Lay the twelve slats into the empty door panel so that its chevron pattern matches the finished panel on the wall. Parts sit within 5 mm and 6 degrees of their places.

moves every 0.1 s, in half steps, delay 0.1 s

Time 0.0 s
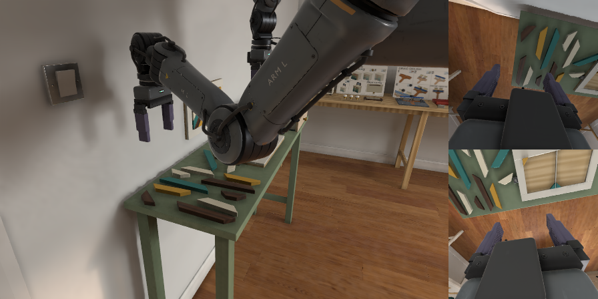C523 R531544494500600500541500591094e595437510 L456562425500600499540500592094e508537358

hold
R500506500 L500506500
R500520500e500518500 L500520500e500518500
R500536500e500536500 L500536500e500536500
R501546498e500544500 L501546498e500544500
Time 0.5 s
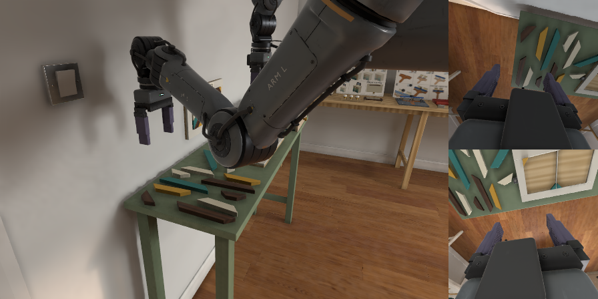C523 R531549494500600500541500591094e594442510 L456567425500600499540500592094e508542358

R500548500e497544500 L500546500e501542498
R500544500e499542502 L500544500e501542498
R500532500e504538498 L500534500e499538502
R500516500e507524498 L500516500e498526503
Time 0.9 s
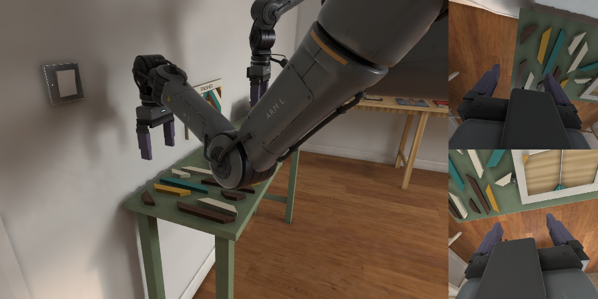C523 R531558494500600500541500591094e594451510 L456577425500600499540500592094e508551358

hold
hold
R500500500
hold
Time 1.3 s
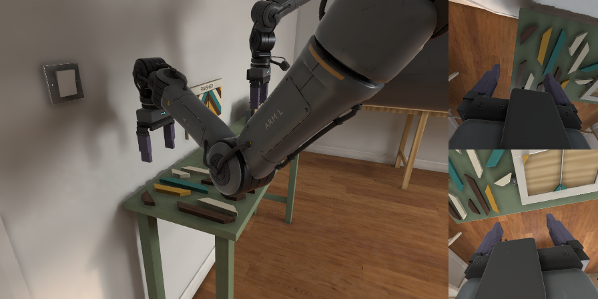C523 R531558494500600500541500591094e595452510 L456577425500600499540500592094e508552358

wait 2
R501500506500502500500
R506498512502504501500
R508498519500506503500
R510500523500508503500e524504501
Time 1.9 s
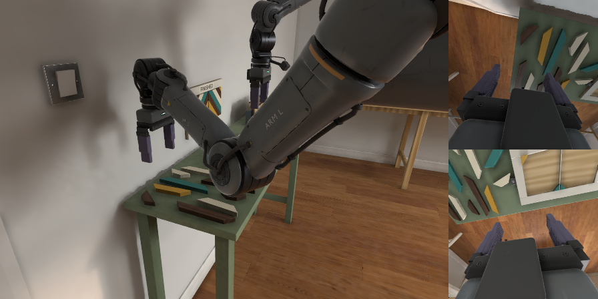C523 R532558496499600501543500590094e598453510 L456577425500600499540500592094e508552358

R514500528500512503500e526504499
R514500531499514504500e534510501
R519502532499514504500e542516502
R521504531499514504500e542520502
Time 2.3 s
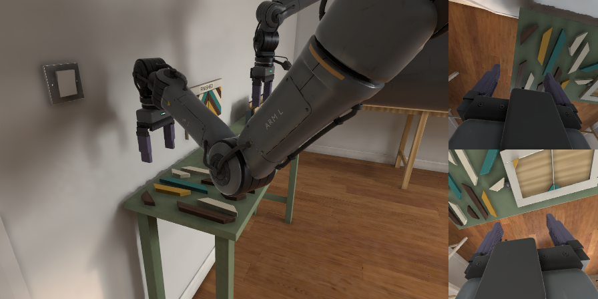C523 R535558503496600500551502586094e605455510 L456577425500600500540500592094e508552358

R523508530498514506500e544526501
R521514529495516506500e544532501
R520520523494516505500
R516524515492514507500
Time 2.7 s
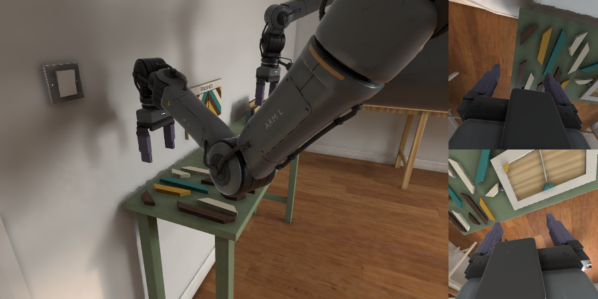C523 R540560509492600498561507579094e615462511 L456577425500600499540500592094e508552358

R511528508492512507500e533550503
R507532500491510506500e532560504
R500536493488510506500e525560504
R494540485488506506500e510560503
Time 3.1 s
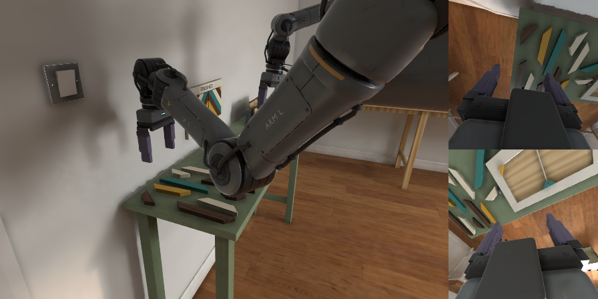C523 R542567511486599491567516573094e622475511 L456577425500600500540500592094e508552358

R485542476488502506500e506562505
R477540470488500506500e492564504
R469538464489496504500e485562506
R465536461489494504500e478556506
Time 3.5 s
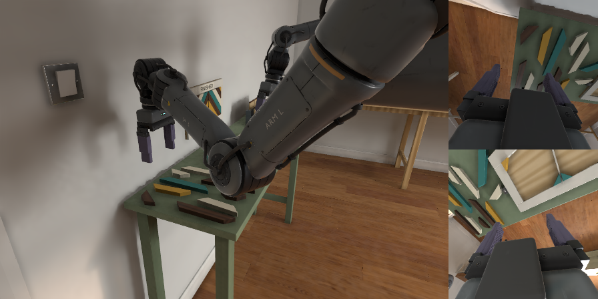C523 R539575506482597483567524570094e622485512 L456577425500600499540500592094e508552358

R460532457492492504500e468552506
R457528457493490502500e464546505
R457524457493488502500e455536506
R457520457496486502500e454532505
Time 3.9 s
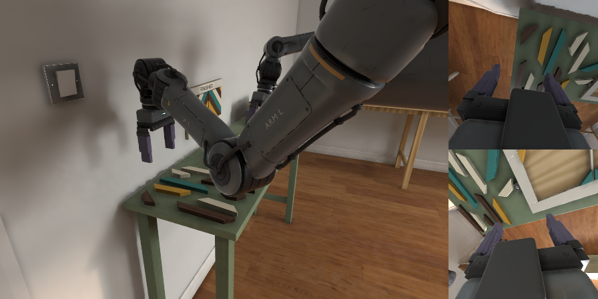C523 R529583495481595474561532573094e612499513 L456577425500600499540500592094e508552358

R458516460499484502500e454524505
R461514462499484502500e452520504
R461508468500486500500e455512503
R466506472502486501500e453508502
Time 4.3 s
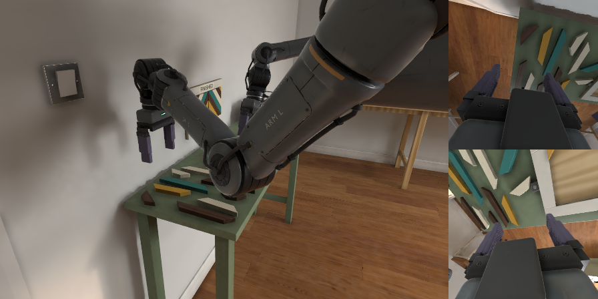C523 R520586487484594471552533579094e601503514 L456577425500600499540501592094e508552358

R470504477503486500500e459506501
R475502481503488500500e462502501
R479500484504490501500e467498500
R484500488504490501500e473498499
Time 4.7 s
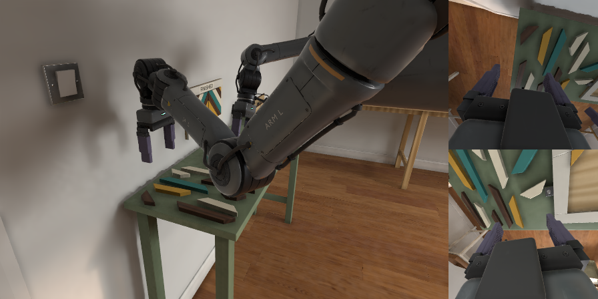C523 R513587482486595472543532584094e593504515 L456577425500600499540501592094e508552358

R486500492503492500500e477498500
R491500496e483500499
R494500498501498498500e490498500
hold
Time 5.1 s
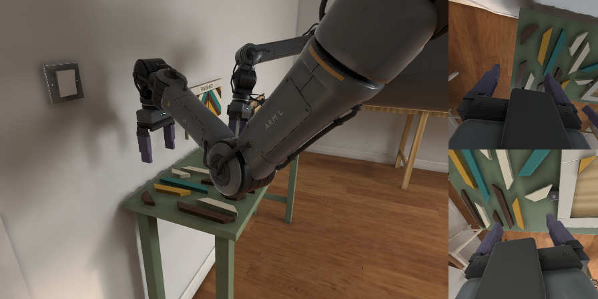C523 R511587480488595473540530587094e589504515 L456577425500600499540500592094e508552358

hold
hold
R498504489502500501460 L499508494502500501500
R497506475503498500460 L496516482504500501500
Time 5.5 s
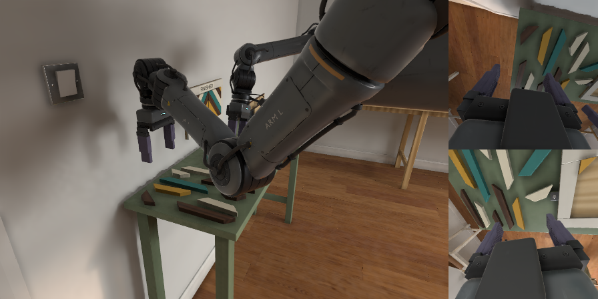C523 R511587480488596473539529587094e588504514 L456577425500600500540500592094e509553358

R496510452505496496460 L492530461507500500500
R492514431508496496500 L486540442510498503500
R490522407514494495462 L487552418511498506500
R490526387518492493500e399516474 L489558399510498510500
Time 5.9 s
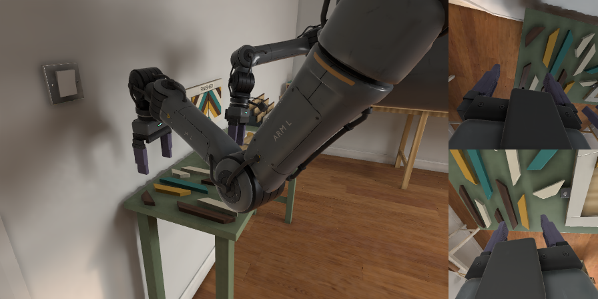C523 R509590468491597478537524590057e578509512 L453584415498600506539495592094e515560347

R485530381518492493500e373500461 L492552391509498514500
R481532393519492495500e366494448 L495540391506498515500
R489544416518492493500e389510441 L500530387502498517500
R493556440514494495500e424526445 L505524378500500520500
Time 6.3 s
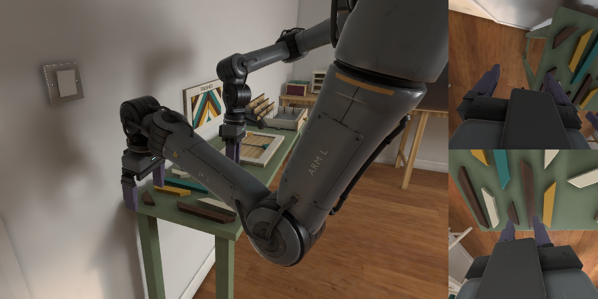C523 R506597443497600492532509594040e551510501 L452595390488599512539493592094e529569329

R501560463510494497500 L511512373496502522500
R503556482508496499500 L513498377493502522500
R502540494506498499500 L511490393491504521500
R504522498 L511490410491506518500
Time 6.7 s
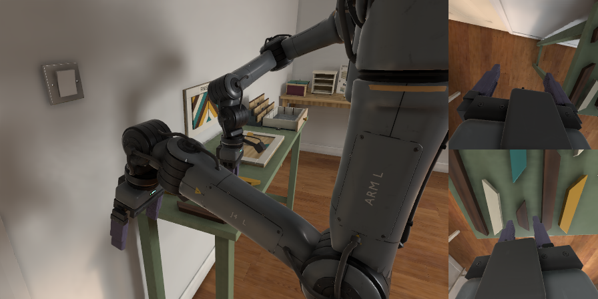C523 R506609436499600499529501596040e545515494 L454596366473596510540502592094e541570313

R502510501 L512488428493506515500
R502504501 L511488443493504512500
L508488460494502508500
L501490476495502506500
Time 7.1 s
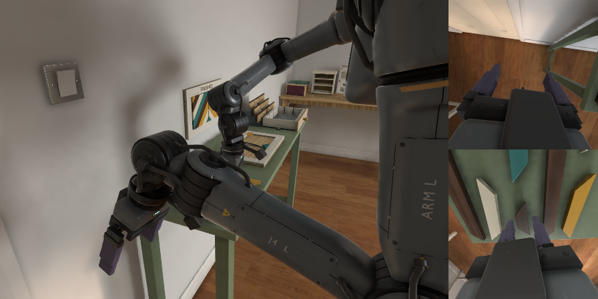C523 R506612436499600500529500596040e545517493 L457593348461592506543513589094e553568300

L500494490
hold
hold
hold
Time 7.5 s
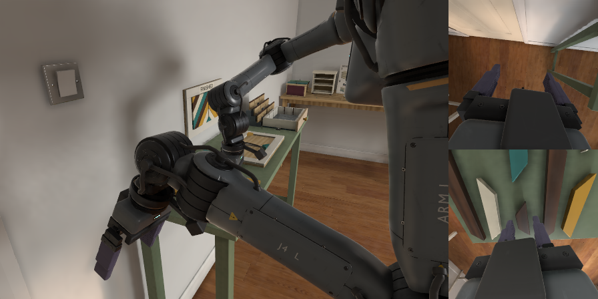C523 R506612435499600500529500596040e545517493 L457592345459591505544515589094e554567298

R500506500501502498500
R498512499501504498500
R498516496
R498514499500504500480
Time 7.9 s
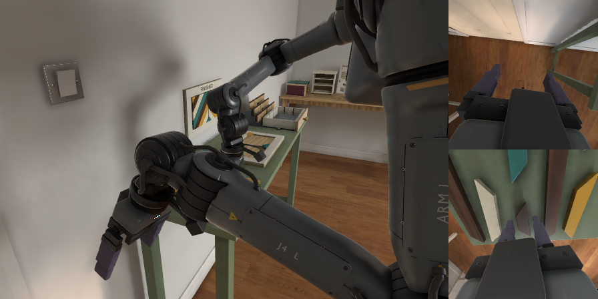C523 R506614435500600500530500595040e544518492 L457592345460591504544515589094e553567298

R500508500
hold
hold
hold
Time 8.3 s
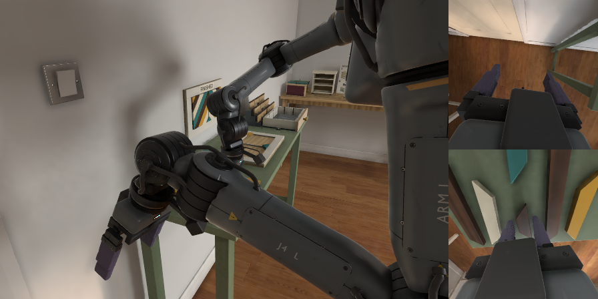C523 R506615435500600500532500595026e544519492 L457592345460591505544515589094e553567298

hold
R500498500
R500488500500500500494
R500476500
R500458510500504500500
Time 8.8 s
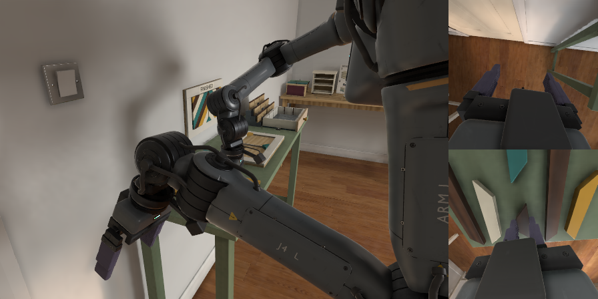C523 R506614435500600500532500595025e544518493 L457592345460591505544515589094e553567298

R499444524500510500500e502454524
R502450557498518499500e520440540
R505464592498526499500e550454550 L500500500
R506480610500532500500e568470552
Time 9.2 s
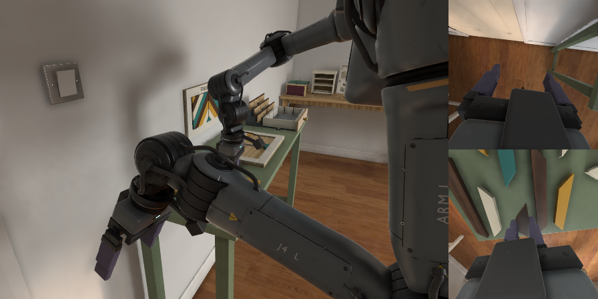C523 R506603444500600500541500591025e550507501 L456592345459591505544515589094e554567298

R507492616500536500500e570480543
R509500620500538500500e569480538
R511502624500538500500
R508500624500538500500
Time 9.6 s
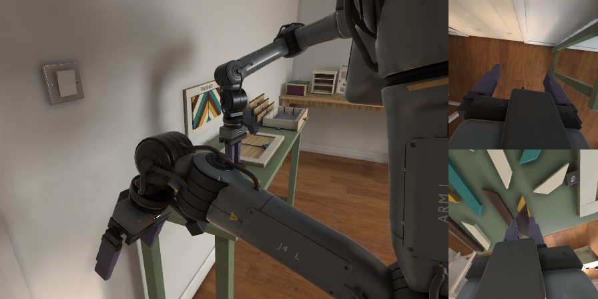C523 R508602471500600500565500576025e566503510 L457592345460591505544515589094e554567298

R503498621502538501500
R501500617502536501500
R501502614500534500500
R501504604500530500500
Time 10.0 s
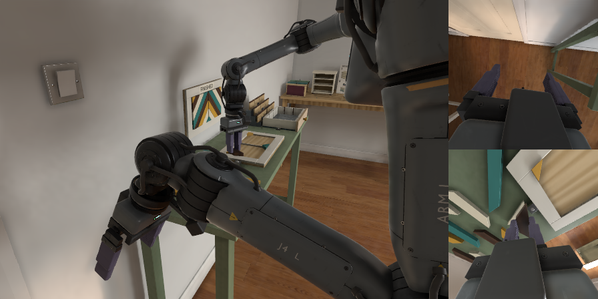C523 R509602498500600500584500554025e575501513 L457592345460591505544515589094e554567298

R503508588501524498500
R503518562503518500500
R500524543502512501500
R500524523502508501500
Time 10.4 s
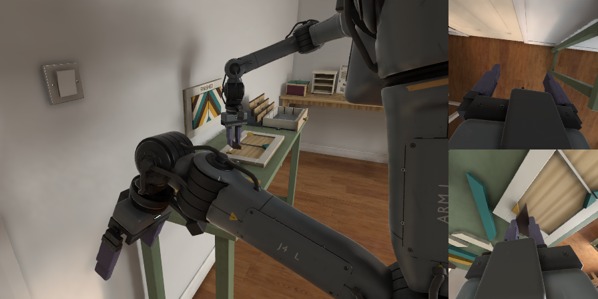C523 R510604516500600500592500539025e575503513 L457592345460591505544515589094e554567298

R500518507500506500500
hold
R498502499
hold
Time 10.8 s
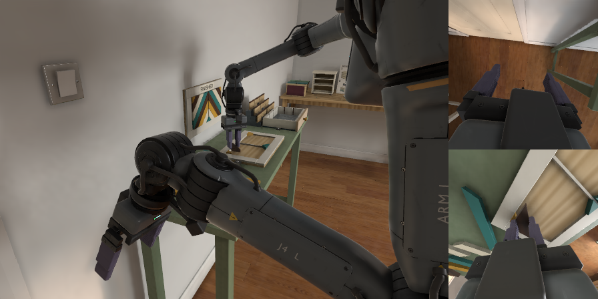C523 R509608518500600500593500536025e575504512 L457592345460591504544515589094e554567298

hold
hold
R503500502
R502502504
R503506502
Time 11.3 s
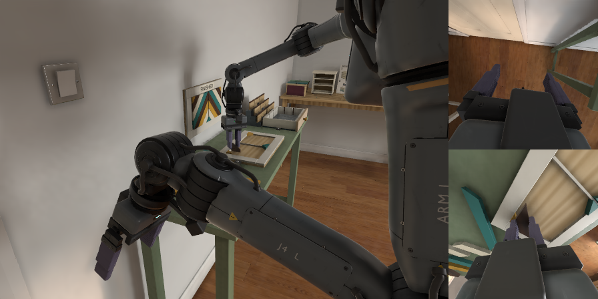C523 R510608518500600500593500536025e575504512 L457592345460591505544515589094e554567298

R502508501
R502510501
R500510500
R499510502
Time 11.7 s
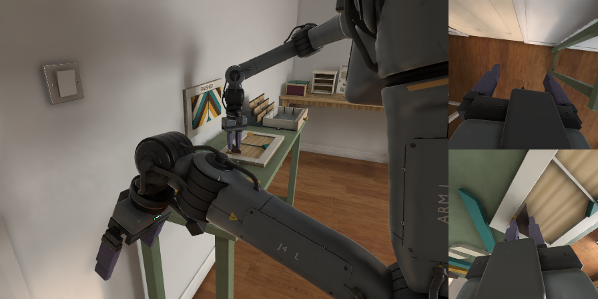C523 R510610518500600500593500536025e575505512 L457592345460591505544515589094e554567298

R497510500
R498508499
R498508499
R498506499
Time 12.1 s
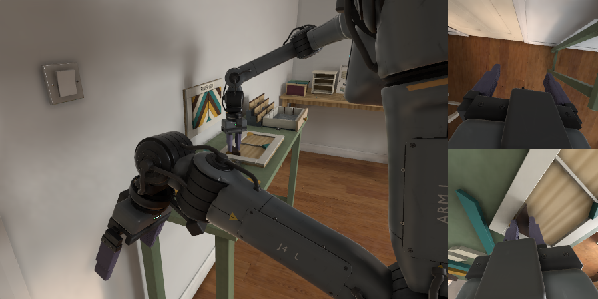C523 R510612518500600500593500536025e574506512 L457592345460591505544515589094e554567298

R495502496
R500500500
hold
hold
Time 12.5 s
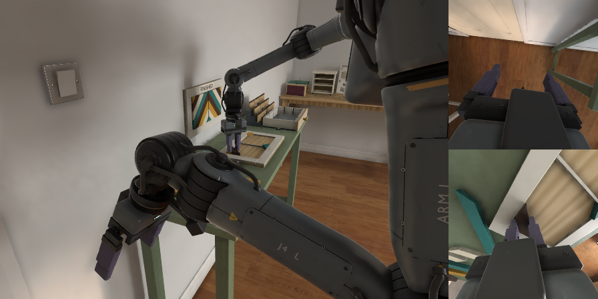C523 R510612518500600500593500536025e574506512 L457592345460591504544515589094e554567298

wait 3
R500500500500500500515
R500500500500500500508
hold
hold
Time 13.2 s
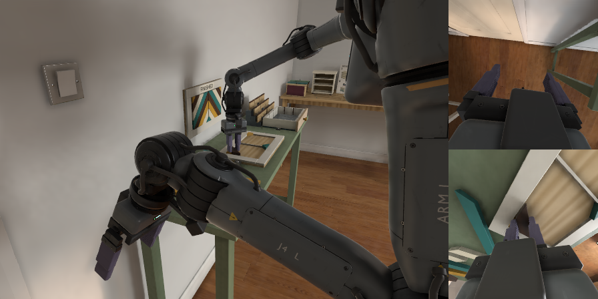C523 R510612518500600500593500536033e574506512 L457592345460591505544515589094e554567298

R500498500500498500500
R500488500500498500505
R499478494500492500500
R497474480500476500500
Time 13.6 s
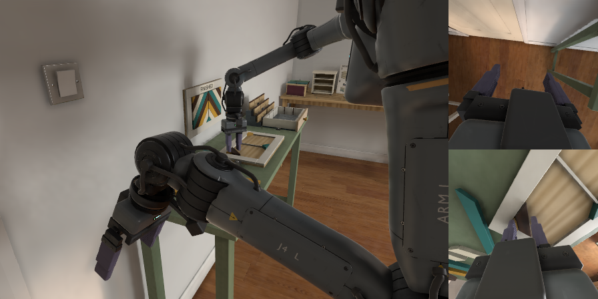C523 R510610518500600500593500537033e574505512 L457592345460591505544515589094e554567298

R494474465500460500500
R493480450500448500500
R490488440500440500500
R488494436500436500500
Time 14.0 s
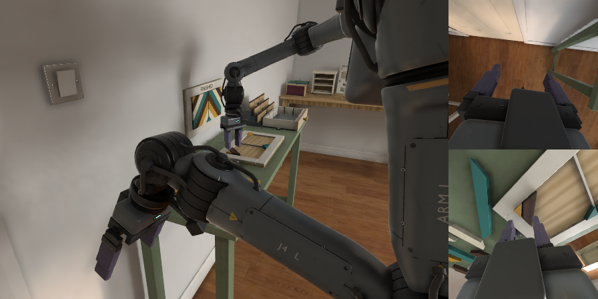C523 R508605509500600500575500566039e574503512 L457592345460591505544515589094e554567298

R488496436500434500500e478492496
R492498438498434499500
R492500441498434499500
R494502442500434500500
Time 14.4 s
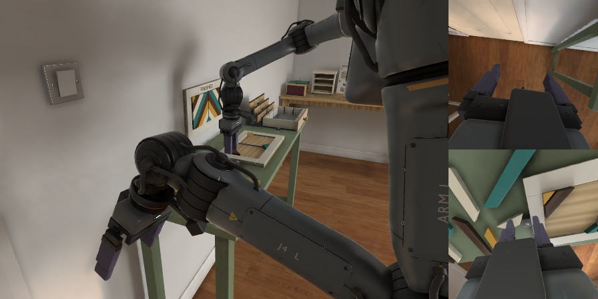C523 R506604495500600500533500594039e569502511 L457592345460591505544515589094e554567298

R494502442500436500500
R491500443500436500500
R490498444500434500500e466492489
R490498444500434500500
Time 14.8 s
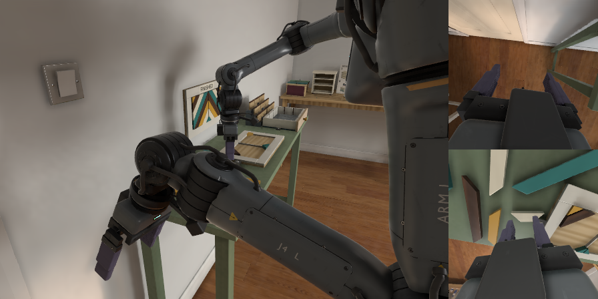C523 R505605481500600500483500598039e563502509 L457592345460591504544515589094e554567298

R490498444500434500500
R494500445500434500500
R494500445500434500500
R493500447498434499500
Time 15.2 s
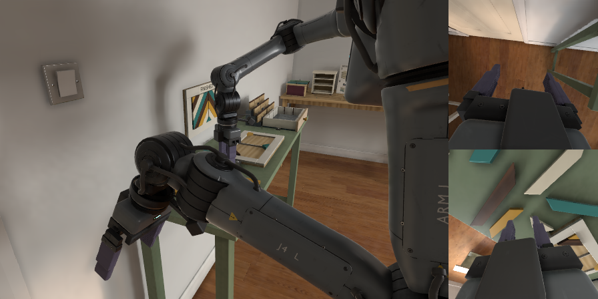C523 R503604469500600500436500577039e556501506 L457592345460591504544515589094e554567298

R491500446498434499500e462492481
R491500446499436502500e461492478
R491500446500436500500e461496475
R492502444500434500500e461496475
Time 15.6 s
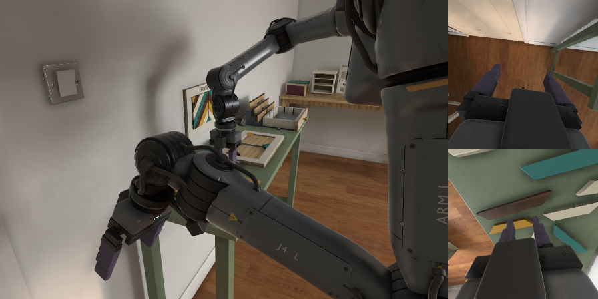C523 R502604457500600500406500535039e547500501 L457592345460591504544515589094e554567298

R492502441500434500500
R492500441500434500500
R489498442500434500500
R488498443500434500500
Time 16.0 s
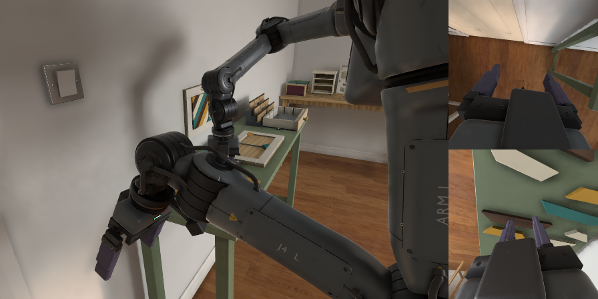C523 R500605444500600500401500484039e538500494 L457592345460591504544515589094e553568298

R489500442500434500500
R492506438499436502500e457492454
R493510440499440502500e461496455
R493516447500446500500e466504456
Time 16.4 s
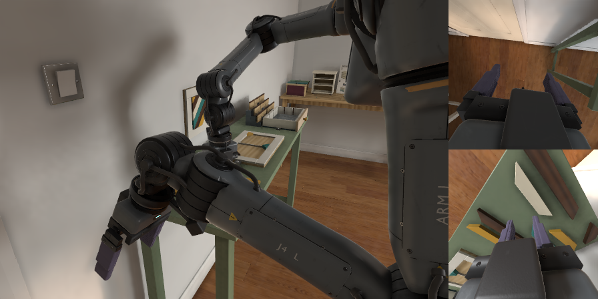C523 R498605431500600500421500438039e528499484 L457592345460591504544515589094e554567298

R493522457500456500500
R495524474500466500500
R500524487500474500500
R501518496500482500500
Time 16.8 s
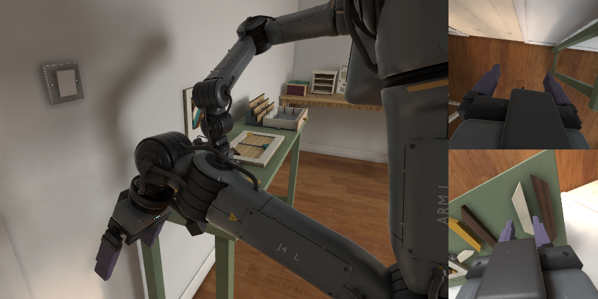C523 R497610423500600500445500417039e524501478 L457592345460591504544515589094e553567298

R501510498500490500500
R502504501
hold
R500500500
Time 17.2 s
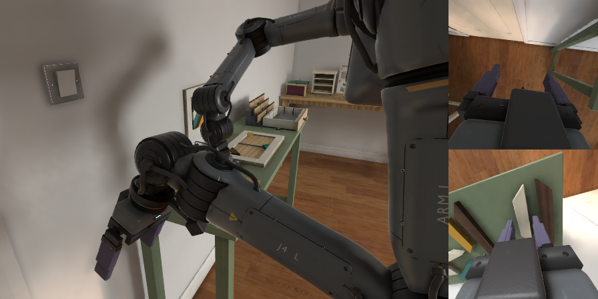C523 R497612423500600500451500413039e524502477 L457592345460591505544515589094e554567298

hold
R500504500
R501510498
R502514497
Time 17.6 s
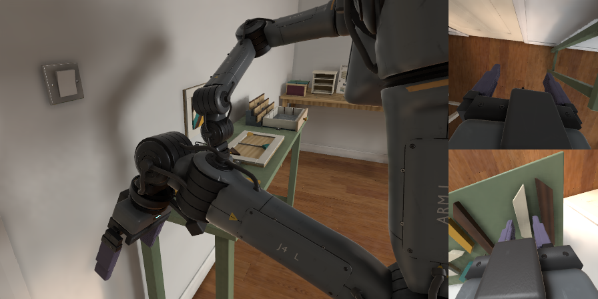C523 R497613423500600500450500413039e524502477 L457592345460591505544515589094e554567298

R504516495
R502512497500500500480
R500506500
hold
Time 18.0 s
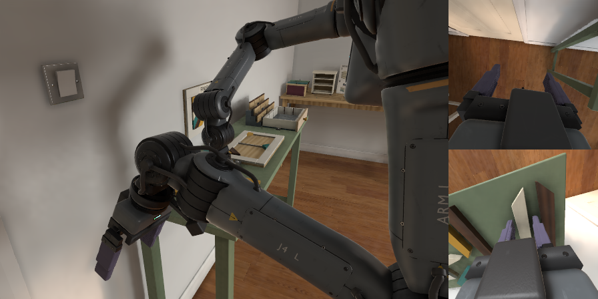C523 R498616422500600500450500413039e524504476 L457592345460591504544515589094e554567298

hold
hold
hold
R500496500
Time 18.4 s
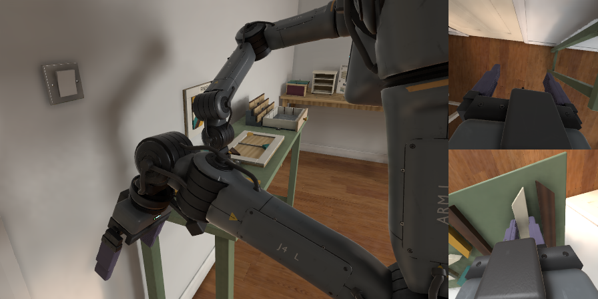C523 R498616422500600500450500413025e524504476 L457592345460591505544515589094e554567298

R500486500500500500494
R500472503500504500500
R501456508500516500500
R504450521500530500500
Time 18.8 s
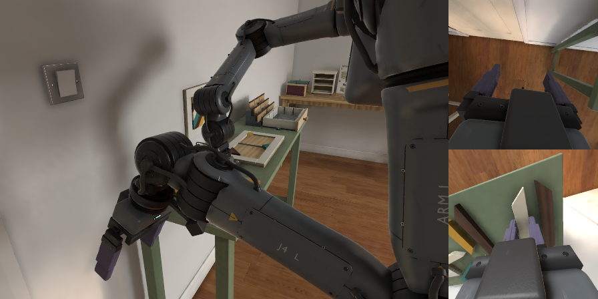C523 R498610423500600500446500416026e524501479 L457592345460591505544515589094e554567298

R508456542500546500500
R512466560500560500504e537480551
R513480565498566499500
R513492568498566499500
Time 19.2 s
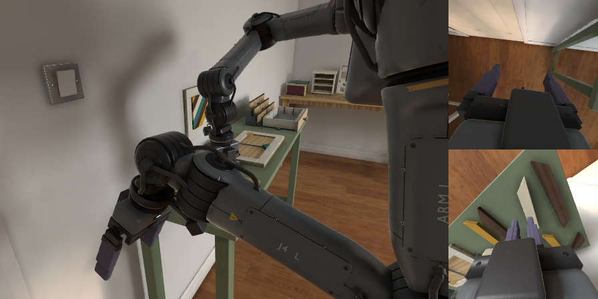C523 R500602435500600499415499447019e533497490 L457592345460591505544515589094e554567298

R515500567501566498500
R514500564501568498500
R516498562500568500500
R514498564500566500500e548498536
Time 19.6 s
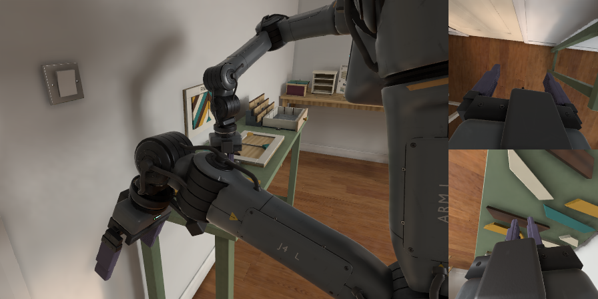C523 R503602449500600500400500496020e544498499 L457592345460591505544515589094e554567298

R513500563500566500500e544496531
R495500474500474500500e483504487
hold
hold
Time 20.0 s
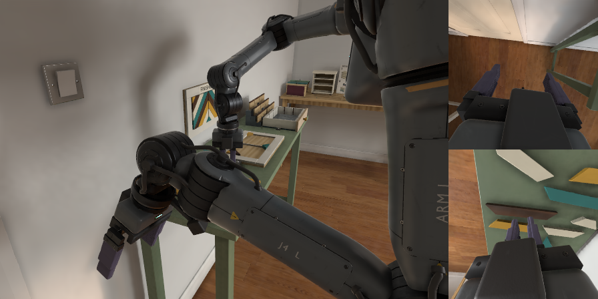C523 R503602448500600499400500498020e544498500 L457592345459591504543515589094e554567298

hold
hold
R496500489500494500520
R493500480500486500500
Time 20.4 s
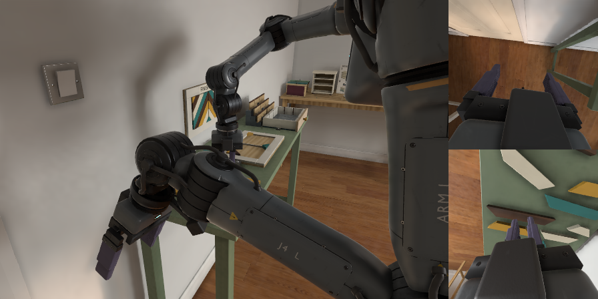C523 R503602448500600500400500496020e544499499 L457592345460591504544515589094e554567298

R491498468500474500500
R488498456500462500500
R485504443500450500500
R483510439500442500500
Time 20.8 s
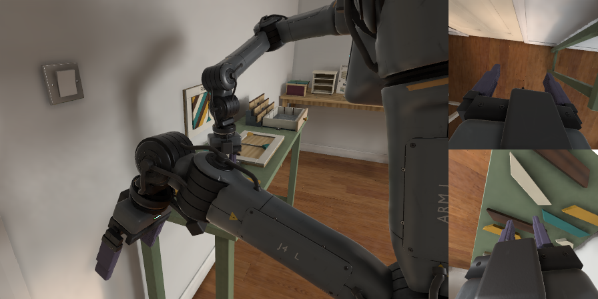C523 R501602439500600500405500468040e537499493 L457592345460591504544515589094e554567298

R484520445500444500500e457504454
R487530457500452500500e464508458
R492536474502462501500
R498536486500468500500
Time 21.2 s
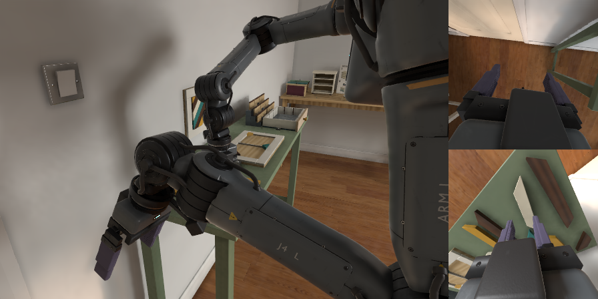C523 R498608430500600501424501435040e529501484 L457592345460591504544515589094e554567298

R500528493500478500500
R500518497499488502500
hold
hold
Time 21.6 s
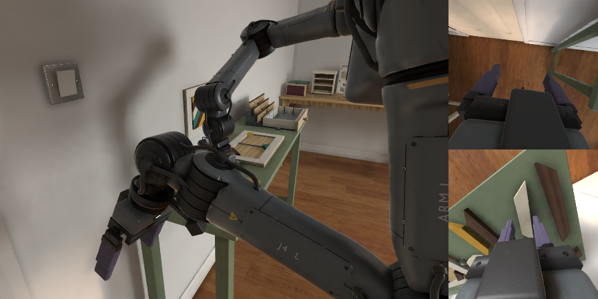C523 R498612429500600500432500427040e528503482 L457592345460591504544515589094e554567298

R500500500
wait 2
R502504491
R504508485
R504514488
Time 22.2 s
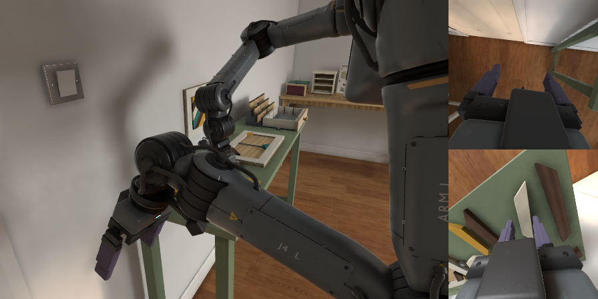C523 R498613428500600500431500427040e527504481 L457592345460591505544515589094e554567298

R502518497500502500480
R502512501
R500504500
hold
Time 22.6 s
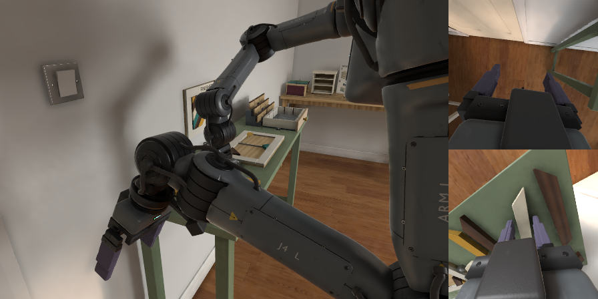C523 R499616427500600500431500428040e527506481 L457592345460591504544515589094e554567298

hold
hold
R500498500
R499488502500500500494
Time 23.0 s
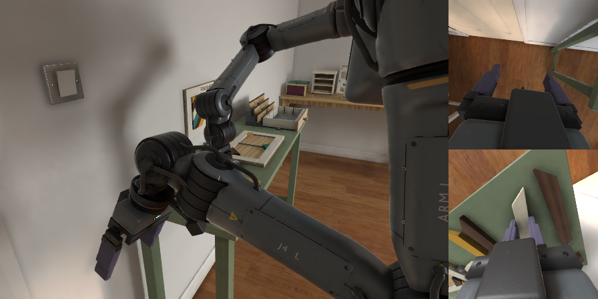C523 R499616427500600500431500428025e527506481 L457592345460591505544515589094e554567298

R498474503500502500500
R501460508500512500500
R504452518500524500500
R509454534500542500500
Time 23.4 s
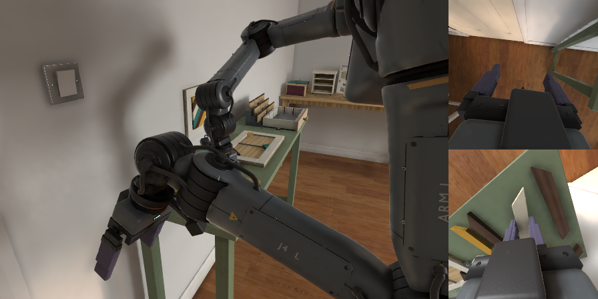C523 R499608429499600500424500435025e529502485 L457592345460591505544515589094e554567298

R511460551501558498500e533476545
R514476561501564498500e539486545
R515490567500566500500e548496546
R516498565500566500500e550502543
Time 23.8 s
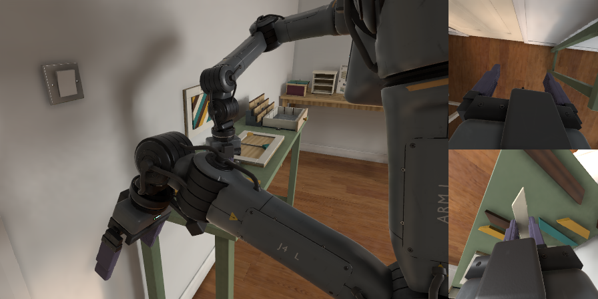C523 R502602441500600500403500477025e538499495 L457592345460591505544515589094e554567298

R516500565500566500500e551500542
R514502564500568500500
R514502561500568500500
R514502558500566500500
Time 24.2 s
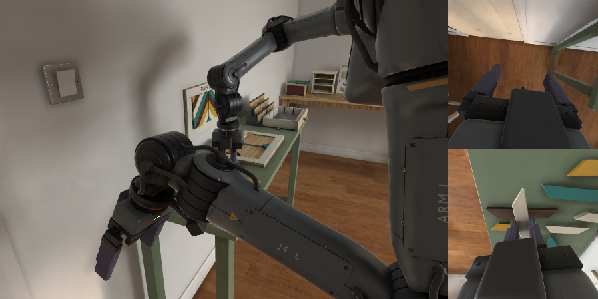C523 R505602455500600500404500530025e550499503 L457592345460591505544515589094e554567298

R512502560500566500500
R512500560500566500500
R515502559500566500500e544500521
R512502560500568500500e541498519
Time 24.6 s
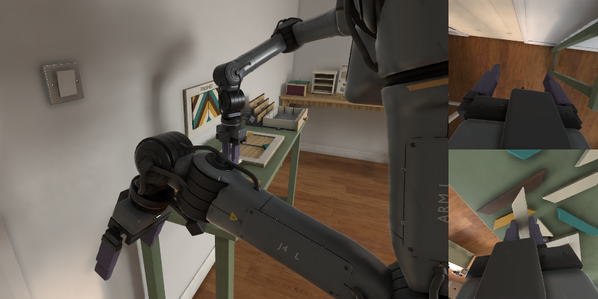C523 R508602468500600500432500573025e560500508 L457592345460591505544515589094e554567298

R510500560500568500500e536498515
R509498557500566500500e535496514
R509496557500566500500
R511498558500568500500
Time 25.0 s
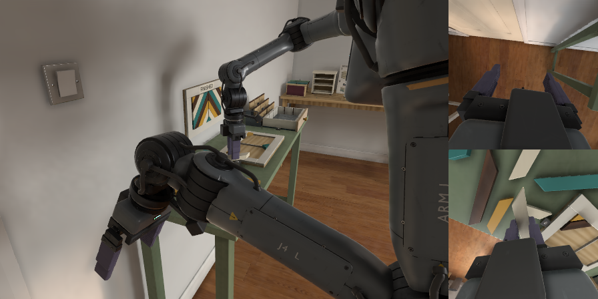C523 R509602482500600500478500598025e568500511 L457592345460591505544515589094e554567298

R511500561502568501500
R510500563502566501500
R512498564500566500500
R513498565500568500500
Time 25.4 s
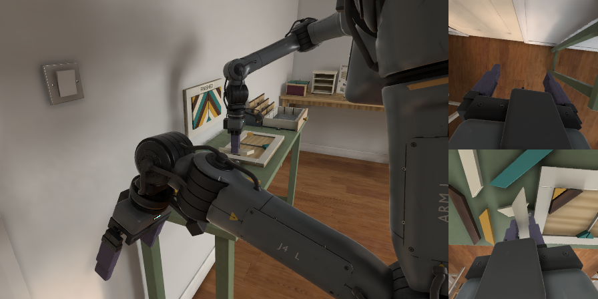C523 R511602496500600500530500595025e576500513 L457592345460591505544515589094e554567298

R515500567500566500500e521494506
R515502567500566500500
R513502565500564500500
R512508560500558500500
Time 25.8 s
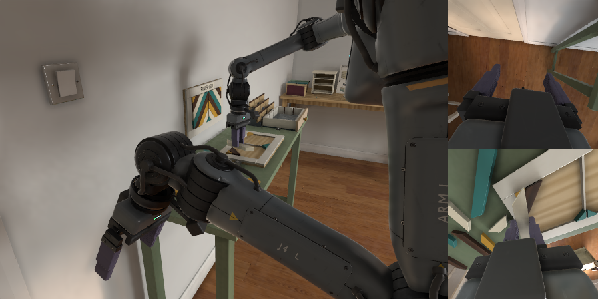C523 R515602511500600500573500568025e580500514 L457592345460591505544515589094e554567298

R510514550502550501500
R508520536502538501500
R506524525500530500500
R503520512500520500500
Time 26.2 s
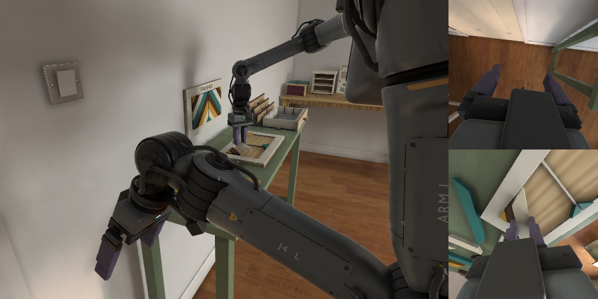C523 R517606520500600500591500541025e581502514 L457592345460591505544515589094e554567298

R499512504500512500500
hold
R500502500
R500500500
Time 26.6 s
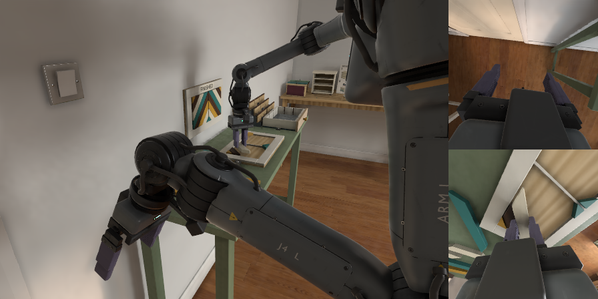C523 R517608521500600500593500536025e581503514 L457592345460591505544515589094e554567298

hold
R500500500
R503504500
R506508499
R504508501
R502508501
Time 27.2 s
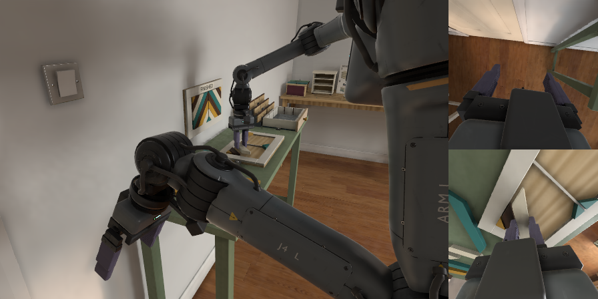C523 R517609521500600500593500536025e581503514 L457592345460591505544515589094e554567298

R500508500
R500508500
R500508500500502500500
R500506500
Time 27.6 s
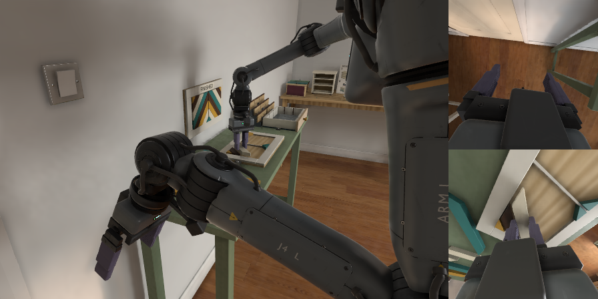C523 R517611521500600500593500536025e581504513 L457592345460591505544515589094e554567298

R496504499
R493502500
R490500497
R491498496
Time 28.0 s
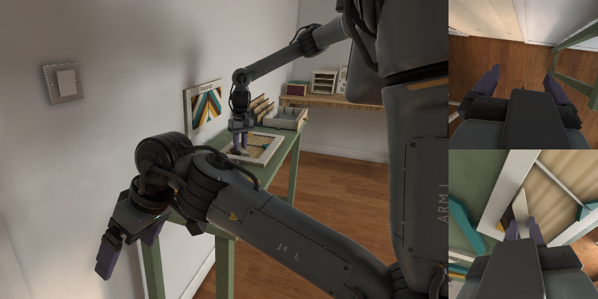C523 R516612521500600500593500536025e579505513 L457592345460591505544515589094e554567298

hold
R498500499
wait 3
R500500500500500500515
R500500500500500500508
hold
hold
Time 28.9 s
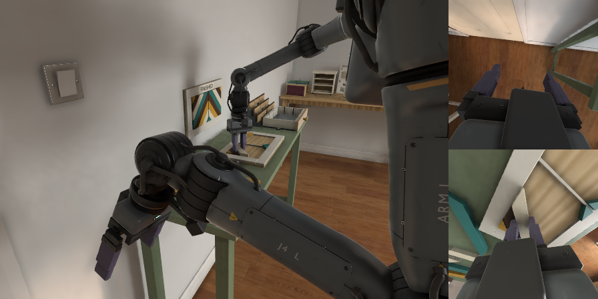C523 R515612520500600500593500536025e579505513 L457592345460591505544515589094e554567298

hold
hold
R500498500500500500507
R500488500500498500500
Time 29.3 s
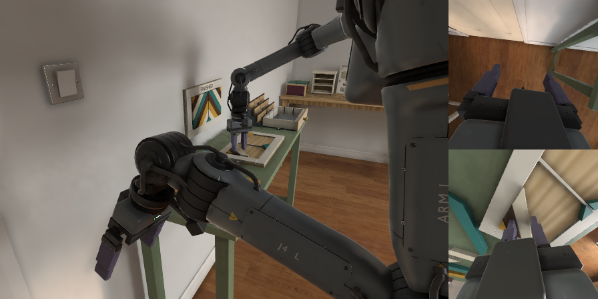C523 R515612520500600500593500536033e579505513 L457592345460591505544515589094e554567298

R496478495
R483470477500492500500e493482502
R464470452500484500500
R443478424500476500500
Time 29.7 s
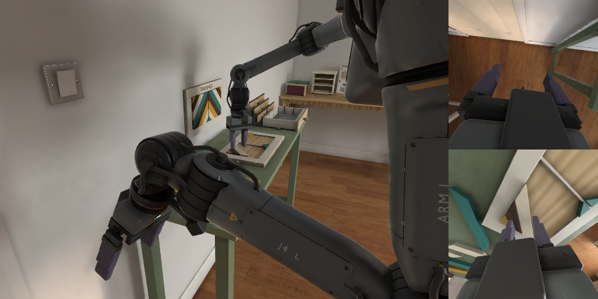C523 R514607518500600500592500539040e579503514 L457592345460591505544515589094e554567298

R430488401500472500500
R424496392500468500500
R423500393500466500500e414510465
R420500394500464500500e404506454
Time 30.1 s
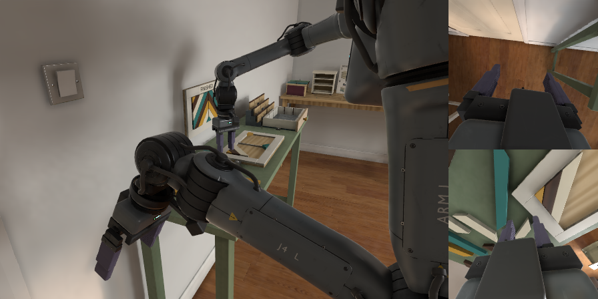C523 R497604494500600500580500560040e560505507 L457592345460591504544515589094e553567298

R418500393500464500500e401506445
R420500391500466500500
R424498395500466500500
R433502406500470500500
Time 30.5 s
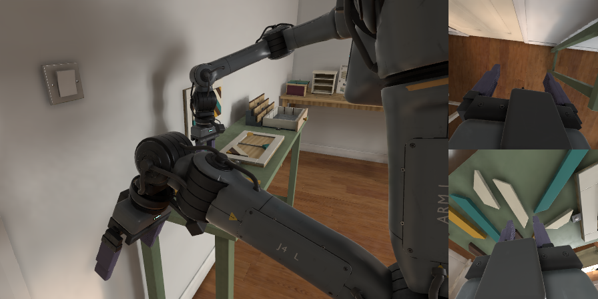C523 R479604470500600500561500579040e539506494 L457592345460591504544515589094e553567298

R444512422500476500500
R461526442500482500500
R476534462500488500500
R488530483500492500500e487510475
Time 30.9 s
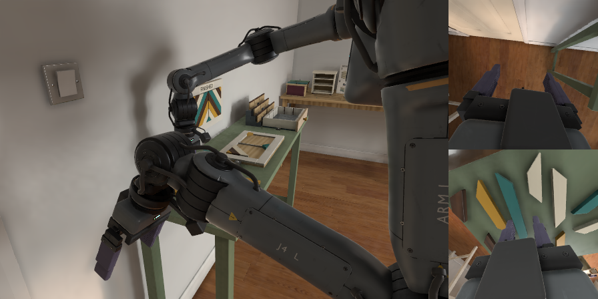C523 R468608454500600500546500589040e529510481 L457592345460591504544515589094e553567298

R495522496e496504489
R500510503499498502500
hold
R500500500500500500500
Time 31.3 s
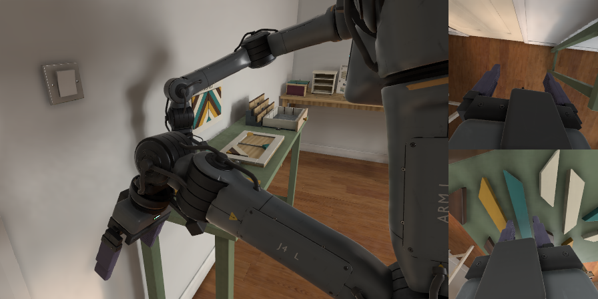C523 R467612453500600500543500590040e528510479 L457592345460591504544515589094e554567298

hold
hold
R499508502
R499516502
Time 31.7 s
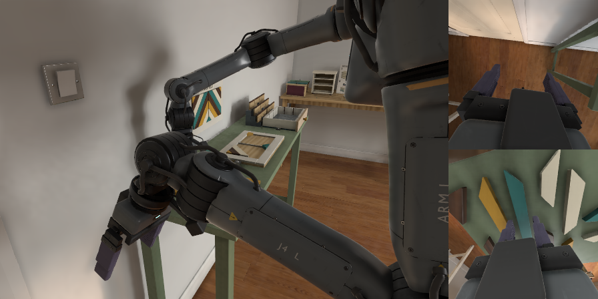C523 R467612453500600500543500590040e528511479 L457592345460591505544515589094e554567298

R500518500
R500514500500498500480
hold
hold
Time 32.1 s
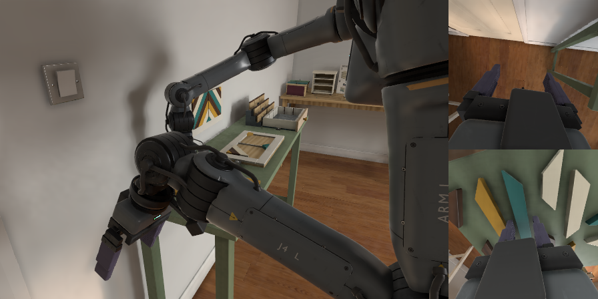C523 R467616453500600500543500590040e528512478 L457592345460591504544515589094e554567298

hold
hold
hold
hold
R500492500500500500494
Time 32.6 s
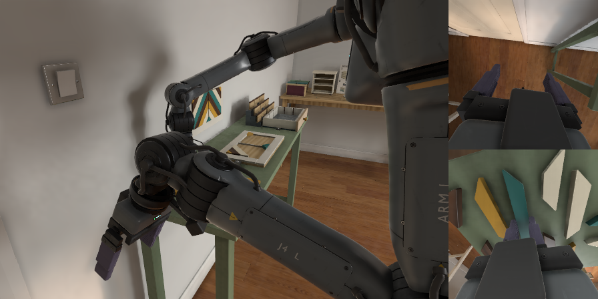C523 R467616453500600500543500590025e528512478 L457592345460591505544515589094e554567298

R502478501
R505458506500492500500
R513446515500480500500
R528448539500462500500
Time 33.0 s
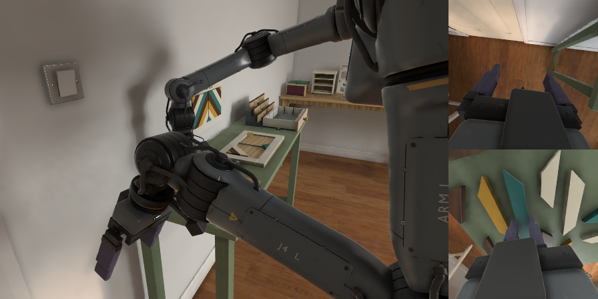C523 R468609454500600500538500592025e530508483 L457592345460591505544515589094e554567298

R546460562500446500500e538454562
R557476571500438500500
R559490570501436498500
R556500565500436497500
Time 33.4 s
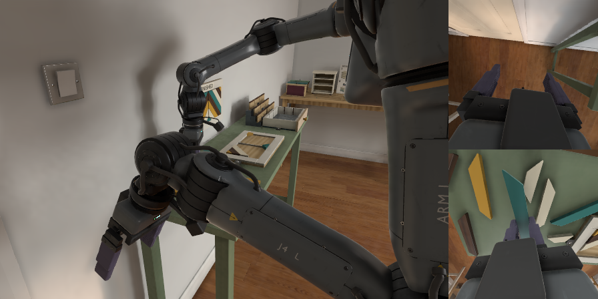C523 R478601467499600500497500600025e541499497 L457592345460591505544515589094e554567298

R553504566498436499500
R552502567500436500500
R553500568500436500500
R550502566500436500500e550474530
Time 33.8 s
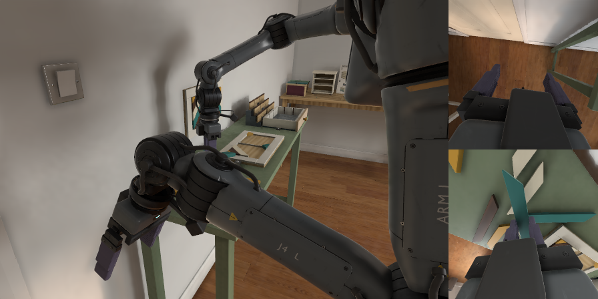C523 R491602482500600500449500586025e553495505 L457592345460591505544515589094e554567298

R550502566500434500500
R548500562500434500500
R548498562500436500500
R549496565502436501500
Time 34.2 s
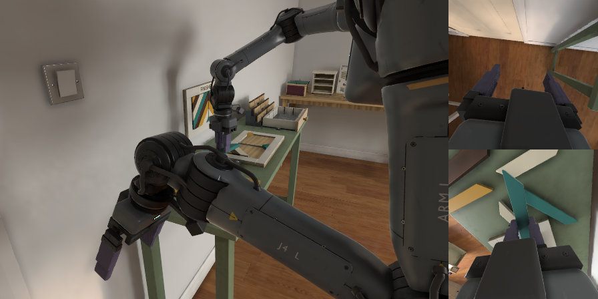C523 R503602496500600499414500551025e563491511 L457592345460591505544515589094e554567298

R552496567502436501500
R557496566500436500500
R559498565501438498500
R552506560501446498500e548502509
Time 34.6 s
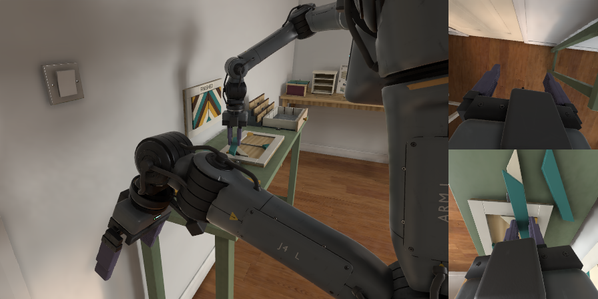C523 R514601510500600500401500510025e573488514 L457592345460591505544515589094e554567298

R541514552500454500500e545518507
R532520540500462500500
R524524528500472500500
R510522513502482501500
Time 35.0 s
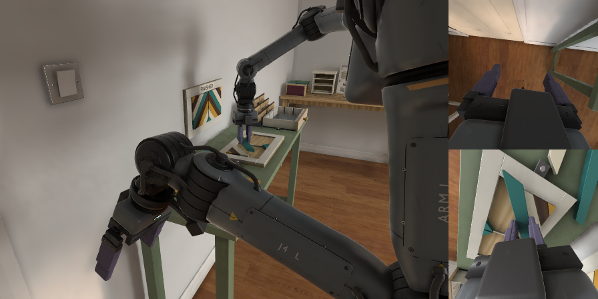C523 R524605522500600500404500471025e582491516 L457592345460591505544515589094e554567298

R503516502502490501500
R501510498500494500500
hold
hold
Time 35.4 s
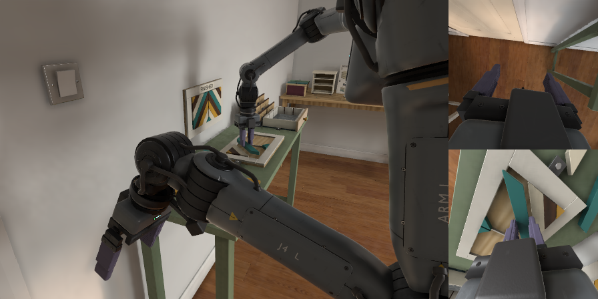C523 R525608523500600500407500464025e581492516 L457592345460591505544515589094e554567298

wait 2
R499500494
R499502494
R500506497
R498508499
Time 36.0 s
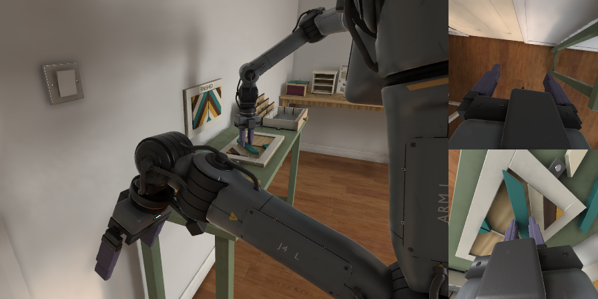C523 R525608522500600500407500464025e581492515 L457592345460591505544515589094e554567298

R498510499
R498510499
R497506498
R496502499
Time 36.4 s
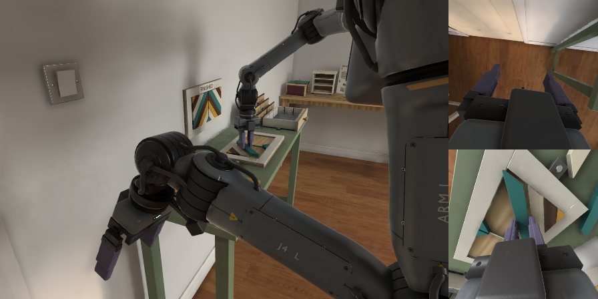C523 R525610522500600500407500464025e580493515 L457592345460591504544515589094e554567298

R494500498
R496502499
R498504499
R500506500
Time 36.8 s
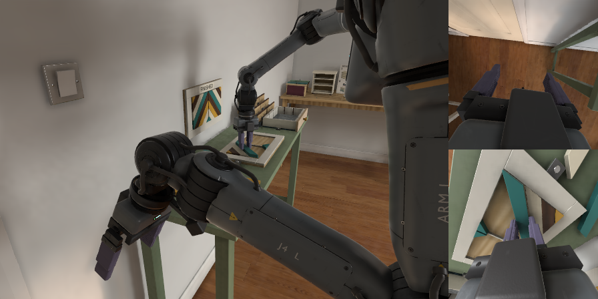C523 R524611522500600500407500464025e579493515 L457592345460591504544515589094e554567298

R500506500
R498504499
R497502498
hold
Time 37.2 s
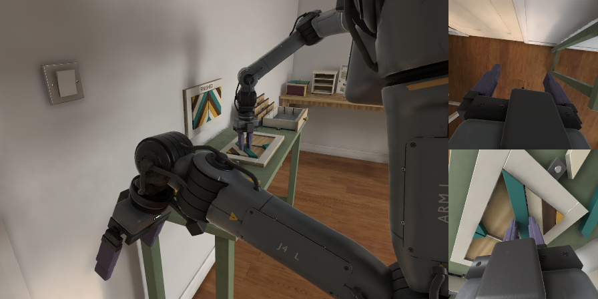C523 R524612522500600500407500464025e578494515 L457592345460591505544515589094e554567298

hold
R498500499500500500514
R498500499500500500508
hold
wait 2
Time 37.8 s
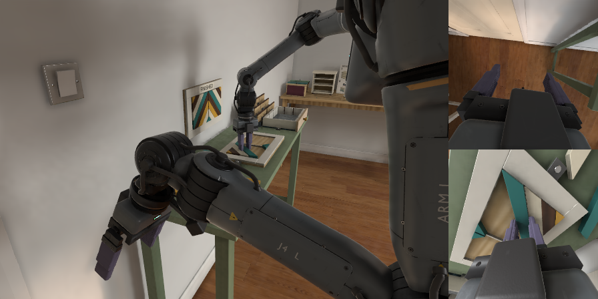C523 R523612522500600500407500464031e578494515 L457592345460591505544515589094e554567298

hold
R502500501500500500506
R500490500
R499480494
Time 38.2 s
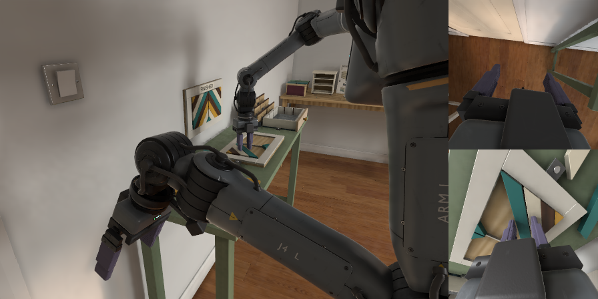C523 R523612522500600500407500464033e579493515 L457592345460591505544515589094e554567298

R493470477500492500500
R487468455500484500500e509494502
R477478425500476500500
R474490399498468499500
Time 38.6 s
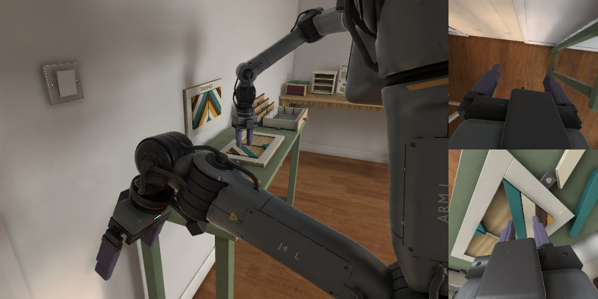C523 R521605514500600500410500456039e579492515 L457592345460591505544515589094e554567298

R470496387498464499500
R470500387500462500500
R475502385500460500500e436500481
R477502382500458500500
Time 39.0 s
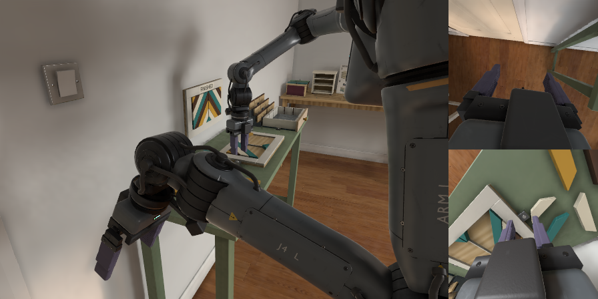C523 R515605489500600500426500432039e567493512 L457592345460591504544515589094e554567298

R474498385500460500500
R475498391498464499500
R476504403498468499500
R481514420500474500500
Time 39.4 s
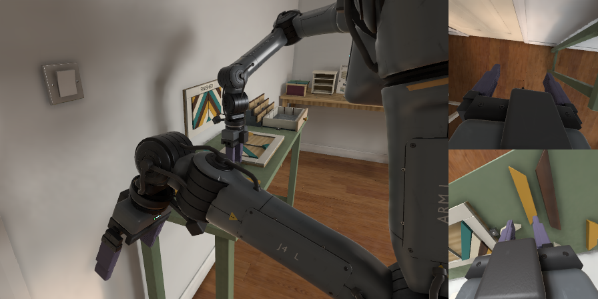C523 R509605465500600500450500414039e551495505 L457592345460591504544515589094e553567298

R485526441500482500500
R486532462499488502500
R491528483499492502500
R497520498500494500500
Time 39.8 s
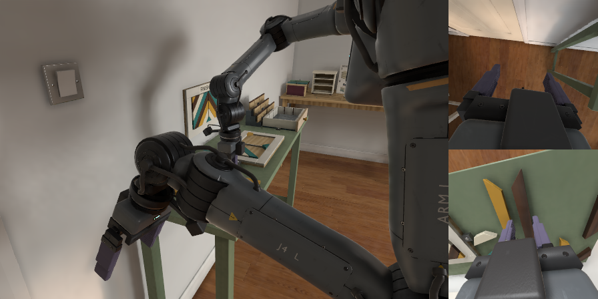C523 R505610453500600500461500408039e544500499 L457592345460591504544515589094e554567298

hold
R502502501e495496496
hold
R500500500
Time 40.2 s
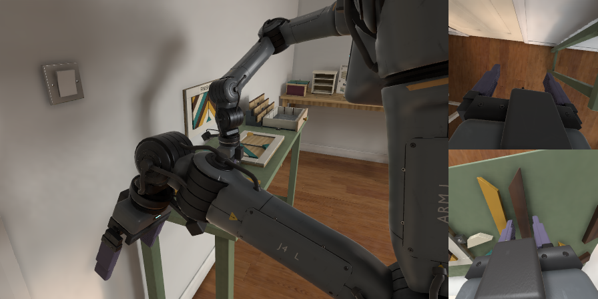C523 R505612453500600500463500407039e543500498 L457592345460591505544515589094e554567298

R500502500
R500508500
R500514500
R500516500
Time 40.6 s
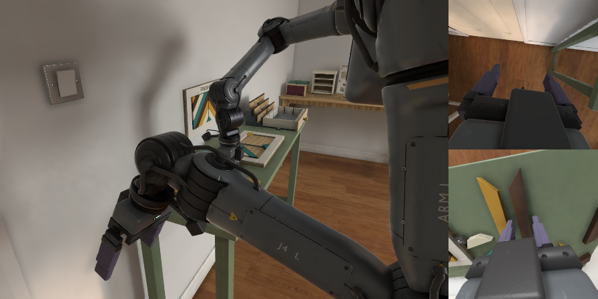C523 R505613453500600500463500407039e543501498 L457592345460591505544515589094e554567298

R499514502500500500481
R499508502
hold
hold
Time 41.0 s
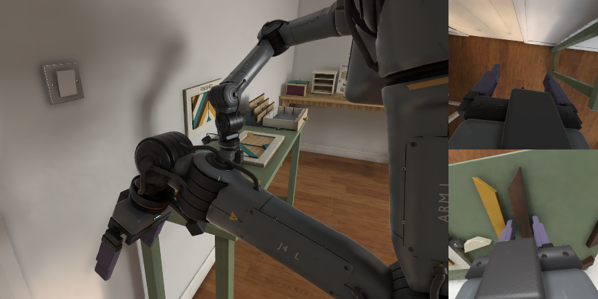C523 R505616453500600500463500407035e543502498 L457592345460591505544515589094e554567298

hold
hold
R500498500
R500490500500500500494
R499476502
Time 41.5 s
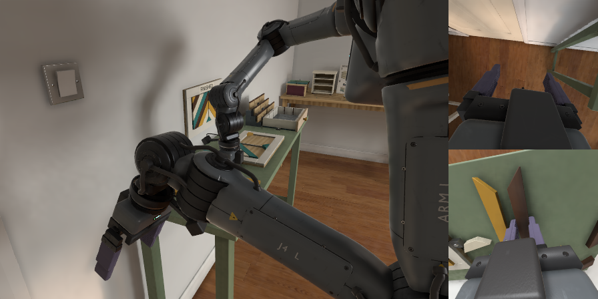C523 R505616453500600500463500407025e543502498 L457592345460591505544515589094e554567298

R500454513500506500500
R507440530500512500500
R521450569500522500500
R534470604500530500500
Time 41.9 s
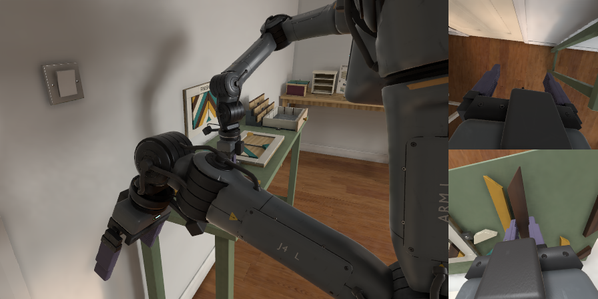C523 R506605458499600500457500410025e551495504 L457592345460591505544515589094e554567298

R543484618498536499500e592478548
R544492617500540500500e591482539
R543498618500542500500e584492529
R540502619501540498500e579492522
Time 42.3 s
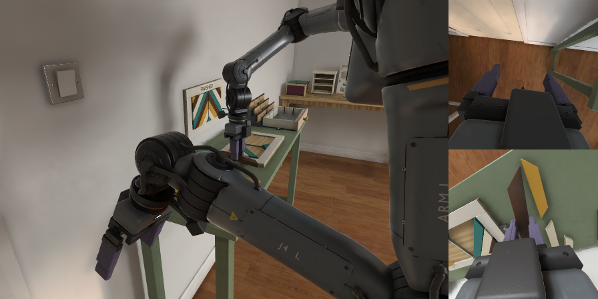C523 R516602484500600500433499426025e572491514 L457592345460591505544515589094e554567298

R539500620500540500500e566494515
R537500616500538500500
R536502605501534498500
R531504591503528500500
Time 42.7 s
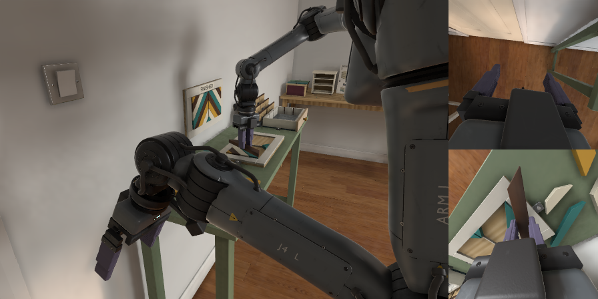C523 R525602510500600499414500449025e585490516 L457592345460591505544515589094e554568298

R525514572502520501500
R522524554500514500500
R513526530500510500500
R503520510
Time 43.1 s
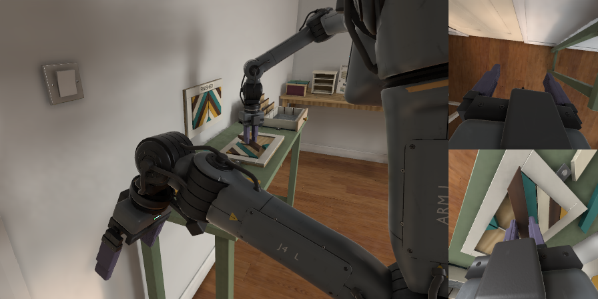C523 R530606525500600500407500463025e588492516 L457592345460591505544515589094e554568298

R500512500500502500500
hold
hold
hold
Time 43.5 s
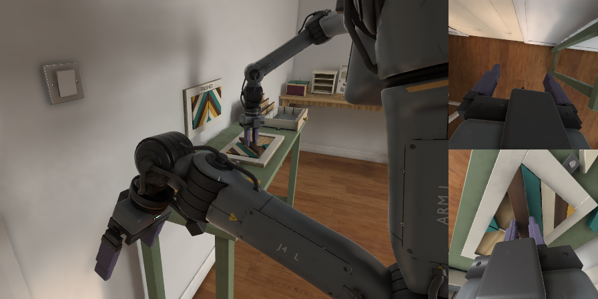C523 R530608525500600500407500464025e587493516 L457592345460591505544515589094e554568298

R501504498
R504510495
R505512496
R502510497
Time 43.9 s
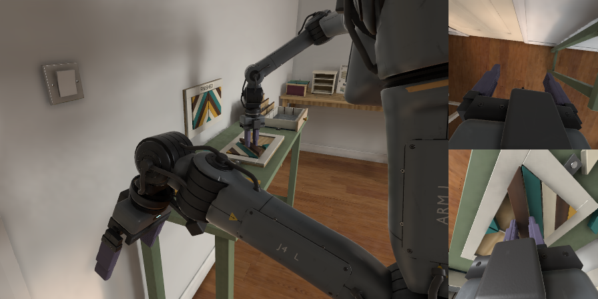C523 R531610524500600500407500464025e587494516 L457592345460591504544515589094e554568298

R497506498
R491504498
R493504500
hold
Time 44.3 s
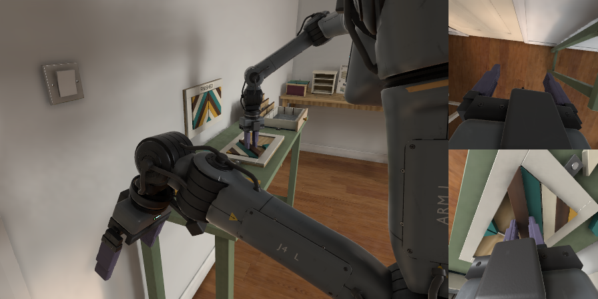C523 R530611524500600500407500464025e586495516 L457592345460591505544515589094e554568298

R500504500
R500506500
hold
hold
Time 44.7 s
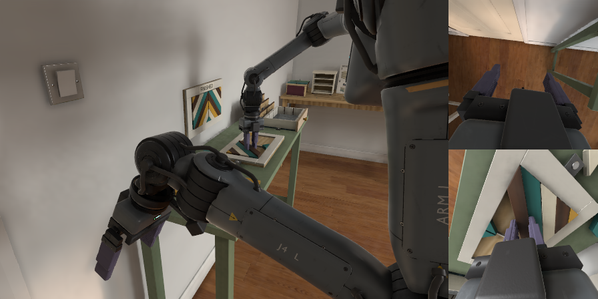C523 R530612524500600500407500464025e585495516 L457592345460591505544515589094e554568298

hold
R500500500500500500514
R500500500500500500508
hold
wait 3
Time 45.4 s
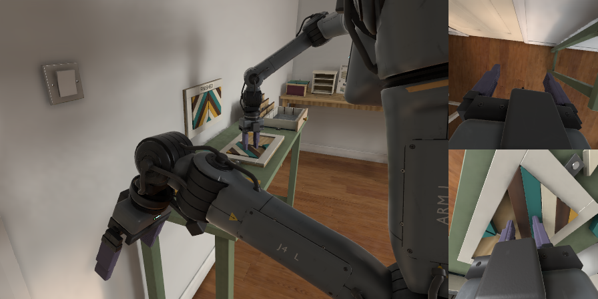C523 R530612524500600500407500464035e585495516 L457592345460591505544515589094e554568298

hold
hold
R500494500500500500507
R500484500500502500500
R490474490500510500500
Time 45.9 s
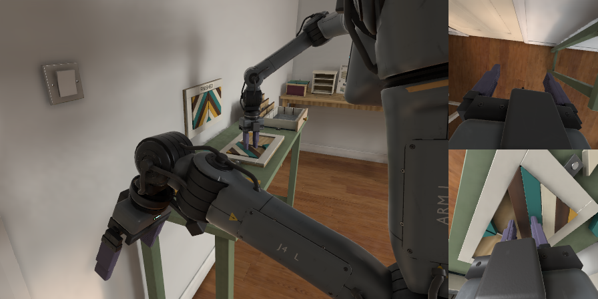C523 R530610524500600500406500465037e586494516 L457592345460591505544515589094e554568298

R473470469500522500500e490488500
R455474450500536500500e467490497
R438484430500550500500
R427492417500560500500
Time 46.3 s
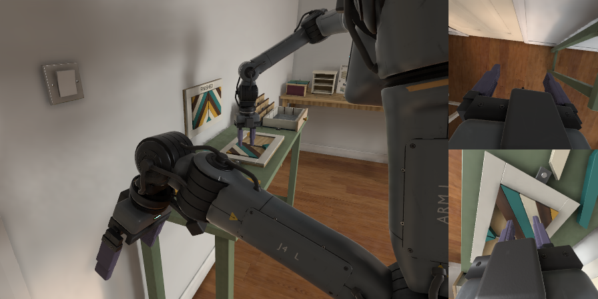C523 R520605513500600500400500491040e580493515 L457592345460591505544515589094e554567298

R424498415500566500500
R424498415500568500500
R426498416500568500500
R427500417500570500500
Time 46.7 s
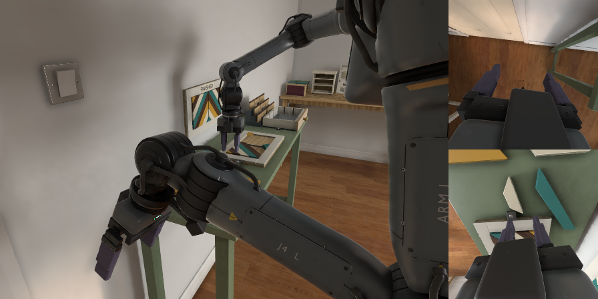C523 R503604494500600500409499541040e564498510 L457592345460591504544515589094e554567298

R427500417500570500500e423520462
R427500417498568499500e421518455
R428498420498568499500e431522452
R428500420500570500500e433524446
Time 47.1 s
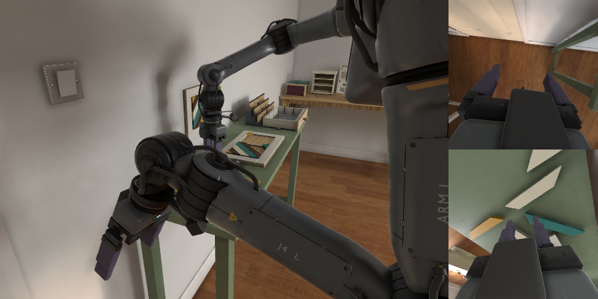C523 R486604475500600500443500582040e547503501 L457592345460591504544515589094e553567298

R428502420500570500500e433524439
R423500419500568500500e431522429
R423498419500566500500
R428500423502562501500
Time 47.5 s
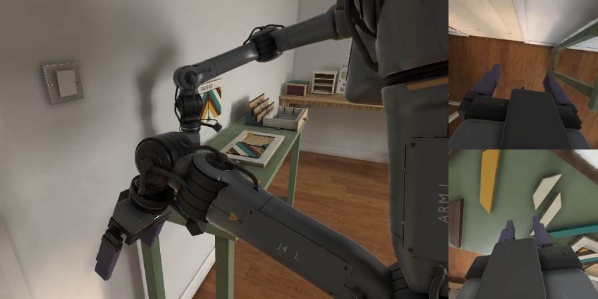C523 R469604457500600500492500600040e531508485 L457592345460591504544515589094e553567298

R437506432502554501500
R451518445500542500500
R465528461500532500500
R477530475499524502500
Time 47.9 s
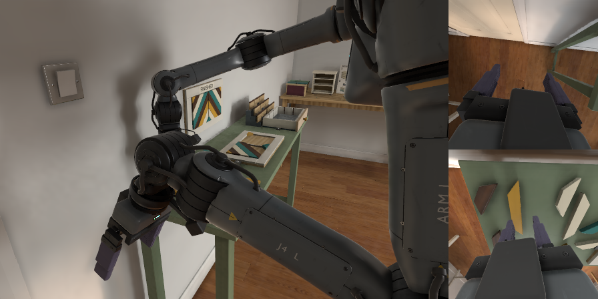C523 R457608445500600500527500596040e522512468 L457592345460591504544515589094e553567298

R488526489500514503500
R497518498502506501500
hold
hold
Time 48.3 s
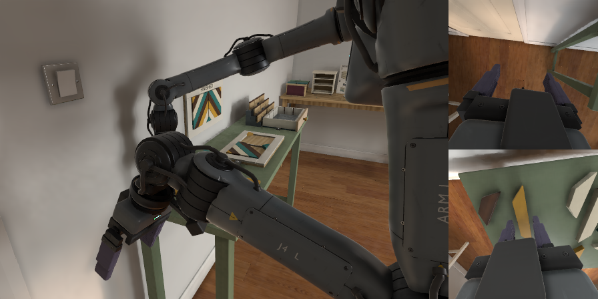C523 R456612443500600500533500594040e521515464 L457592345460591505544515589094e554567298

R499500502500500500500
hold
hold
R501506498
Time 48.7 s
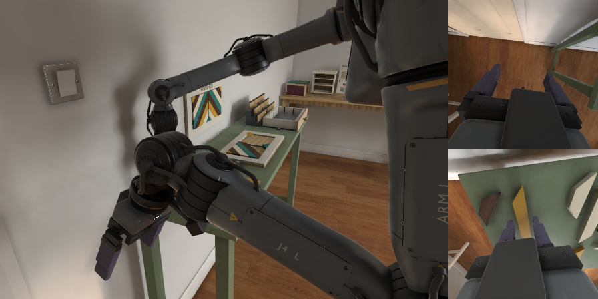C523 R456612444500600500534500594040e521515464 L457592345460591505544515589094e554567298

R500512500
R500516500
R498516499500500500480
hold
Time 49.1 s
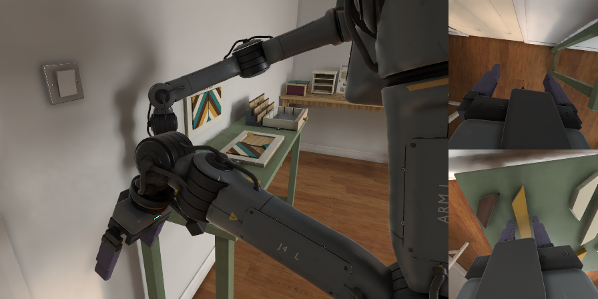C523 R456615443500600500533500594040e521516462 L457592345460591505544515589094e554567298

R500502500
hold
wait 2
R500500500500500500494
R500490500
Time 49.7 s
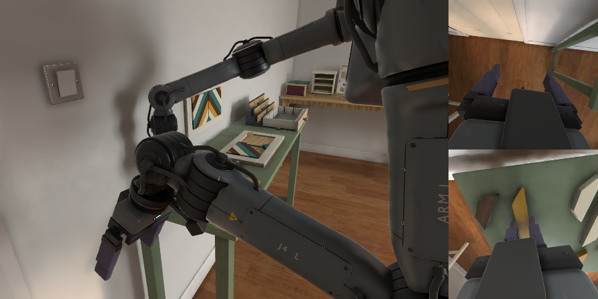C523 R456615443500600500533500594025e521516462 L457592345460591505544515589094e554567298

R502478501
R506458509500492500500
R517442521500482500500
R540446543500466500500e531464581
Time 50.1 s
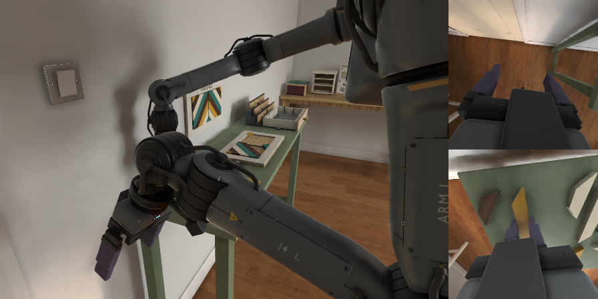C523 R456610444500600500531500595025e521514466 L457592345460591505544515589094e554567298

R562462564498452499500e548466595
R573482579498444499500e560474593
R575496583500440500500
R575504580500438500500
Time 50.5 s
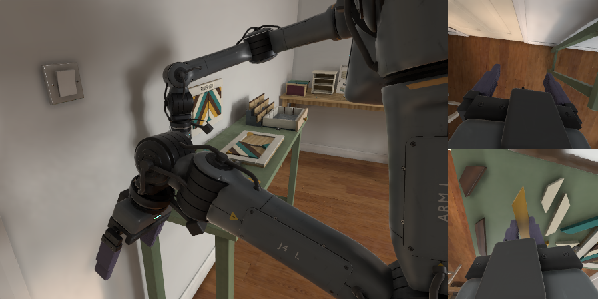C523 R471602459499600500492500600025e536506490 L457592345460591505544515589094e554567298

R573506579500438497500
R575504580500436497500
R579498581500434500500
R581496585500434500500e580468553
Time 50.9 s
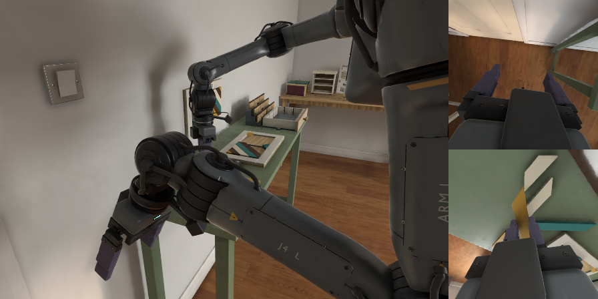C523 R488602477500600500445500584025e552502504 L457592345460591505544515589094e554567298

R583498586500434500500
R578504582500434500500
R577508584500434500500
R575504583500436500500
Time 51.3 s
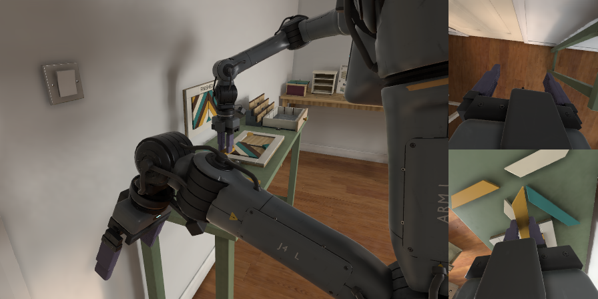C523 R507603496500600500411500546025e571497513 L457592345460591505544515589094e554567298

R575500583500436500500
R575502577500438500500
R573504573502442501500e560482510
R566506565502450501500
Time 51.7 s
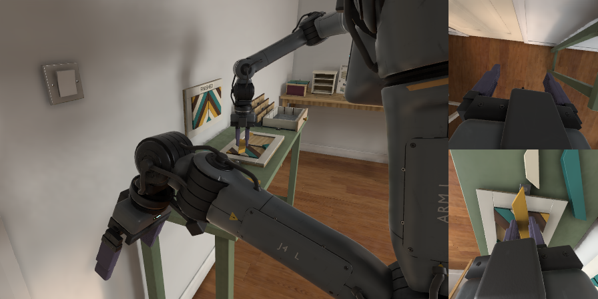C523 R524603514500600499400500499025e587493516 L457592345460591505544515589094e554567298

R555510557500458500500
R540518543501468498500
R528524529500476500500
R515520517500484500500
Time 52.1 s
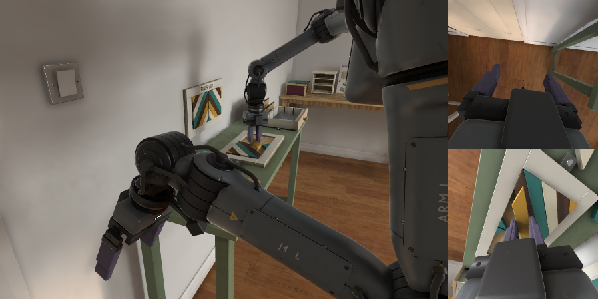C523 R535606526500600500405500470025e593493516 L457592345460591505544515589094e554567298

R505514506502492501500
hold
R501502498500498500500
hold
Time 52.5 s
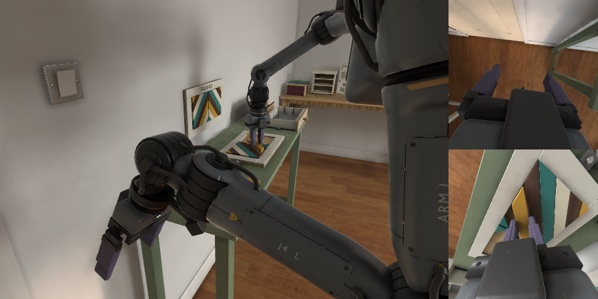C523 R536609527499600500406500465025e593493516 L457592345460591504544515589094e554567298

hold
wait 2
R503502500
R503504500
R500506500
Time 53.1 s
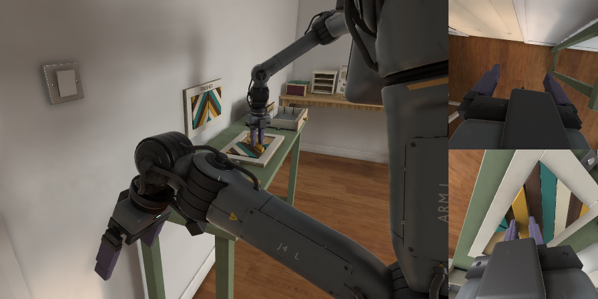C523 R537609527500600500407500464025e593493516 L457592345460591505544515589094e554567298

R496506499
R492504497
R494502498
R497504500
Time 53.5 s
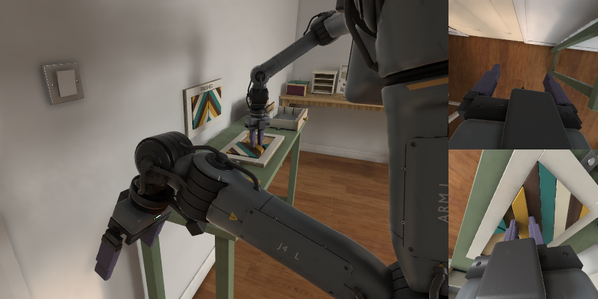C523 R536610527500600500407500464025e592494516 L457592345460591505544515589094e554567298

R500506500
R500506500
hold
hold
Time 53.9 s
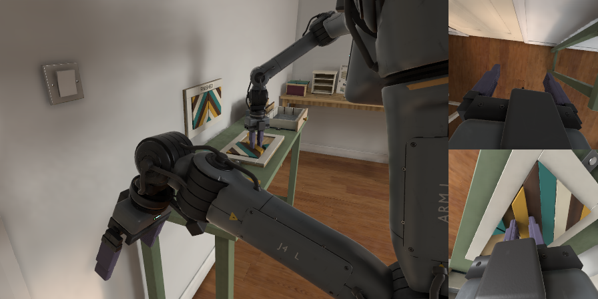C523 R536611527500600500407500464025e591495516 L457592345460591505544515589094e554567298

hold
R500500500500500500515
R500500500500500500508
hold
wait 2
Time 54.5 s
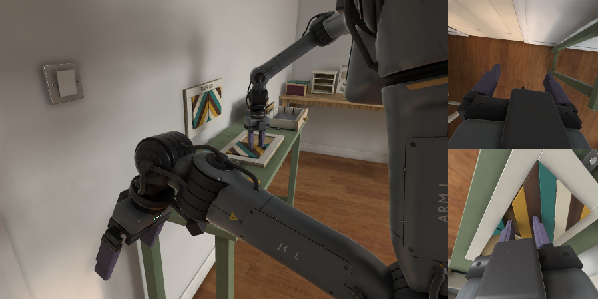C523 R536611527500600500407500464033e591495516 L457592345460591505544515589094e554567298

hold
R500494500500500500506
R498484499500502500500
R490476487500506500500
R477472465500512500500
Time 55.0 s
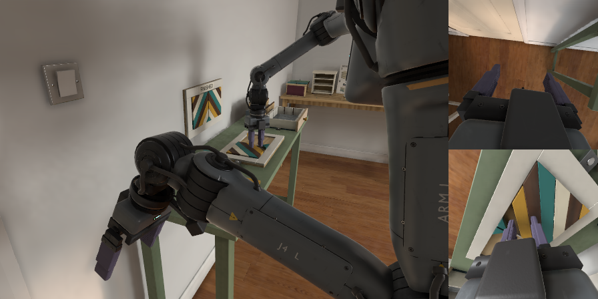C523 R535609526500600500406500465039e592493516 L457592345460591505544515589094e554567298

R460476440500520500500
R442490418498528499500
R432498408498534499500e435506493
R432496408500536500500e427504490
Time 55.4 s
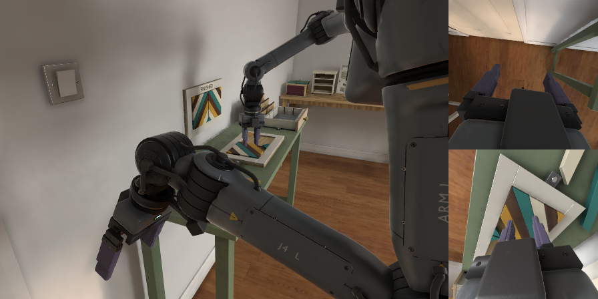C523 R525605511500600500402500483039e583494515 L457592345460591504544515589094e554567298

R436498416500532500500
R445508423500528500500
R456520436500524500500
R468528453500518500500
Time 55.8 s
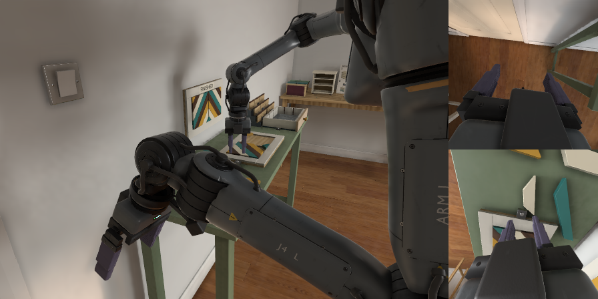C523 R512606493500600500400500506039e568498512 L457592345460591504544515589094e553567298

R481528473500510500500
R493524490500506500500
R498516499
hold
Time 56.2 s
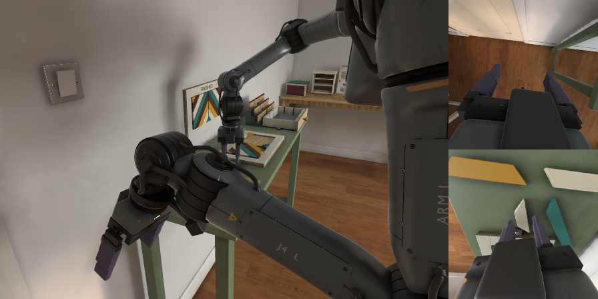C523 R508611488500600500401500514039e564501510 L457592345460591504544515589094e553567298

hold
hold
R504506498
R506512495
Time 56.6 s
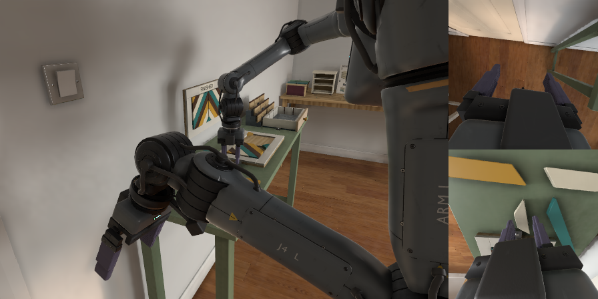C523 R508613488500600500401500514039e564502510 L457592345460591505544515589094e554568298

R506516495
R501514498500500500481
R500508500
R500504500
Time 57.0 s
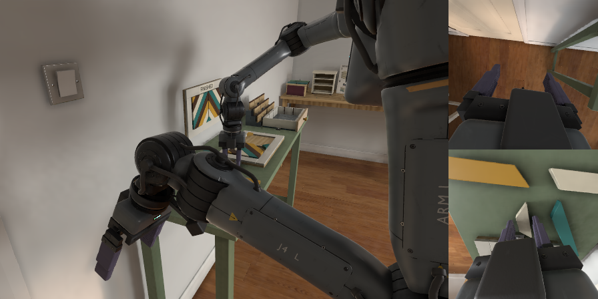C523 R509615487500600500401500514039e564503509 L457592345460591505544515589094e554568298

hold
R500500500
hold
R500498500500500500494
R500490500
R500476503
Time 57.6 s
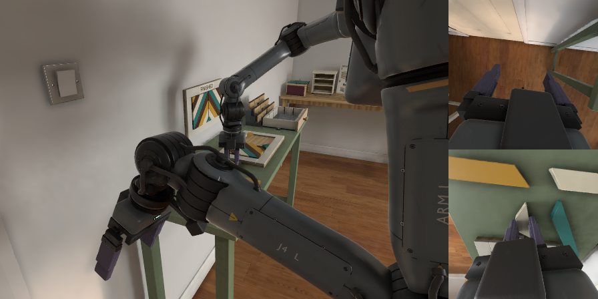C523 R509615487500600500401500514025e564503509 L457592345460591504544515589094e554568298

R507458508500498500500
R517444518498492499500
R537448543498484499500
R554464571500476500500e569466522
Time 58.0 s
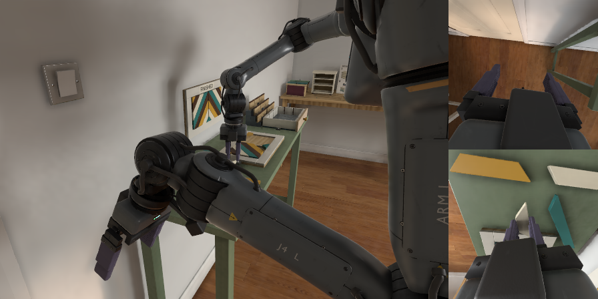C523 R511607489500600500401500511025e568499512 L457592345460591505544515589094e554568298

R567484587500472500500e578470519
R571496592500468500500
R569500591500468500500
R563496586500470500500
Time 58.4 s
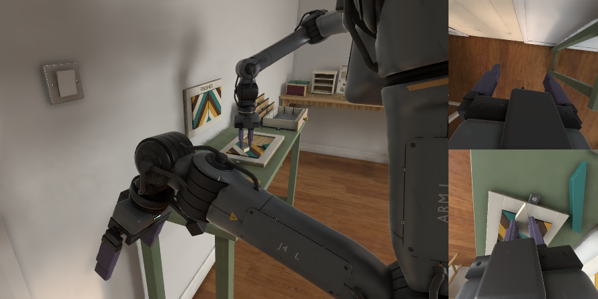C523 R527602510500600500401500487025e589492516 L457592345460591505544515589094e554567298

R559500575500474500500
R553508563500480500500
R541520549501484498500
R528528536503488500500
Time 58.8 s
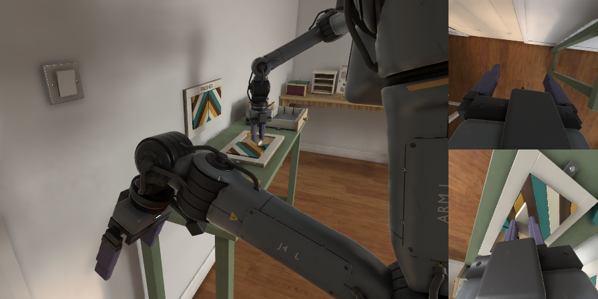C523 R539603526500600499405500469025e598492516 L457592345460591505544515589094e554567298

R514526521502494501500
R506518509500496500500
R502508501500498500500
R498502499
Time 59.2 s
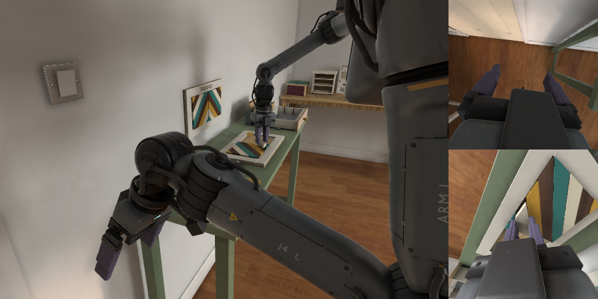C523 R542608530500600500407500464025e598493516 L457592345460591505544515589094e554567298

hold
hold
R500500500
R501504498
R501508498
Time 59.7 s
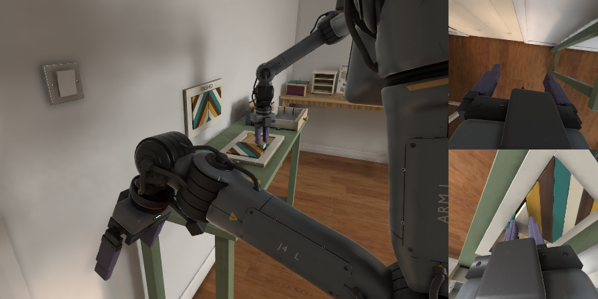C523 R542608529500600500407500464025e598493516 L457592345460591505544515589094e554567298

R501510498
R501510498
R498508499
R497506498
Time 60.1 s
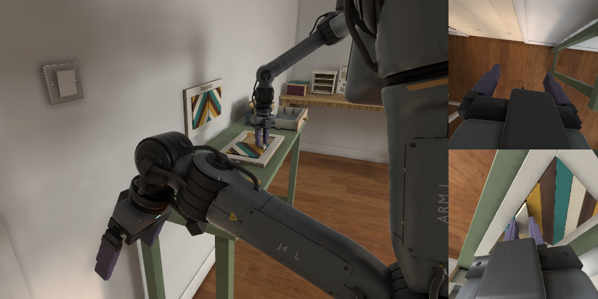C523 R542610529500600500407500464025e597494516 L457592345460591505544515589094e554567298

R498504499
R500504500
R497506500
R497506500
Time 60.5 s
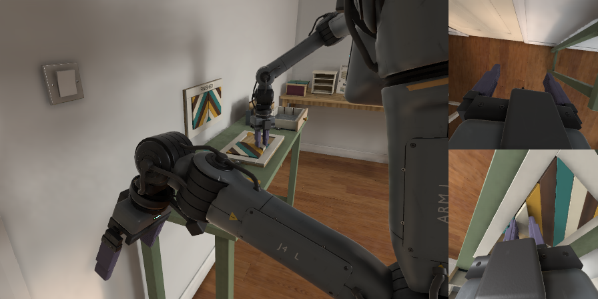C523 R542611529500600500407500464025e596495516 L457592345460591505544515589094e554567298

R500502500
R503500500
hold
hold
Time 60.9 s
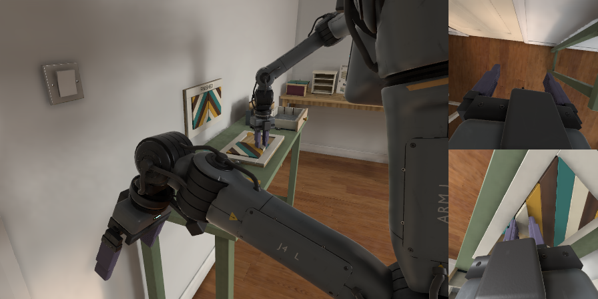C523 R542612529500600500407500464025e596495516 L457592345460591505544515589094e554567298

hold
R500500500500500500514
R500500500500500500508
hold
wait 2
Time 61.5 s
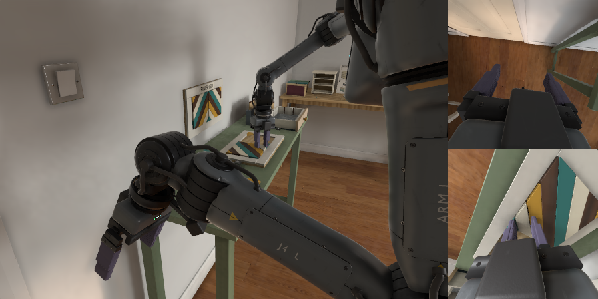C523 R542612529500600500407500464033e596495516 L457592345460591505544515589094e554567298

hold
R500494500500500500505
R500484500
R492474494500510500500
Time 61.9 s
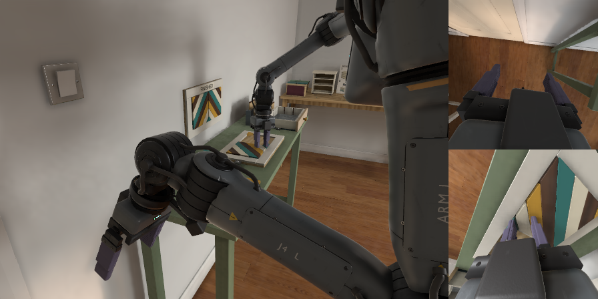C523 R542610529500600500407500464033e597494516 L457592345460591505544515589094e554567298

R475468481500524500500e494486501
R454474465500538500500e472490501
R430484454500552500500
R419494448498560499500
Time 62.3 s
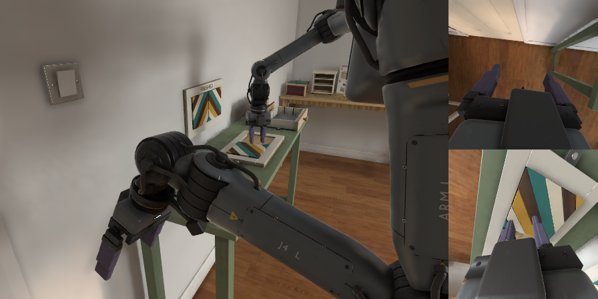C523 R534605523500600500401500486038e595492516 L457592345460591505544515589094e554567298

R420500447498564499500
R423502446500566500500
R427502444500566500500
R427500447500566500500e432516483
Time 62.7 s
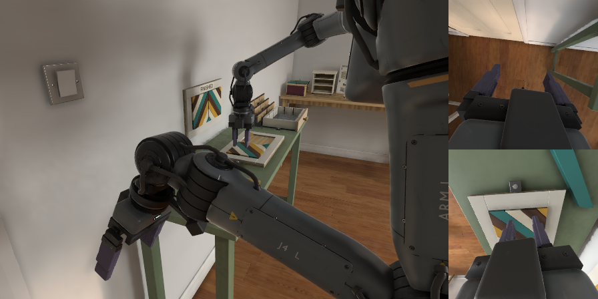C523 R514605509500600500409500541038e576497514 L457592345460591504544515589094e554566298

R429498448500566500500e432512481
R428498450500566500500
R428502450500566500500
R426504449500566500500
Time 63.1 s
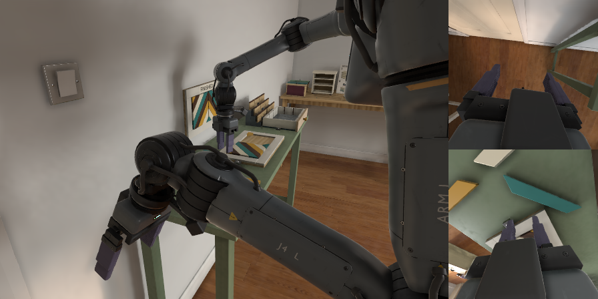C523 R500605499500600500436500577038e565500510 L457592345460591504544515589094e554567298

R425502450500566500500
R425498453500566500500
R429498451500564500500
R426498449500564500500
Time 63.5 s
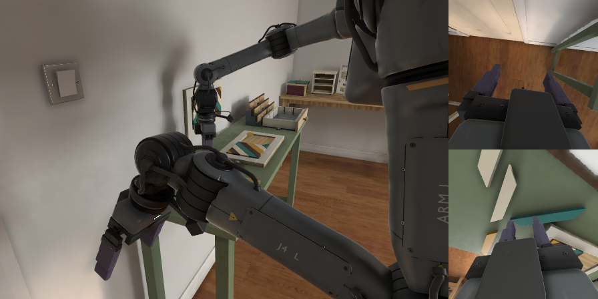C523 R480605487500600500488500599038e546506499 L457592345460591504544515589094e554567298

R422500448500562500500
R424506452500558500500
R430510457502552501500
R445518466502542501500
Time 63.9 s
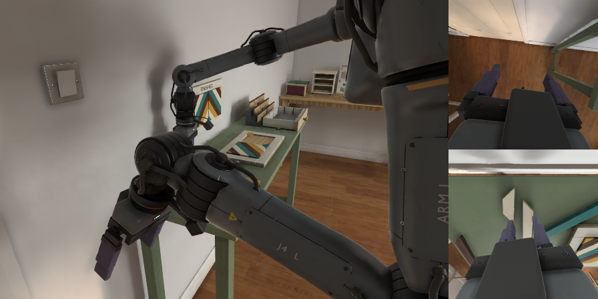C523 R463606476500600500532500595038e531510484 L457592345460591504544515589094e553567298

R463528477500532500500
R481530488500522500500
R492524497502512501500
R499514502502506501500
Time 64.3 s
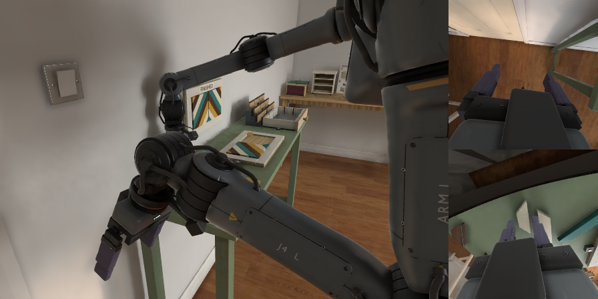C523 R458612473500600500549500587038e526514474 L457592345460591504544515589094e554567298

R500506500
hold
hold
hold
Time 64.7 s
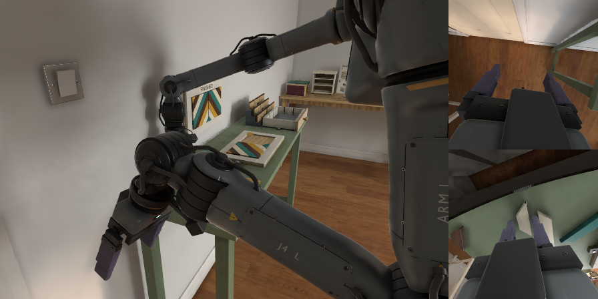C523 R458613473500600500550500587038e526514473 L457592345460591505544515589094e554567298

R500506500
R501512498
R502514497
R504512498500500500490
R503506500
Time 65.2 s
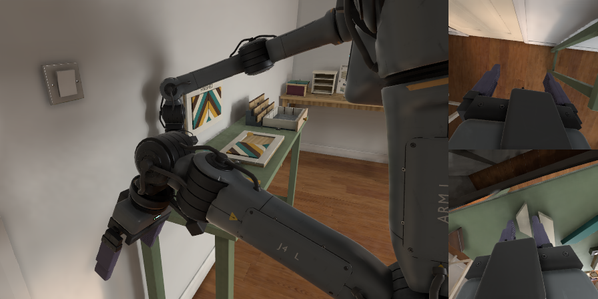C523 R458615472500600500550500587038e526516472 L457592345460591505544515589094e554567298

R502502501
hold
hold
hold
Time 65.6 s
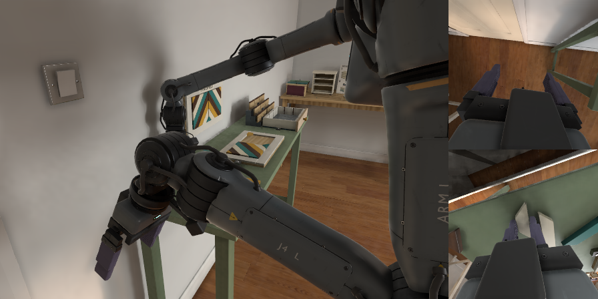C523 R459616473500600500550500587028e526516473 L457592345460591505544515589094e554567298

R500500500500500500492
hold
R500498500
R502488501
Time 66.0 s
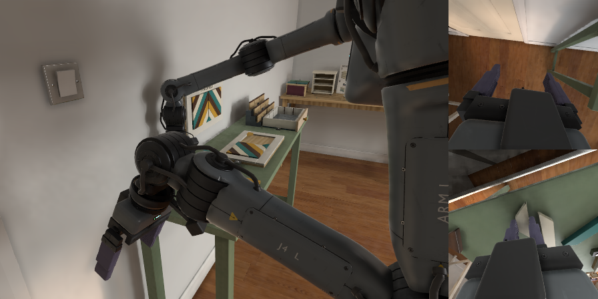C523 R459616473500600500550500587025e526516473 L457592345460591505544515589094e554567298

R503476502500498500494e506482522
R508458509500496500500e514472538
R519446517500494500500
R549452538500486500500
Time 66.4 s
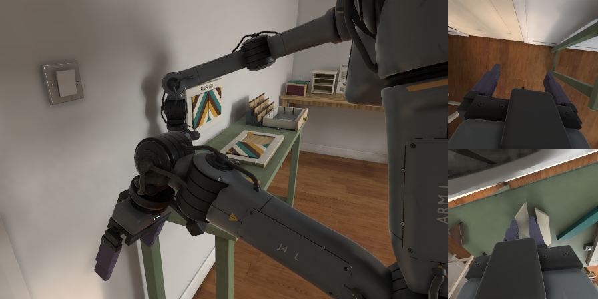C523 R461607475500600501547500588025e529511481 L457592345460591505544515589094e554567298

R576466558498480499500
R592482570498476499500
R595496573498474499500
R593504576500472500500e592484565
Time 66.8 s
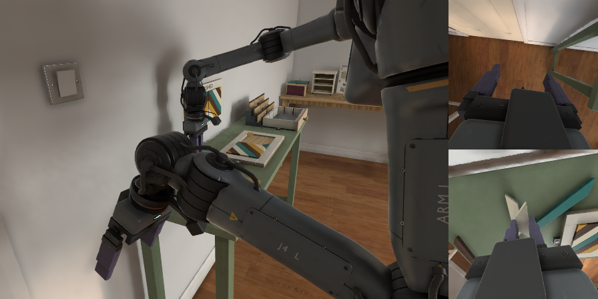C523 R480602489500600500531500595025e548508500 L457592345460591505544515589094e554567298

R591504579500472500500e587480554
R593500576498472499500e588480547
R595498573498470499500
R597498574500470500500
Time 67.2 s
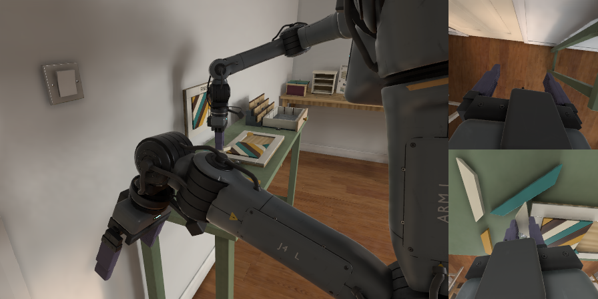C523 R501602506500600500509500600025e568503511 L457592345460591505544515589094e554567298

R597498577500472500500
R599498578500472500500
R595498577500472500500
R594500574501472498500
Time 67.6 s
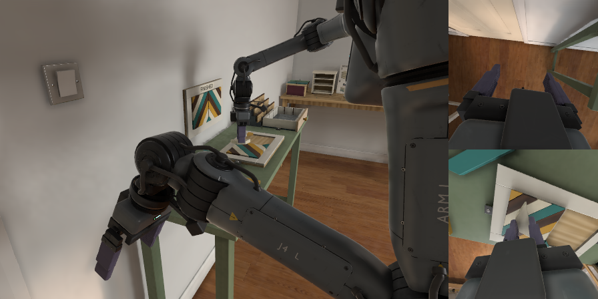C523 R523602523500600500486500599025e588499515 L457592345460591505544515589094e554567298

R589502568500474500500
R577504561500480500500
R563506553500484500500
R548516539502486501500
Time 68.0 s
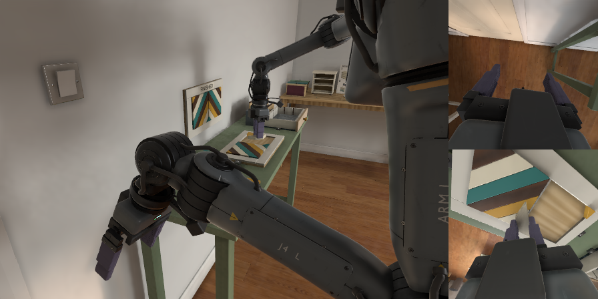C523 R541603536500600499470500595025e601496516 L457592345460591505544515589094e554567298

R537526528503490500500
R519524515501494498500e494500501
R505518504500496500500
R497508500
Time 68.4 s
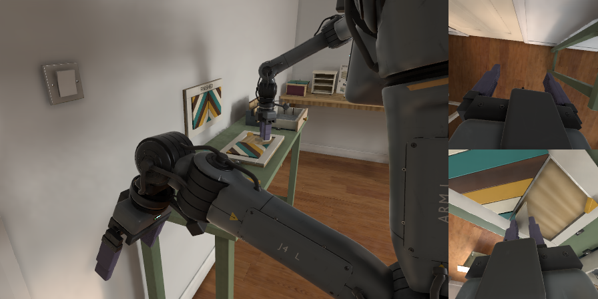C523 R546608540500600500464500593025e601497516 L457592345460591505544515589094e554567298

R501504498
hold
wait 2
R500504503
R500508503
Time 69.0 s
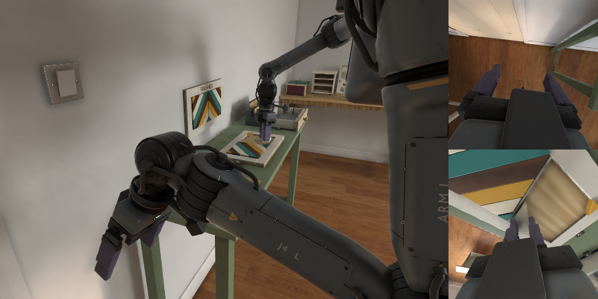C523 R546608540500600500464500593025e601497516 L457592345460591505544515589094e554567298

R499510502
R499508502
R499508502
R500508500
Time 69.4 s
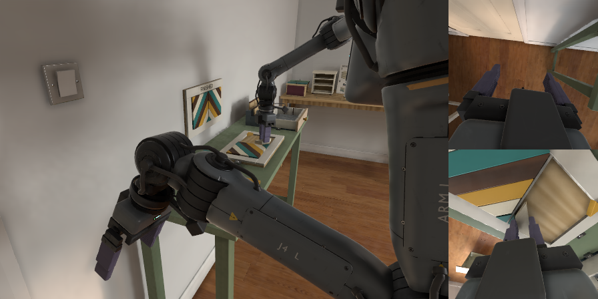C523 R546610541500600500464500593025e600498515 L457592345460591505544515589094e554567298

R500510500
R501510498
R502506497
R504500495
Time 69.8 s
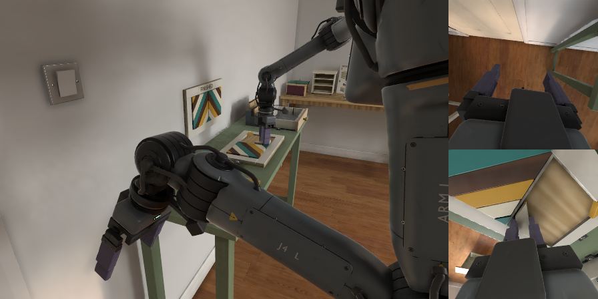C523 R546612541500600500464500593025e600498515 L457592345460591505544515589094e554567298

R504502495
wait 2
R500502497500500500514
R500502497500500500508
hold
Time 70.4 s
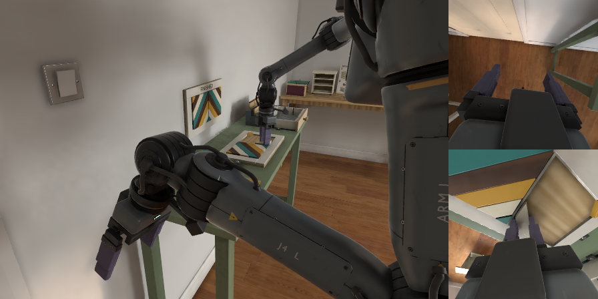C523 R546612540500600500464500593025e600498515 L457592345460591505544515589094e554567298

hold
hold
hold
R500496503500500500507
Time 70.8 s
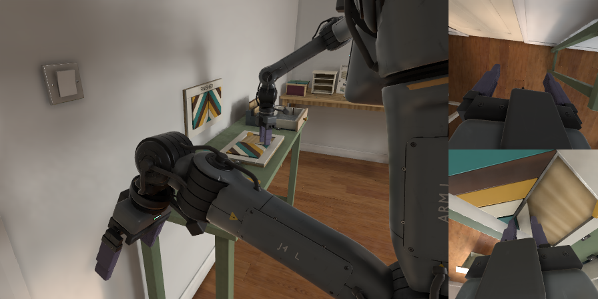C523 R546612540500600500464500593033e600498515 L457592345460591504544515589094e554567298

R500486503
R497476490500504500500
R490468467500510500500
R476472439500516500500
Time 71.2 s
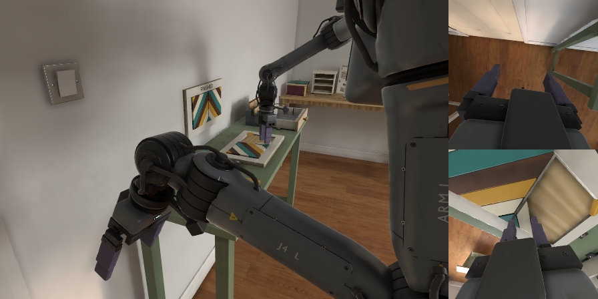C523 R546608538500600500466500594040e603496515 L457592345460591505544515589094e554567298

R461482415500522500500
R455492400500526500500
R456500393500530500500
R458502393500532500500e462510501
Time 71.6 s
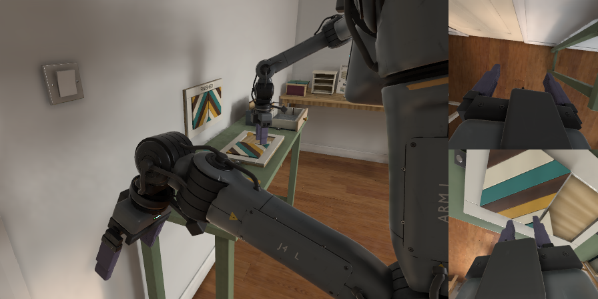C523 R537605518500600500484500599040e600498515 L457592345460591504544515589094e554567298

R457502392500534500500
R455500390498534499500
R459500386498534499500
R458500387499532502500
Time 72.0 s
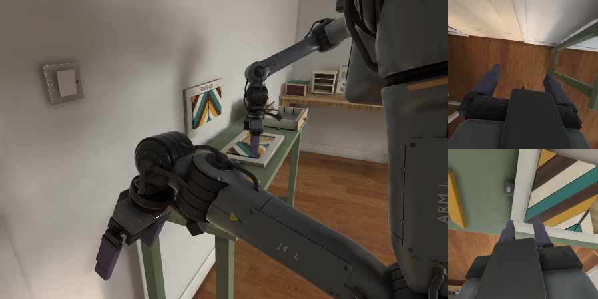C523 R527605494500600500510500600040e588502515 L457592345460591504544515589094e554567298

R458500390499530502500e422522483
R460500401500528500500e422522481
R465506418500524500500
R479518436498518499500
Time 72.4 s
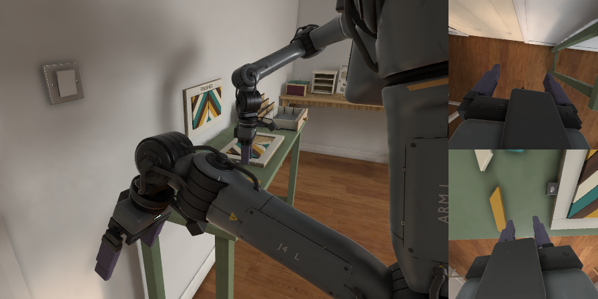C523 R518605471499600500532500595040e572508511 L457592345460591504544515589094e553567298

R484524455498514499500
R492526471500510500500
R497524488
R500516497500502500500
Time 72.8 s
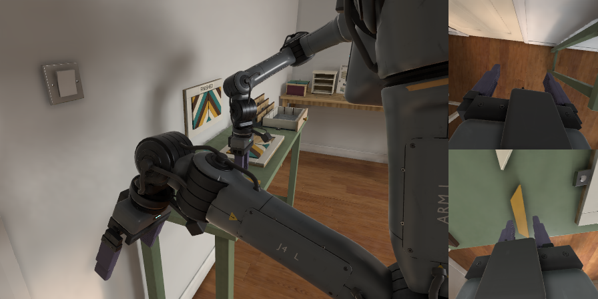C523 R515610462500600500541500591040e566513507 L457592345460591504544515589094e554567298

R500506500
hold
hold
R498508499
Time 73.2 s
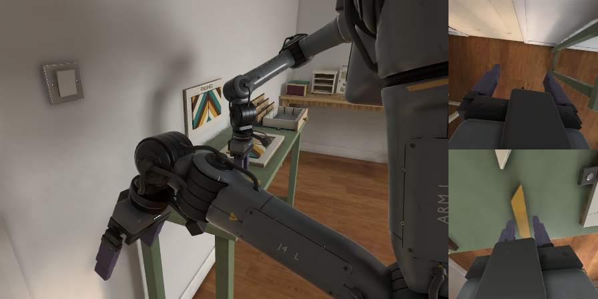C523 R515612462500600500541500591040e566513507 L457592345460591505544515589094e554567298

R494516498
R494518498
R496516499500500500480
R497510500
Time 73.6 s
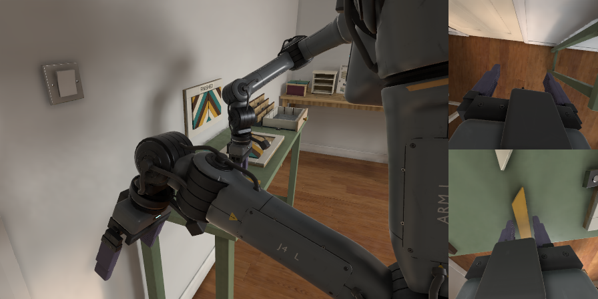C523 R514615462500600500541500591040e565515506 L457592345460591504544515589094e554567298

hold
hold
hold
hold
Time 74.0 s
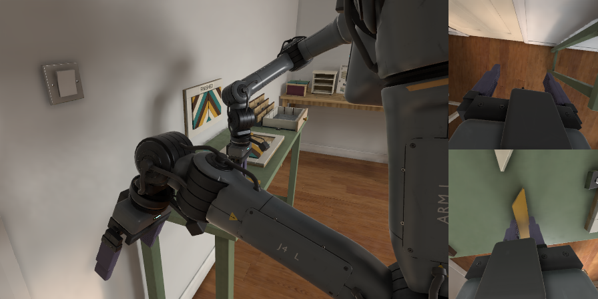C523 R514616462500600500541500591025e565515506 L457592345460591505544515589094e554567298

R501498498
R501488498500500500494
R502472501
R507452513500496500500
R514438531500490500500
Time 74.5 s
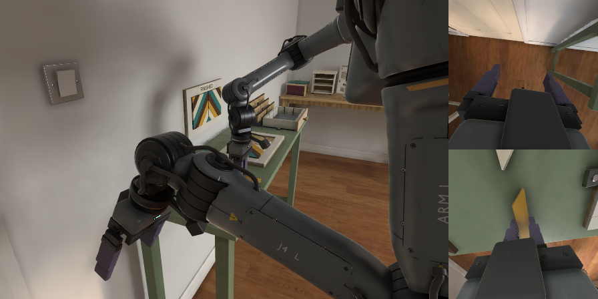C523 R514611462500600500541500591025e566513507 L457592345460591505544515589094e554567298

R523450568500482500500e554454531
R532470600500476500500e571452532
R539486618498472499500
R540498626500468500500
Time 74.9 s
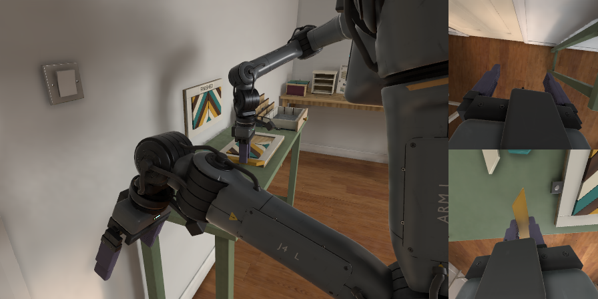C523 R520602479500600500526500597025e581503514 L457592345460591505544515589094e554567298

R537504626502468501500
R538506625500466500500
R538504622500466500500
R539502620502466501500
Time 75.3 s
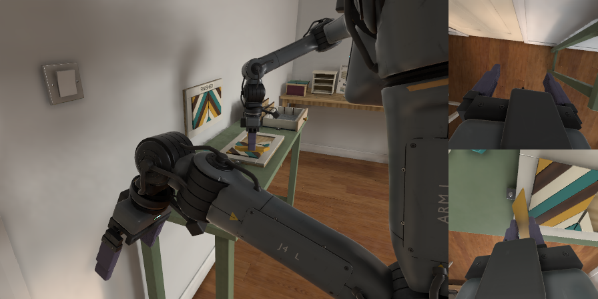C523 R529603507500600499501501600025e595499516 L457592345460591505544515589094e554567298

R539500623502468501500e523480503
R535498625500470500500e509486502
R531498611501472498500
R528506589503476500500
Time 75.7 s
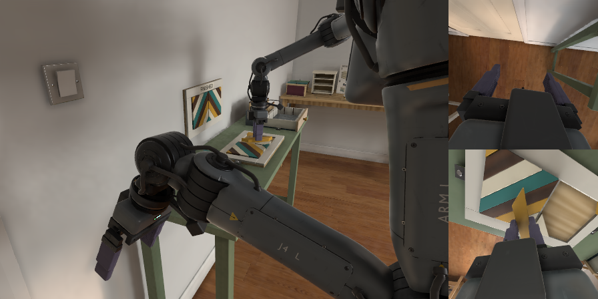C523 R538602534500600499477501597025e598496516 L457592345460591505544515589094e554567298

R523516565502482501500
R518524546500488500500
R509526524501492498500
R502520507
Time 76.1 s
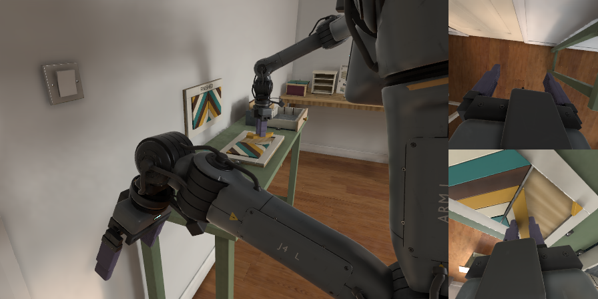C523 R543606547500600499465501594025e596498516 L457592345460591505544515589094e554567298

R503512500
hold
hold
hold
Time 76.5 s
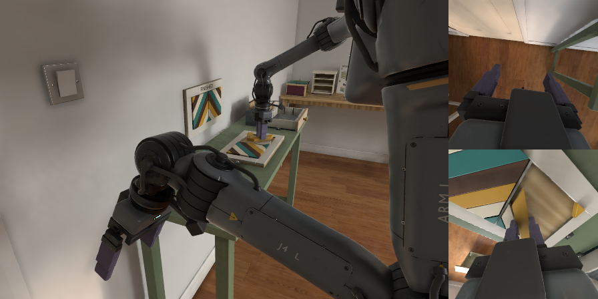C523 R543609548500600500465500593025e595499516 L457592345460591504544515589094e554567298

hold
R497500500500498500500
R496500502
R497504500
R500506500
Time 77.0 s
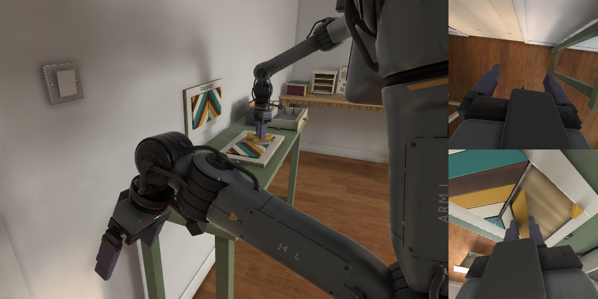C523 R542609548500600500464500593025e595499516 L457592345460591505544515589094e554567298

R501508498
R501508498
R500508500
R500508500
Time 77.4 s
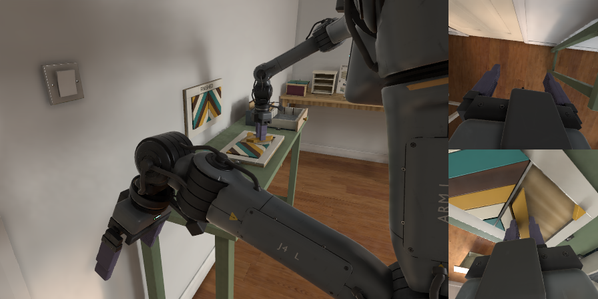C523 R543611548500600500464500593025e594500515 L457592345460591505544515589094e554567298

R501504496
R503502492
R505500494
R502498494
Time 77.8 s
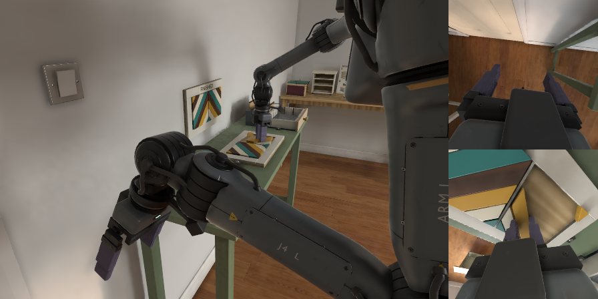C523 R543611547500600500464500593025e595500515 L457592345460591505544515589094e554567298

R501498496
hold
hold
hold
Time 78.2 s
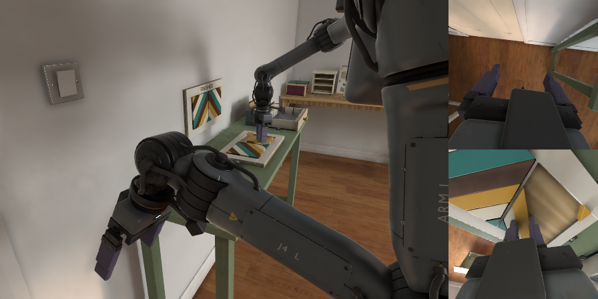C523 R543611546500600500464500593025e595500515 L457592345460591505544515589094e554567298

R500500500500500500514
R500500500500500500508
hold
hold
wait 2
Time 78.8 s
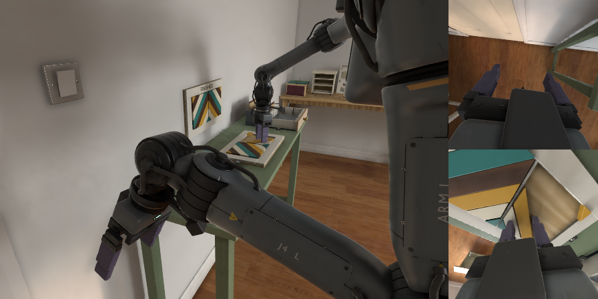C523 R543611546500600500464500593033e595500515 L457592345460591505544515589094e554567298

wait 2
R500494500500500500507
R500484497
R495474484500502500500
R486468459500506500500
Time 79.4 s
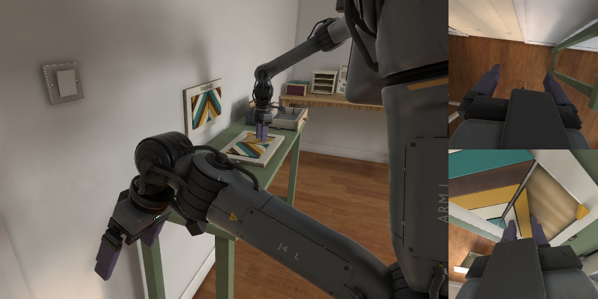C523 R543609545500600500464500593033e597498516 L457592345460591505544515589094e554567298

R472474431499510502500
R461486410500514500500
R456496396500518500500e482500501
R455500390500518500500
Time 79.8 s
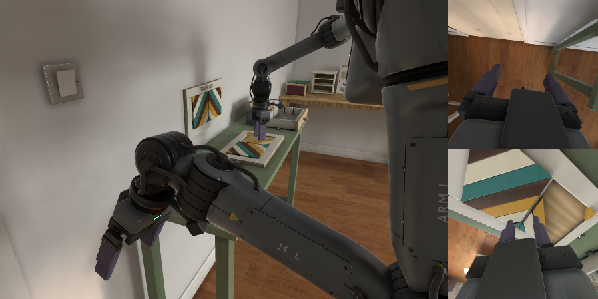C523 R536604529500600500472500596040e597497516 L457592345460591505544515589094e554567298

R454502389500518500500
R450502387497520500500
R450500384497522500500
R451500382500522500500e432518491
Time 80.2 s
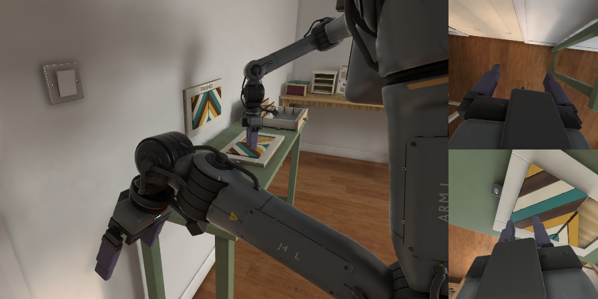C523 R525604504500600500488500599040e588501515 L457592345460591504544515589094e554567298

R452500378500520500500
R451500377500520500500
R454504379498522499500
R452504385498522499500
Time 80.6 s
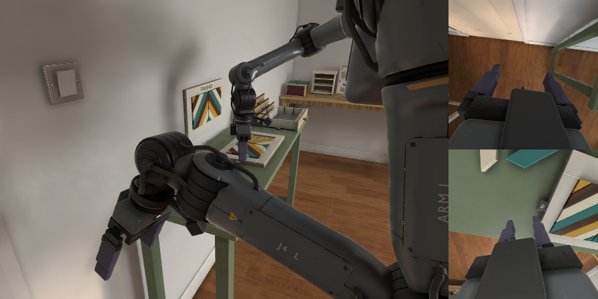C523 R514604476500600501504499600040e570507510 L457592345460591504544515589094e554567298

R452504388500522500500e407522457
R450504391500522500500e401504452
R448504393500520500500e402508440
R450502391500520500500e408510432
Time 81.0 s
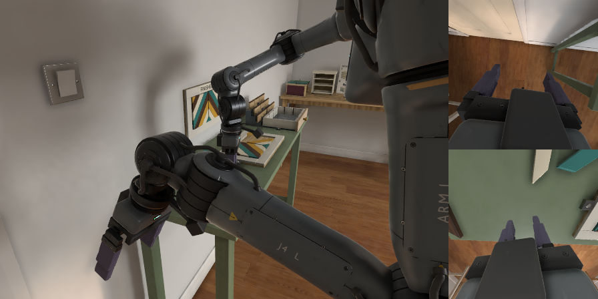C523 R503605452500600500521500598040e548511499 L457592345460591504544515589094e553567298

R452502388499520502500e410500427
R449502388499518502500e418502420
R453502396500516500500
R460506407498514499500
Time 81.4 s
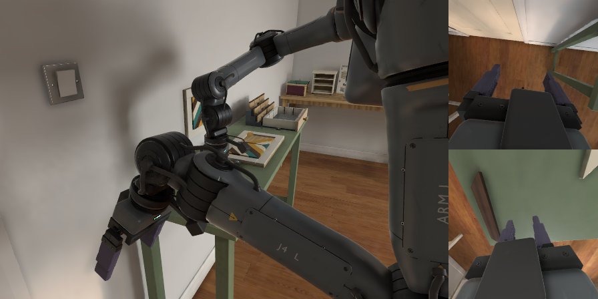C523 R492606427500600500535500594040e530512481 L457592345460591504544515589094e553567298

R470516427500510500500
R479526451500508500500
R488528473499506502500
R496520492
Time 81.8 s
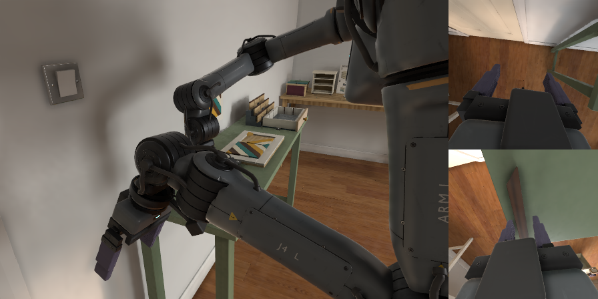C523 R485610413500600500542500591040e524517469 L457592345460591504544515589094e554567298

R499510502500502500500
hold
hold
hold
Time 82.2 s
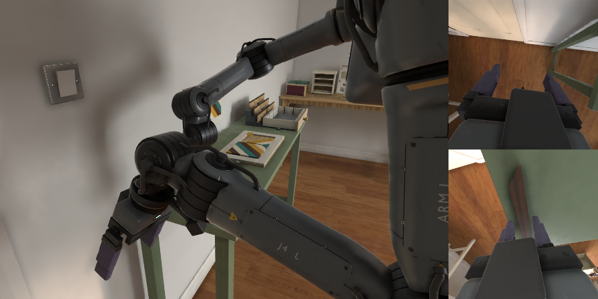C523 R485612412500600500543500590040e524518469 L457592345460591504544515589094e554567298

hold
R499508502
R499514502
R500516503
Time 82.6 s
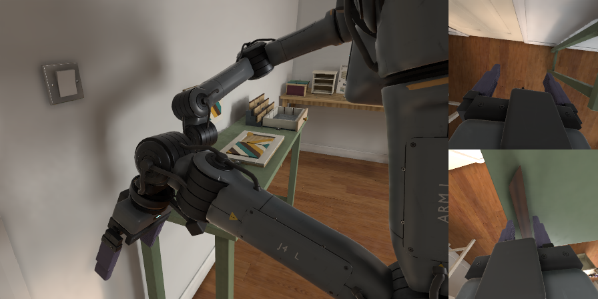C523 R485614412500600500543500590040e525518469 L457592345460591505544515589094e554567298

R499514504500500500480
hold
R499502502
hold
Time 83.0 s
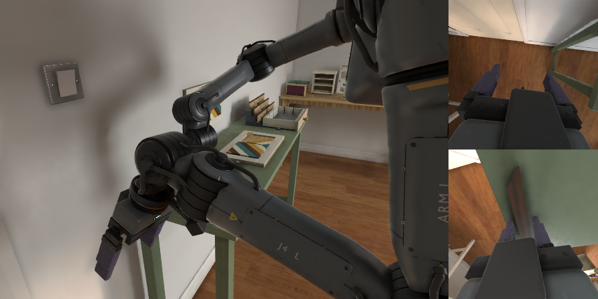C523 R485616413500600500543500590040e525519469 L457592345460591505544515589094e554567298

hold
hold
R500498500
R500490500
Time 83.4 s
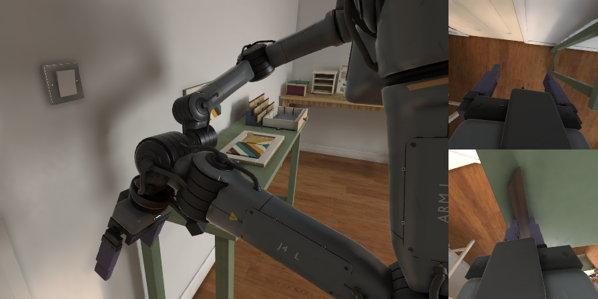C523 R485616413500600500543500590025e525519469 L457592345460591505544515589094e554567298

R500476500500500500494
R502456507500498500500e497472518
R509442522500494500500e501462531
R520448556500490500500e515450557
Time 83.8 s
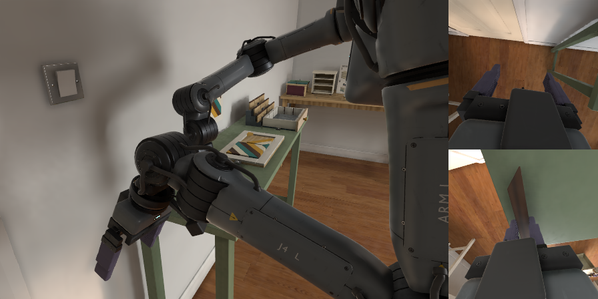C523 R485608414500600500542500591025e525516471 L457592345460591505544515589094e554567298

R536466588500488500500e535448579
R543484608501486498500e555464587
R544498611501484498500e567476584
R545502612500482500500e576482578
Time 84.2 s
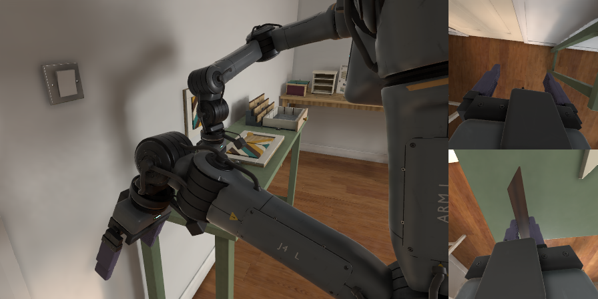C523 R495602437500600500531500595025e536505491 L457592345460591505544515589094e554567298

R546498615500482500500e583480573
R547498616500480500500e586478565
R544500614500480500500e583474556
R542502613500480500500
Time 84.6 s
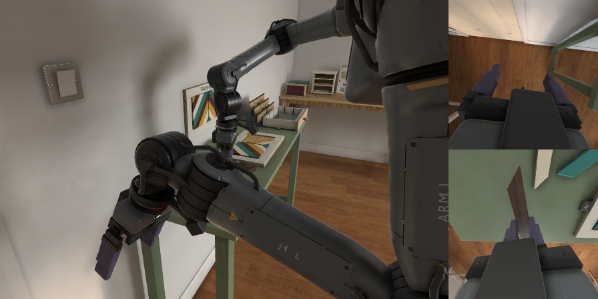C523 R504602460500600500518500598025e551502503 L457592345460591505544515589094e554567298

R541504612500480500500
R542504613501480498500
R544500614501480498500
R546494615500480500500
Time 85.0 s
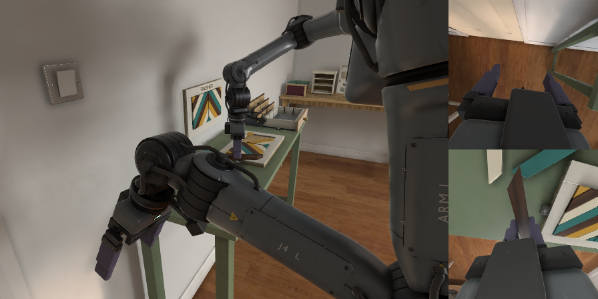C523 R515602488500600500500500600025e574497513 L457592345460591505544515589094e554567298

R547492616500480500500
R547498616502480501500
R547504614502482501500
R545504612500482500500
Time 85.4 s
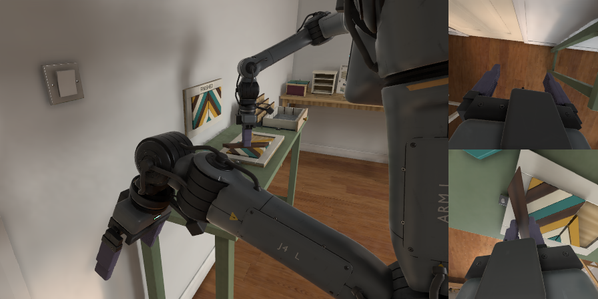C523 R525602514499600500486500599025e589494516 L457592345460591505544515589094e554567298

R542502613500482500500e529490502
R538502612501482498500e513490500
R535502609503484500500e499496502
R531504594502486501500
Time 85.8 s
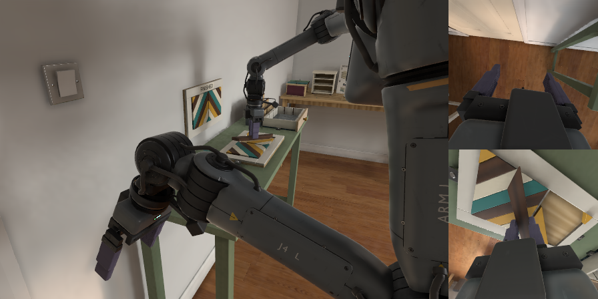C523 R534603539500600500472500596025e592493516 L457592345460591505544515589094e554567298

R529506580500488500500
R525514559501492498500
R518522542502494501500
R509522522502496501500
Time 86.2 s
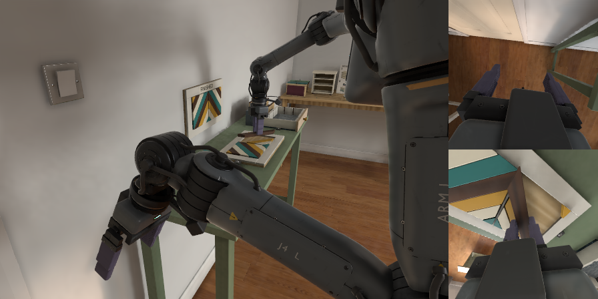C523 R540606553499600500465500594025e590495516 L457592345460591505544515589094e554567298

R504516508501498498500
R499508502500498500500
hold
hold
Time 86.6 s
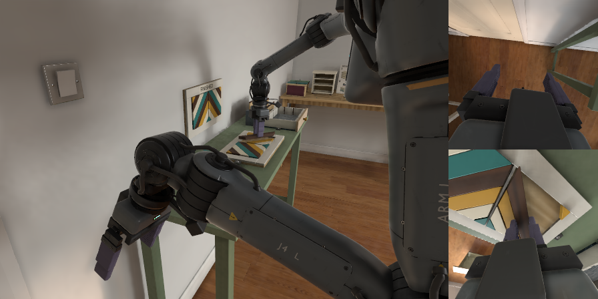C523 R540608554500600500464500593025e588496516 L457592345460591504544515589094e554567298

hold
R498500499
R501504498
R501510498
R501512498
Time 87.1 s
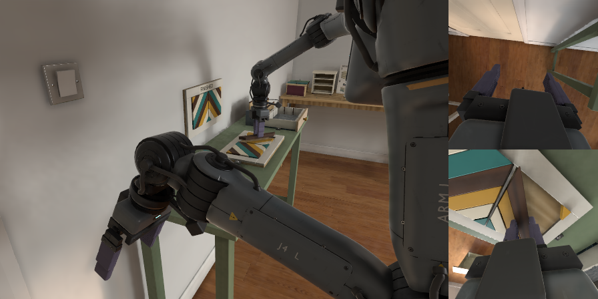C523 R541609554500600500464500593025e588496516 L457592345460591505544515589094e554567298

R498510499
R500506497
R502502497
R504502495
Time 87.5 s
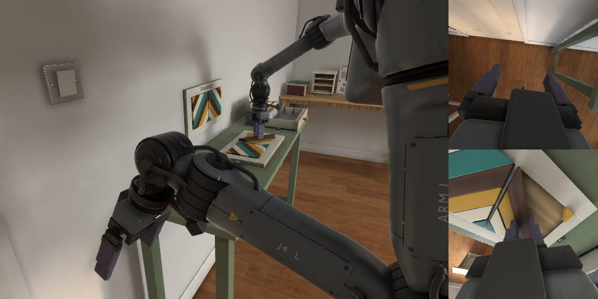C523 R541611553500600500464500593025e588497516 L457592345460591505544515589094e554567298

R504502495
R502504497
R500504500
R498506499
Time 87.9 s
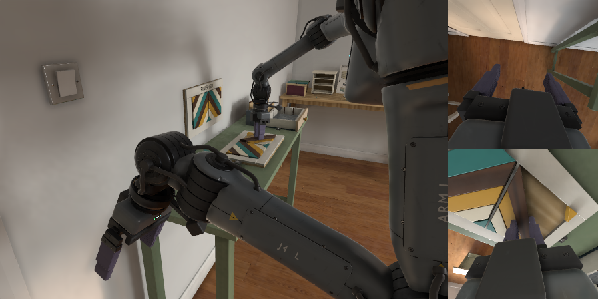C523 R541611552500600500464500593025e588497516 L457592345460591505544515589094e554567298

R498506499
R501504498
R502500497
hold
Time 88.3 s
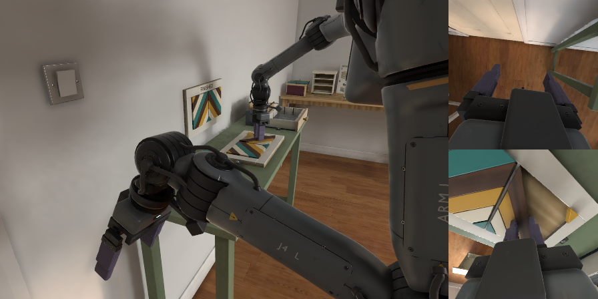C523 R541612552500600500464500593025e588498516 L457592345460591505544515589094e554567298

hold
R500500497498500499514
R500500497498500499508
hold
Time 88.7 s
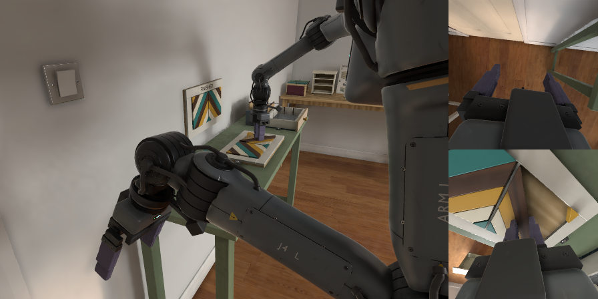C523 R541612552500600500464500593025e588498516 L457592345460591505544515589094e554567298

hold
R500498500500500500504
R499488502500498500500
R495478496500496500500
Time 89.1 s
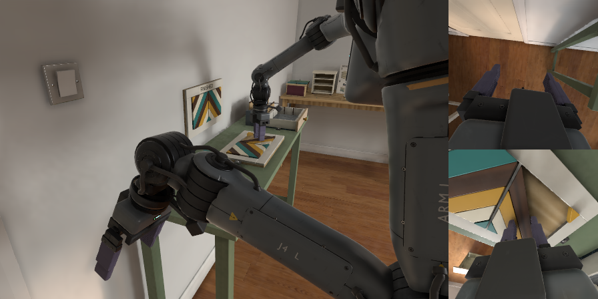C523 R541611552500600500464500593033e588497516 L457592345460591504544515589094e554567298

R478470483500484500500
R458470466500470500500
R434480447500456500500
R420492434500446500500e450492497
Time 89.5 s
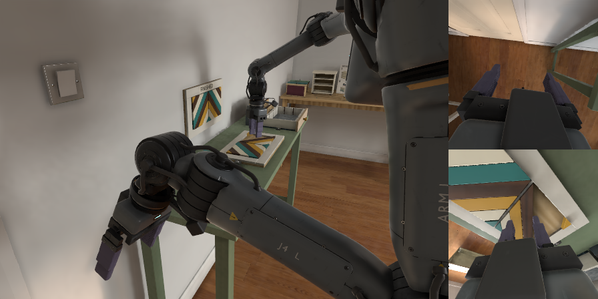C523 R533605545500600500444500583040e587494516 L457592345460591505544515589094e554567298

R411498425500438500500e438492493
R411498425500434500500e433496489
R415500423500434500500e431496485
R418502423500434500500
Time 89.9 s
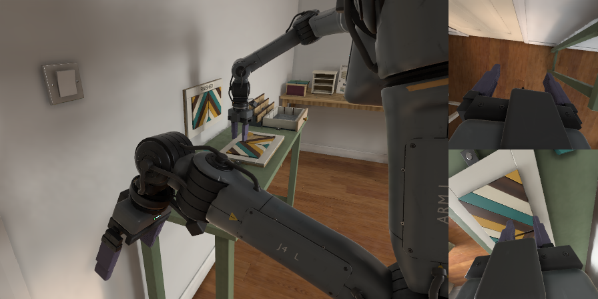C523 R513605528500600500411500546040e572493513 L457592345460591504544515589094e554567298

R415500423500434500500
R417498427500438500500
R424502435500446500500
R434512445500456500500
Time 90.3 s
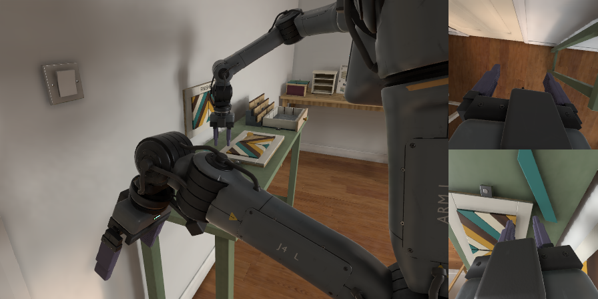C523 R495605512500600500400500500040e555493507 L457592345460591504544515589094e553567298

R450524457499466502500
R467530470499474502500
R484528485500482500500
R495520496500490500500
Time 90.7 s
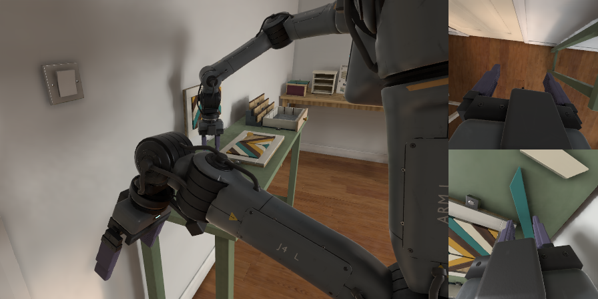C523 R487611505500600500402500479040e546497501 L457592345460591504544515589094e554567298

R500510500
hold
hold
hold
R502500501500500500466
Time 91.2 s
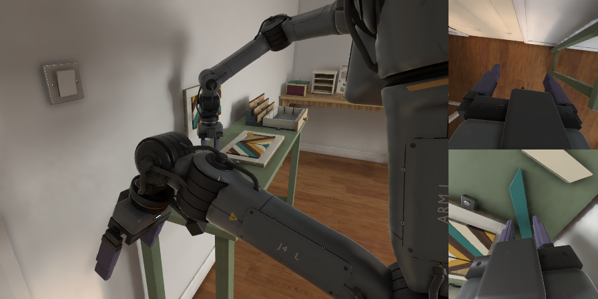C523 R487612505500600500403500477040e546498501 L457592345460591505544515589094e554567298

hold
hold
hold
hold
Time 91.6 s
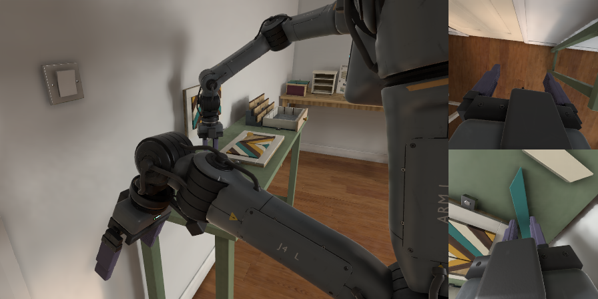C523 R488612505500600500403500477015e546498501 L457592345460591505544515589094e554567298

hold
hold
hold
R497500500
R493502502
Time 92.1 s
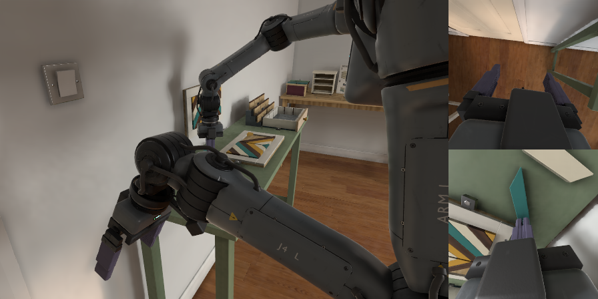C523 R487612505500600500403500477003e546498501 L457592345460591505544515589094e554567298

R491506506
R495510504
R499512502
R502512501
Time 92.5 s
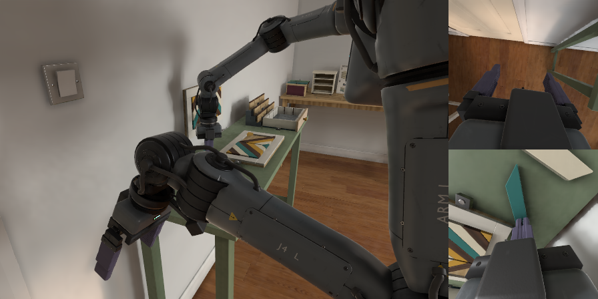C523 R486614506500600500403500477003e544499499 L457592345460591504544515589094e554567298

R500508500
R500504500
R501504498
R505506496
R508506493e499496502
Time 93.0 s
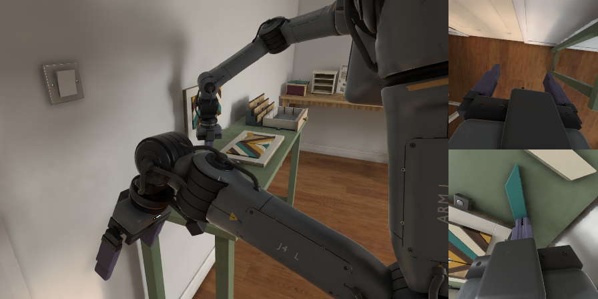C523 R486615506500600500403500477003e545500500 L457592345460591505544515589094e554567298

R510506490
R508506489
R510506490
R510506490
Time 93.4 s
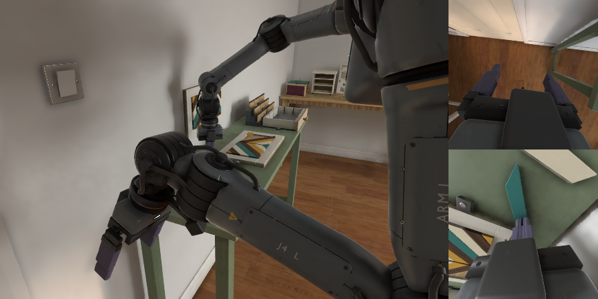C523 R487615505500600500403500477002e545499500 L457592346460591505544515589094e554567298

hold
R505506496500500500537
R504498498
R506492499
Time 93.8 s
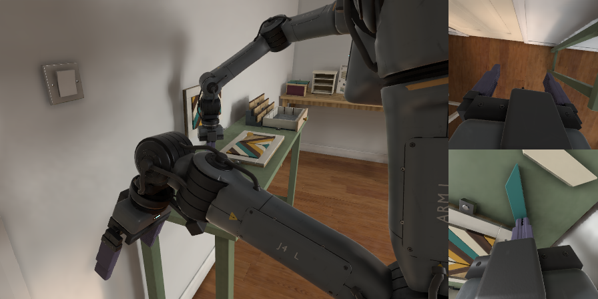C523 R488615504500600500403500477003e546498501 L457592345460591505544515589094e554567298

R503488502
R500490503
R499494502
hold
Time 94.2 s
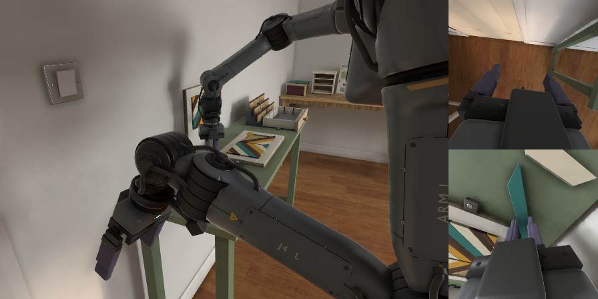C523 R489613504500600500403500477028e547497501 L457592345460591505544515589094e554567298

hold
hold
R500500500500500500495
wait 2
R500500500500500500505
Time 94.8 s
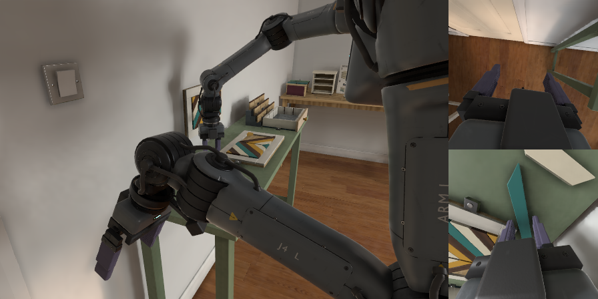C523 R489612504500600500403500477035e547497502 L457592345460591505544515589094e554567298

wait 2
R500502497
R499506492
R499512492
R499516494
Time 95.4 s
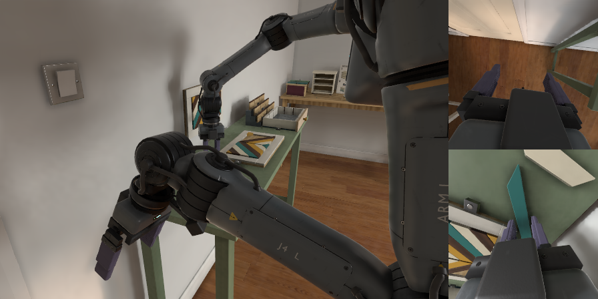C523 R489613503500600500403500477034e546498501 L457592345460591505544515589094e554567298

R501512498500498500493
R504506501
R504502501500500500485
hold
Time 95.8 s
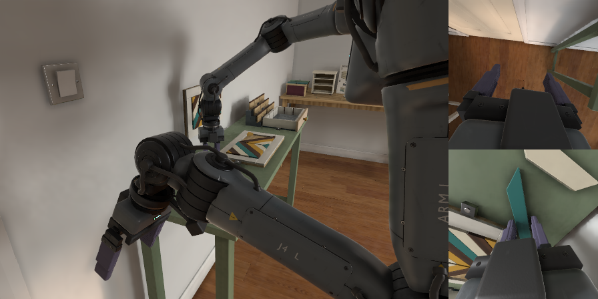C523 R489615503500600500403500476033e546499501 L457592345460591505544515589094e554567298

hold
hold
R502494501500500500494
R502486501
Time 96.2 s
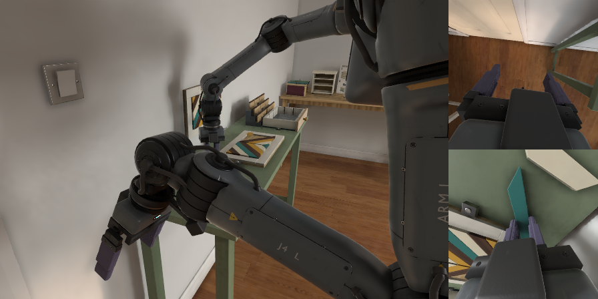C523 R489615503500600500403500476025e547499501 L457592345460591504544515589094e554567298

R504468505500494500500
R507448513500484500500
R523444535500470500500
R548460559498452499500e551472532
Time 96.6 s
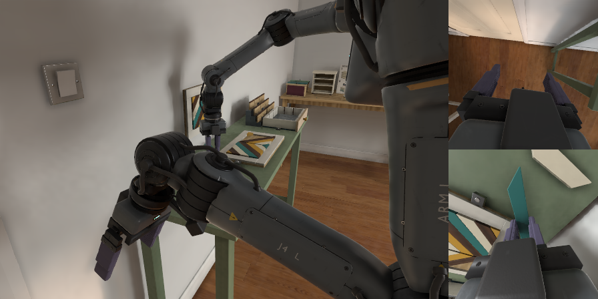C523 R492605507499600500407500464025e551491505 L457592345460591505544515589094e554567298

R567478574498440499500e563488536
R577490581500436500500e573494533
R577496581500432500500e569502528
R572498580500432500500e563502520
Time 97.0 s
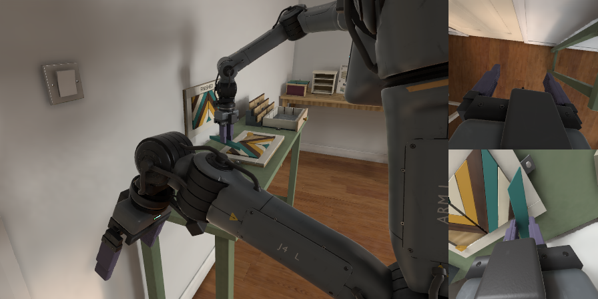C523 R508602525500600499435499424025e567490512 L457592345460591505544515589094e554567298

R569502578502432501500e554504518
R567504577502432501500e550506513
R566504578500432500500e542506507
R564500581500432500500e534506505
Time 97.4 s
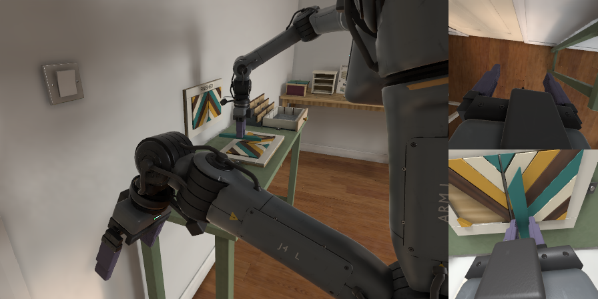C523 R523603542500600500482500402025e578491515 L457592345460591505544515589094e554567298

R563500576501438498500e528508503
R560502566501446498500e520508503
R548510552500456500500e516512499
R537520538500466500500
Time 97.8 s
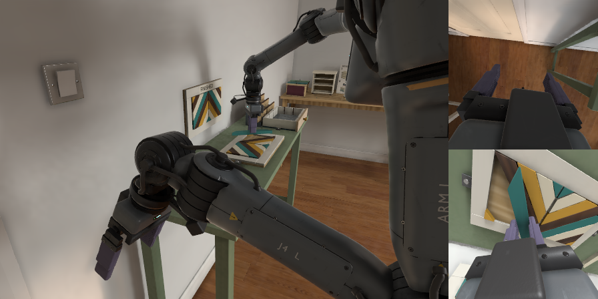C523 R536604557500600500523500403025e583493516 L457592345460591505544515589094e554567298

R522524524502476501500
R507520510502486501500
R502514504500494500500
hold
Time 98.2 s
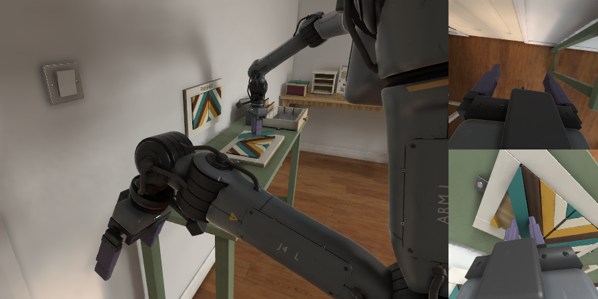C523 R539608561500600500535500407025e581496515 L457592345460591504544515589094e554567298

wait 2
R502502501
R503504502500498500500
R503506502
R502508501
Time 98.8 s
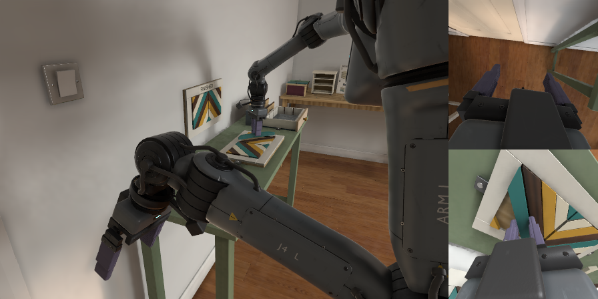C523 R539609561500600500536500407025e581496515 L457592345460591505544515589094e554567298

R501508498
R502504494
R503502492
R502504497
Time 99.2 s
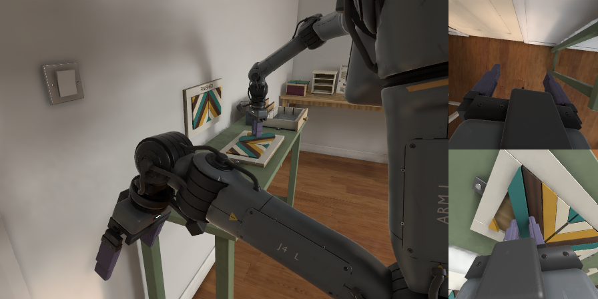C523 R540610560500600500536500407025e582497515 L457592345460591505544515589094e554567298

R500506500
R500506500
R500504500
hold
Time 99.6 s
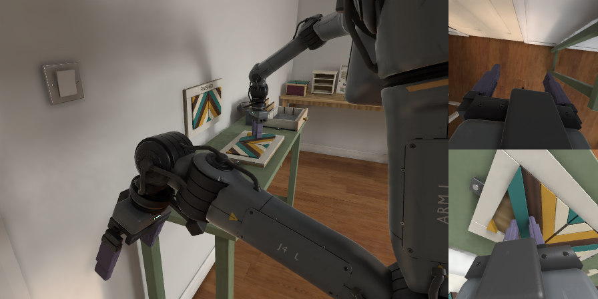C523 R540612560500600500536500407025e581497515 L457592345460591505544515589094e554567298

hold
R500500500500500500514
R500500500500500500508
hold
hold
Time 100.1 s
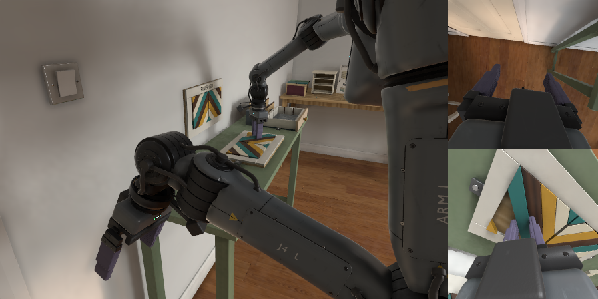C523 R540612560500600500536500407039e581497515 L457592345460591505544515589094e554567298

R500498500
R501490498
R499480494500502500507
R486472479500506500500
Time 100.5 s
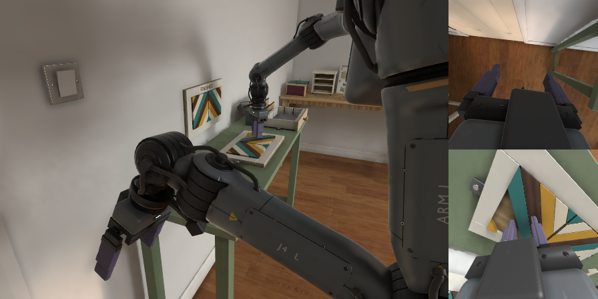C523 R540609560500600500536500407033e583496515 L457592345460591505544515589094e554567298

R470468460500510500500
R450476434500516500500
R434488415498522499500
R424496405498524499500
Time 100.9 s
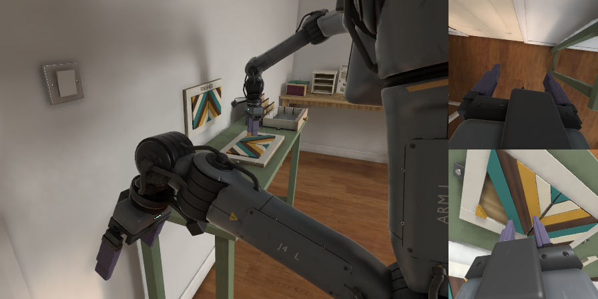C523 R529604546500600500524500403040e583493516 L457592345460591505544515589094e554567298

R422498401500526500500
R425498400500528500500e454500490
R431500402500528500500
R427500404500528500500
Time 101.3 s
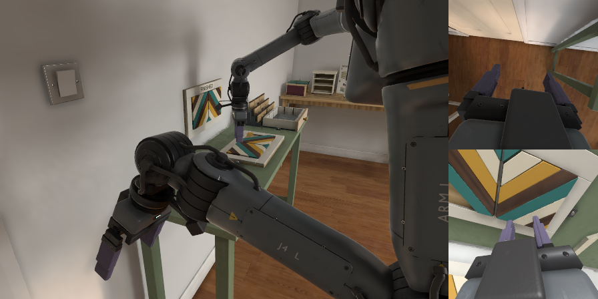C523 R515604526500600500506500400040e576493514 L457592345460591504544515589094e554567298

R427504404498528499500
R426502403500528500500
R427500401500528500500
R426500403500528500500
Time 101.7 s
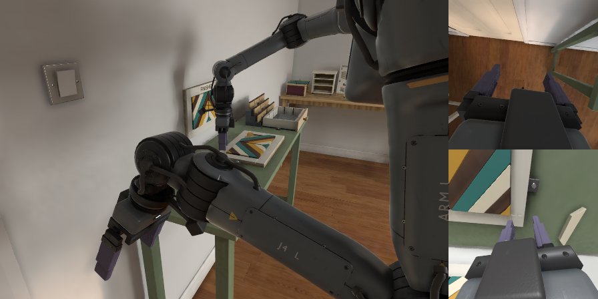C523 R498604505500600500484500401040e563497510 L457592345460591504544515589094e554567298

R424502409500526500500e421516455
R431508419500522500500e430514454
R441514432499518502500e443520456
R460526450499512502500e458522463
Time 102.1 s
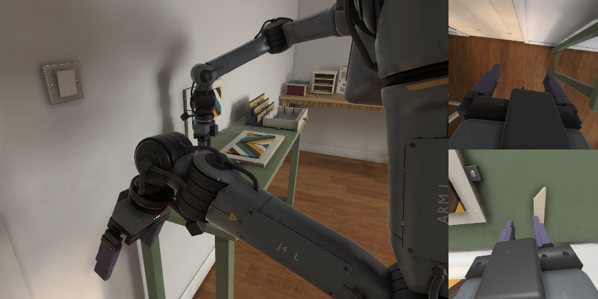C523 R481606484500600500464500407040e543502498 L457592345460591504544515589094e553567298

R475532466500508500500
R489530482500506500500
R496520495500504500500
R500510500
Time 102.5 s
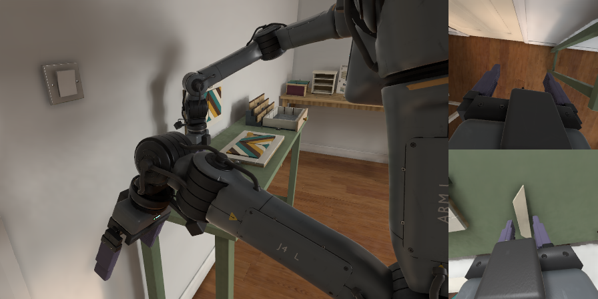C523 R478612479500600500460500408040e539506493 L457592345460591504544515589094e554567298

hold
R500502500
hold
hold
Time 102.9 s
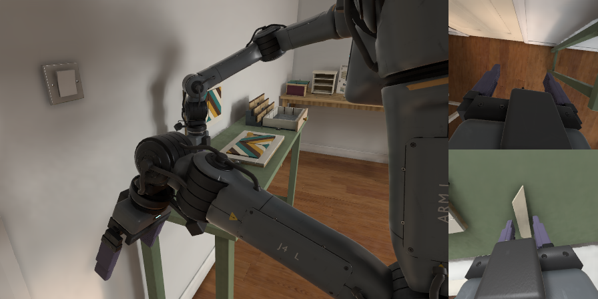C523 R478613479500600500460500408040e539506493 L457592345460591505544515589094e554567298

hold
R500504500
R502512501
R502514501
R502512501500500500480
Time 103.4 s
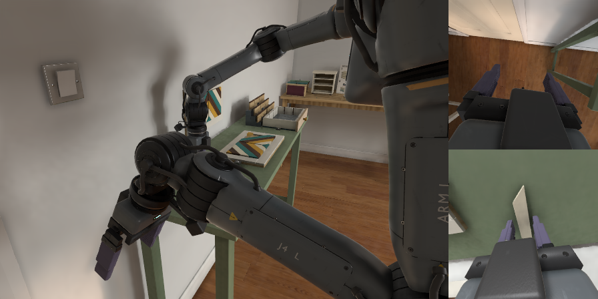C523 R478614479500600500460500408040e538507492 L457592345460591505544515589094e554567298

R500508500
hold
hold
hold
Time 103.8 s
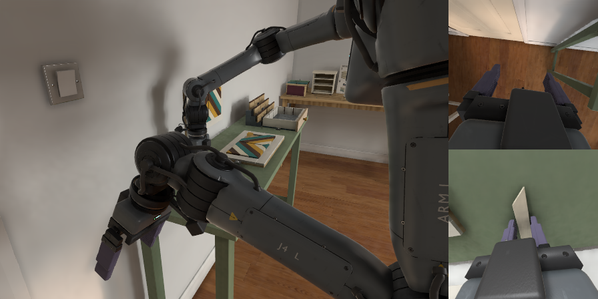C523 R478616479500600500460500408025e538508492 L457592345460591505544515589094e554567298

hold
R500498500500500500494
R502488501
R502474504
R509452512500498500500
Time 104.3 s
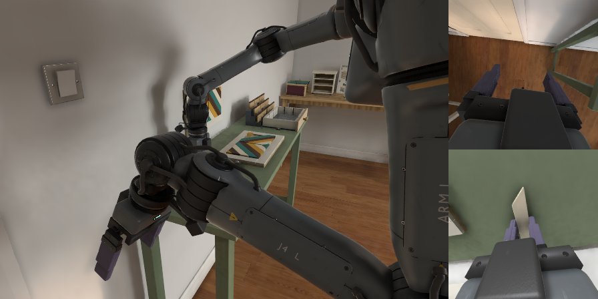C523 R478613479500600500460500408025e539506493 L457592345460591505544515589094e554567298

R519438525500492500500
R542450557500484500500
R565474587498480499500
R574494601498476499500
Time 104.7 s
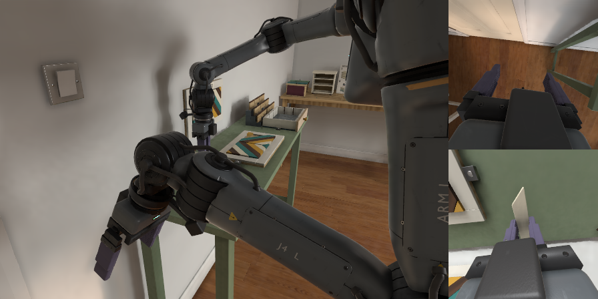C523 R487603491500600500470500405025e550499503 L457592345460591505544515589094e554567298

R572502603500474500500
R571502605500472500500
R569498608500472500500
R569498611500472500500e556482522
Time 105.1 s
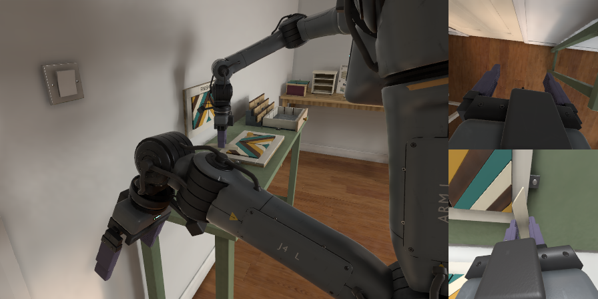C523 R503603515500600500491500400025e566496511 L457592345460591505544515589094e554567298

R569500611500472500500e551480516
R572502610502472501500
R574502611502472501500
R575500610500472500500
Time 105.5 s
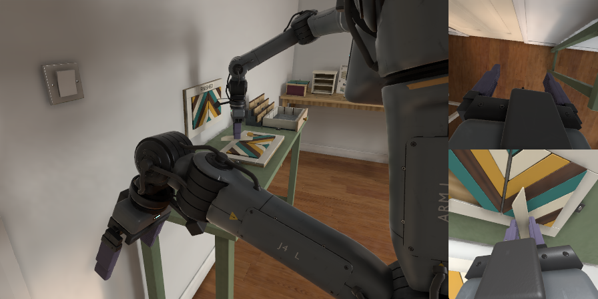C523 R519603540500600500513500401025e576493514 L457592345460591505544515589094e554567298

R570496606501474498500
R558500595501478498500
R549508580500480500500
R538518562502484501500
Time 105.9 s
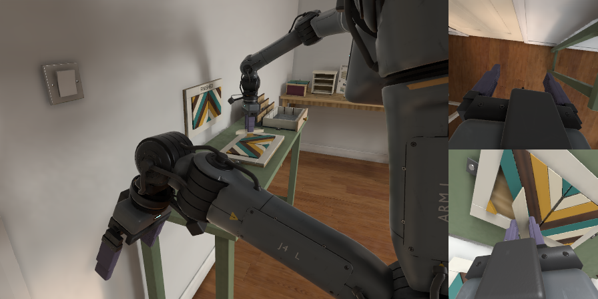C523 R533603561500600499530499405025e577495514 L457592345460591505544515589094e554567298

R529524545502490501500
R516524522500494500500
R505518506501496498500
R500510500
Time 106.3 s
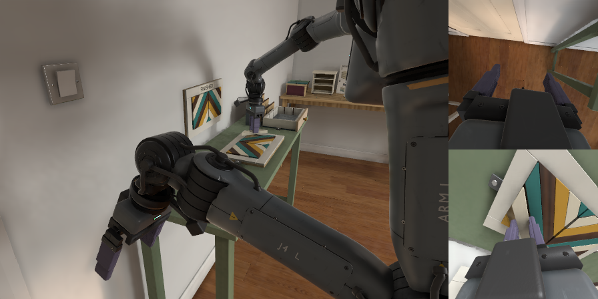C523 R537608567500600500536500407025e574499513 L457592345460591504544515589094e554567298

hold
hold
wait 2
R498502499
R498506499
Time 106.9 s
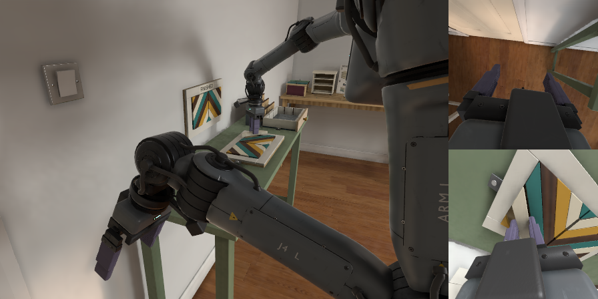C523 R537609567500600500536500407025e574500513 L457592345460591505544515589094e554567298

R498508499
R501506498
R502504494
R503504492
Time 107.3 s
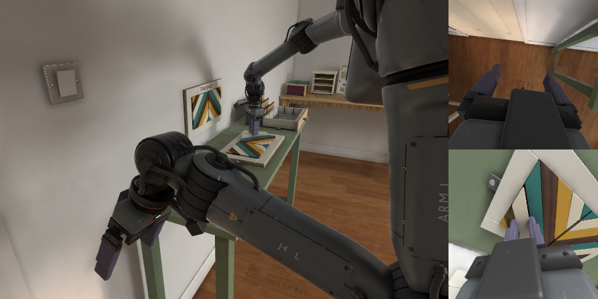C523 R537610566500600500536500407025e573500513 L457592345460591505544515589094e554567298

R502504497
R500504500
R500506500
R500506500
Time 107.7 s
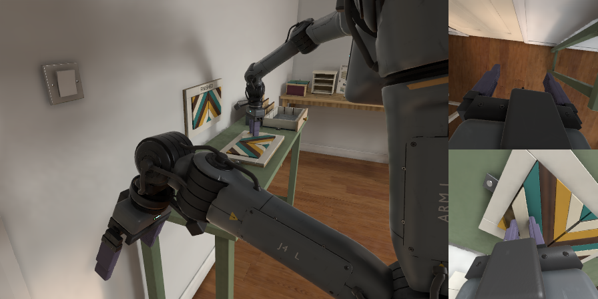C523 R537611566500600500536500407025e574501513 L457592345460591505544515589094e554567298

hold
hold
hold
R500500500499500502515
R500500500499500502508
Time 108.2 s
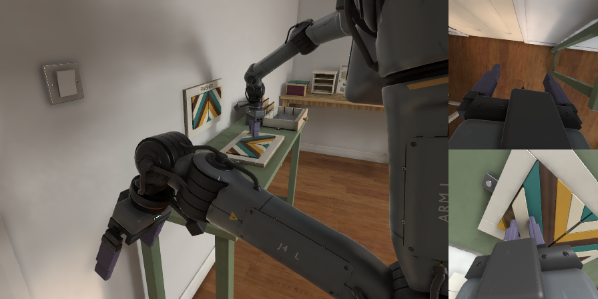C523 R537612566500600500536500407025e574501513 L457592345460591505544515589094e554567298

hold
hold
hold
hold
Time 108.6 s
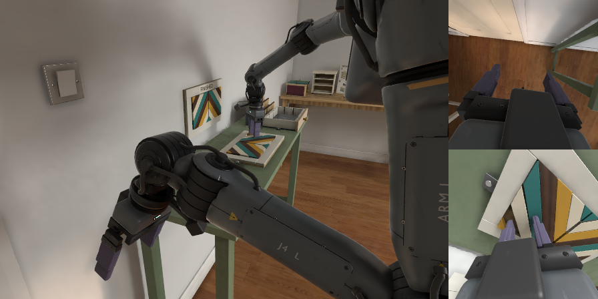C523 R537612566500600500536500407040e574501513 L457592345460591505544515589094e554567298

hold
hold
hold
hold
R500494500500500500507
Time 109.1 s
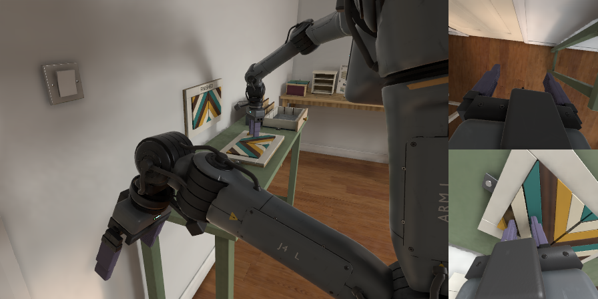C523 R537612566500600500536500407033e574501513 L457592345460591505544515589094e554567298

R500482497500498500500
R489472484500494500500
R475466463501488498500
R457472437500480500500
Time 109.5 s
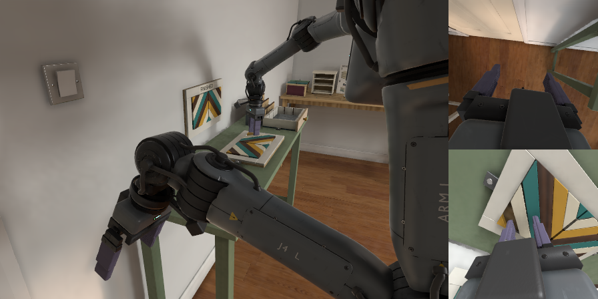C523 R535607564500600500539500408040e577496514 L457592345460591505544515589094e554567298

R441484415500474500500
R431496402500468500500
R426500396498466499500
R427500394498464499500
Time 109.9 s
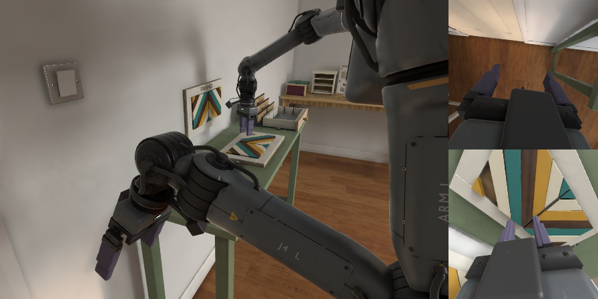C523 R522604544500600500558500419040e575492514 L457592345460591504544515589094e554567298

R429498395500462500500
R432498395500462500500
R432500395499460502500
R428502397499458502500
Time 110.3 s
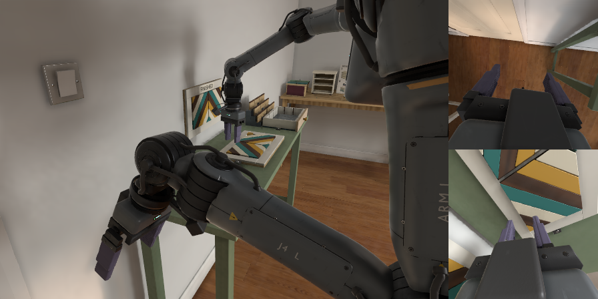C523 R505604521500600500579500439040e565492511 L457592345460591504544515589094e554567298

R423502403500458500500
R420500404498460499500
R422500398498458499500
R425500397500458500500
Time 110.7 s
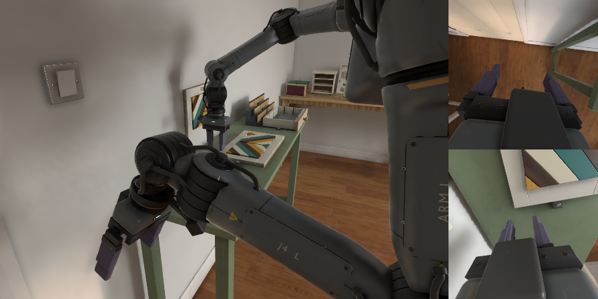C523 R488604498500600500595500468040e547493502 L457592345460591504544515589094e554567298

R422500401500460500500
R423502403500460500500
R425502400500460500500
R429502398500460500500
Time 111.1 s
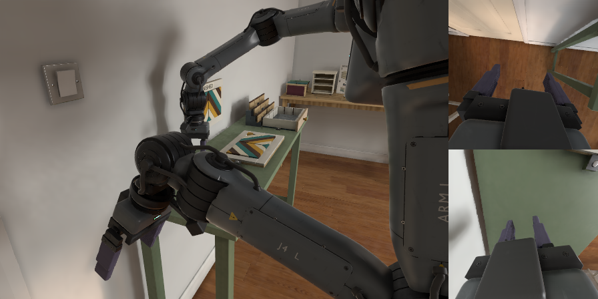C523 R470604476500600500600500499040e529494486 L457592345460591504544515589094e554567298

R429500395502460501500
R428500393500464503500
R430500391499466502500
R434504402500468500500
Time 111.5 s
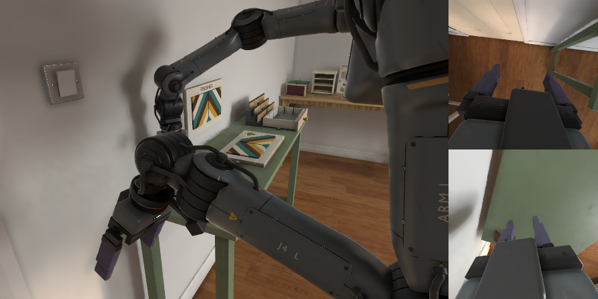C523 R454604452500600500596500528040e516497463 L457592345460591504544515589094e554567298

R440508414500472500500
R453516434500480500500
R467528455502484501500e497550395
R478530473502488501500e507544428
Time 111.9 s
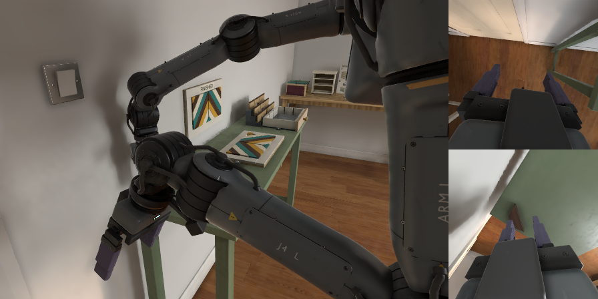C523 R442607434500600500589500546040e511506436 L457592345460591504544515589094e554567298

R489524492500494500500e509534462
R496514502499498502500e505522484
R499506502
hold
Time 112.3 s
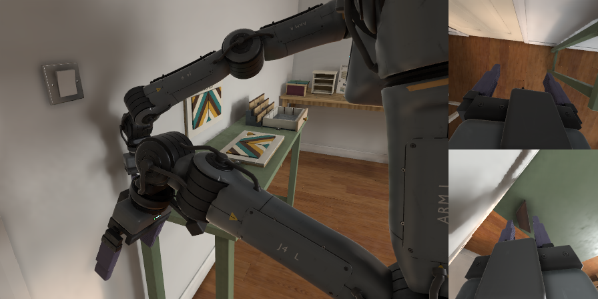C523 R440612432500600500586500551040e513512431 L457592345460591505544515589094e554567298

hold
hold
R498490503502500501493
R500482503e491472521
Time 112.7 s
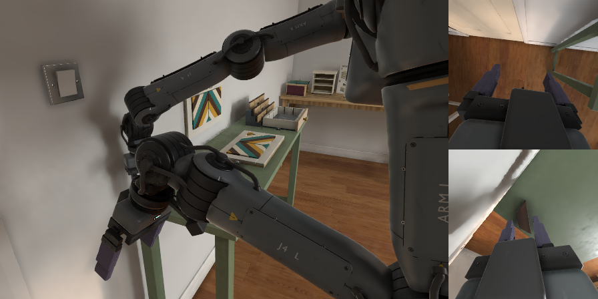C523 R440611432499600500586500551040e513511431 L457592345460591504544515589094e554567298

R515472497e486448555
R531464489e489434577
R553464477500500497500e500438586
R577474465
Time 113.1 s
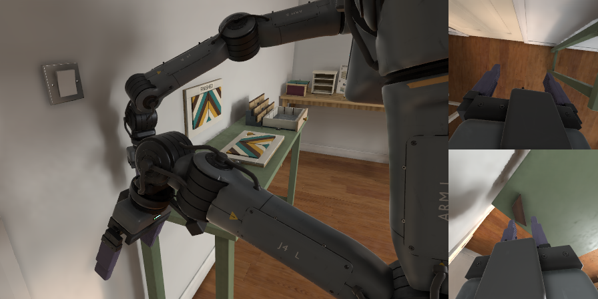C523 R447604429500600501586500550033e511498447 L457592345460591505544515589094e554567298

R594480456498498499500
R602482452
R605488452
R604492453
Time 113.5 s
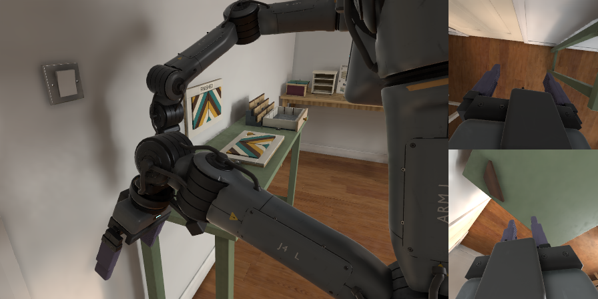C523 R468600419499600500586501551033e515491462 L457592345460591505544515589094e554567298

R594494459e513506530
R579492465e512512524
R566494470
R554496476
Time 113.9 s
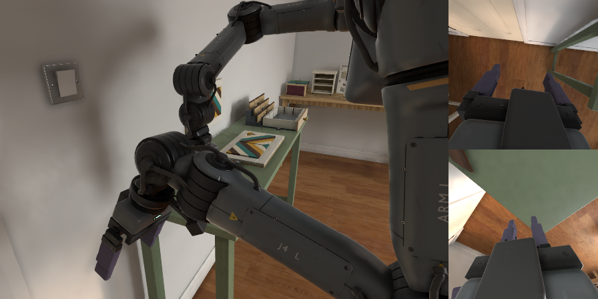C523 R487598411500600500586500551033e517492467 L457592345460591505544515589094e554567298

R539498482
R524498488
R512500494
R504500498
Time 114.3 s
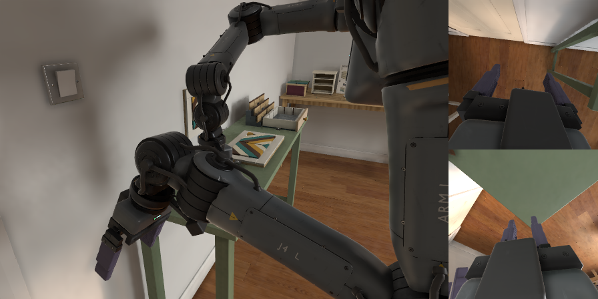C523 R492598408500600500586500551033e517492468 L457592345460591505544515589094e554567298

hold
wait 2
R500500500500502500500e504512505
R500502497500506500500e508534509
R501502498500510500500e513548513
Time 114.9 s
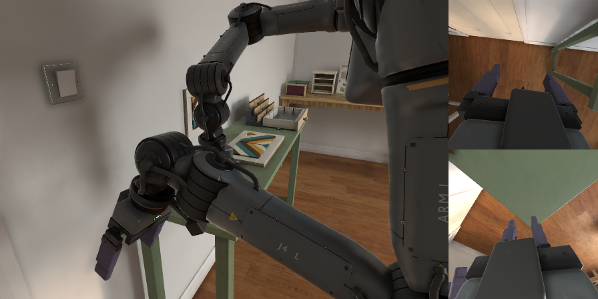C523 R493598408500600500587500550033e518496469 L457592345460591505544515589094e554567298

R500502503500510500500e515544514
R501502506500506500500e510528507
hold
hold
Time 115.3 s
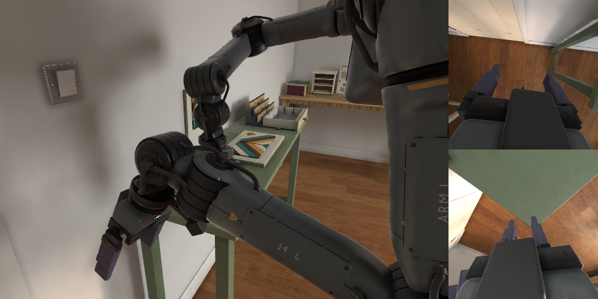C523 R493598408500600500589500545033e520502471 L457592345460591505544515589094e554567298

R497500500500506500507
R494500501500514500500e495488496
R489500504500526500500e494482495
R482502507500540500500e498496499
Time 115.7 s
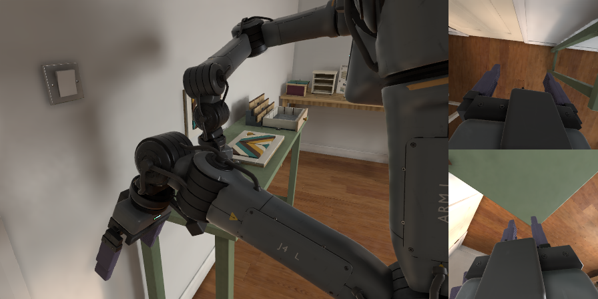C523 R492598409500600500593500538038e519500470 L457592345460591505544515589094e554567298

R480504510500554500500e501510498
R477504510500562500500
R474502511500566500500e498500496
R474500511500568500500e497490498
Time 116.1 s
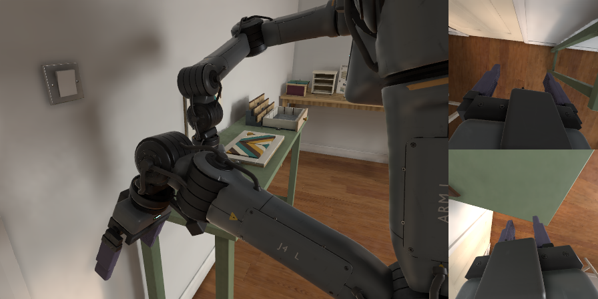C523 R487599411500600500600500495040e520501470 L457592345460591505544515589094e554567298

R474500511502568501500e498500496
R479504511502570501500
R481504508500568500500
R478504509500568500500e498498496
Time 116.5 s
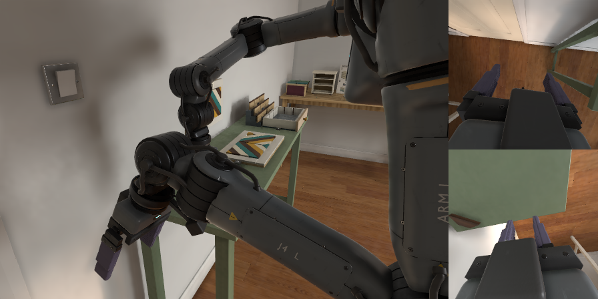C523 R482599414500600500583500445040e520503469 L457592345460591504544515589094e554567298

R477504510500570500500e496494495
R477502510499570502500e500506497
R478502509502568501500
R478502509502568501500e498504493
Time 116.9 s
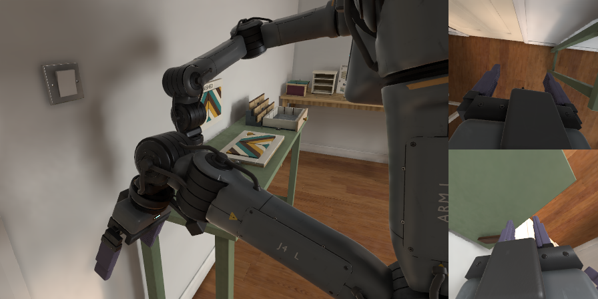C523 R478600416500600500543500410040e519504468 L457592345460591505544515589094e554567298

R478502509500568500500e496496495
R480502510500568500500e498504493
R480504510500568500500e502510497
R480504510500570500500e502510497
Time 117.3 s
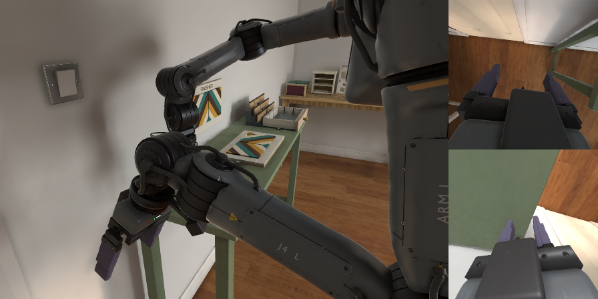C523 R474601418500600500491500400040e519505467 L457592345460591505544515589094e554567298

R481500508500570500500e496502492
R481498508502568501500e496498492
R478500509502568501500e499506492
R480502507500568500500e500508493
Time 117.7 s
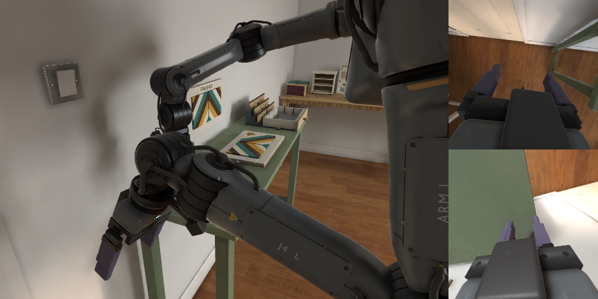C523 R469601420500600501441500419040e518506465 L457592345460591505544515589094e554567298

R481502508500568500500e498496493
R480500510500570500500e498496493
R478500509500570500500
R480502507500568500500
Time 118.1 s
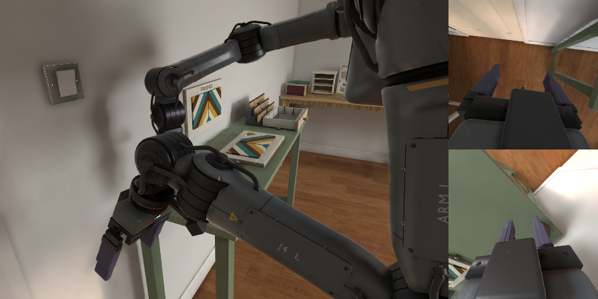C523 R465601421500600500408500461040e517507463 L457592345460591504544515589094e554567298

R481502508500568500500
R481502508502568501500
R481504508502568501500
R480504507500570500500
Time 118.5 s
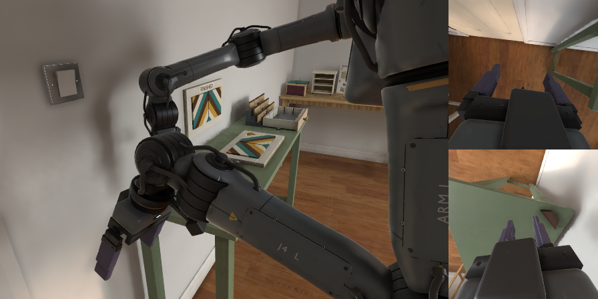C523 R460601422500600501401500513040e517510460 L457592345460591505544515589094e554567298

R480502507500570500500
R478500509499568502500
R481502508499568502500
R484502508500568500500
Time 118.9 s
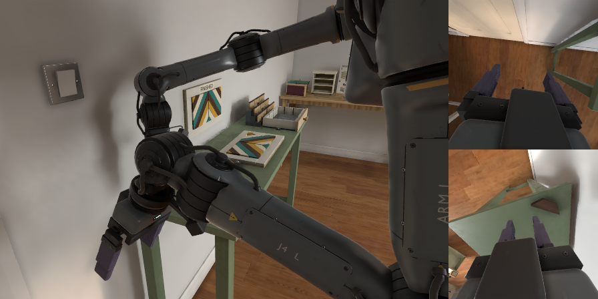C523 R455602424500600500422500562040e517512456 L457592345460591504544515589094e554567298

R481502508500568500500
R479504511500568500500
R479506511502568501500
R480506510502568501500
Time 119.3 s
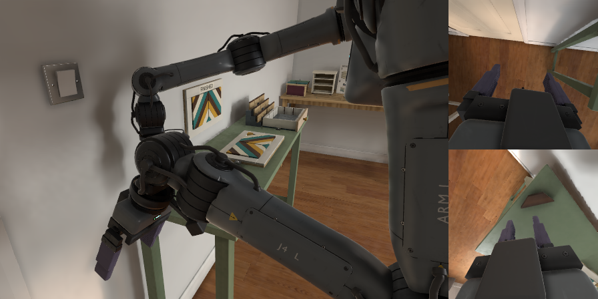C523 R451603426500600500465500594040e516513450 L457592345460591504544515589094e554567298

R478506509500568500500
R477506507500566500500
R482506507500554500500
R488504506500538500500
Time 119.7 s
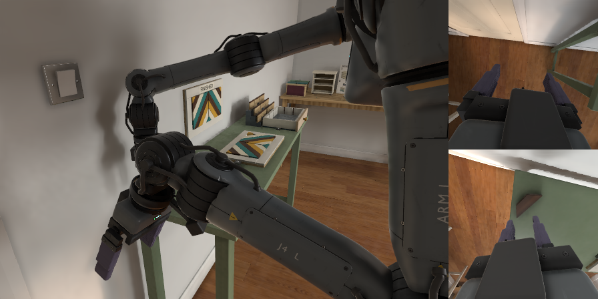C523 R445604428500600500515500599040e513512440 L457592345460591504544515589094e554567298

R487504507500532503500
R484504505500532503500
R488510506500538500500e493486472
R489514502500542500500e500502510
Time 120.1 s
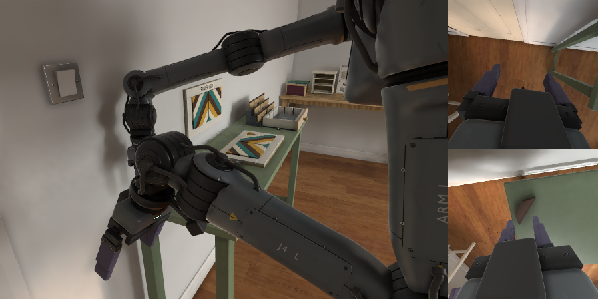C523 R442605430498600500540500591040e512509432 L457592345460591505544515589094e554567298

R496520509501550496500e506516525
R495518506500550497500e507520520
R492516501499548502500e511526516
R493516500500542503500e512530514
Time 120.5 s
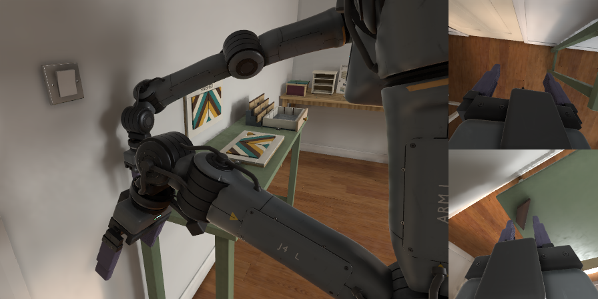C523 R441608431501600500567499574040e513512436 L457592345460591505544515589094e554567298

R496514499502534501500e512528511
R497510500500524500500e510522507
R499506502500514500500e507516508
R499502502
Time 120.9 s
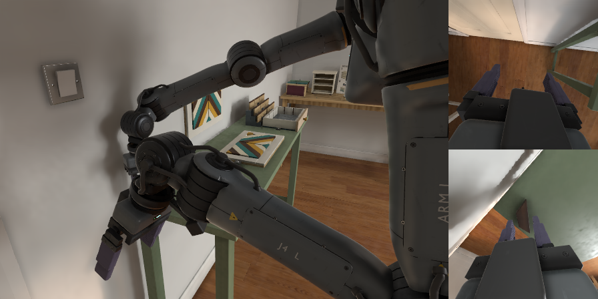C523 R440611431500600500585500552040e516519439 L457592345460591505544515589094e554567298

hold
hold
R500508500
R501518498e506512499
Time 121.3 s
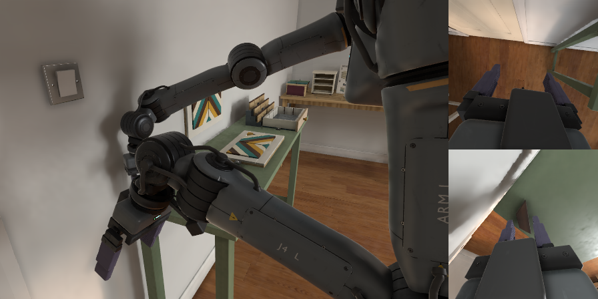C523 R440612432500600501586500551040e516519439 L457592345460591505544515589094e554567298

R500520497e508516499
R497514500499500502480e506512499
R497508500e503506500
hold
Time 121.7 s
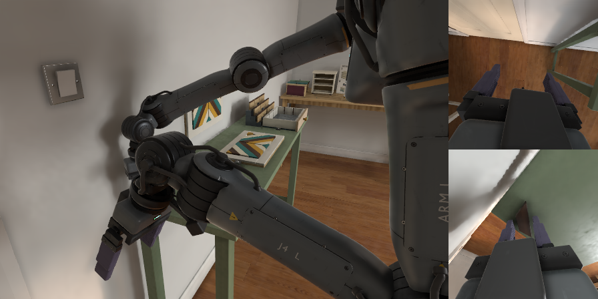C523 R440616431500600500586500551040e517522438 L457592345460591505544515589094e554567298

hold
hold
hold
hold
R500490500500500500494e502504507
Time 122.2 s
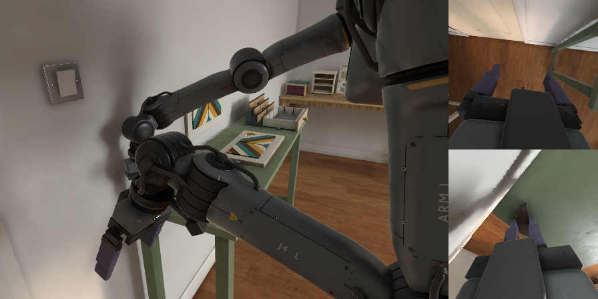C523 R440616431500600500586500551025e517522438 L457592345460591505544515589094e554567298

R502476501e506510515
R506454509498504499500e512520527
R515440519498510499500
R538450549501518498500
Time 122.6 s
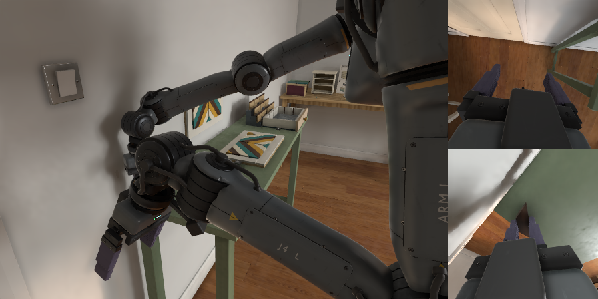C523 R440610432499600500586501550025e519524442 L457592345460591505544515589094e554567298

R559468575500524497500e543554546
R561486582498526499500e549560528
R550498576500526500500e544558501
R547502574501526498500e543558477
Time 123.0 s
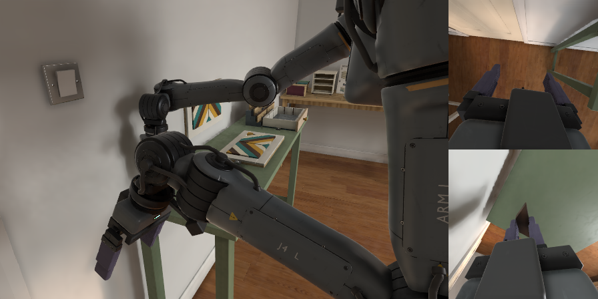C523 R452601448499600500594501533025e530539450 L457592346460591505544515589094e554567298

R557504591501530498500e547560465
R570506606501534498500e553558470
R576506608501536498500e556552480
R573502606501538498500e553544493
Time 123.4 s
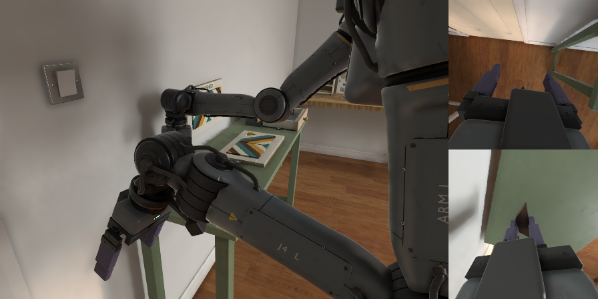C523 R463602466499600499599501514025e538548445 L457592345460591505544515589094e554567298

R571500602501540498500e548536506
R569500601501540498500
R570500599500540500500
R570500599500540500500
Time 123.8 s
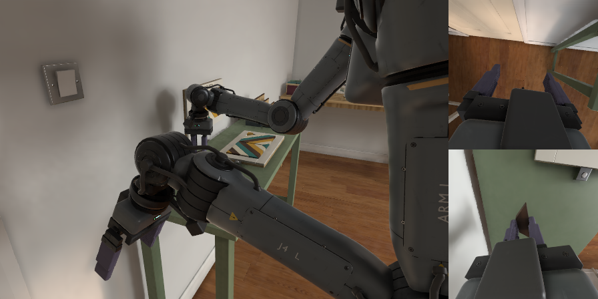C523 R479602489500600500599500483025e548556445 L457592345460591505544515589094e554567298

R568496602501540498500
R564492607501540498500
R562496607500538500500e518492556
R563502606500538500500e522490564
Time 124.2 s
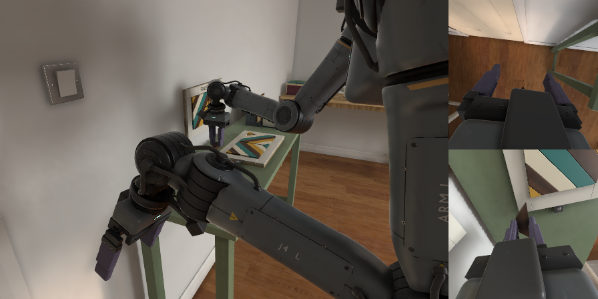C523 R496601515500600500587500450025e554556457 L457592345460591505544515589094e554567298

R564502607500538500500e529488567
R566500605500538500500e533484568
R566500605502538501500e535480569
R566500605503536500500
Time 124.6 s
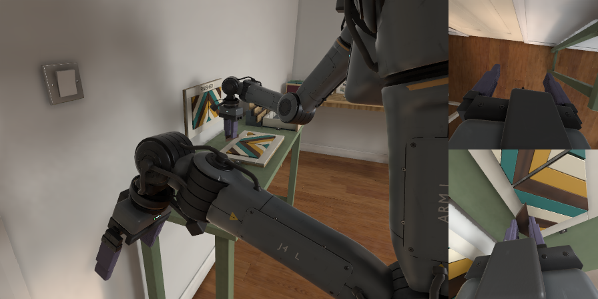C523 R511602539500600499568499427025e561552473 L457592345460591505544515589094e554567298

R566498601501532498500
R566498595502530501500
R559502585502526501500
R550508573500522500500
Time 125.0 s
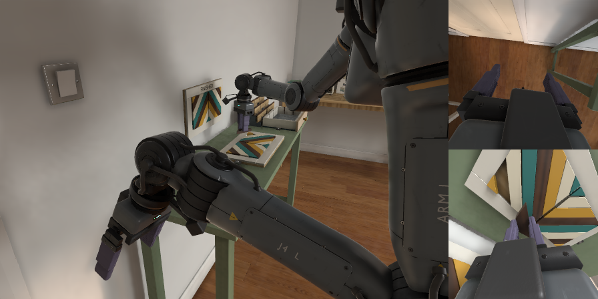C523 R526602561500600499548500412025e570545487 L457592345460591505544515589094e554567298

R533518555500516500500
R523528535503512500500
R513528515503508500500
R505522504e507492508
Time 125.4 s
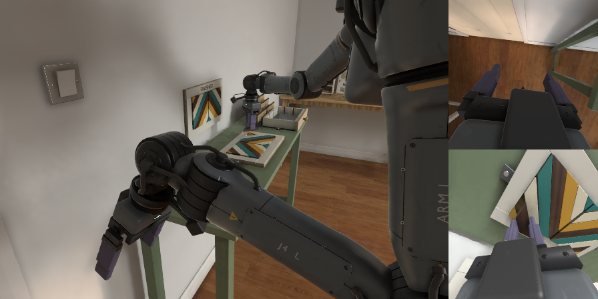C523 R534606572500600500537500407025e573539494 L457592345460591505544515589094e554567298

R500512500
R500502500500500500500
hold
R498500499
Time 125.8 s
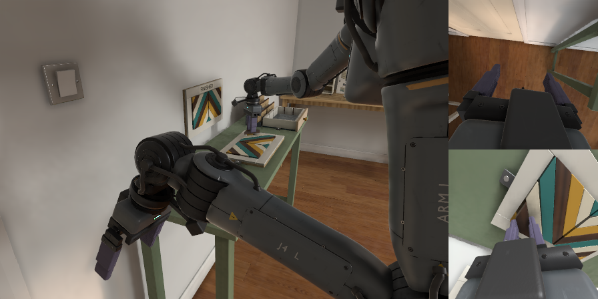C523 R534608572500600500536500407025e574539495 L457592345460591505544515589094e554567298

hold
hold
R498500499
hold
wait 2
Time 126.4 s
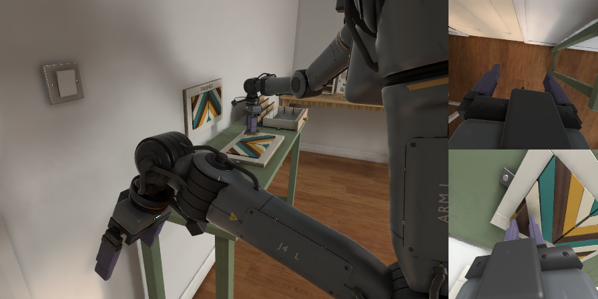C523 R534608572500600500536500407025e573539495 L457592345460591505544515589094e554567298

R502500501
R505500504
R504502505
R502506504
R502508501
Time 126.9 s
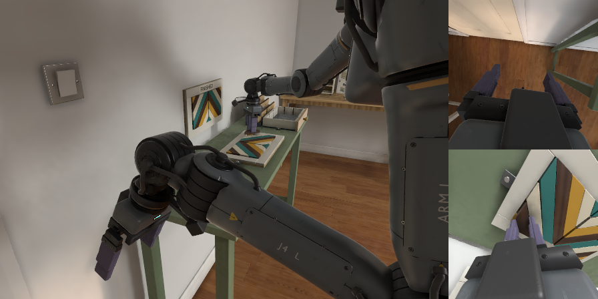C523 R534609573500600500536500407025e574538495 L457592345460591505544515589094e554567298

R502508501
R501508498
hold
R501506496
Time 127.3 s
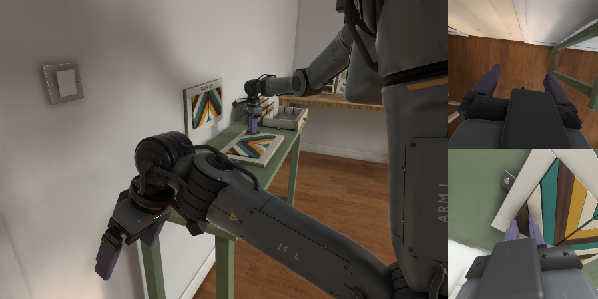C523 R535610573500600500536500407025e574538495 L457592345460591505544515589094e554567298

R501506498
R500506500
R499506502
hold
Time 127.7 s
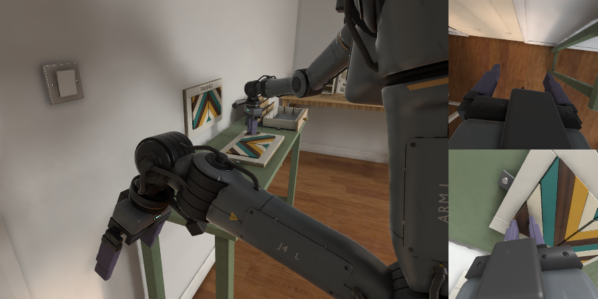C523 R535612573500600500536500407025e574538496 L457592345460591505544515589094e554567298

R500502503
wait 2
R500500500500500500515
R500500500500500500508
hold
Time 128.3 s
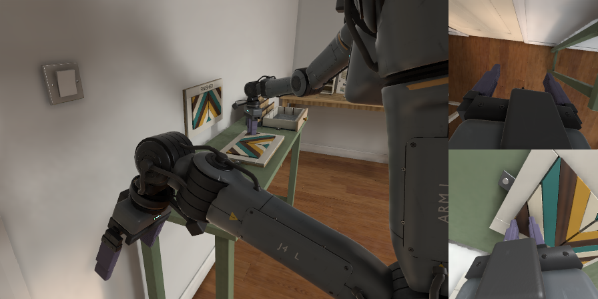C523 R535612573500600500536500407025e574537496 L457592345460591505544515589094e554567298

hold
hold
R498494499
R497484500500500500527
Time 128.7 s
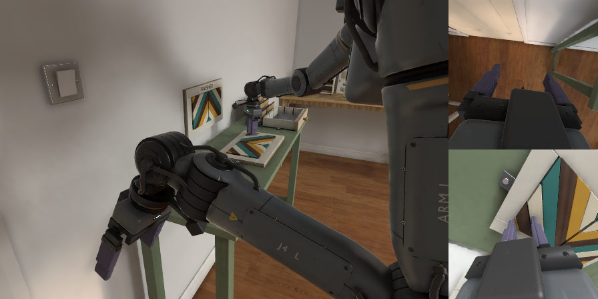C523 R535611573500600500536500407033e574537496 L457592345460591505544515589094e554567298

R498468496500508500500
R503450487500518500500
R507444468500532500500
R511444443500546500500
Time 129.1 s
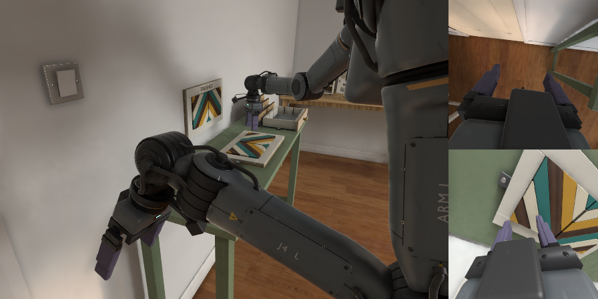C523 R535603571500600500527500404059e573541493 L457592345460591505544515589094e554567298

R511450423498552499500
R511456410498556499500
R508462413498554499500
R507468425498546499500e498536433
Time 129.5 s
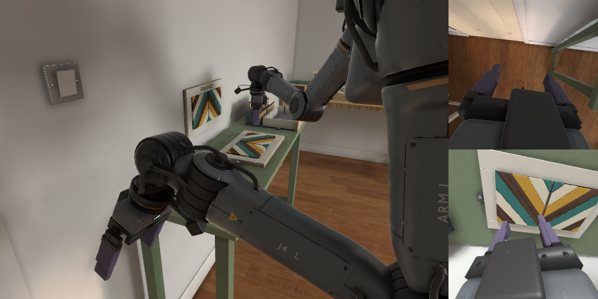C523 R537592554500600501487501401060e569554475 L457592345460591504544515589094e554567298

R506472439498536499500e510528450
R505478451498526499500e529524469
R501488466497516500500e538516486
R499496482500508500500e528508496
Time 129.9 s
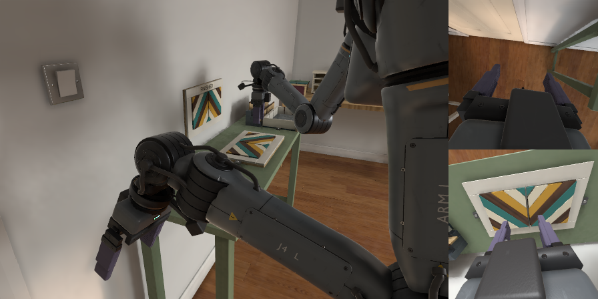C523 R539586540500600500462500408060e574562462 L457592345460591504544515589094e554567298

R499498492e513504500
Re504502501
hold
hold
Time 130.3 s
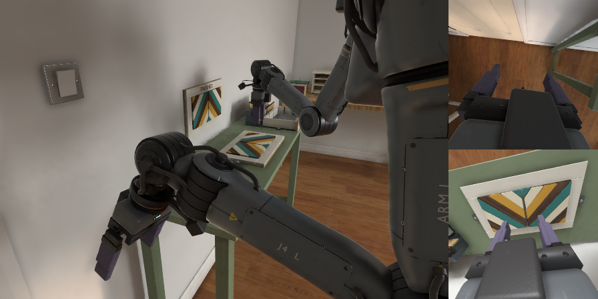C523 R539586539500600500460500408060e576563462 L457592345460591505544515589094e554567298

hold
hold
hold
R502500501
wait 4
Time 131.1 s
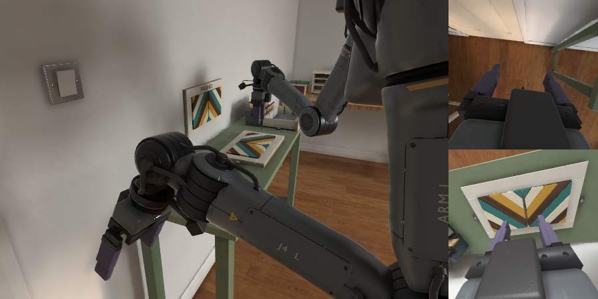C523 R539586539500600500461500408060e576563462 L457592345460591505544515589094e554567298

hold
hold
hold
hold
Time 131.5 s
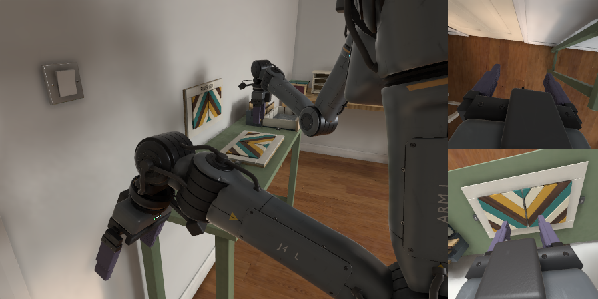C523 R539586539500600500461500408060e576563462 L457592345460591505544515589094e554567298

hold
hold
hold
hold
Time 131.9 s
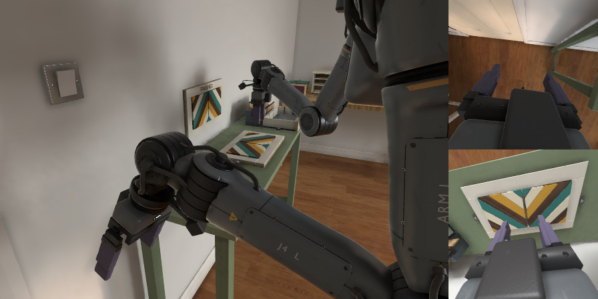C523 R539586539500600500461500408060e576563462 L457592345460591505544515589094e554567298

done
